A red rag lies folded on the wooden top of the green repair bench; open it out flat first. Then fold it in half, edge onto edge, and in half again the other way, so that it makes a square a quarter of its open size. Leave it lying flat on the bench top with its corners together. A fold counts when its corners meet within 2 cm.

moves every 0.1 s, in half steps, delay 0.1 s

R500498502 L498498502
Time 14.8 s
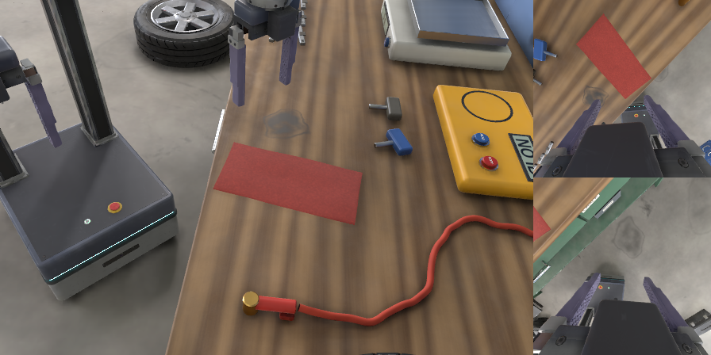C548 R427602347500600500423500436080e411539366 L503602386500600500423500436080e487539406

R519498511498494494500 L510498495498496496500
R551496525495488488495 L525496489495488488495
R580496540493480482500 L541496482493480480500
R601492547491476478493 L549492477491476476495
R605490551491474474500 L553490475489474477500
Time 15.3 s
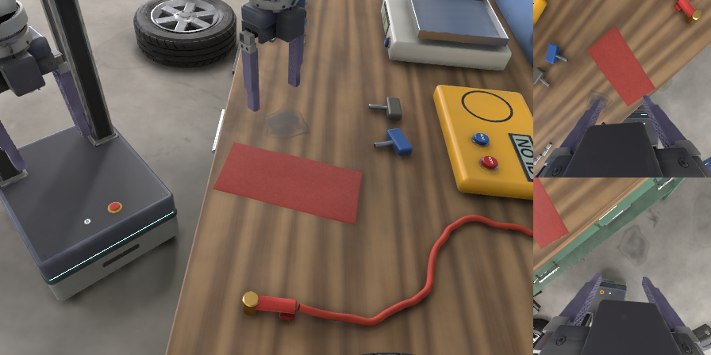C548 R441602353511599497432505427072e417539374 L510602383511599497431505427072e487539404

R607486551489474475497 L553486475489474475497
R605484551487474475500 L553484475487474475500
R607482551487474475500 L553482475487474477500
R607478551485476477500 L555478475485474477500
R607476551485476477495 L553476475485476477495
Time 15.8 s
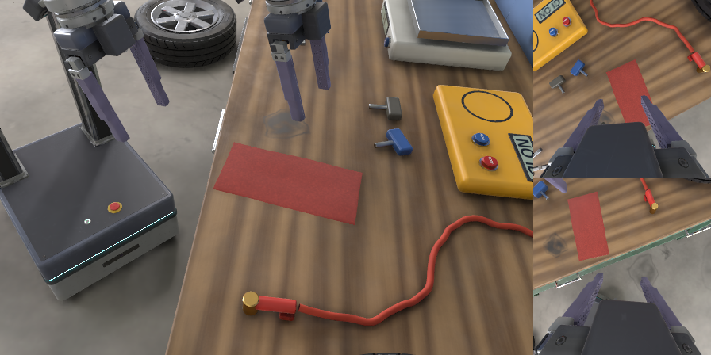C548 R466599365531595491449509414069e426539385 L523599377531595492449509414069e487539402

R605474551483476477500 L551474475483478477500
R603472549483476477500 L551472475481478477500
R599470549483478477500 L549470477481478477500
R594470545483480479500 L547470478483480479500
R566478533487486485500 L533478484487486485500
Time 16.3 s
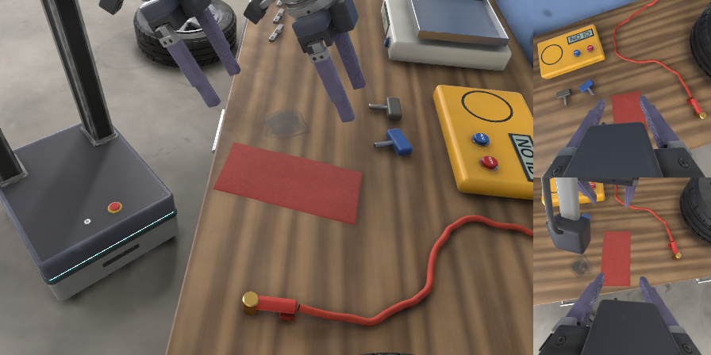C548 R494592378552584486471502404064e440539400 L537592370552584486471502404064e489539399

R531488516494494492497 L516488493494494492497
hold
hold
hold
R498496500 L498496500
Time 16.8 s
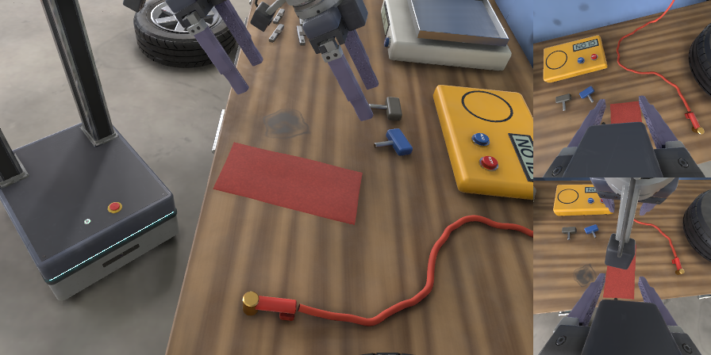C548 R499591380555582485473500404061e442539403 L540591369555582485473500404061e489539398

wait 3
R498500500 L498500502
R498508500e500512500 L498508502e502512500
R500522502e500524500 L498522502e502524500
R500536502e502538500 L498536500e502538500
R498548502e504546500 L500548500e504546498
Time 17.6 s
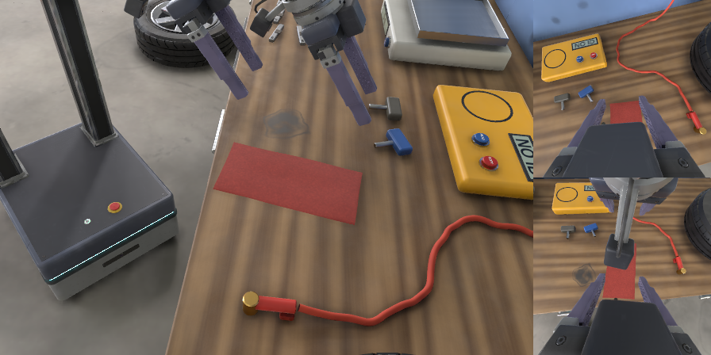C548 R499595380555582485473500404061e442544403 L539595369555582485473500404061e489544398

R498558500e508548498 L500558500e508548498
R498556500e508548498 L498556502e508548498
R498556500e506548498 L498556500e504548500
R498552502e500548500 L498552500e500548500
R498554500e502548500 L498552500e502548500
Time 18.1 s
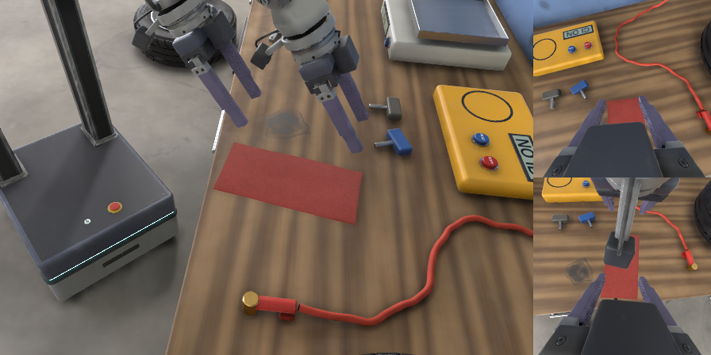C548 R499609380553583485473500404061e443556402 L540609369554583485473500404061e490556398

R498552500e500546500 L498552502e500546502
R498552500e502548500 L498554502e502548500
R498552502e502546500 L498552500e502546500
R498552502e502548500 L498552500e500548500
R498552500e502548500 L498552500e500548500
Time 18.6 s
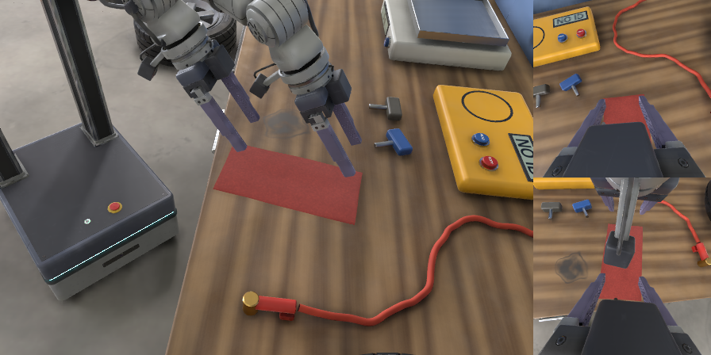C548 R499621380554583485473500404061e443569402 L539621369554583485473500404061e490569398

R500552500e502548500 L498552500e500548500
R500550500e500548500 L498550500e500548500
R498542502e494546502 L498540502e494546502
R498528502e492536502 L498528502e494536504
R498512500e496518502 L498512502e498518502
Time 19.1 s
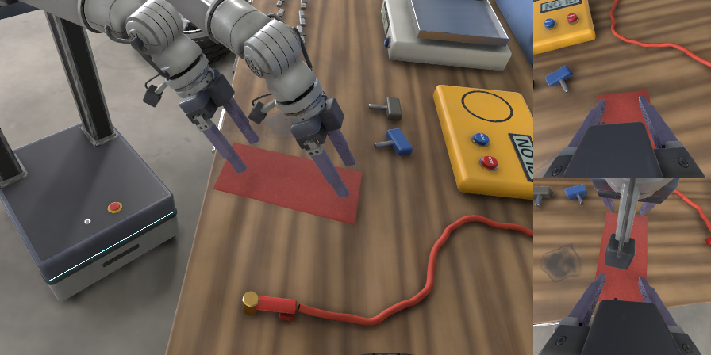C548 R499632380555582485473500404061e442581403 L539632369555582485473500404061e489581398

hold
R498496500
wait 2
R500512502503500512500 L500512500503500512500
R502524502505500522500 L502524498505500524500
R504526500507500524500 L504526498505500524500
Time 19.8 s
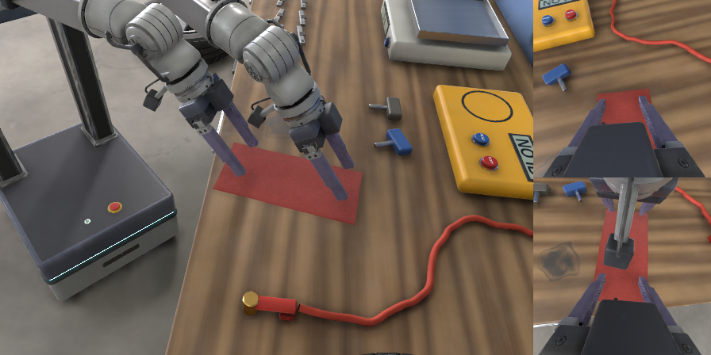C548 R499634380551585486473500404061e446581402 L539634369551585486473500404061e493581397

R500520500505500520500 L500520500505500520500
R496512500505500516500 L496512502505500514500
R496508502503500510500 L498508502503500510500
R498504500502500508500 L498504502502500508500
R498502502 L498502500502500506500
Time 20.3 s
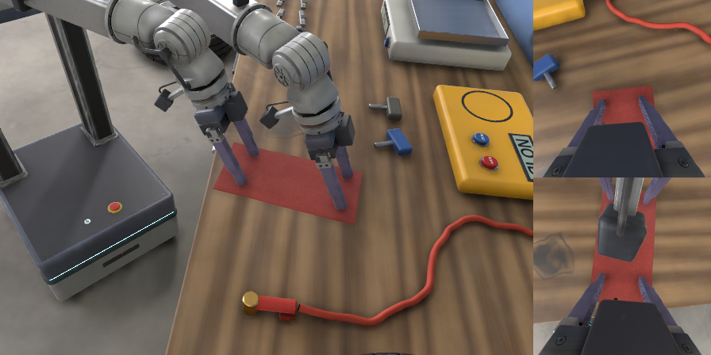C548 R499639380539592489473500404061e453581399 L540639369538592489473500404061e500581395

R500502500
R500502500500500502500
hold
hold
R500500498500500500497 L500500498500500500497
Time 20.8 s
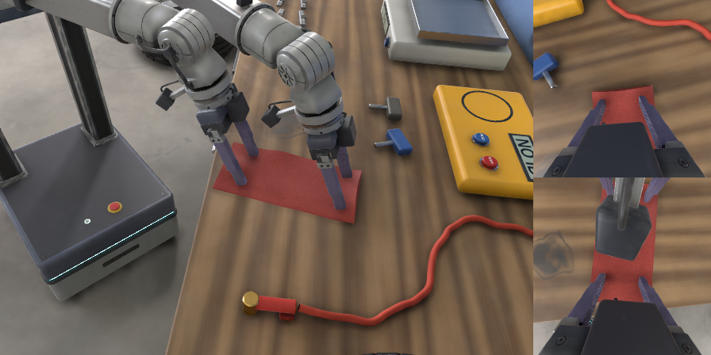C548 R499639380537592490473500404061e454581399 L540639369537592490473500404061e500581394

R500500496500500500490 L500500496500500500490
R500500494500500500490 L500500494500500498490
R500500492 L500498492
R498498492 L498498492
R498498494498500500490 L498498492
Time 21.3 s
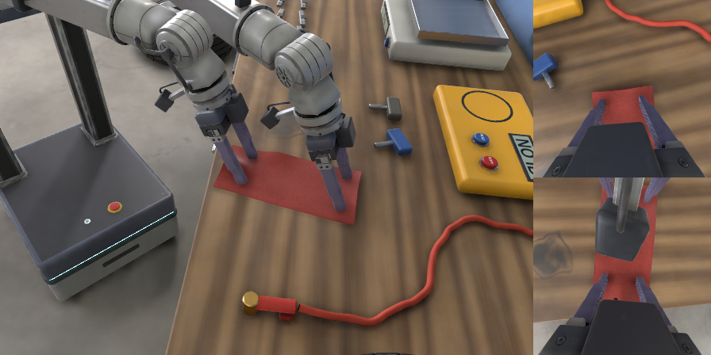C548 R499639380537592490473500404051e453581398 L539638368538592490473500404061e500581394

R498498492498500498490
R498498492 L498498494498500498500
R498498492 L498498494498500498490
R498498494500500498490 L498496492500500498490
R498498492500500500490 L498496492500500498490
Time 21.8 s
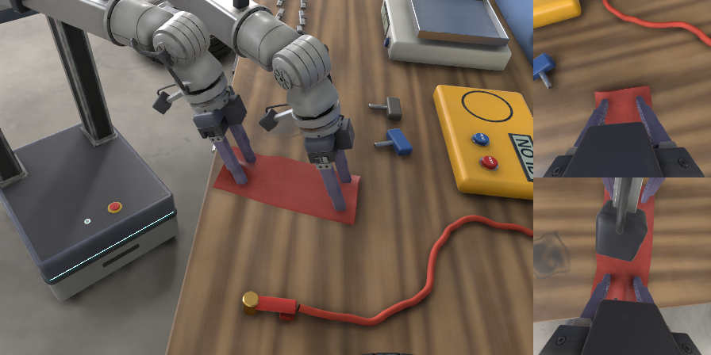C548 R498639378539592489473500404033e452581397 L539639367539592489473500404051e499581393

R498498492500500500492 L497496490
R498496492 L498496492500500500490
R498496492500500498493 L497498490500500500490
R495496490 L498498492500500500490
R496498492498500500492 L498496492498500498490
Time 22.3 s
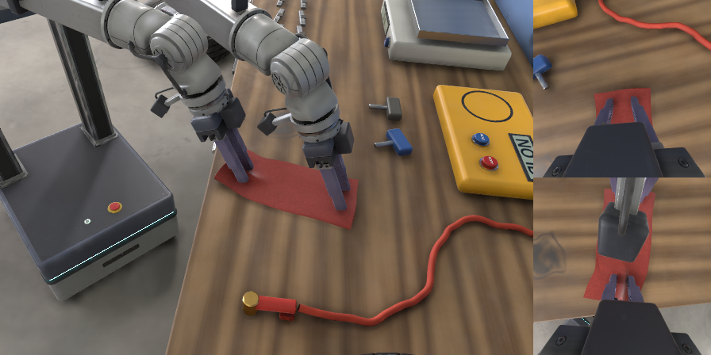C548 R498638376539591490473501404018e452581395 L539639365539591489473500404030e498581391

R496498492 L498496492500500500490
R498498492500500500496 L498498492500500500490
R495498490 L498498492500500500490
R496498492500500500495 L496498492500500500494
R498498492 L498498492500500500495
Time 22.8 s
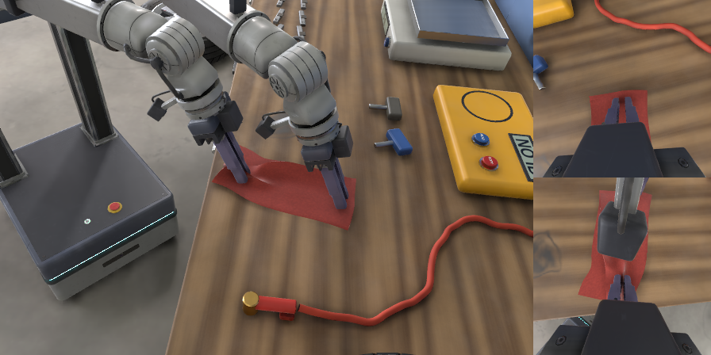C548 R497638374539591489473500404003e451581394 L538638363539591489473500404003e498581389

R498498492 L498498492
R498498494
hold
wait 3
L498496500
hold
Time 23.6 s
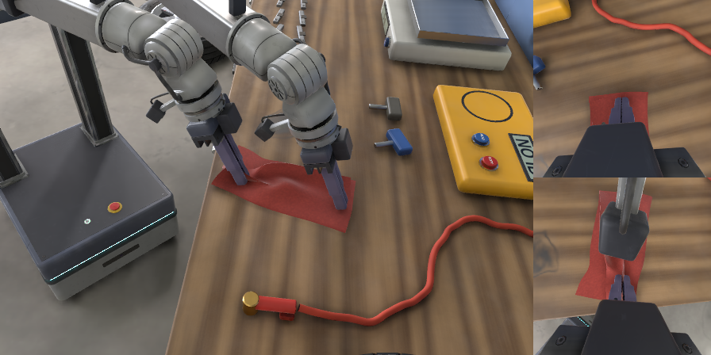C548 R497638373539591489473500404003e451581393 L538638362539591489473500404000e498581388

hold
hold
L500488500497500490500
L500482502495500484522
L501484510495500486500
L505492520498500494540
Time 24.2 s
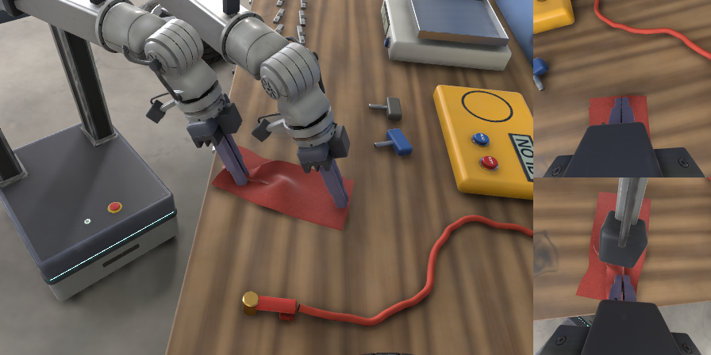C548 R497638373539591489473500404003e451581393 L538636362545588487473500404000e494581390

L505496526500500498540
L505498524500500500540
L505498524500500500540
L507498524500500500540
hold
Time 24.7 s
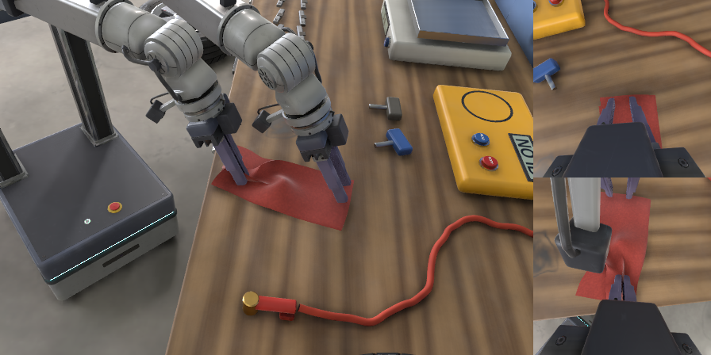C548 R497638373539591489473500404003e451581393 L539636368546588487473500404035e494581396

hold
L498498500
hold
hold
hold
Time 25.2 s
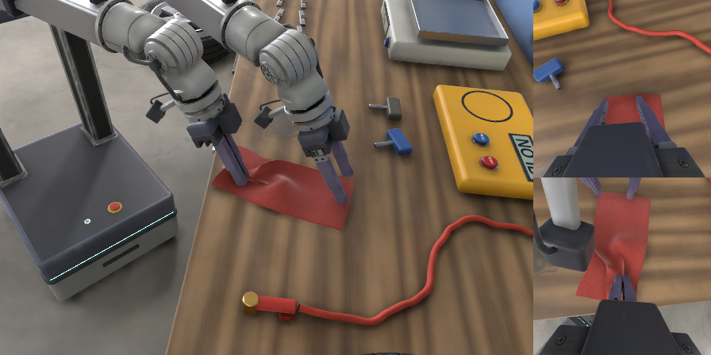C548 R497638373539591489473500404003e451581393 L540636369546588487473500404060e495581396

hold
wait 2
L481498489
L467498480
L471504481502500506500
L490512493505500514500
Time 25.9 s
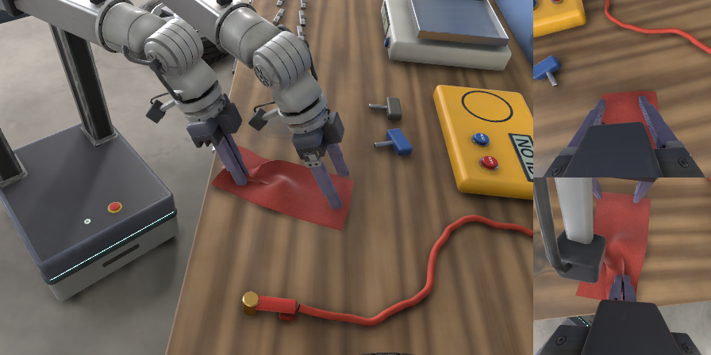C548 R497638373539591489473500404003e451581393 L536636367546588487473500404062e492581395

L500512500505500514500
L500508502503500510500
L498504502500500508500
L498504500500500506500
hold
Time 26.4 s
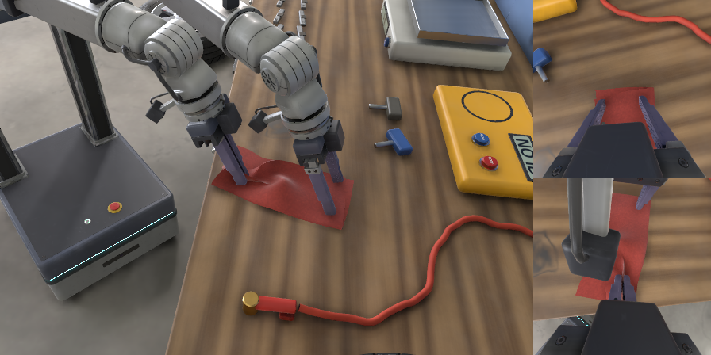C548 R497638373539591489473500404003e451581393 L535639366538592489473500404062e496581392

hold
L498500498500500502493
L498500496
L498500494500500500500
L498500492500500500490
L498498494500500500490
L498498494500500500490
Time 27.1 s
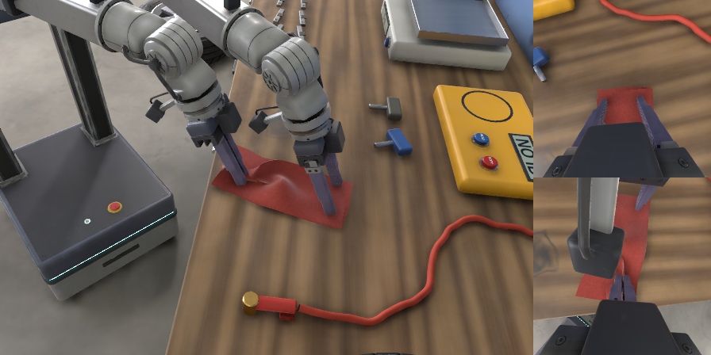C548 R497638373539591489473500404003e451581393 L535639365538592490473500404049e496581391

L498498494
L500498494500500500497
L498498492
L498498492498500498490
L498496492498500498490
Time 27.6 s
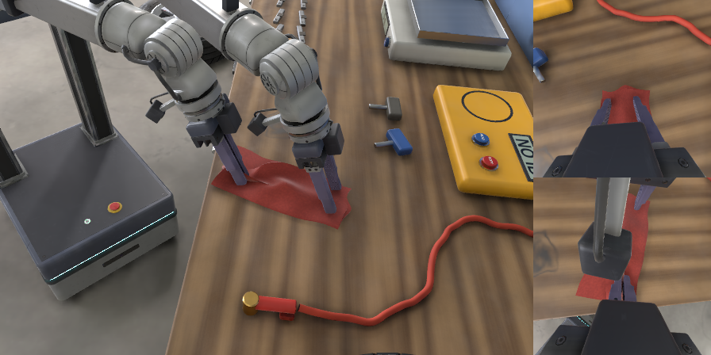C548 R497638373539591489473500404003e451581393 L535639364538592489473500404036e495581390

L498496494500500498494
L498498492
L497498490500500500490
L497498490
L498498492500500500495
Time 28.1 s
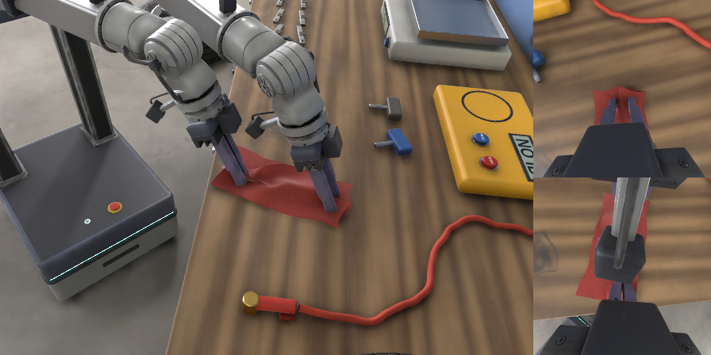C548 R497638373539591489473500404003e451581393 L534638362539591489473500404016e494581389

L497498490
L497498490500500500494
L498498492500500500494
L498498494
L498498492500500500495
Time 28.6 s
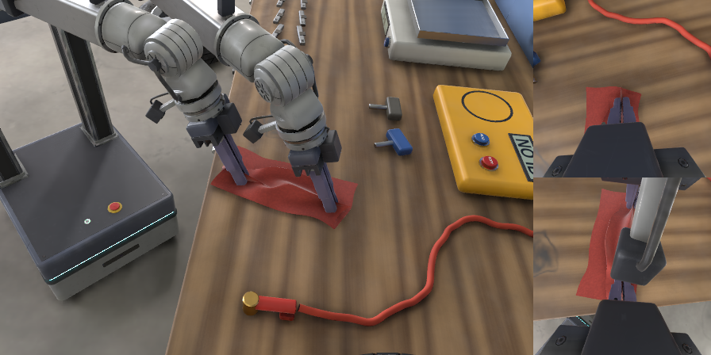C548 R497638373539591489473500404003e451581393 L533638360539591489473500404003e494581387

L497498490
hold
hold
hold
hold
R498498500492500504500 L518498509490500503500
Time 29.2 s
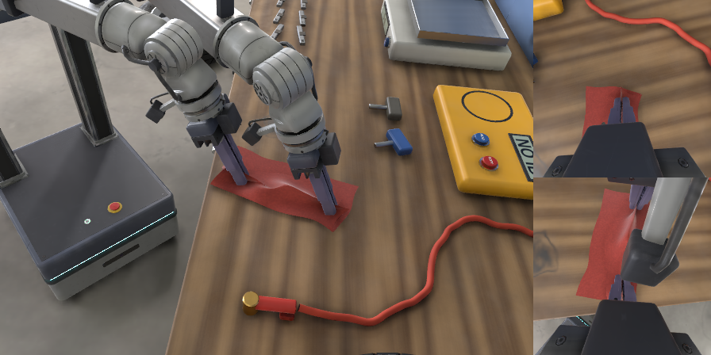C548 R497638373539591489473500404003e451581393 L533638359539591489473500404003e493581386

R498498500482500507500 L535496518480500507500
R498496500474500509500 L533494520474498507500
R498492502472500509500 L514492509472498507500
R496488500469498512500 L504488502470498510500
R496484500469498512500 L504482502468498510500
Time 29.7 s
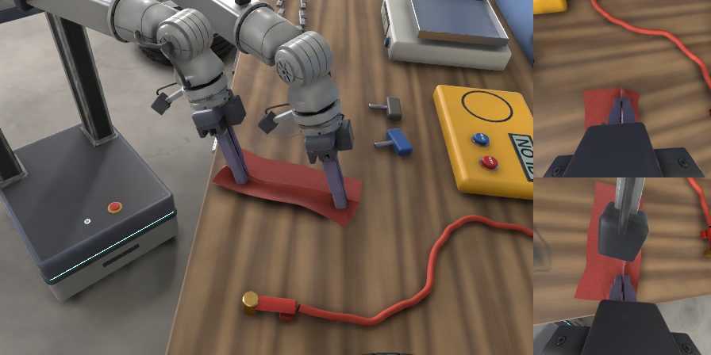C548 R497637373534589471474479406003e454581403 L538637361533590471475479406003e500581398

R498478498465498512500 L504476502464498510500
R496472498463498512500 L502470502462498510500
R496466496460496510500 L502462504460496510500
R496458494460494510500 L502456502460494508500
R495454490460494510500 L504450502460492508500
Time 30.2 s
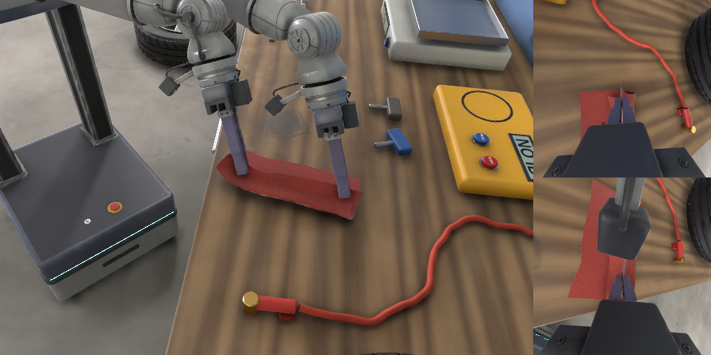C548 R497631372528579445481449416003e456581416 L538631362527579445480448417003e503581414

R495450488460494510500 L502446500460492508500
R495444484460492508500 L504442498458490508500
R497440482458490508500 L504440496458490506500
R497436478458490506500 L504436492460490506500
R497434472460490506500 L505432488460488504500
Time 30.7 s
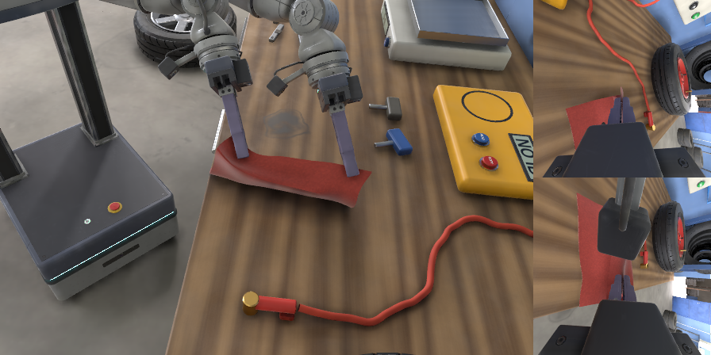C548 R497618368528558424491422438003e456581424 L539618361528558423490422438003e502581425

R498430466460490506500 L507428482460488504500
R498430462462490506500 L505430478462488504500
R499452472474494503500 L505450486474492501500
L502474494
hold
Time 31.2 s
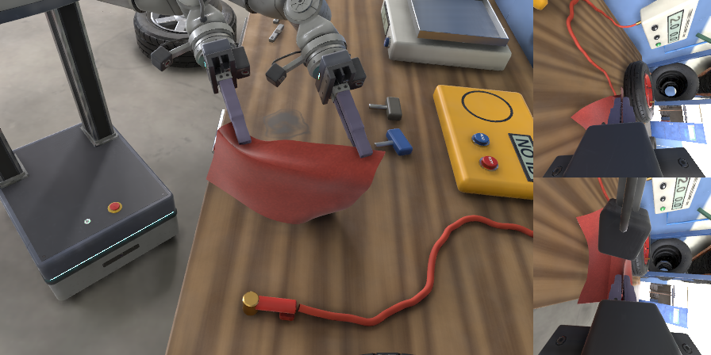C548 R498606361532539414497410457003e454581424 L540606357532539414496410458003e501581428

R496494500 L500494500
hold
hold
hold
hold
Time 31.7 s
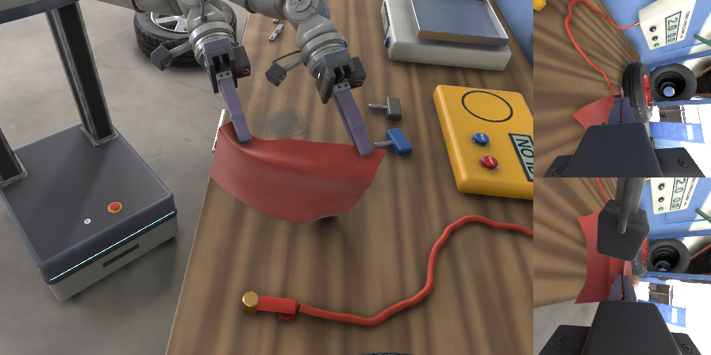C548 R498606361532539414497409458003e454581424 L540606357532539414496409458003e500581428

hold
hold
hold
hold
R496472498486502501500 L500472500486500503500
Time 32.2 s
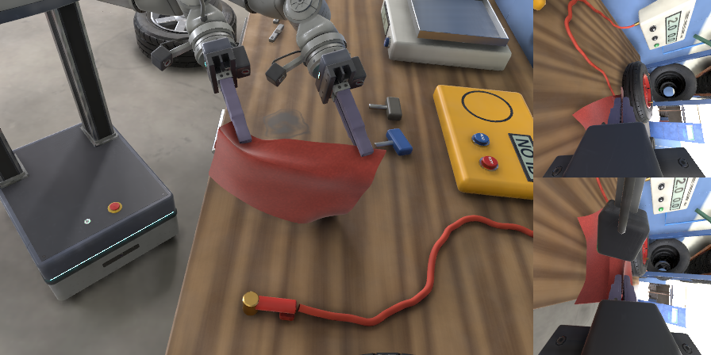C548 R498606361532539414497409458003e454581424 L540606357532539414496409458003e500581428

R496454504478502501500 L500454506478500503500
R498478536490500501500 L504476538490500501500
R502518570512500499500 L508516570512500497500
R502546584528502499500 L508544584528500497500
R502558578534502498500 L508556578534500496500
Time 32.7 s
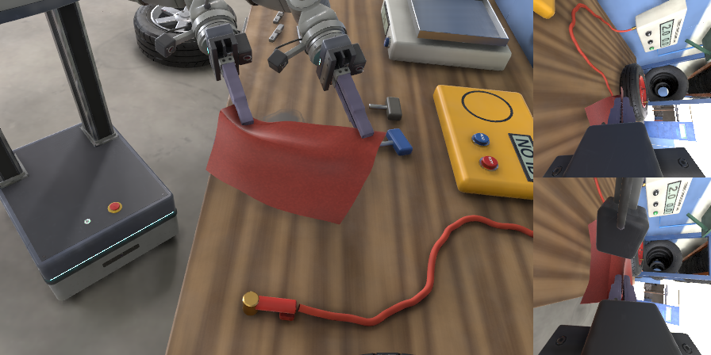C548 R498604370533536413497408460003e454581430 L541604366532536412496408461003e501581435

R501562568536500498500 L508560570536498498500
R501562562536500498500 L505562564536498496500
R501558562536500496500 L505558562536498496500
R501552562536498494500 L505552564536496494500
R501540560534494490500 L507540564534492490500
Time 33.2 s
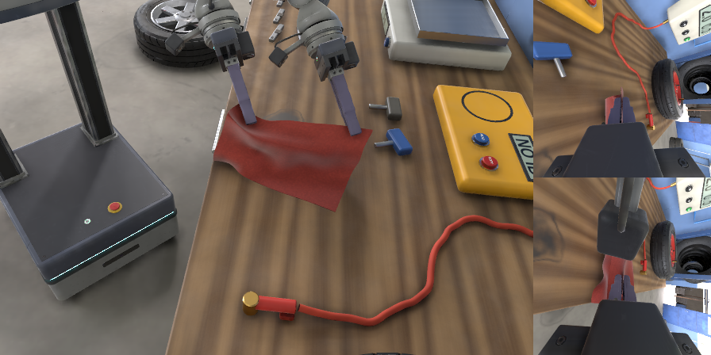C548 R500620388535561429494426433003e453581439 L542620384534561429494426433003e500581443

R501530558531490486500 L505528560531488484500
R501524552531488484500 L505522552529486482500
R500520544531488484500 L502518544529488482500
R500516538531490484500 L502516536531490482500
R500514532531492484500 L502512530531492484500
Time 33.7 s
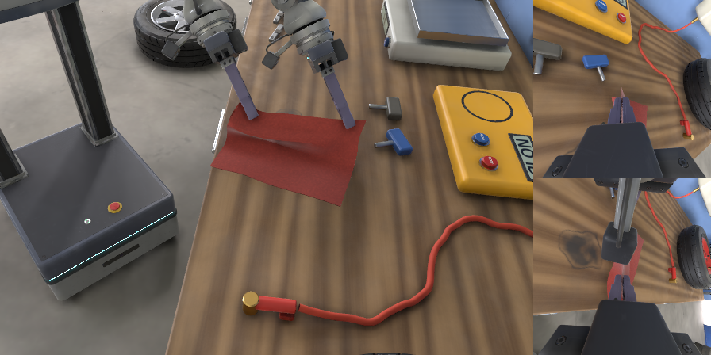C548 R501626400549571450493446416003e446581438 L543626397549571450492446416003e492581443

R499512524533494486500 L501512524531492486500
R499512518533494488500 L501510518533494488500
R499512512536496490500 L501510512533496488500
R499512510536498492500 L500510508534498492500
R498512504536500494500 L500510504536500494500
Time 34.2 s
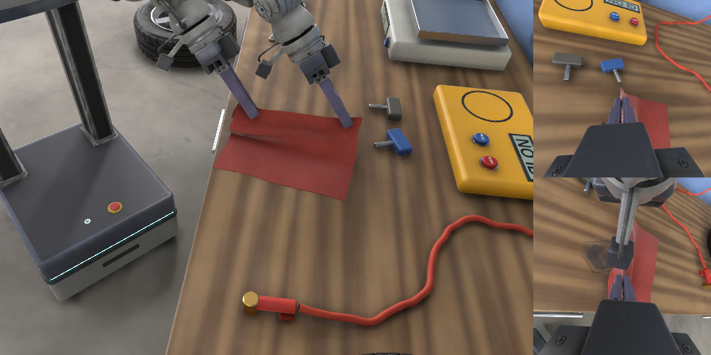C548 R501629405558577474492473404003e441581430 L543629401558577473492473404003e488581435

R498510500534500496500 L500508500536500496500
R498508498534500498500 L500506498534500496500
R496504498536500498500 L500504498534500498500
R496502496536500500500 L500502496534500500500
R496504494532500502500 L500502494534498502500
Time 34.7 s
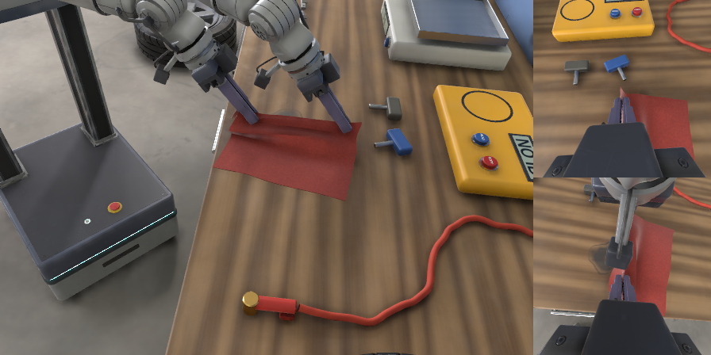C548 R501631404560580497491503400003e441581417 L544631401560580497491502400003e489581421

R498512494527498513500 L500510494527498511500
R498522494519496521500 L500520494519498519500
R498528504503496526500 L500526506501498524500
R499526516487498525500 L501526516487498525500
R499524524479498525500 L499524524479498525500
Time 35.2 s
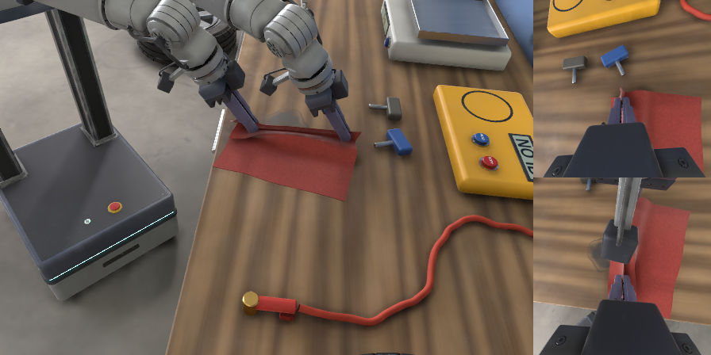C548 R501637404546588506492511401003e449581412 L544637401547588506492511401003e497581415

R499520522479500523511 L501520522479498523511
R497512522487500517500 L503512522485500515500
R497508524494500508523 L503508526494500508524
R499508524 L507508528
R503504526500500502531 L505502524500500502527
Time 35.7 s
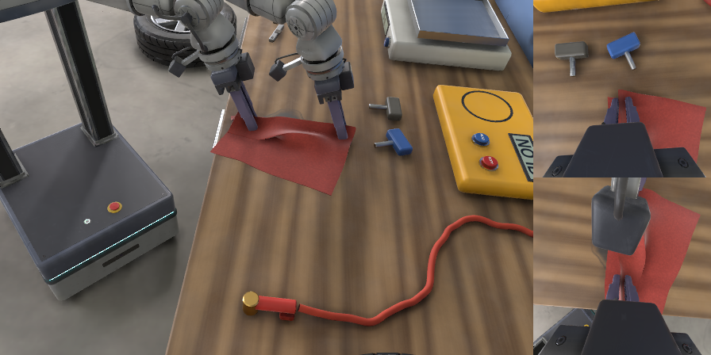C548 R501639410537593496492499400018e455581421 L544639407536593497491500400021e502581425

R503504526 L505502524
R503504526502500502524 L505502524500500500522
R503504528 L505502526
R503504528504500502518 L505502526500498500517
R506504530 L505502526
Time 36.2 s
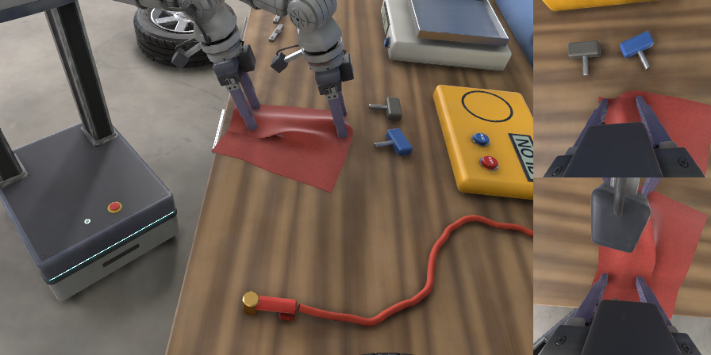C548 R501639416537593496492499400061e455581427 L544639413537593497492500400061e502581431

R505504528 L505502524
R505504528 L505502522
R505504526 L505502518
R505504526 L505502518
R505502524 L505502516
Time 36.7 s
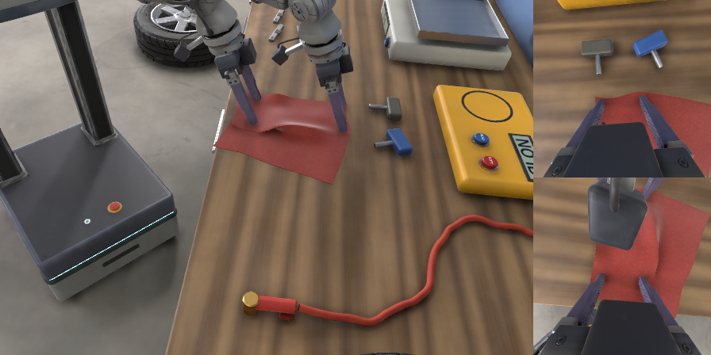C548 R501639421537593496491499400063e455581431 L545639419537593497492500400065e503581436

R507498520502500494500 L505496512500500494500
R507490512501500488500 L502490506499500486500
R504482506501500482500 L500482502499500480500
R500474502501500478500 L498474500499500478500
R498470500499500476500 L498470500499500476500
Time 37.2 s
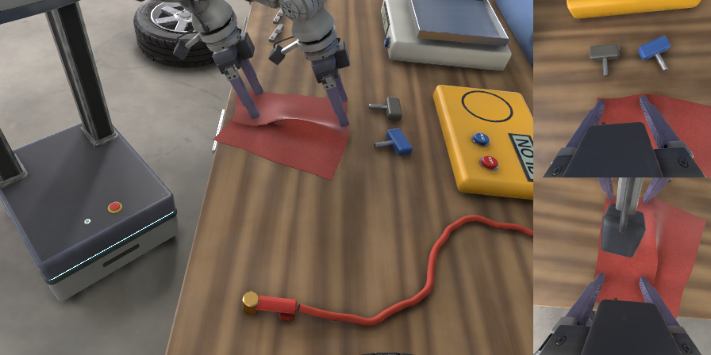C548 R502637424547588496491500400065e449581434 L546637420547588496492500400065e496581439

R498470500497500476500 L498470500499500478500
R500478500499500484500 L498480500499500484500
hold
L500496500
hold
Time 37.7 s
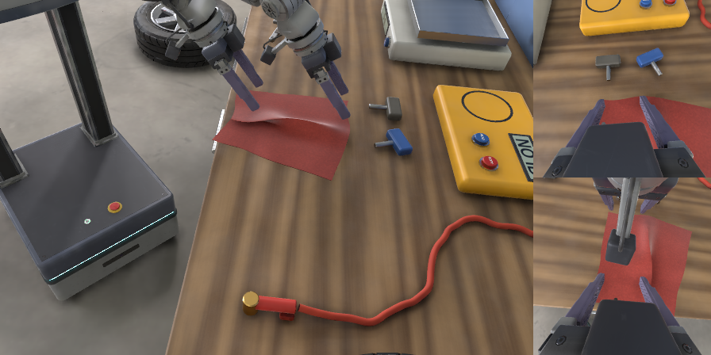C548 R502633424556583495491500400065e443581435 L546633420557582496492500400065e491581439

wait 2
R497484488497504490495
R499470476497508480485
R496464458497514476500
R497468448497518480478 L496496500500500498497
R499478440497520488500 L484488503498500492500
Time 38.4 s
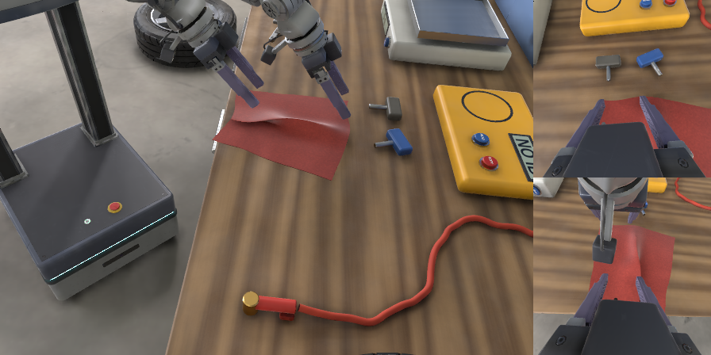C548 R502628417566574488483500401042e437581432 L546633421557582496492500400065e491581439

R499490438500520494486 L466478506497500484500
R499498438500520500500 L439468513499500478500
R497504442500520504491 L419464518499500476480
R497520448505518516500 L411474523
R498532454509516524500 L409488523500500494476
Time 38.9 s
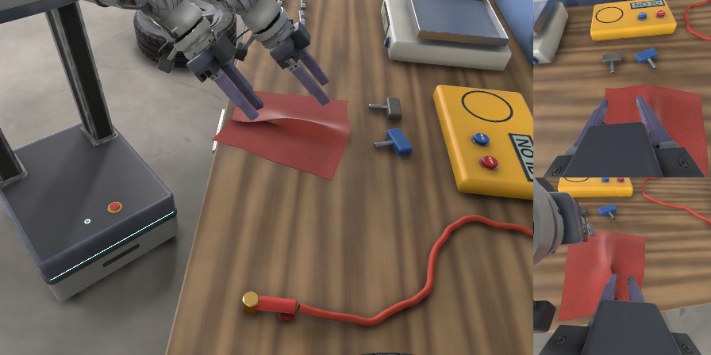C548 R502628402562576478467500406020e440581425 L530627424568573494492500400044e470581445

R500524470507510518500 L405498523
R499510488502504508500 L395504525500500504485
L399518525501500516500
R498500500500500502500 L415534522501500528500
R500512500505500510500 L450542511504500532500
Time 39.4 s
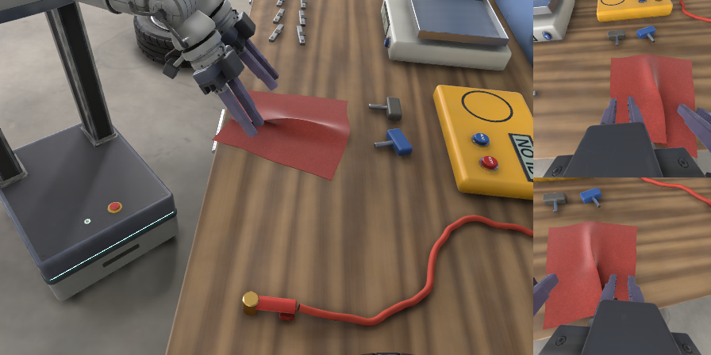C548 R502632398554581478462500407020e445581421 L506630430562578495492500400020e451581452

R500524500507500520500 L482536503504500530500
R500528500509500524500 L498530498501500528500
R500524500509500524500 L500524500501500526500
R498516500509500520500 L498518500501500522500
R498512500507500516500 L498512500503500516500
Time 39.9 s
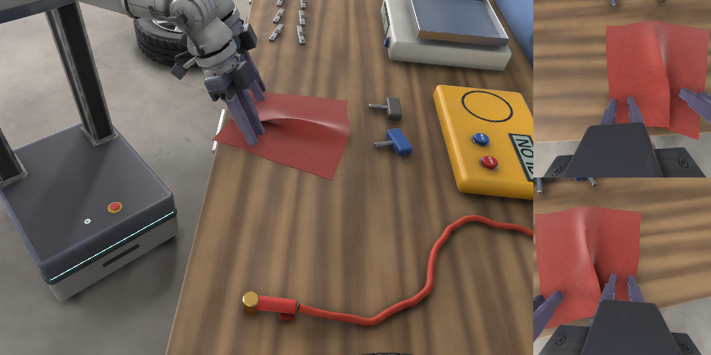C548 R502638398540590484462500407020e453581418 L504637430544590496492500400020e458581451

R498508500505500510500 L498508500501500512500
R498506500502500508500 L500506500500500508500
R499502490502494504500
R501502480502486502500 L500502500
R502502470500482502500 L500502500500500502500
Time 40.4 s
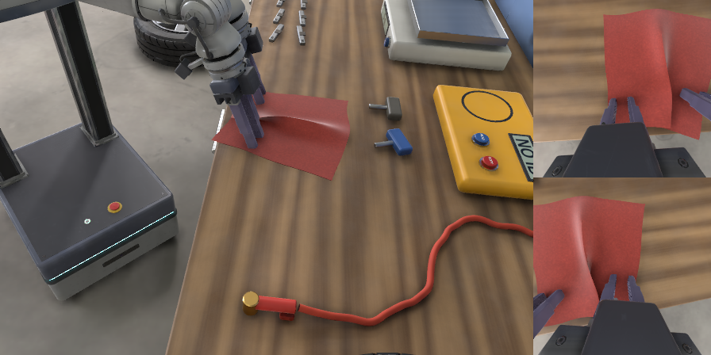C548 R502639397534593488466500406020e458581414 L504639430537593497492500400020e464581450

R504502468500482502500
R506502466500484502500
R508502468500484500500
R508502468500482500500
R510502467500482500500
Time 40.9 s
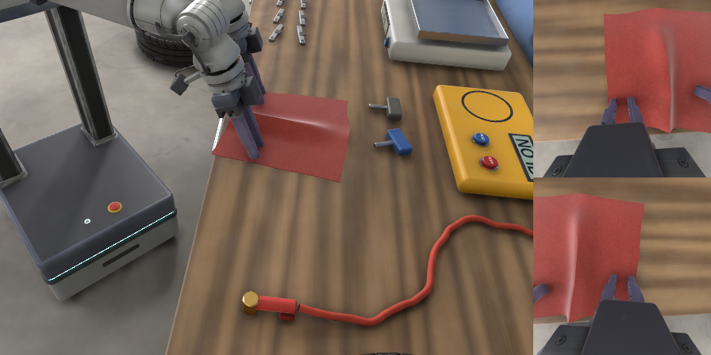C548 R503639390536593493481500402020e459581405 L504639431536593497492499400020e464581450

R510502467500482502500
R511502471500484502500
R507502474500490500500 L502502500
R505502478 L502502502
R503500484500498496500 L502500502502500496500
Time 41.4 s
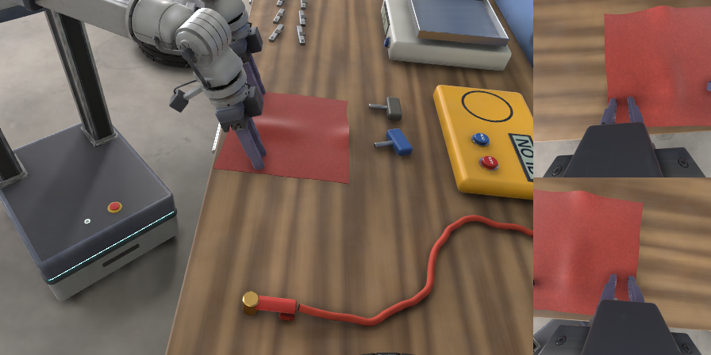C548 R504639385536593497491500400020e460581398 L504639431536593496492499400020e464581450

R504496492498500492500 L502496502500500492500
R502488496497500486500 L502488500499500486500
R502480498497500482500 L502480502499500480500
R500474498499500478500 L500472500499500478500
R498470500499500476500 L496470500499500476500
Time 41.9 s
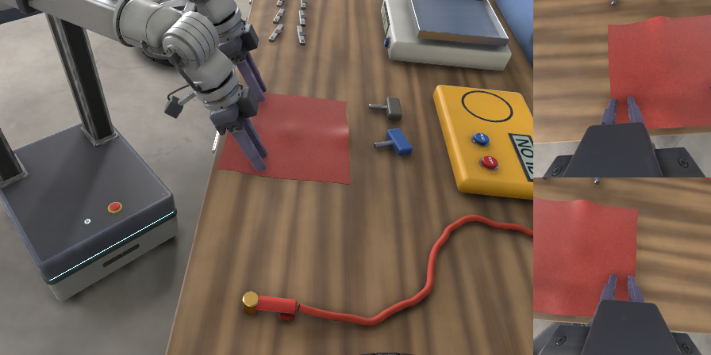C548 R505636384547588496492500400020e453581398 L504636431548588496492500400020e457581452

R498470500499500476500 L498470500499500476500
R498470500497500478500 L498472500497500478500
R500480500497500486500 L500480500497500486500
hold
R500496500500500498500
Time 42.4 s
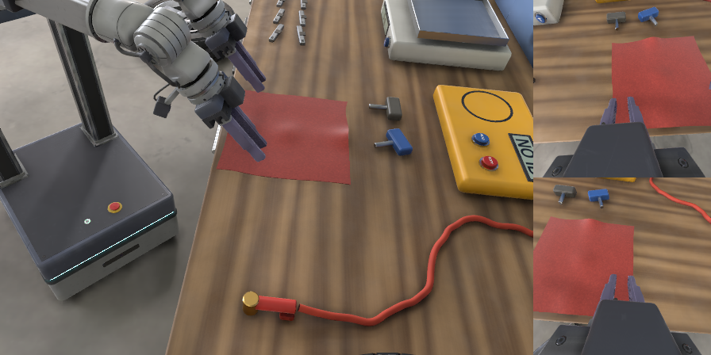C548 R505631383559581495492500400020e446581399 L504631431560580495492500400020e450581453

hold
hold
hold
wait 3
R522498501 L526500497
R550500501 L556500491
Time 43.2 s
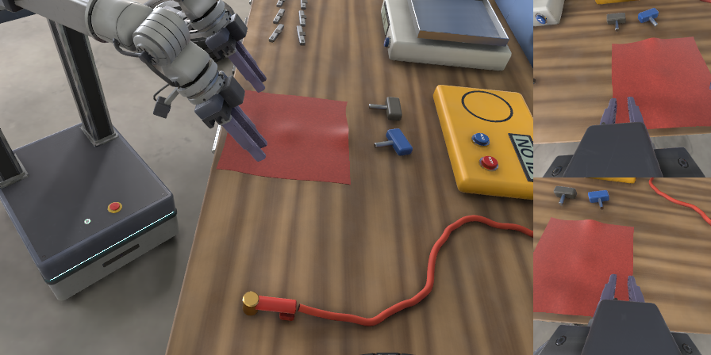C548 R506631384560580495492500400020e447581399 L506631431560580495492500400020e452581453

R578502500500500502500 L585502488500500502500
R590504499500500504500 L599504485500500504500
R594506499500500508500 L607506485500500508500
R590510501501500510500 L601510485501500510500
R572514500501500514500 L582514490501500514500
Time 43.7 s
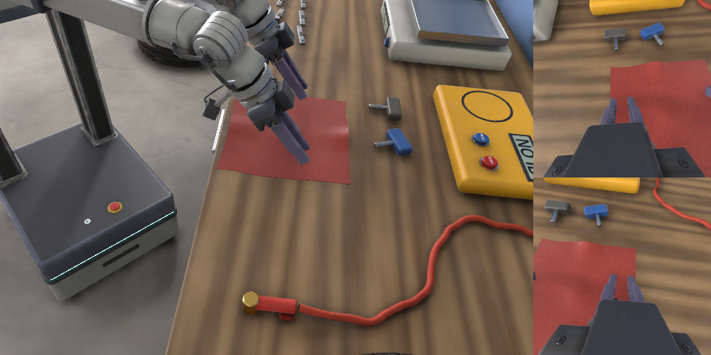C548 R528633383555583495492500400020e471581398 L530633427555583495492500400020e477581447

R554518501503500518500 L560518493503500516500
R530520498503500520500 L534518496503500518500
R514518499501500520500 L518518497501500520500
R504512502501500516500 L504514498501500518500
R500508502501500512500 L500508500501500514500
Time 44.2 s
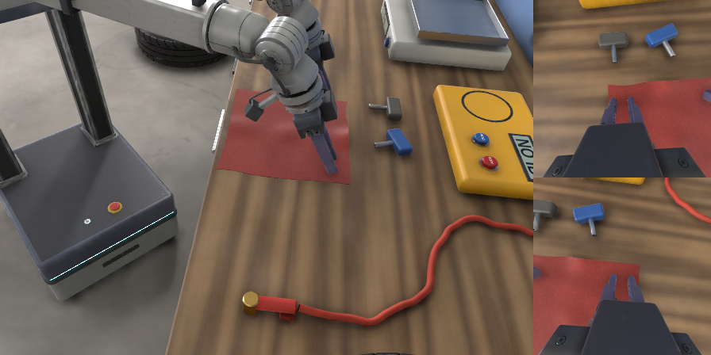C548 R536638384541591497492500400020e487581396 L540638426541591496492500400020e494581443

R498506500501500510500 L496506500501500510500
R496504500500500508500 L498504502500500506500
R500504496 L500502504500500504500
R504504494 L504502506
R505504490500500502500 L508502506
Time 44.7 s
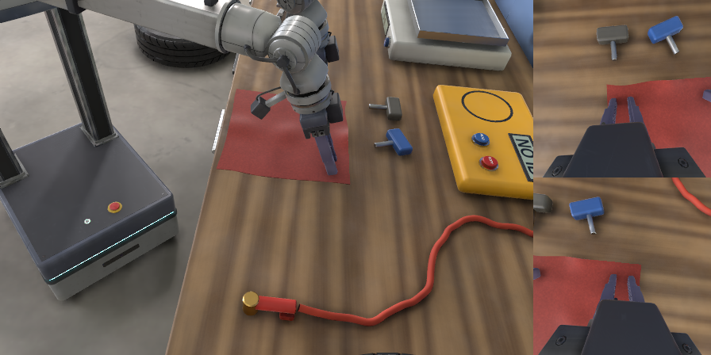C548 R536639384536593497492500400020e491581396 L540639426537593496492499400020e497581444

R507502488 L510502505
R507500488500500498500 L508500504502500498500
R505496490500500492497 L506496502502500492500
R504488492497500484490 L504488502499500484500
R500480494497500480500 L502480502499500480500
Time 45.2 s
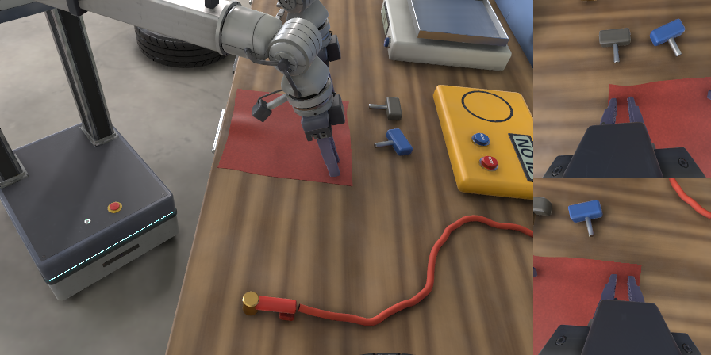C548 R537639383539592497492501400020e491581395 L541639427539592497492500400020e497581444

R498474500497500478490 L498474500499500478500
R496472500497500478504 L496472500497500478500
R498472500499500478500 L498472500497500478500
R498472500499500480500 L498472500499500480500
R498480500499500486500 L498480500499500486500
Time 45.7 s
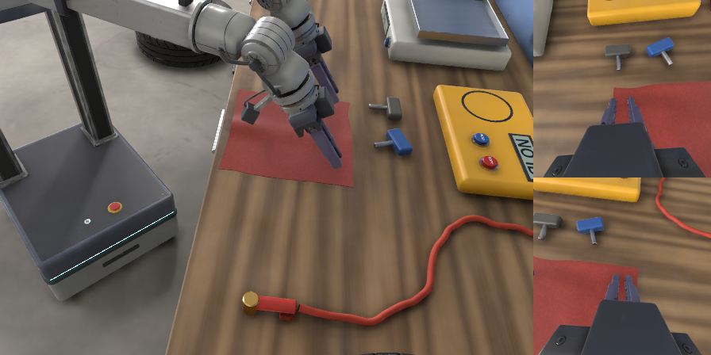C548 R537633382556582496492500400017e479581396 L541633427557582495492500400020e486581446

hold
hold
hold
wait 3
R477482515499500488507
R452468534497502478517 L498496498500500498507
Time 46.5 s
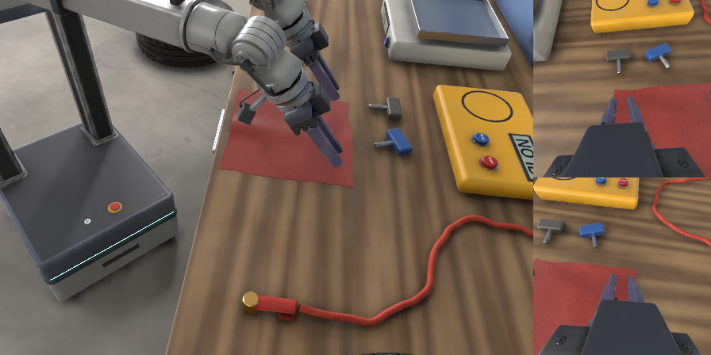C548 R537632382559581495492500400020e478581396 L541632427559581495492500400020e485581446

R426466550497502478500 L497484486499500490500
R417476558499502486522 L497474472499500484517
R413488560500502492500 L498476458499502484500
R411496565500502498513 L499482448497502488517
R415506562500502506500 L499488446498502494500
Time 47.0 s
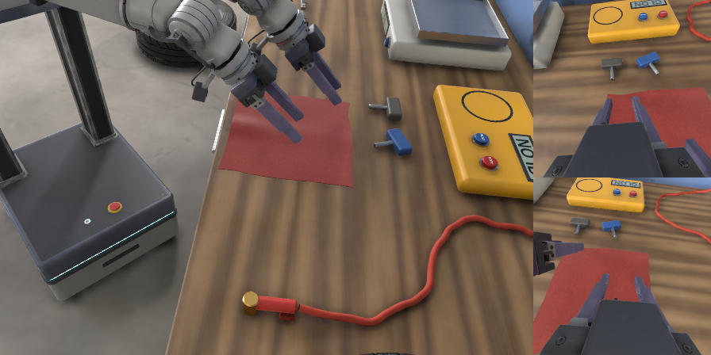C548 R516626397569572493490500401056e450581412 L541628420566575494491500400045e481581440

R419516558503502512506 L499494446500502498509
R430528550503502520500 L499500448500502502500
R446532537503502524500 L500506452500502506508
R471522527501500518500 L498520452501500516500
R488508509500500508500 L498530458503500524500
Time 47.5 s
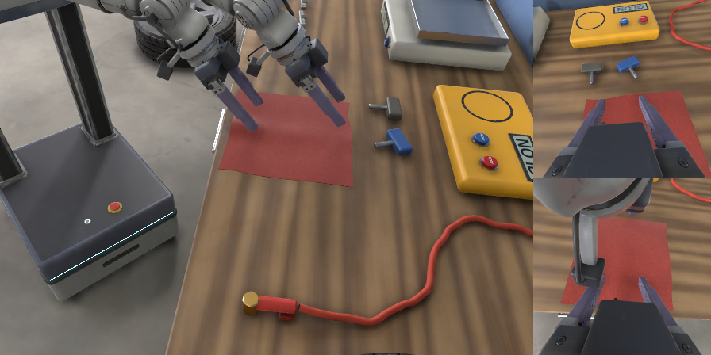C548 R501632408557582493488500401062e442581422 L541629407563577492489500401062e484581429

L501524474503500518500
hold
R498498500 L498500502500500502500
R498498500 L496498502
hold
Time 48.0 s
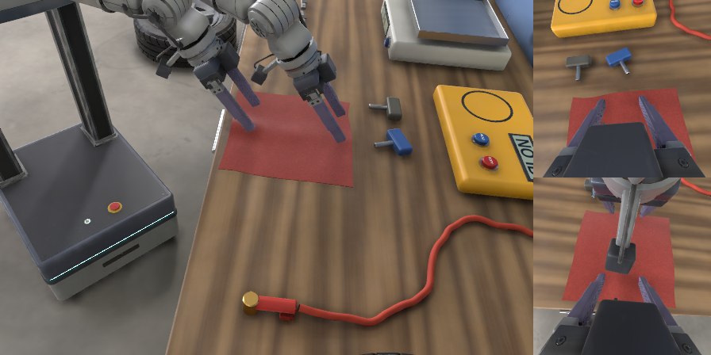C548 R501633408556582494488500401062e442581422 L541633403556582493489500401062e488581425

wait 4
R500512500501500512500 L500510500501500512500
R500524500503500524500 L500524500503500522500
R502528500503500526500 L502526500503500526500
R498522500503500522500 L498520500503502522500
R496514500501500518500 L498514500501500518500
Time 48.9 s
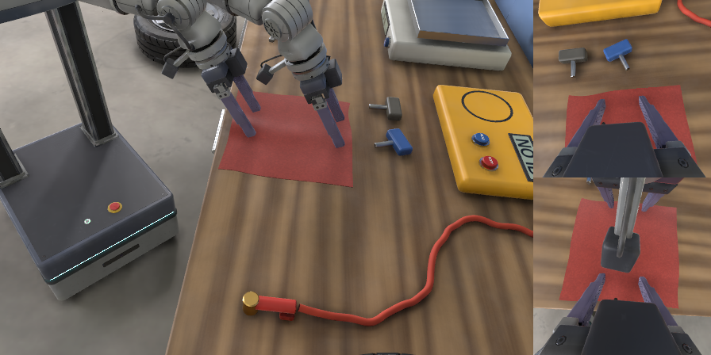C548 R501637408544590495488500401062e451581421 L541637403545589495489500401062e496581424

R498508500501500512500 L498508500501500514500
R498504500500500508500 L498504500500500508500
R498502500500500506490 L498502500502500504490
R498502498500500504490 L500502498500500502490
R496502496 L502502494500500502500
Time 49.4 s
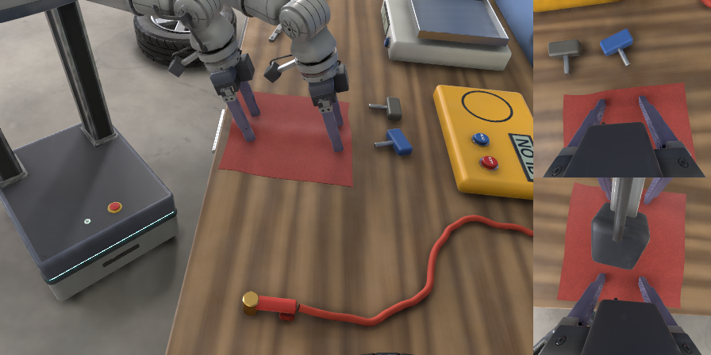C548 R501639408537593496488500401062e455581420 L541639403537593496488500401062e500581423

R494502492 L504502492
R493502490 L503502490500500500490
R497502490500500502490 L503502488500500500490
R497502490500500502490 L501502490500500500493
R499502490500500502493 L501502490
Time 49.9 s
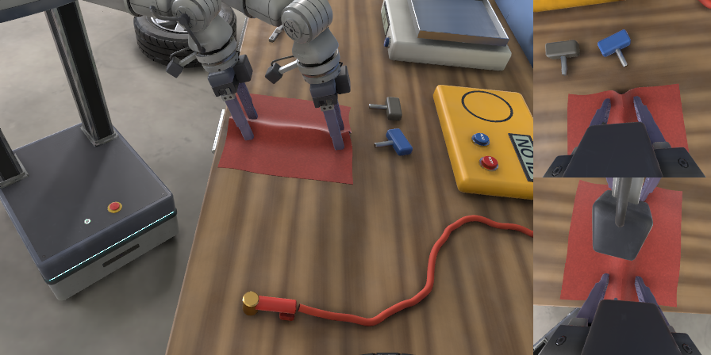C548 R499639407536593496488500401044e454581419 L542639402536593495488500401042e501581422

R499502488500500502490 L502502492500500500496
R499502490 L501502490
R499502490500500502493 L501502490502500500493
R499502488 L501502488
R499502488500500502495 L501502490500500500495
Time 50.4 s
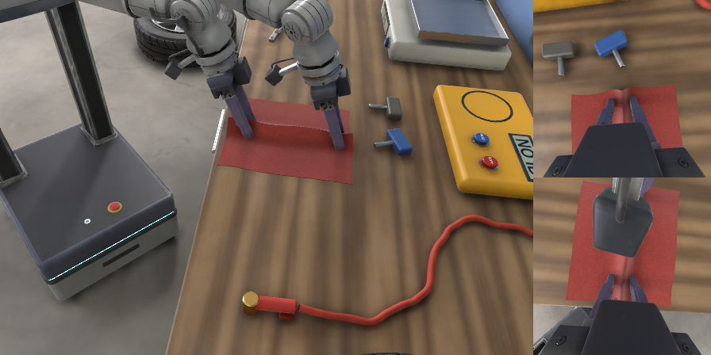C548 R499639406536593496489500401025e454581417 L541639400536593496488500401025e501581419

R499502486 L501502490
R499502488500500502493 L501502490500500500494
R499502488 L501502488
R499502490500500502496 L501502490500500500495
R499502488 L501502490
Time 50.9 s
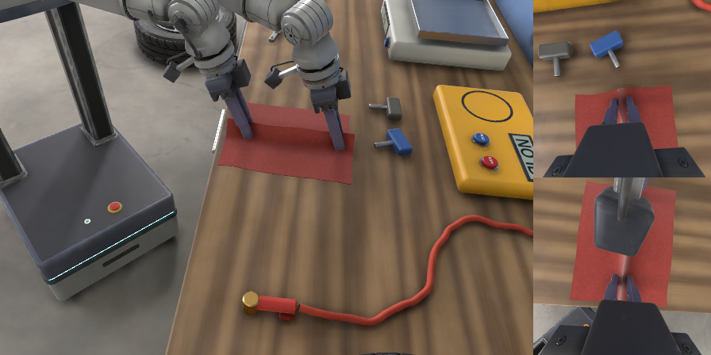C548 R499639404536593496489500401011e453581416 L541639398536593495488500401011e501581418

R497502488500500502496 L503502490500500500497
R497502488 L503502490
R499502490 L503502490500500500495
R499502488 L501502490
R497502488 L501502488
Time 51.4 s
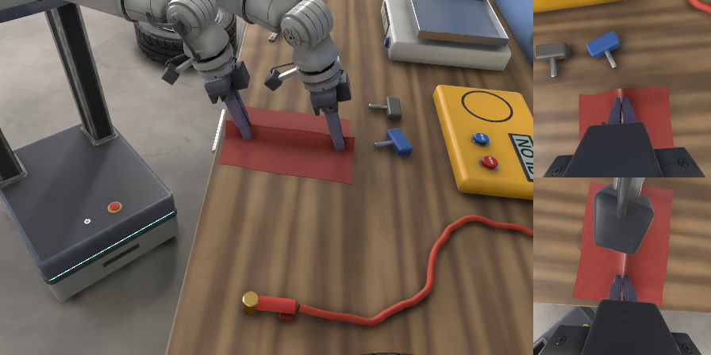C548 R499639402536593496489500401004e453581414 L541639397536593495488500401003e501581417

R497502490
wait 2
R500502494 L504502494
hold
R500502494494500502500 L504500494494500500500
R500500494484500501500 L504500494486500501500
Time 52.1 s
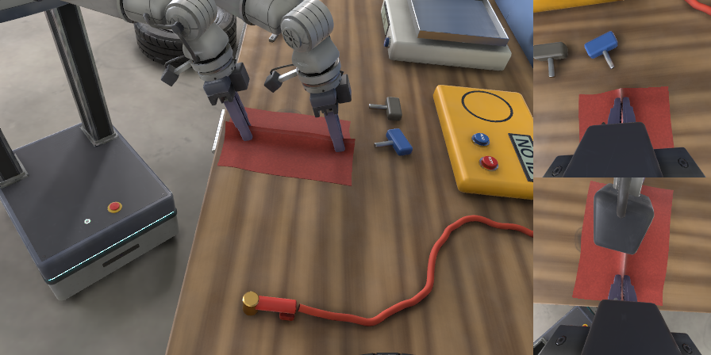C548 R498639401536593496489500401004e453581414 L541639396536593495488500401003e501581416

R498496494476500501500 L506496496476500499500
R500494496472502501495 L504492496472500499500
R500490498470500502500 L504488496466498502500
R498484498468500502500 L504484496464500502500
R498480500466500502500 L504478496462500502500
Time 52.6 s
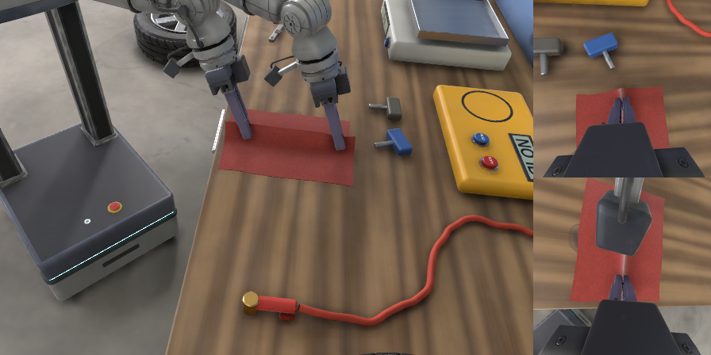C548 R498637401536590474489476403002e452581426 L541638396535590474489477403003e500581428

R498474500464500504500 L504470498462500502500
R496466500462500504500 L502464500462498502500
R496460498460500504500 L500458498460498502500
R496456496458500504500 L500454496458500502500
R496452494458500506500 L502450494458500504500
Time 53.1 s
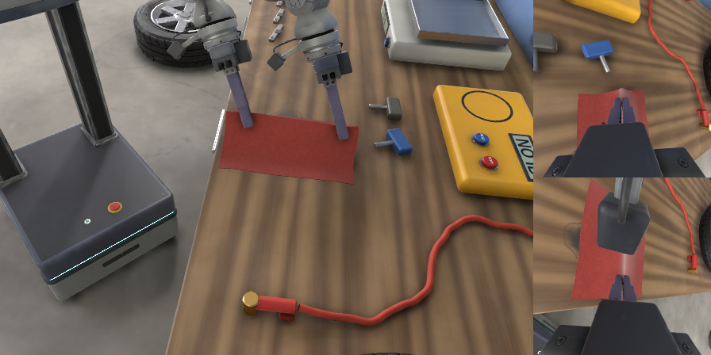C548 R499630400533578446490446416002e453581440 L541630395533578446490446416003e500581443

R495446488458500506500 L501444488458500504500
R493442476458500504500 L499440478458498504500
R492442456462500504500 L498440458462498502500
R488446428466500504500 L494444430466496502500
R487458403474498503500 L493454406474496501500
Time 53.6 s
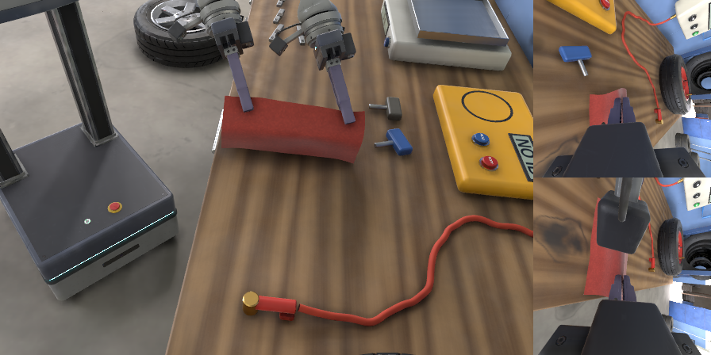C548 R498617392531557424493422438002e454581444 L541617387531558424493422438003e501581448

R484472389484498501500 L491470394484496501500
R484484383492498500500 L490482388492496498500
R484490385496498500500 L490488388496496498500
R487494407498498500500 L491492410
R489496448 L496494452
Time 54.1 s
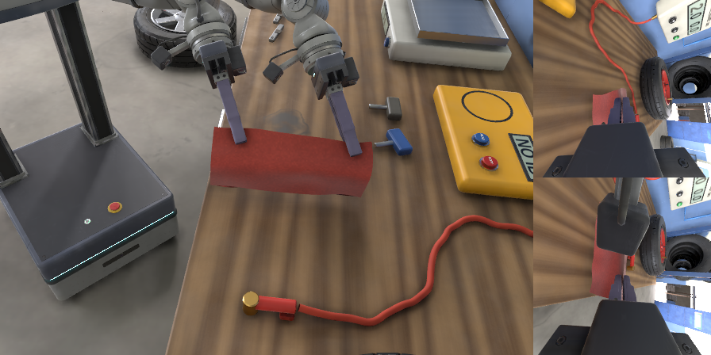C548 R496614365533552421495417444003e452581423 L538614361532552421495418444003e499581427

R493496486 L499494488498498500500
hold
hold
hold
R498516530512500499500 L504514530512498497500
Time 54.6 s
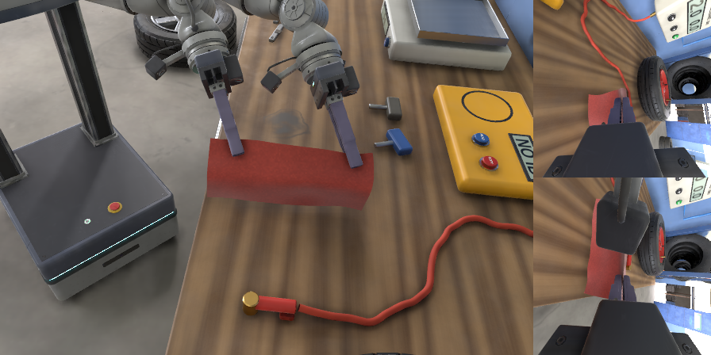C548 R495614363533552421495417444003e451581422 L538614359532552421496417444003e499581426

R501534562522500499500 L507532562522498497500
R504538584526500499500 L508536586526500497500
R504536588526500499500 L508534588526500497500
R502536588526500499500 L508534588526498497500
R502536582528500499500 L508534584526498497500
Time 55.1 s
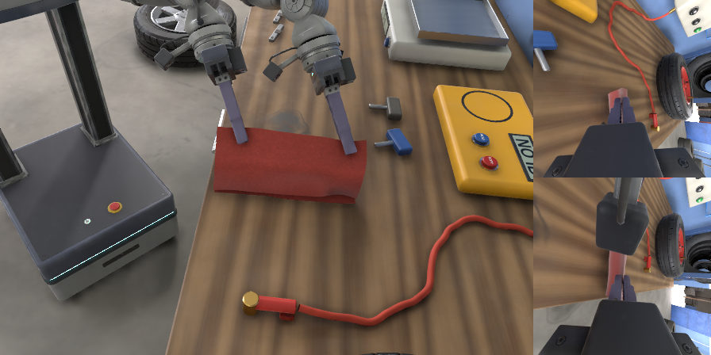C548 R497622381534565432494430429002e452581431 L540622378533566432494430429003e499581436

R502536574528500497500 L508534576528498497500
R501534566530500498500 L507534566530500496500
R501532556530500498500 L505532556530500496500
R500530548530500498500 L504528548528498497500
R500528542530500498500 L504524542528498497500
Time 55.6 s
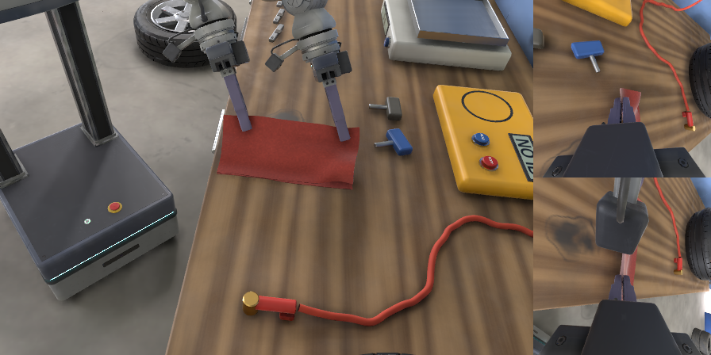C548 R498630396535578448493446416002e452581436 L541630392535578447492446416003e499581440

R500524536528500499500 L504522536528498497500
R500520530528500499500 L504520532528500497500
R497518528528500499500 L503518528528500497500
R497516526526500499500 L503514526526500497500
R497514522524500497510 L503512524524498497510
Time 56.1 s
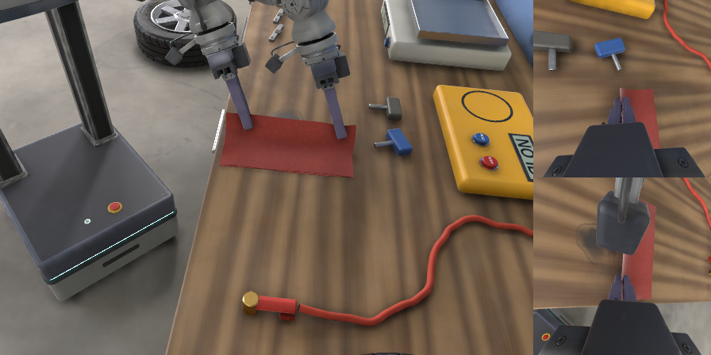C548 R499636405537588468492469405002e452581432 L542636401536588468492469405003e499581437

R499508516516500499506 L503506516516498497506
R496502508506500500513 L502500508506500498513
hold
R496496502500500500515 L500494504498500500515
R500496504498500500500
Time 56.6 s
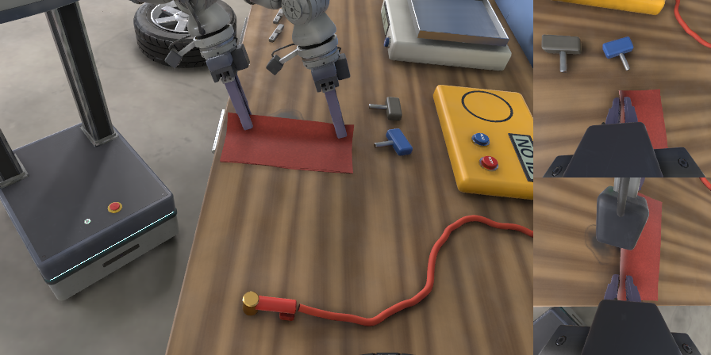C548 R498637407537589474492475404021e451581431 L542637403537589473492475404015e499581436

R500496506498500500507 L498496506498500500512
R501496514496500500500 L499496514496500498500
R499494522494500500500 L499494524494500500500
R502490534488500501500 L500490534488500501500
R502486538484500501500 L502486538484500501500
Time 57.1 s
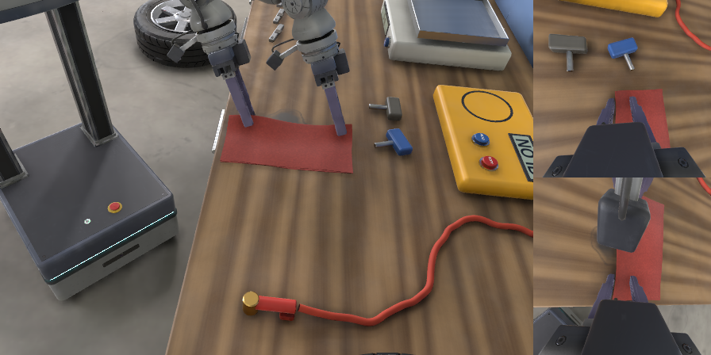C548 R499636411537588469492470405028e452581437 L543636408537588469492470405027e499581442

R502482534478500501500 L502482532478500501500
R499478522474500501500 L501478522474500501500
R499472512470500504500 L499472512470500502500
R498470506470500504500 L498468508468500502500
R500476504478500501500 L498476504478500501500
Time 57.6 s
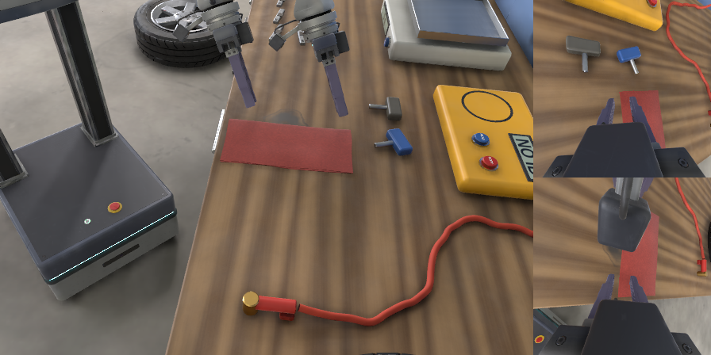C548 R499631417535579450493449414028e453581452 L543631413535579450493449414027e499581457

hold
hold
R498498498
hold
hold
R486494493498500496500 L492494496500510496503
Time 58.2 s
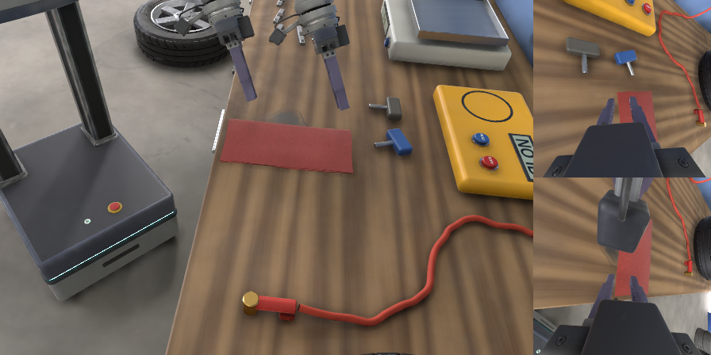C548 R499630417535577447493446416028e453581454 L543630413535577447493446416027e499581459

R473488487498500494500 L486492491501520490506
R459486482498498492500 L481488489501528486500
R457486480497496490500 L479486487501532484506
R453488476497498490500 L477486487501534482500
R453490476499498490500 L475486485501534482503
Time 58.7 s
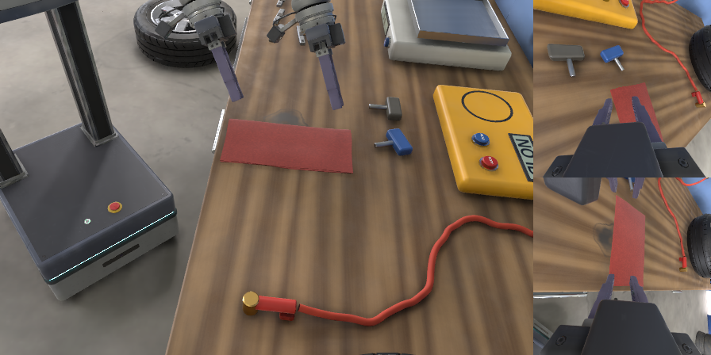C548 R491627412541573446491444417028e440581451 L539627411531574440467449420036e498581461

R451492476502498492500 L475490485503536482500
R449496475502498494500 L475494485505536482503
R451498476504496494500 L475498485505536482500
R451498476504496494500 L475498485505536484503
R449498477506498496500 L475498485505538484500
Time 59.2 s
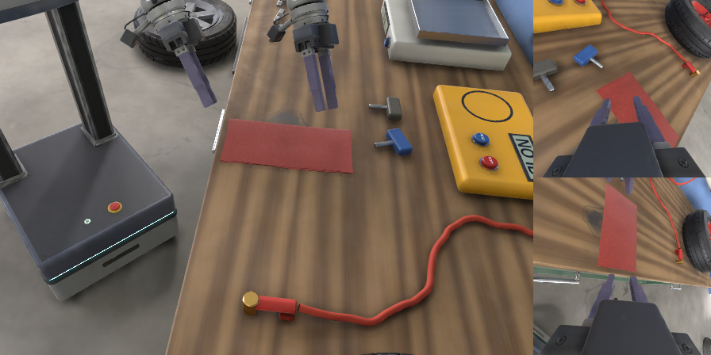C548 R478627406547572449489447416028e425581445 L533627407522572434437459434045e497581461

R451498476506498496500 L477496485505536484503
R451496476504498494500 L475498483505536482500
R451496476504498494500 L475498485505536482503
R449494475504496494500 L475498485503536482500
R451494476504496492500 L475498485503536484504
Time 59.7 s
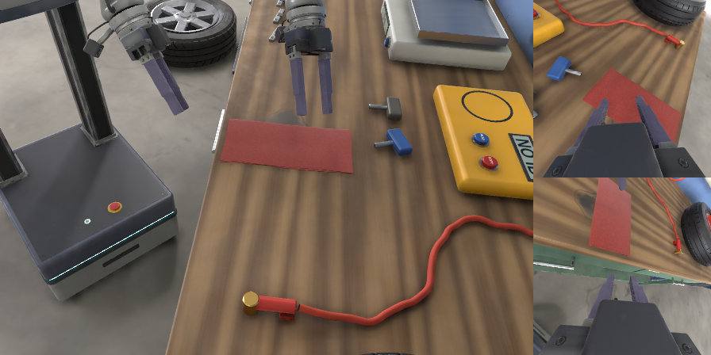C548 R466626400551572453489451414028e410581439 L527626403512572432414474457051e498581459

R451492476502498492500 L475498485503536482500
R451492476502498492500 L475498485503538482500
R451494476504496494500 L475506485505536484500
R453494476504496494500 L477514485511536483505
R457494478504498494500 L479518487515534485500
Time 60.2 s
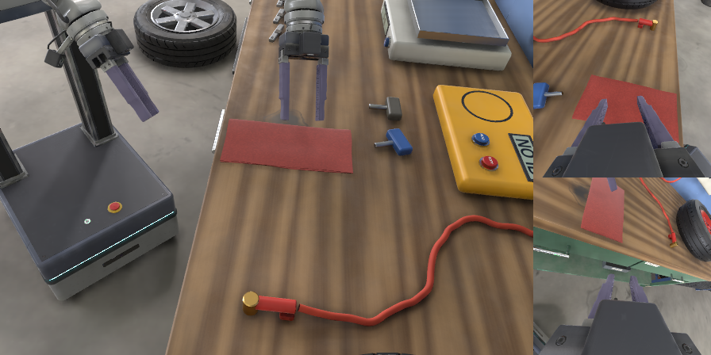C548 R454625394557570457489454412028e396581433 L521628399501575434402489486060e499581454

R457492478504498494500 L479520487515534485500
R459494482502498494500 L481520489515530487500
R465494484502498494500 L484518491513526489500
R480496491 L490510495510514493500
L494504498504506498503
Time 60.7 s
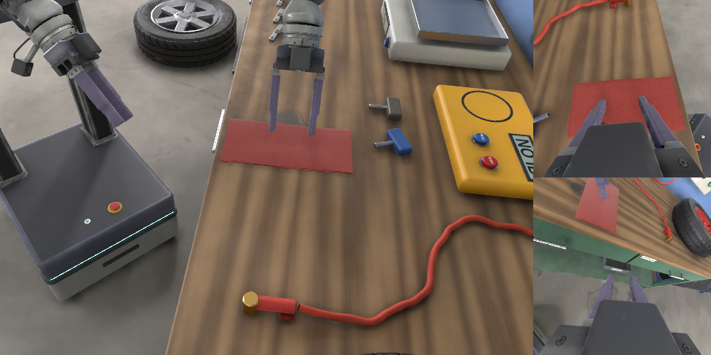C548 R445624390561568459488457411028e386581430 L517633397495582443400499509060e500581447

L498498500
hold
hold
hold
hold
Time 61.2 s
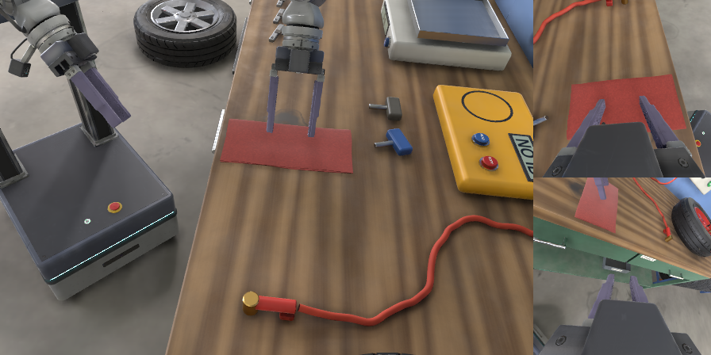C548 R445624390561568459488457411028e386581430 L517633397494582444400499510063e500581447

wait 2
L498512500512498497500
L498524500522498497500
L498526500526500497500
L500522502522500499500
L498516500518500499500
R498498500 L498510500514500499500
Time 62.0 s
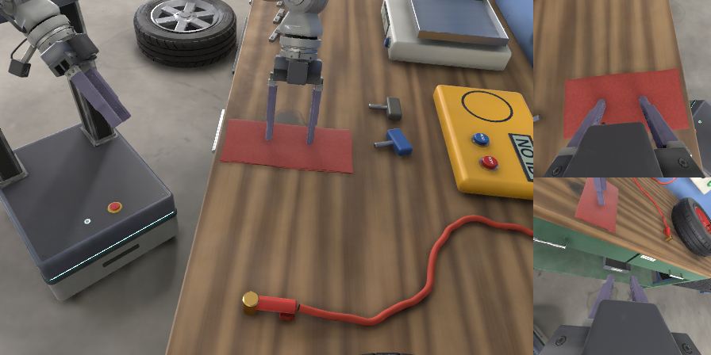C548 R445624390561568459488457411028e386581430 L517638397496591458400500509063e500581438

L500504500510500497500
L500502500506500500490
L502502500504500500490
L506502500502500500490
L508502500
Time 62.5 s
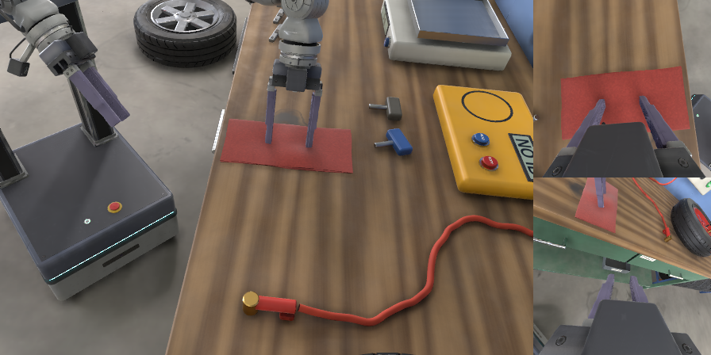C548 R445623390561567459488457411028e386581430 L517639397497593463400500509063e500581436

L510502499
L510502499502500500490
L510502499502500500490
L510502497502500500490
L510502497
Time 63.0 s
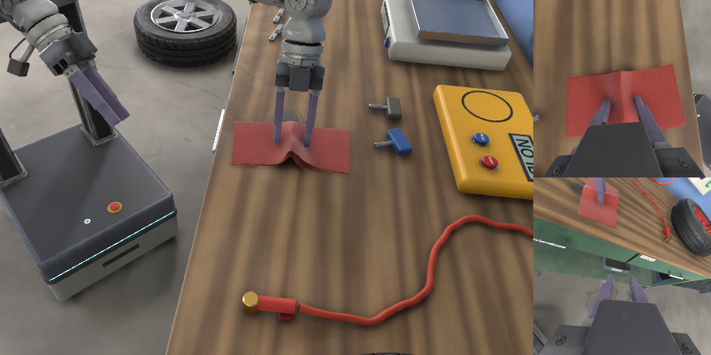C548 R445623390561567459488457411028e386581430 L519639397497593463400500509039e501581436

L510502497502500500497
L512502497502500500490
L512502497
L510502497502500500494
L512502497
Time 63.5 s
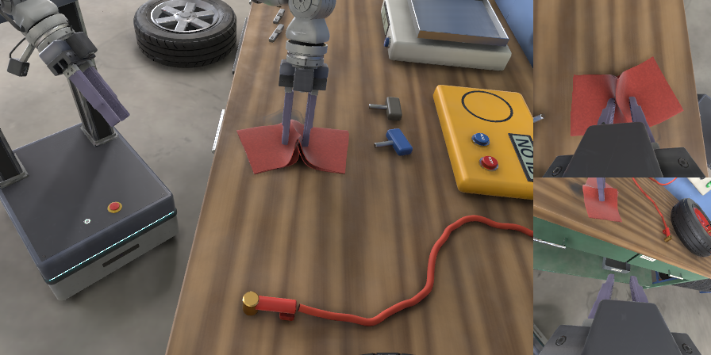C548 R445623390561567459488457411028e386581430 L520639397497593463400500509022e503581435

L512502497502500500494
L514502497
L512502497502500500494
L512502497
L512502497502500500494
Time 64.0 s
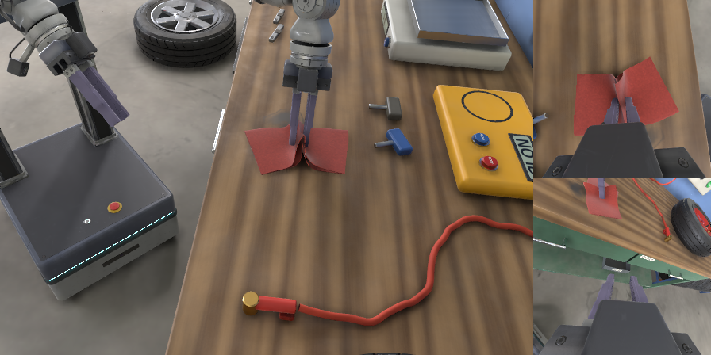C548 R445623390561567459488457411028e386581430 L522639397497593463400500509011e504581435

L514502497502500500495
L514502497
L514502497
L514502497
hold
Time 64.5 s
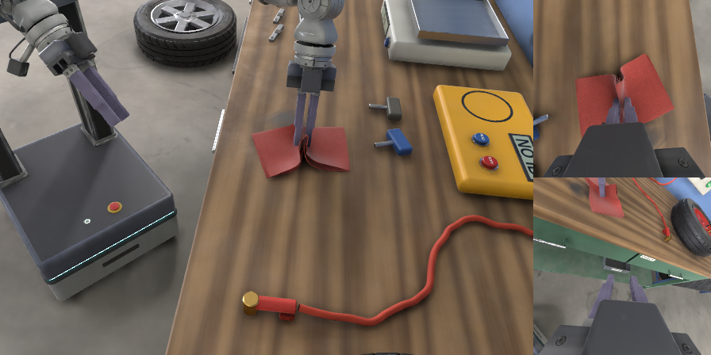C548 R445623390561567459488457411028e386581430 L523639396496593463400500509007e506581435

hold
hold
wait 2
L508500498499500490500
L508498498499500480500
L504496498497500474500
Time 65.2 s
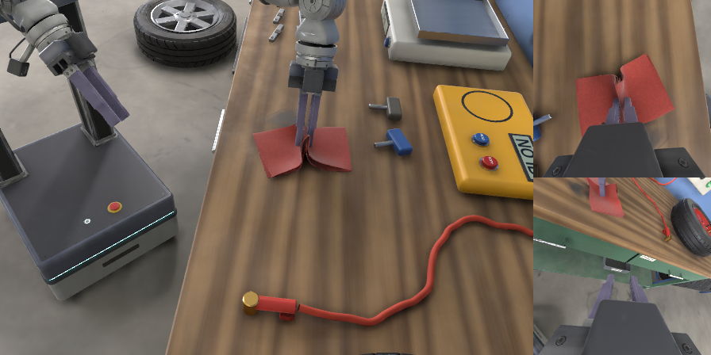C548 R445623390561567459488457411028e386581430 L524639396500592462400503509007e504581436

R502500498 L504492500496500470500
L504488498496500468500
L502482498496500466500
L502476500496500464500
L500470502496500464500
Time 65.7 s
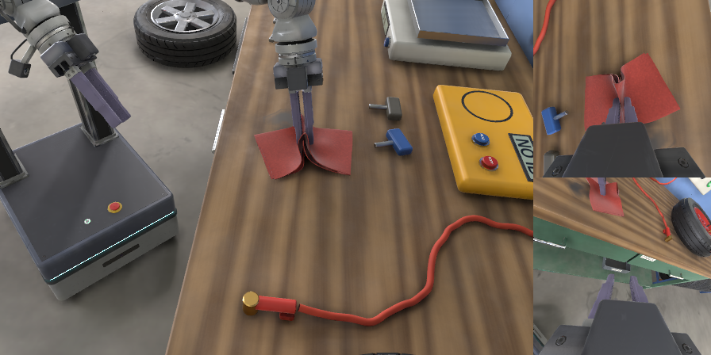C548 R445624390561568459488457411028e386581430 L525637396523588459405529508007e490581438

L500466500496500462500
L500460500496500460500
L502456500496500460500
L502450500496500460500
L508446500496498460500
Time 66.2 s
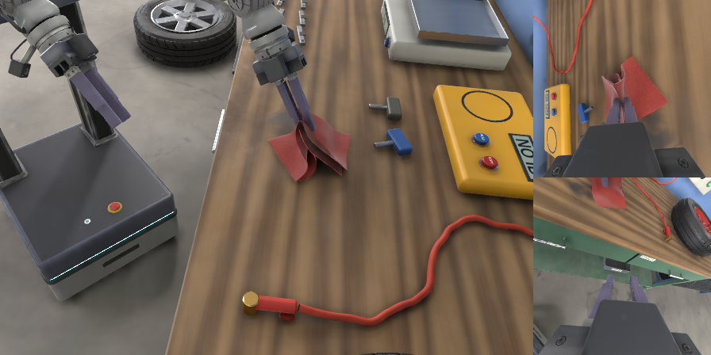C548 R445624390561568459488457411028e386581430 L525628396550575456419558507007e474581441

L512442499498500460500
L532442496498500462500
L554444495496500466500
L582460492497500476500
L594476491499500488500
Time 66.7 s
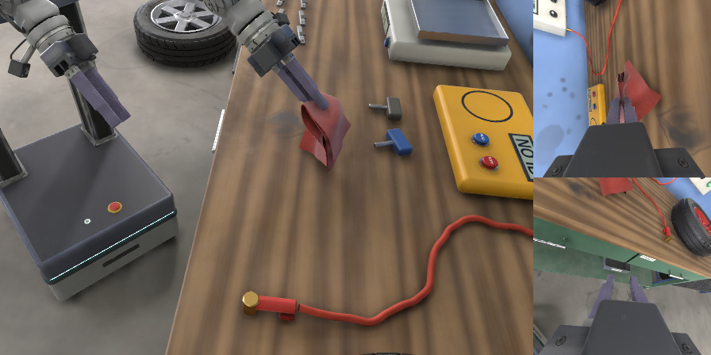C548 R445624390561568459488457411028e386581430 L533615395571554455441581505007e473581441

L568488495
L528494499
hold
hold
L498496500500500500500
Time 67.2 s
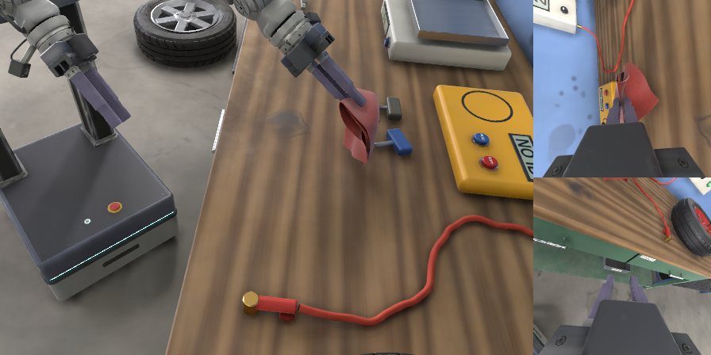C548 R445624390561568459488457411028e386581430 L545614395573552455444583505007e481581440

hold
L476510501500500508500
L444530505501500520500
L418538508503500526500
L410536509503500526500
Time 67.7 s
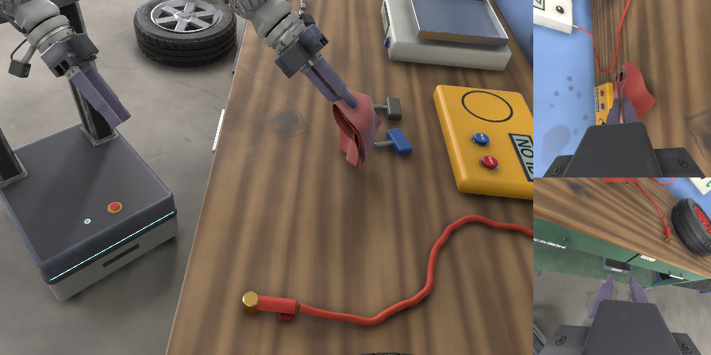C548 R445624390561568459488457411028e386581430 L538618395568558455437578505007e476581441

L410536509503500526500
L412536506503500528500
L424536508503500528500
L434534505504500530500
L444532505502500530500
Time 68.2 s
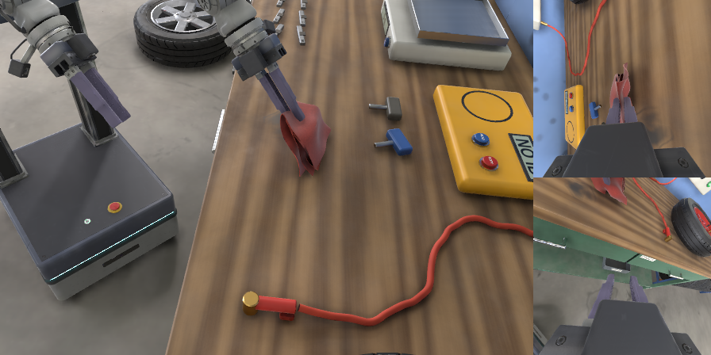C548 R445624390561568459488457411028e386581430 L517627397553573457421561507007e466581442

L450530505504500530500
L456526504504500530500
L458524504503500528500
L462520504503500528500
L466518504503502528505
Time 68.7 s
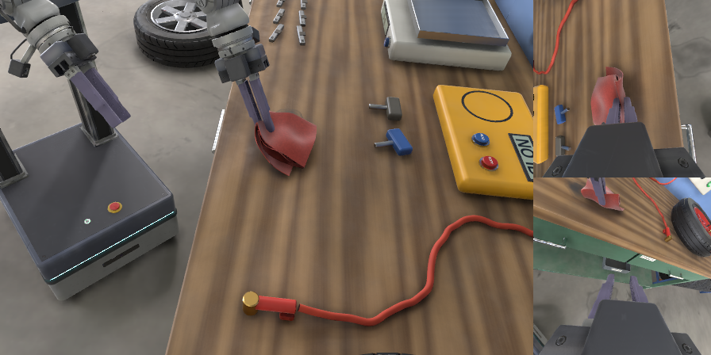C548 R445624390561568459488457411028e386581430 L505634398534584458409540507007e467581442

L476512501501502522500
L488504501501500510509
L494498500
L496496500500500498508
L496496500
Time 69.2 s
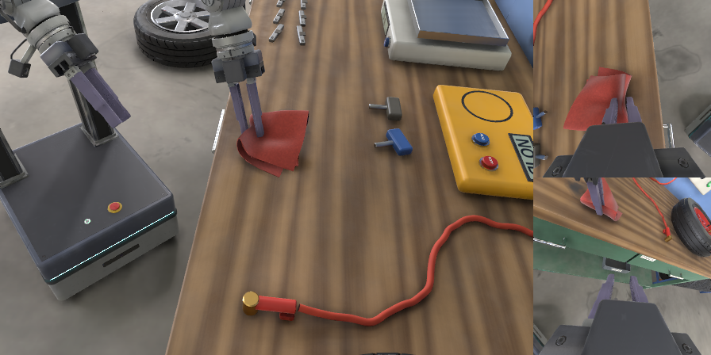C548 R445624390561568459488457411028e386581430 L500636398524588459405530508020e468581442

L494496500500500498505
L484496501500500498500
L474496503500500496500
L474498503500500502500
L480504503501500512500
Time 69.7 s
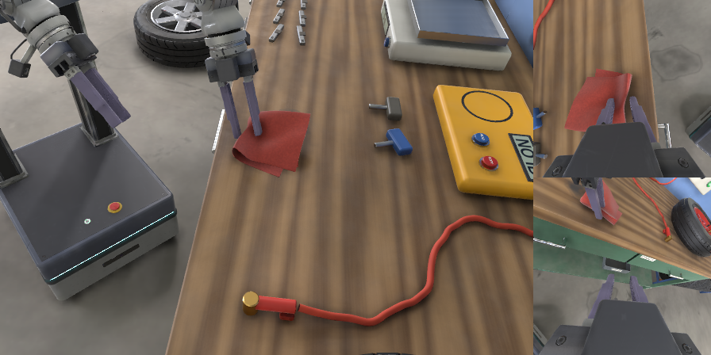C548 R445624390561568459488457411028e386581430 L497636398525587458405531508028e464581443

L490508501501500520500
L494508500501500524500
L496506500501500524500
L496504500501502524503
L496502500501502524503
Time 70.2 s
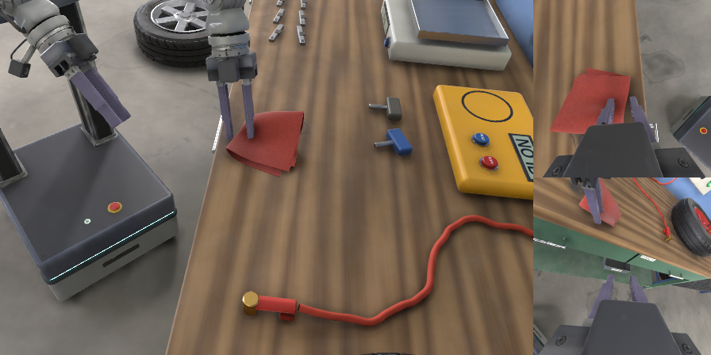C548 R445624390561568459488457411028e386581430 L494638399510591459401514508028e472581442

L498500500501500524500
L498500500503500510500
L498500502502500492500
L498498500501500478500
L498494500501500472503
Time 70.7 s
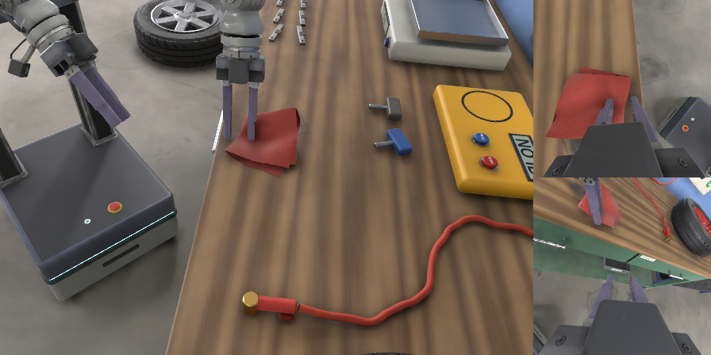C548 R445624390561568459488457411028e386581430 L494638399503591460401507509031e473581442

L498488500498500468500
L498484502498500468500
L498480500498500468500
L500476500498498468510
L498472500496498468500
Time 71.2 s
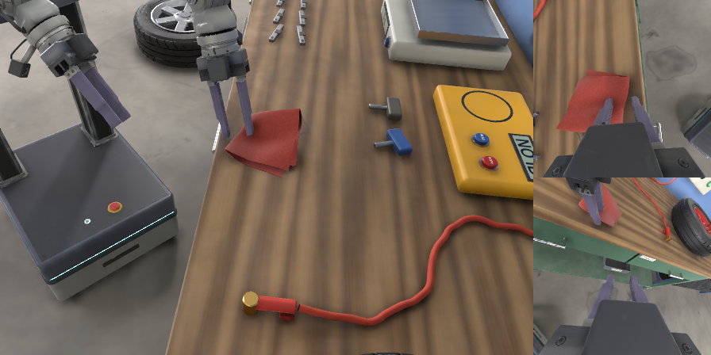C548 R445624390561568459488457411028e386581430 L494636399528587459406534508039e458581444

L496468500496500468512
L494466500496500468500
L492462500498500468513
L490458501498500466500
L488452503498500464512
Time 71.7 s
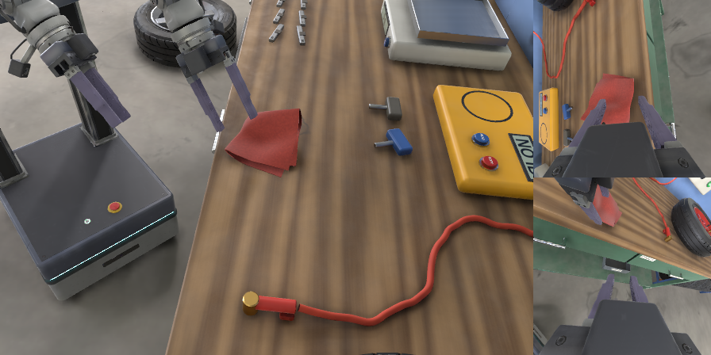C548 R445624390561568459488457411028e386581430 L493629399549576457418557507064e447581446

L482446503496500464500
L476442501496500462500
L480454501497500472500
hold
hold
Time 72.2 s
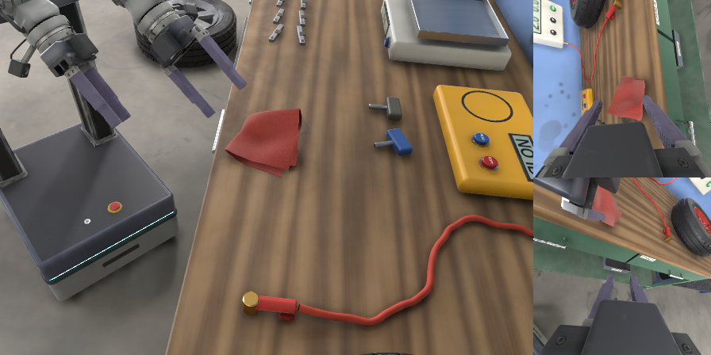C548 R445624390561568459488457411028e386581430 L488616399569556455439579505076e432581449

hold
hold
hold
L512502505500506504486
L524508509502512506472
L533512512503516510500
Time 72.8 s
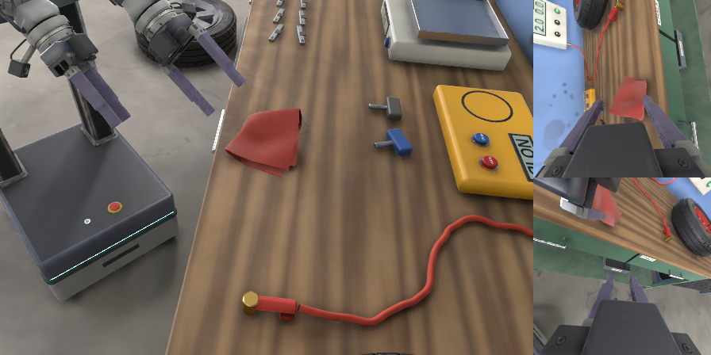C548 R445624390561568459488457411028e386581430 L490617400568557453438579507076e435581451

L531516510501518512460
L529516513501518514465
L527518513503518516460
L525518513503518516500
L525518511501518518471
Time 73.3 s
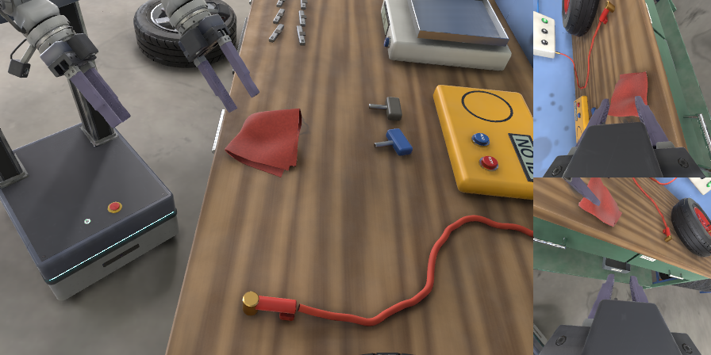C548 R445624390561568459488457411028e386581430 L497621403555563445433572516043e446581456

L521522511501520524500
L516524509501520528500
L510526507504518530500
L506524504506514532500
L502524502508512534500
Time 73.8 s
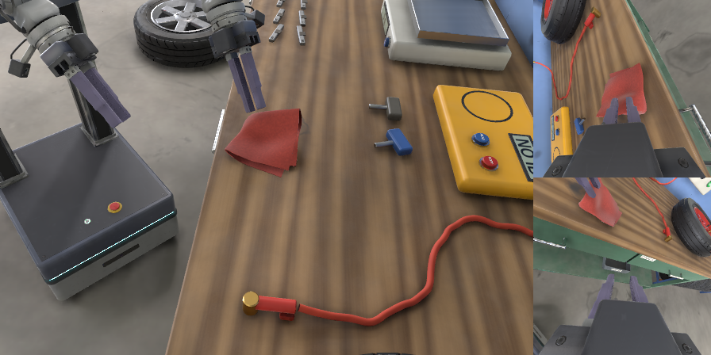C548 R445624390561568459488457411028e386581430 L502628405528574439422555530014e467581460

L502522500510508532500
L500520500512504531500
L498518500514500531500
L500516502514500529500
L500514500515500527500
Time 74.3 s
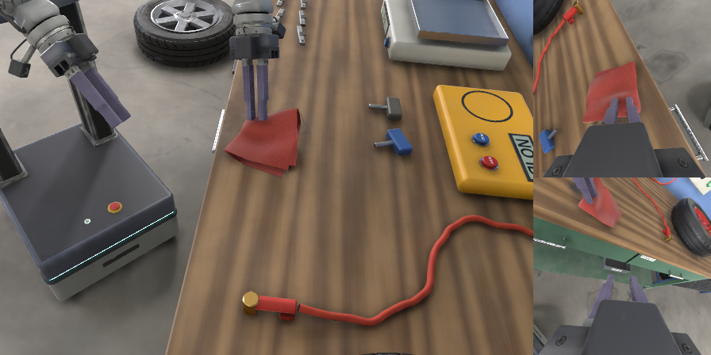C548 R445624390561568459488457411028e386581430 L502633405504583445412528537014e481581455

L500512500515500525500
L498508500513500523500
L498506500513500521500
L500506500515500519500
L500508500514500509500
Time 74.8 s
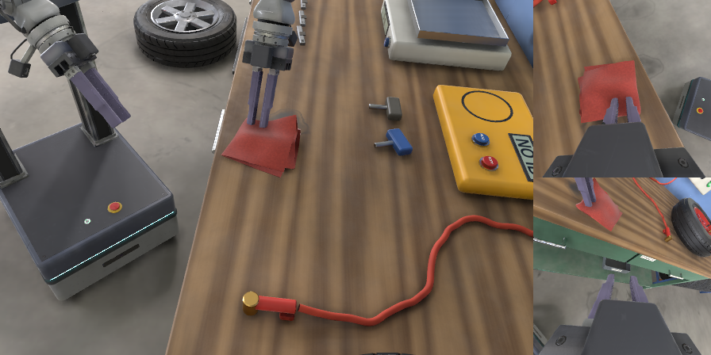C548 R445624390561568459488457411028e386581430 L502636405485588455408505539014e492581448

L500508500514500501500
L498504500
L498500500
hold
hold
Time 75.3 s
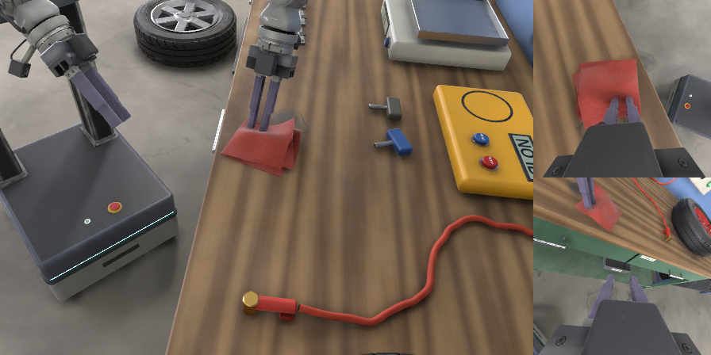C548 R445624390561568459488457411028e386581430 L502638405483591461408500539014e492581445

hold
hold
hold
L502492504496500502500
L502488508492500504500
L505482510486500505500
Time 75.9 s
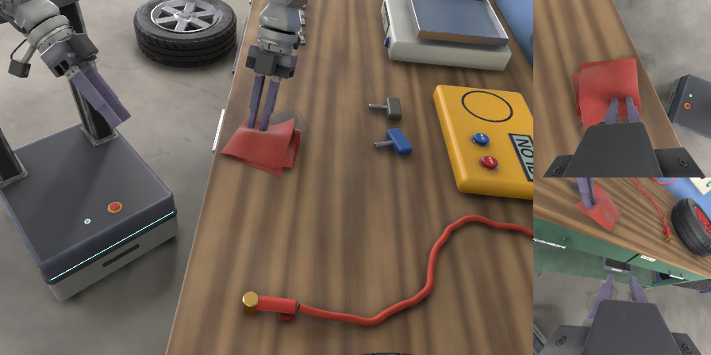C548 R445624390561568459488457411028e386581430 L502638406483590460408500539014e494581447

L503478510482500507500
L505472512478500509500
L505466512477500511500
L505460512473500511500
L503456510473500511500
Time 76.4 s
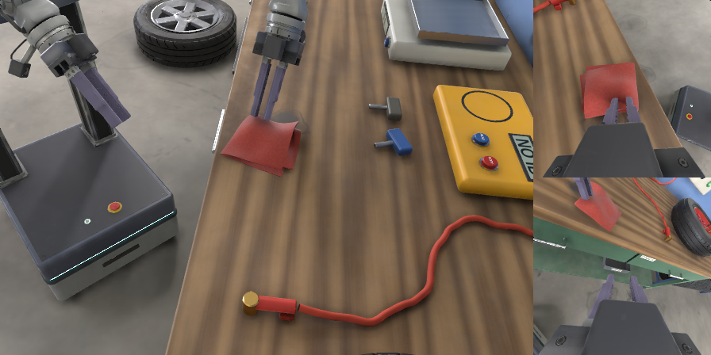C548 R445624390561568459488457411028e386581430 L504631409476580445408500539014e498581458

L502468506482500507500
L500484502492500502500
hold
hold
hold
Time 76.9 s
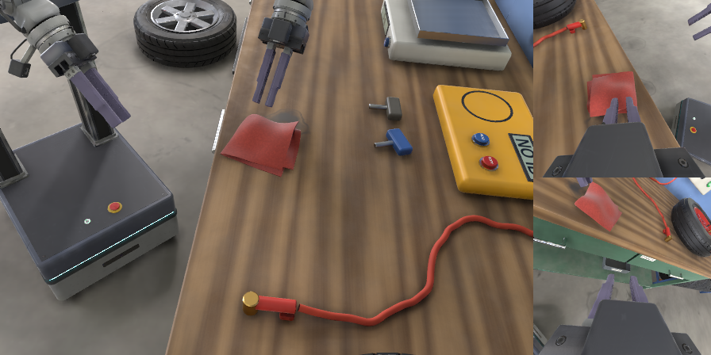C548 R445624390561568459488457411028e386581430 L504627410473572436408500539014e499581462

L513498471502498500496
L527500443502496500493
L540500422502496500500
L542502422504494498486
L544510422508492496500
L542518426514492495500
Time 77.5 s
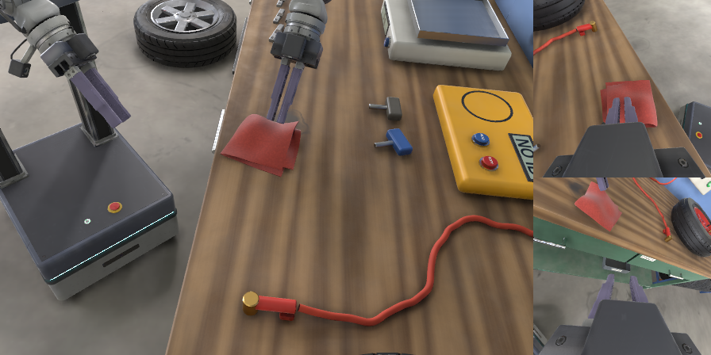C548 R445624390561568459488457411028e386581430 L512628395476574437407500536000e507581446

L533526440520492493500
L520532461526492491500
L507530480526494491500
L499524490524496491500
L498520498522498493500
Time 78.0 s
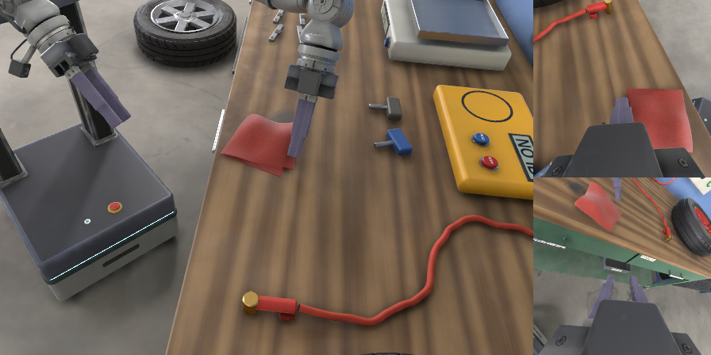C548 R445624390561568459488457411028e386581430 L518635383484585451405500530000e508581429

L498516500518498493500
L498512500516500495500
L498508502512500495500
L498504500510500497500
L498504500508500498500
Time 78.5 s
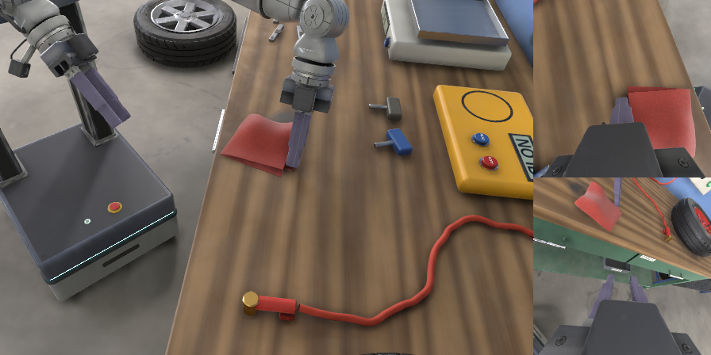C548 R445623390561568459488457411028e386581430 L518639383489592462404500529000e506581423

L496504494506504498500
L491502488502508500500
L487502483502510500500
L487502479500510500500
L487502479500510500500
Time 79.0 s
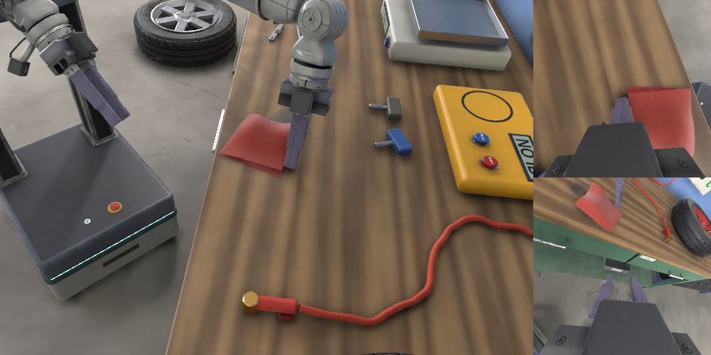C548 R445623390561568459488457411028e386581430 L517639382487593465406500534000e506581420

L487502479500510500500
L491502482
hold
L498502492500502500500
hold
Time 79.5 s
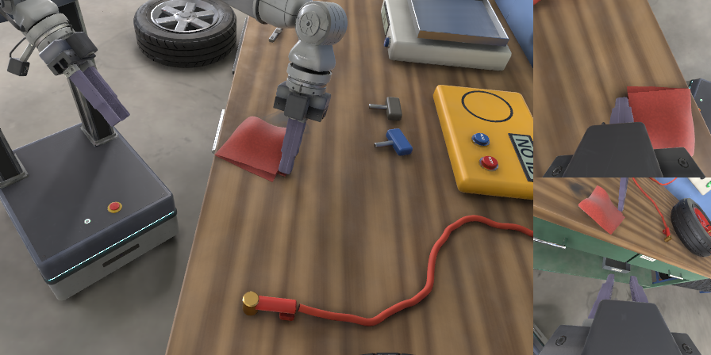C548 R445623390561568459488457411028e386581430 L515639379485593466408500538000e506581417

L500502492
L504502492
L512502491
L520502491500500498500
L528502491
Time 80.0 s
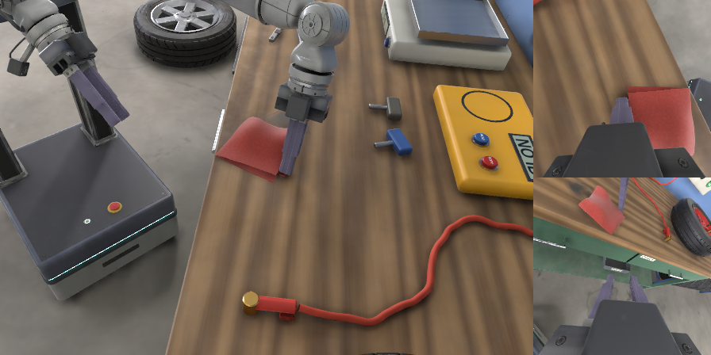C548 R445623390561568459488457411028e386581430 L516639379485593466408499539000e507581417

L532502492
L532502494
L524500497498500498500
L516496499494500500500
R516500497502502498497 L510488499486500505510
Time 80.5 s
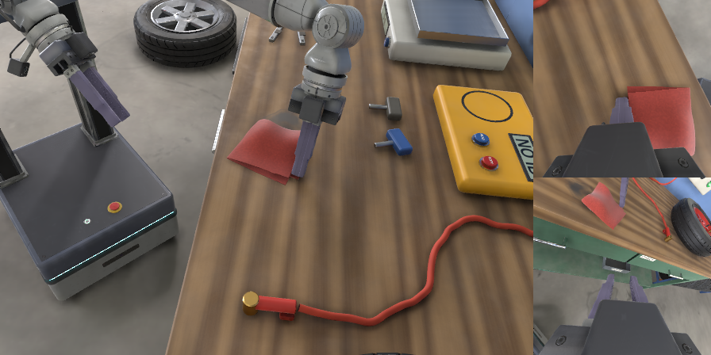C548 R445623390561568459488457411028e386581430 L521639378484592465408499539000e512581416

R542498494506504496500 L506476502476500509506
R570496490508504494500 L502462506471500512514
R587498488512506493496 L503454514467500514500
R599500487514506493493 L501454524469502512526
R603502487516506493500 L496462534474502509500
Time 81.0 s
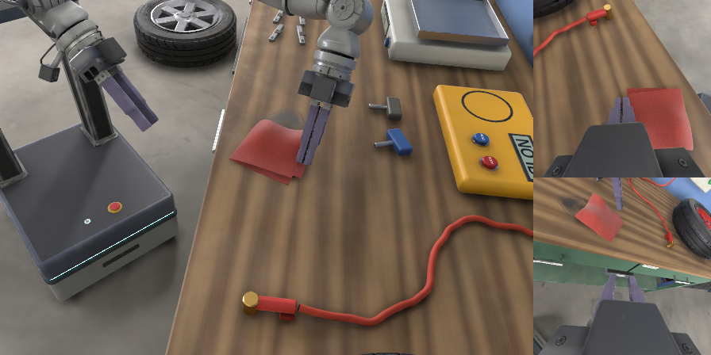C548 R463624388562568462482465408018e402581425 L522631380476579444408500539002e517581430

R608502489516506493496 L490472543482504507538
R608502489518508493500 L488480549490504505500
R607502487518508493496 L489488555494504504534
R605502487518508493500 L487492561496502502500
R603502487518506493500 L485494563498504500527
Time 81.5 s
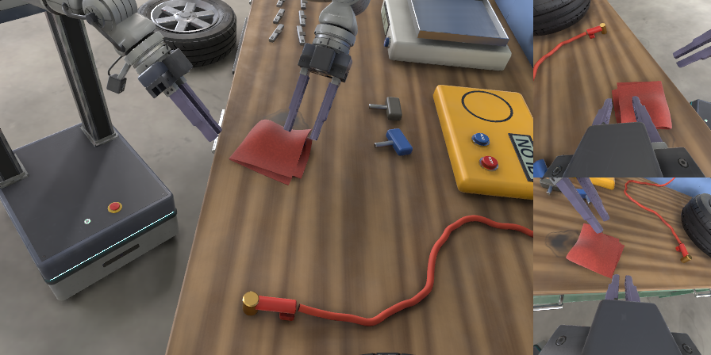C548 R490625384564570468474480405010e428581416 L520627393471572438409500542046e517581445

R605504487518508495500 L485494567498504500500
R603510487518508499496 L487496551
R603516487520508505500 L493498528
R593520487520506507495 L496498506
R582520490518506509500
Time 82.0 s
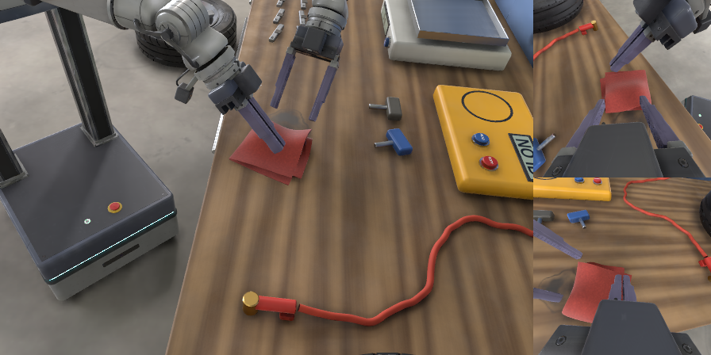C548 R517629381561576476468496405000e456581407 L518626403470572437410500543064e515581455

R556514493512504507500
R526504497
R504498500502500500500
hold
hold
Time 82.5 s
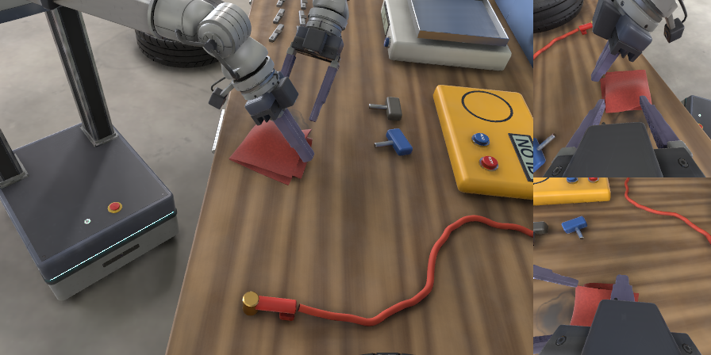C548 R524631380558579480466500406000e466581404 L518626403470572437410500544064e515581455

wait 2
R494512496505500510500 L494504498504504498489
R492526494507500522500 L490514497510508495500
R494532494509500526500 L490520497514506493500
R496526498509500524500 L494520496514502493500
R496520500507500520500 L496520498516500491500
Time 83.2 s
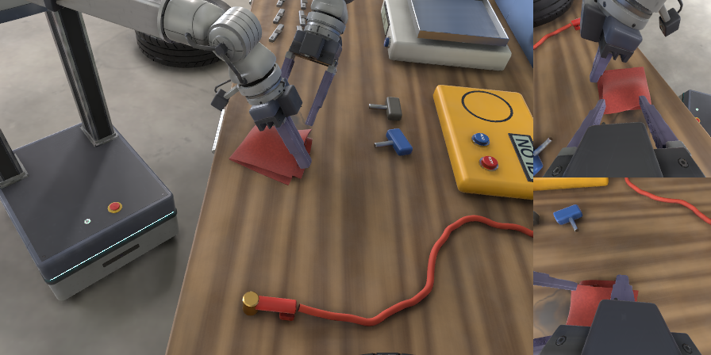C548 R524636379546587484466500406000e473581400 L517630403470577444412500547054e513581450

R496512502505500516500 L496520498516500491500
R498508502505500512500 L496520498516500491500
R498506500503500510500 L498518498516500491500
R496502498502502506500 L498518496516500491500
R494502496502506504500 L498518496516500491500
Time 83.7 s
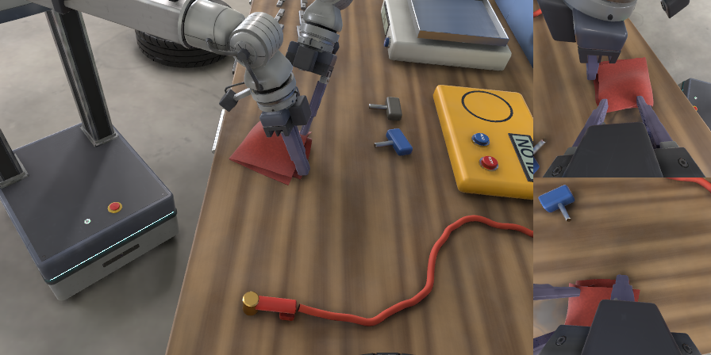C548 R523639380537592487466500406000e478581399 L516634402475585453412500547053e511581445

R492502492502508502500 L498516496514500493500
R490502491500508502500 L500512498512500493500
R489502489500508502500 L500510496510500495500
R487502487500510502500 L500506498508500496500
R487502485500510502500 L500504498
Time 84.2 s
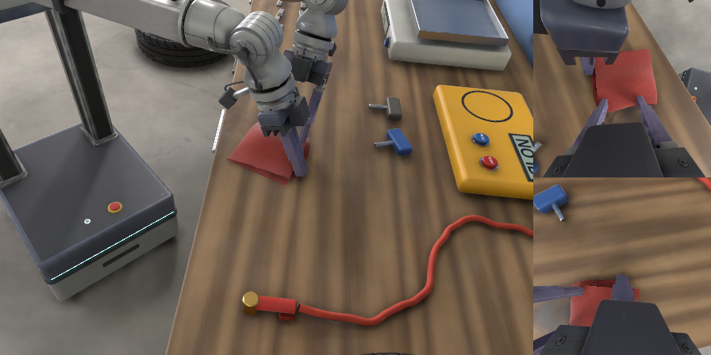C548 R522639379536592485461500408000e477581398 L516638402480591463412500547053e508581439

R487502485500510502500
R489502487500508502500
R491502488500508502500
R493502490
hold
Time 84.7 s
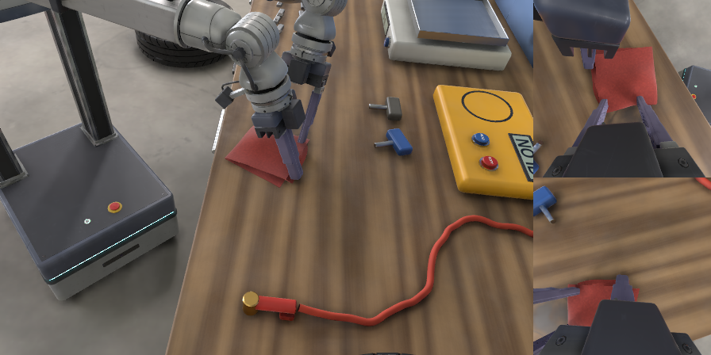C548 R520639377534593483454501411000e476581398 L516638402481592465412500547053e507581438

hold
hold
hold
L502500498
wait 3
L500496496496500502500
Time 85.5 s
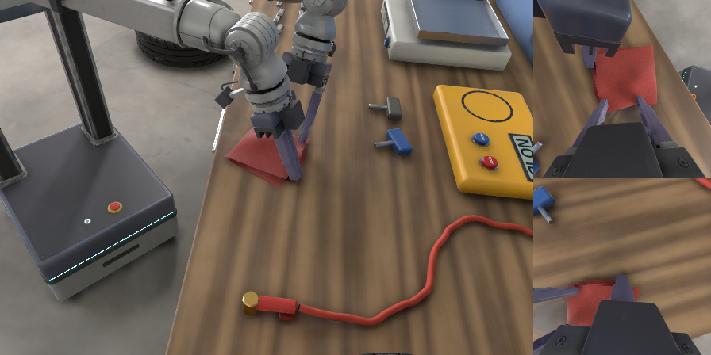C548 R520639377534593483454501411000e476581398 L516638402481592464412500547053e507581438

L500490496490500507493
L504484498484500509500
L510480499483500511490
L518476499481500511500
L526472501479500511500
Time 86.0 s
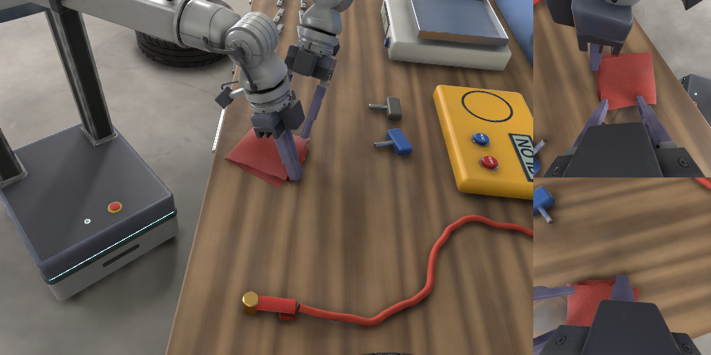C548 R520639377534593483454501411000e476581398 L517635401476586455412500547048e511581443

L530474498480496509483
L532476496484494509471
L530480492486494507500
L530484494488494505500
L520490497
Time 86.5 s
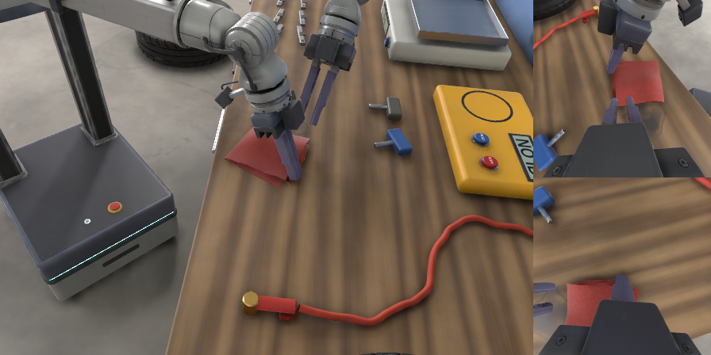C548 R520639377534593483454501411000e476581398 L525628401472576441410500543014e521581450

L508496498498498502500
hold
hold
R498496494498500496500 L499500488500506500495
R496492492493500490500 L499500476500512500492
R489484489489498487500 L496504460502514498500
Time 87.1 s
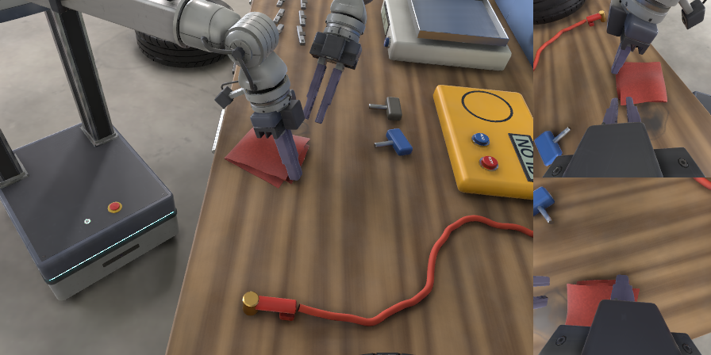C548 R519639376535592482454501411000e474581399 L527628400470575441410500545014e524581448

R481478485487494485500 L491506448506514496486
R467482478492490490500 L485512433512514493500
R461492472498490498500 L478520425516514491500
R471504475502494506500 L479528439521510487500
R483508487505498512500 L484530463523504485500
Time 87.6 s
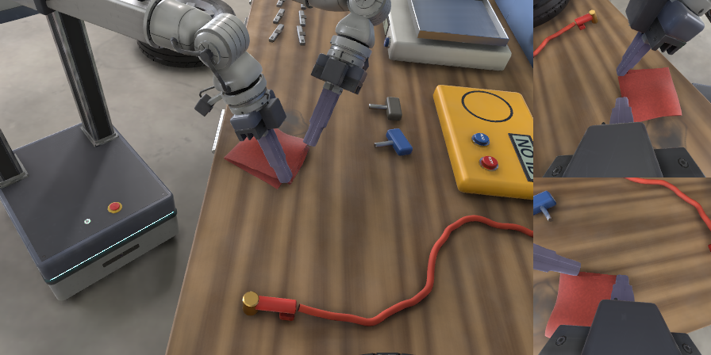C548 R513636371543588479459498409000e464581395 L524632385467581451417500555000e523581427

R494508498507500512500 L493526486521500485500
R496508500505500510500 L496520496519500485500
R498506500504500508500 L498514500513500489500
R498502502502500506500 L498508500510500492500
R498500502502500504500 L500504502508500496500
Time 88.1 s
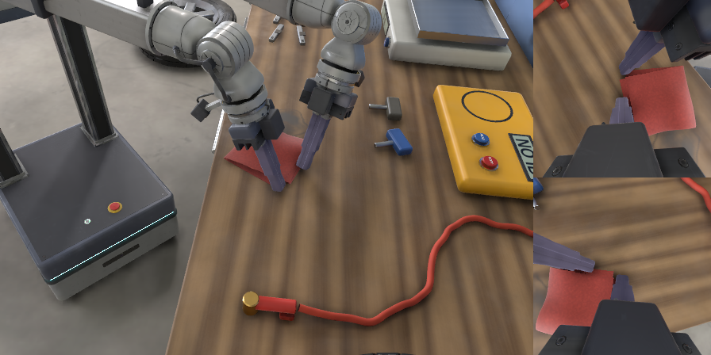C548 R512639370535592483460499409000e468581393 L522638381477591466417500556000e517581418

R498500502 L498504502506500496500
R504500504500496502500
R508500506500492502500
R510502507500488502500
R510500507500488500500
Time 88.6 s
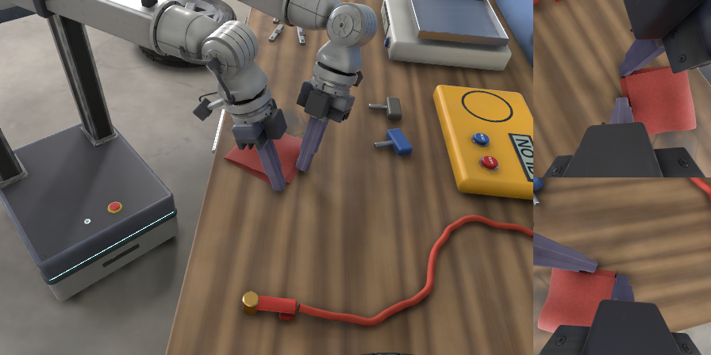C548 R513639371534593485463498407000e470581392 L522639381479592468417500556000e516581417

R510500509500488500500
R510500509500490500500
hold
R504500502502496500500
hold
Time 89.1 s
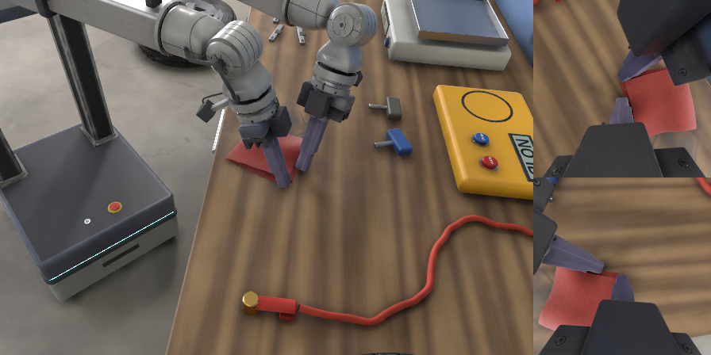C548 R515639373535593487470498405000e471581392 L522639382479592468417500556000e517581417

hold
hold
R502496498500500494500 L500498500498500502500
R502490496499500488500 L502494500494500504500
R496484494499500482500 L506486500488504509500
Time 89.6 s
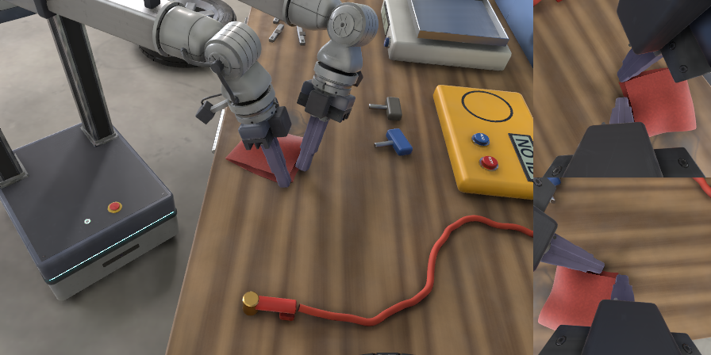C548 R515639372537592488471499404000e470581392 L522639382478592468417499556000e517581418

R488476493495500478500 L512478501483508511500
R474466495493500472500 L520472507481512513500
R458458498490500470500 L529470513481514513500
R434458505490500470500 L533474518485514511500
R419460512493500474500 L533480520490514508500
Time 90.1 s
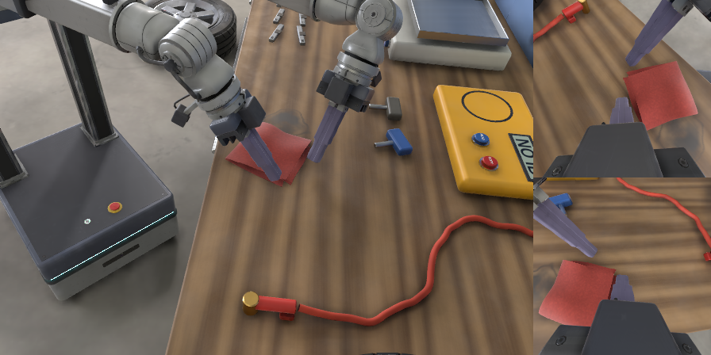C548 R507631371558580483471500404000e449581395 L529633384465583457423500564000e530581425

R421468516495500480500 L525486517494512504500
R435478517497500488500 L515492511498508502500
R445486517498500492500 L508496510500506500500
R445488517498500494500 L508496508500504500500
R437488519498500494500 L506496506500504500500
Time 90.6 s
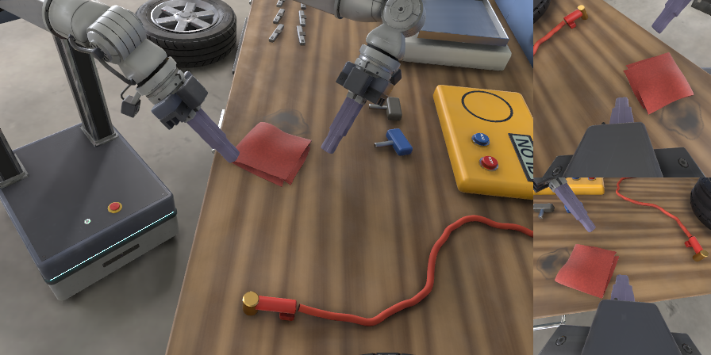C548 R490626375566572480471500404000e428581402 L533632387459581458428500569000e537581427

R435490521 L504496506500504500500
R455494516
hold
R498498500
hold
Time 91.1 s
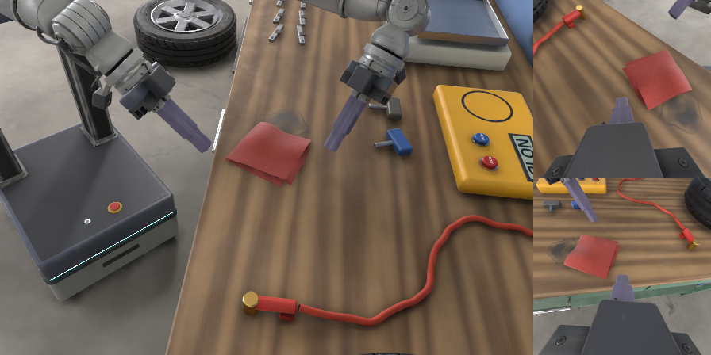C548 R482626378568571480471500404000e419581405 L534632387459581458429500570000e539581427

hold
hold
R528504493500506504500 L492496496500496500500
R559510485498510508500 L484496495500492500500
R587516480501510514500 L473500489502488498500
R593522477505510516500 L467502486502484498500
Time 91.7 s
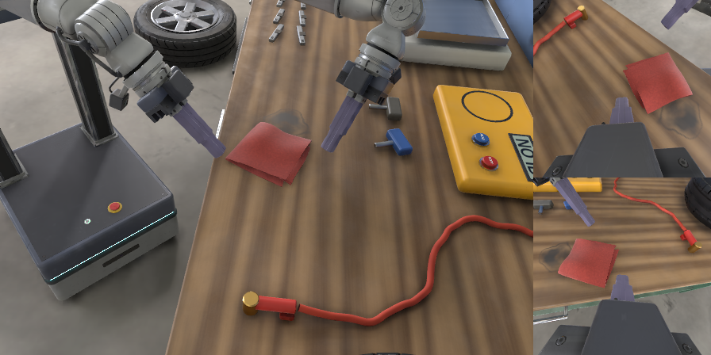C548 R492628376563574477467498406000e431581404 L531632386461581457426500567000e535581427

R595526477507510520500 L461504484504482496500
R587528478509510522500 L463508486508484494500
R567528485509508524500 L469514488512486491500
R543526488509506524500 L478518491515490489500
R520522495509504522500 L488518497515494487500
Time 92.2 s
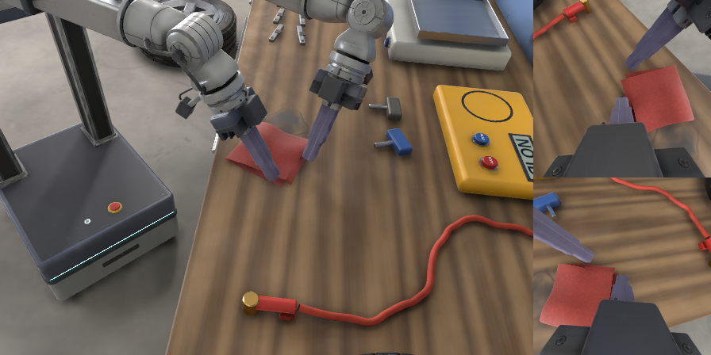C548 R512635371546586478460498408000e461581397 L524636383471587459418499557000e521581424

R506518500509502518500 L494516498515498489500
R498512502507500514500 L498510502512500491500
R498508502505500512500 L498508500510500493500
R498504500502500508500 L498504500508500494500
R498502500502500506500 L498502500506500496500
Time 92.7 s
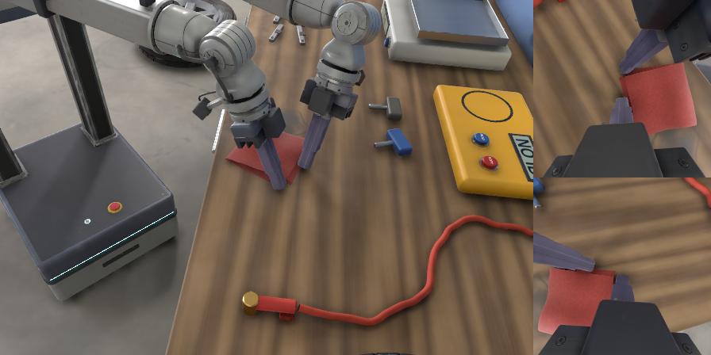C548 R513639371535592483459498409000e469581394 L523639382478592468417500556000e517581419

R500500502502496502500 L496500500502502498500
R506500504502492502500 L494500498502504500500
R508500506500488500500 L492500496500506500500
R510500507500488500500 L494500496500506500500
R508500506
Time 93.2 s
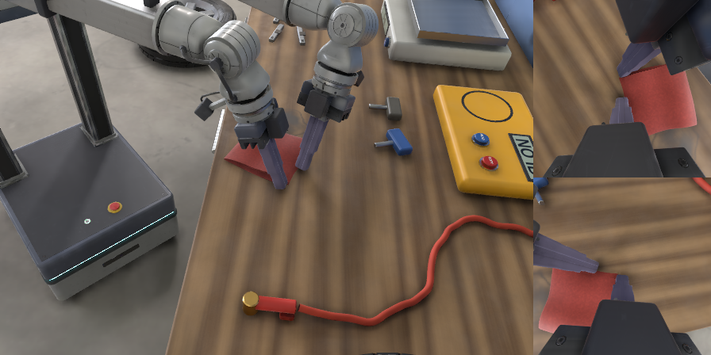C548 R514639372534593485466498406000e470581393 L522639382478593470419500558000e517581417

L498500498500502500500
hold
hold
R502496500500500494500 L498496498496502502500
R502490498499498488500 L500490498492500506500
R498482494497498482500 L504482500487498511500
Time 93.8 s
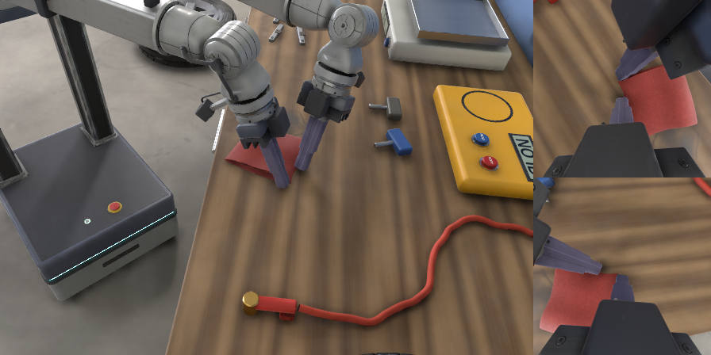C548 R514639372538592486467499406000e468581393 L522639382476592468420500559000e518581418

R492474492495500478510 L506474504481498513510
R486470495493500476507 L505470512481498513507
R484470495493500478509 L501470518481496513509
R482472495493500480500 L499472520483494511500
R480472495493500480516 L497472522483494511509
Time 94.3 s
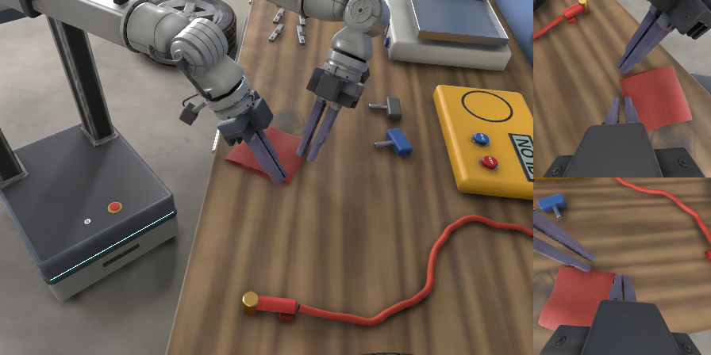C548 R512633370554582481467500406007e456581395 L523633385468582453418500557010e523581429

R472472497493500482500 L494472530485494511500
R464472498493500482512 L490472539485492511510
R460470500495500482500 L486470543484490509500
R456470500493500482512 L484470545484490509512
R452472502495500484500 L482470549486490509500
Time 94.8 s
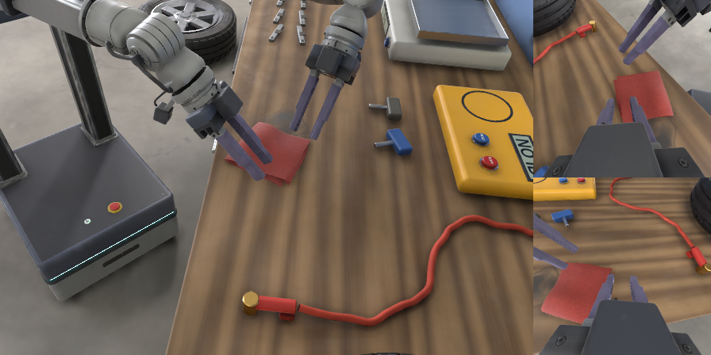C548 R503626370565572477467500406037e441581397 L521627394465572440414500550037e521581445

R448474507495500486513 L481472551486488509513
R444474507495500486500 L479474555486488507500
R444472507495500486511 L479474555488488507511
R446476509495500488500 L479478553490488505500
R450480511495500490509 L479480551490488505509
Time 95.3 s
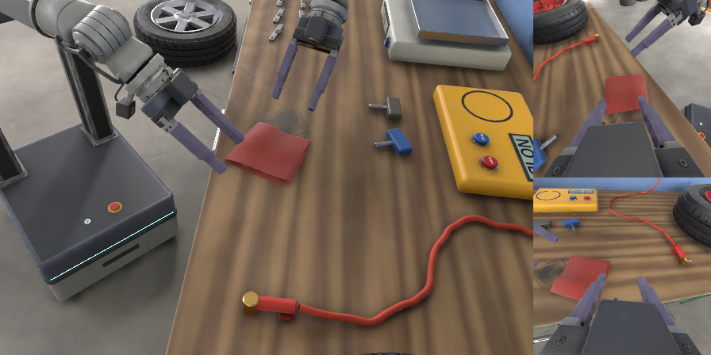C548 R490621371573563475467500406059e423581402 L516621407468563429409500541059e514581463

R450482511498500492500 L479482551492488502500
R450482511498500492512 L479482551492488502512
R455484512498500492500 L478484547492488502500
R461486512498500494500 L482486541494490502500
R476492507 L489492527
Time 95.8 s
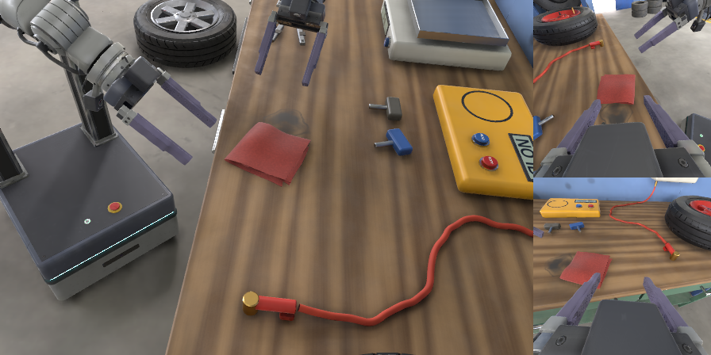C548 R479617374578557473467500406080e410581406 L511617420474557422405500531080e504581478

R490496501 L497496510
hold
L500498498500500500500
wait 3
L496498500
hold
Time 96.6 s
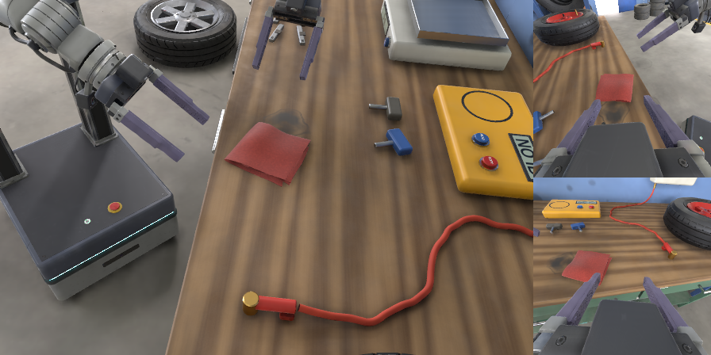C548 R477617374578557473467500406080e409581406 L511617421475557422405500531080e503581480

hold
hold
hold
hold
hold
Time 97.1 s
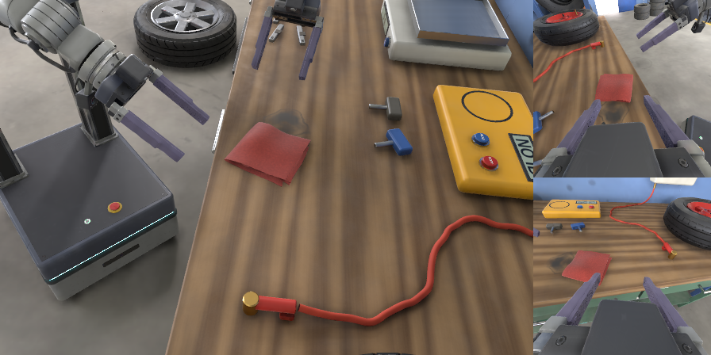C548 R478617374578557473467500406080e409581406 L511617421475557422405500531080e503581480

hold
hold
hold
hold
hold
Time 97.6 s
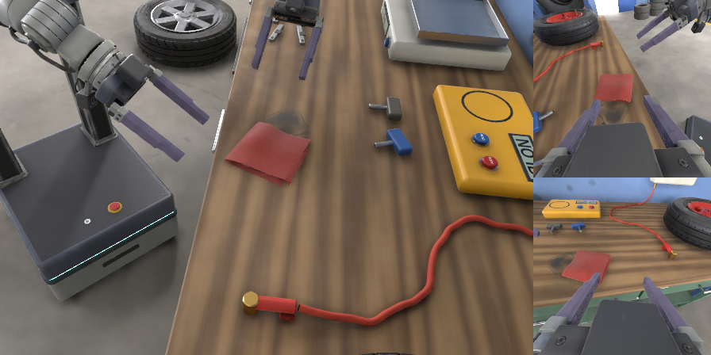C548 R477617374578557473467500406080e409581406 L511617421475557422405500531080e503581480

done
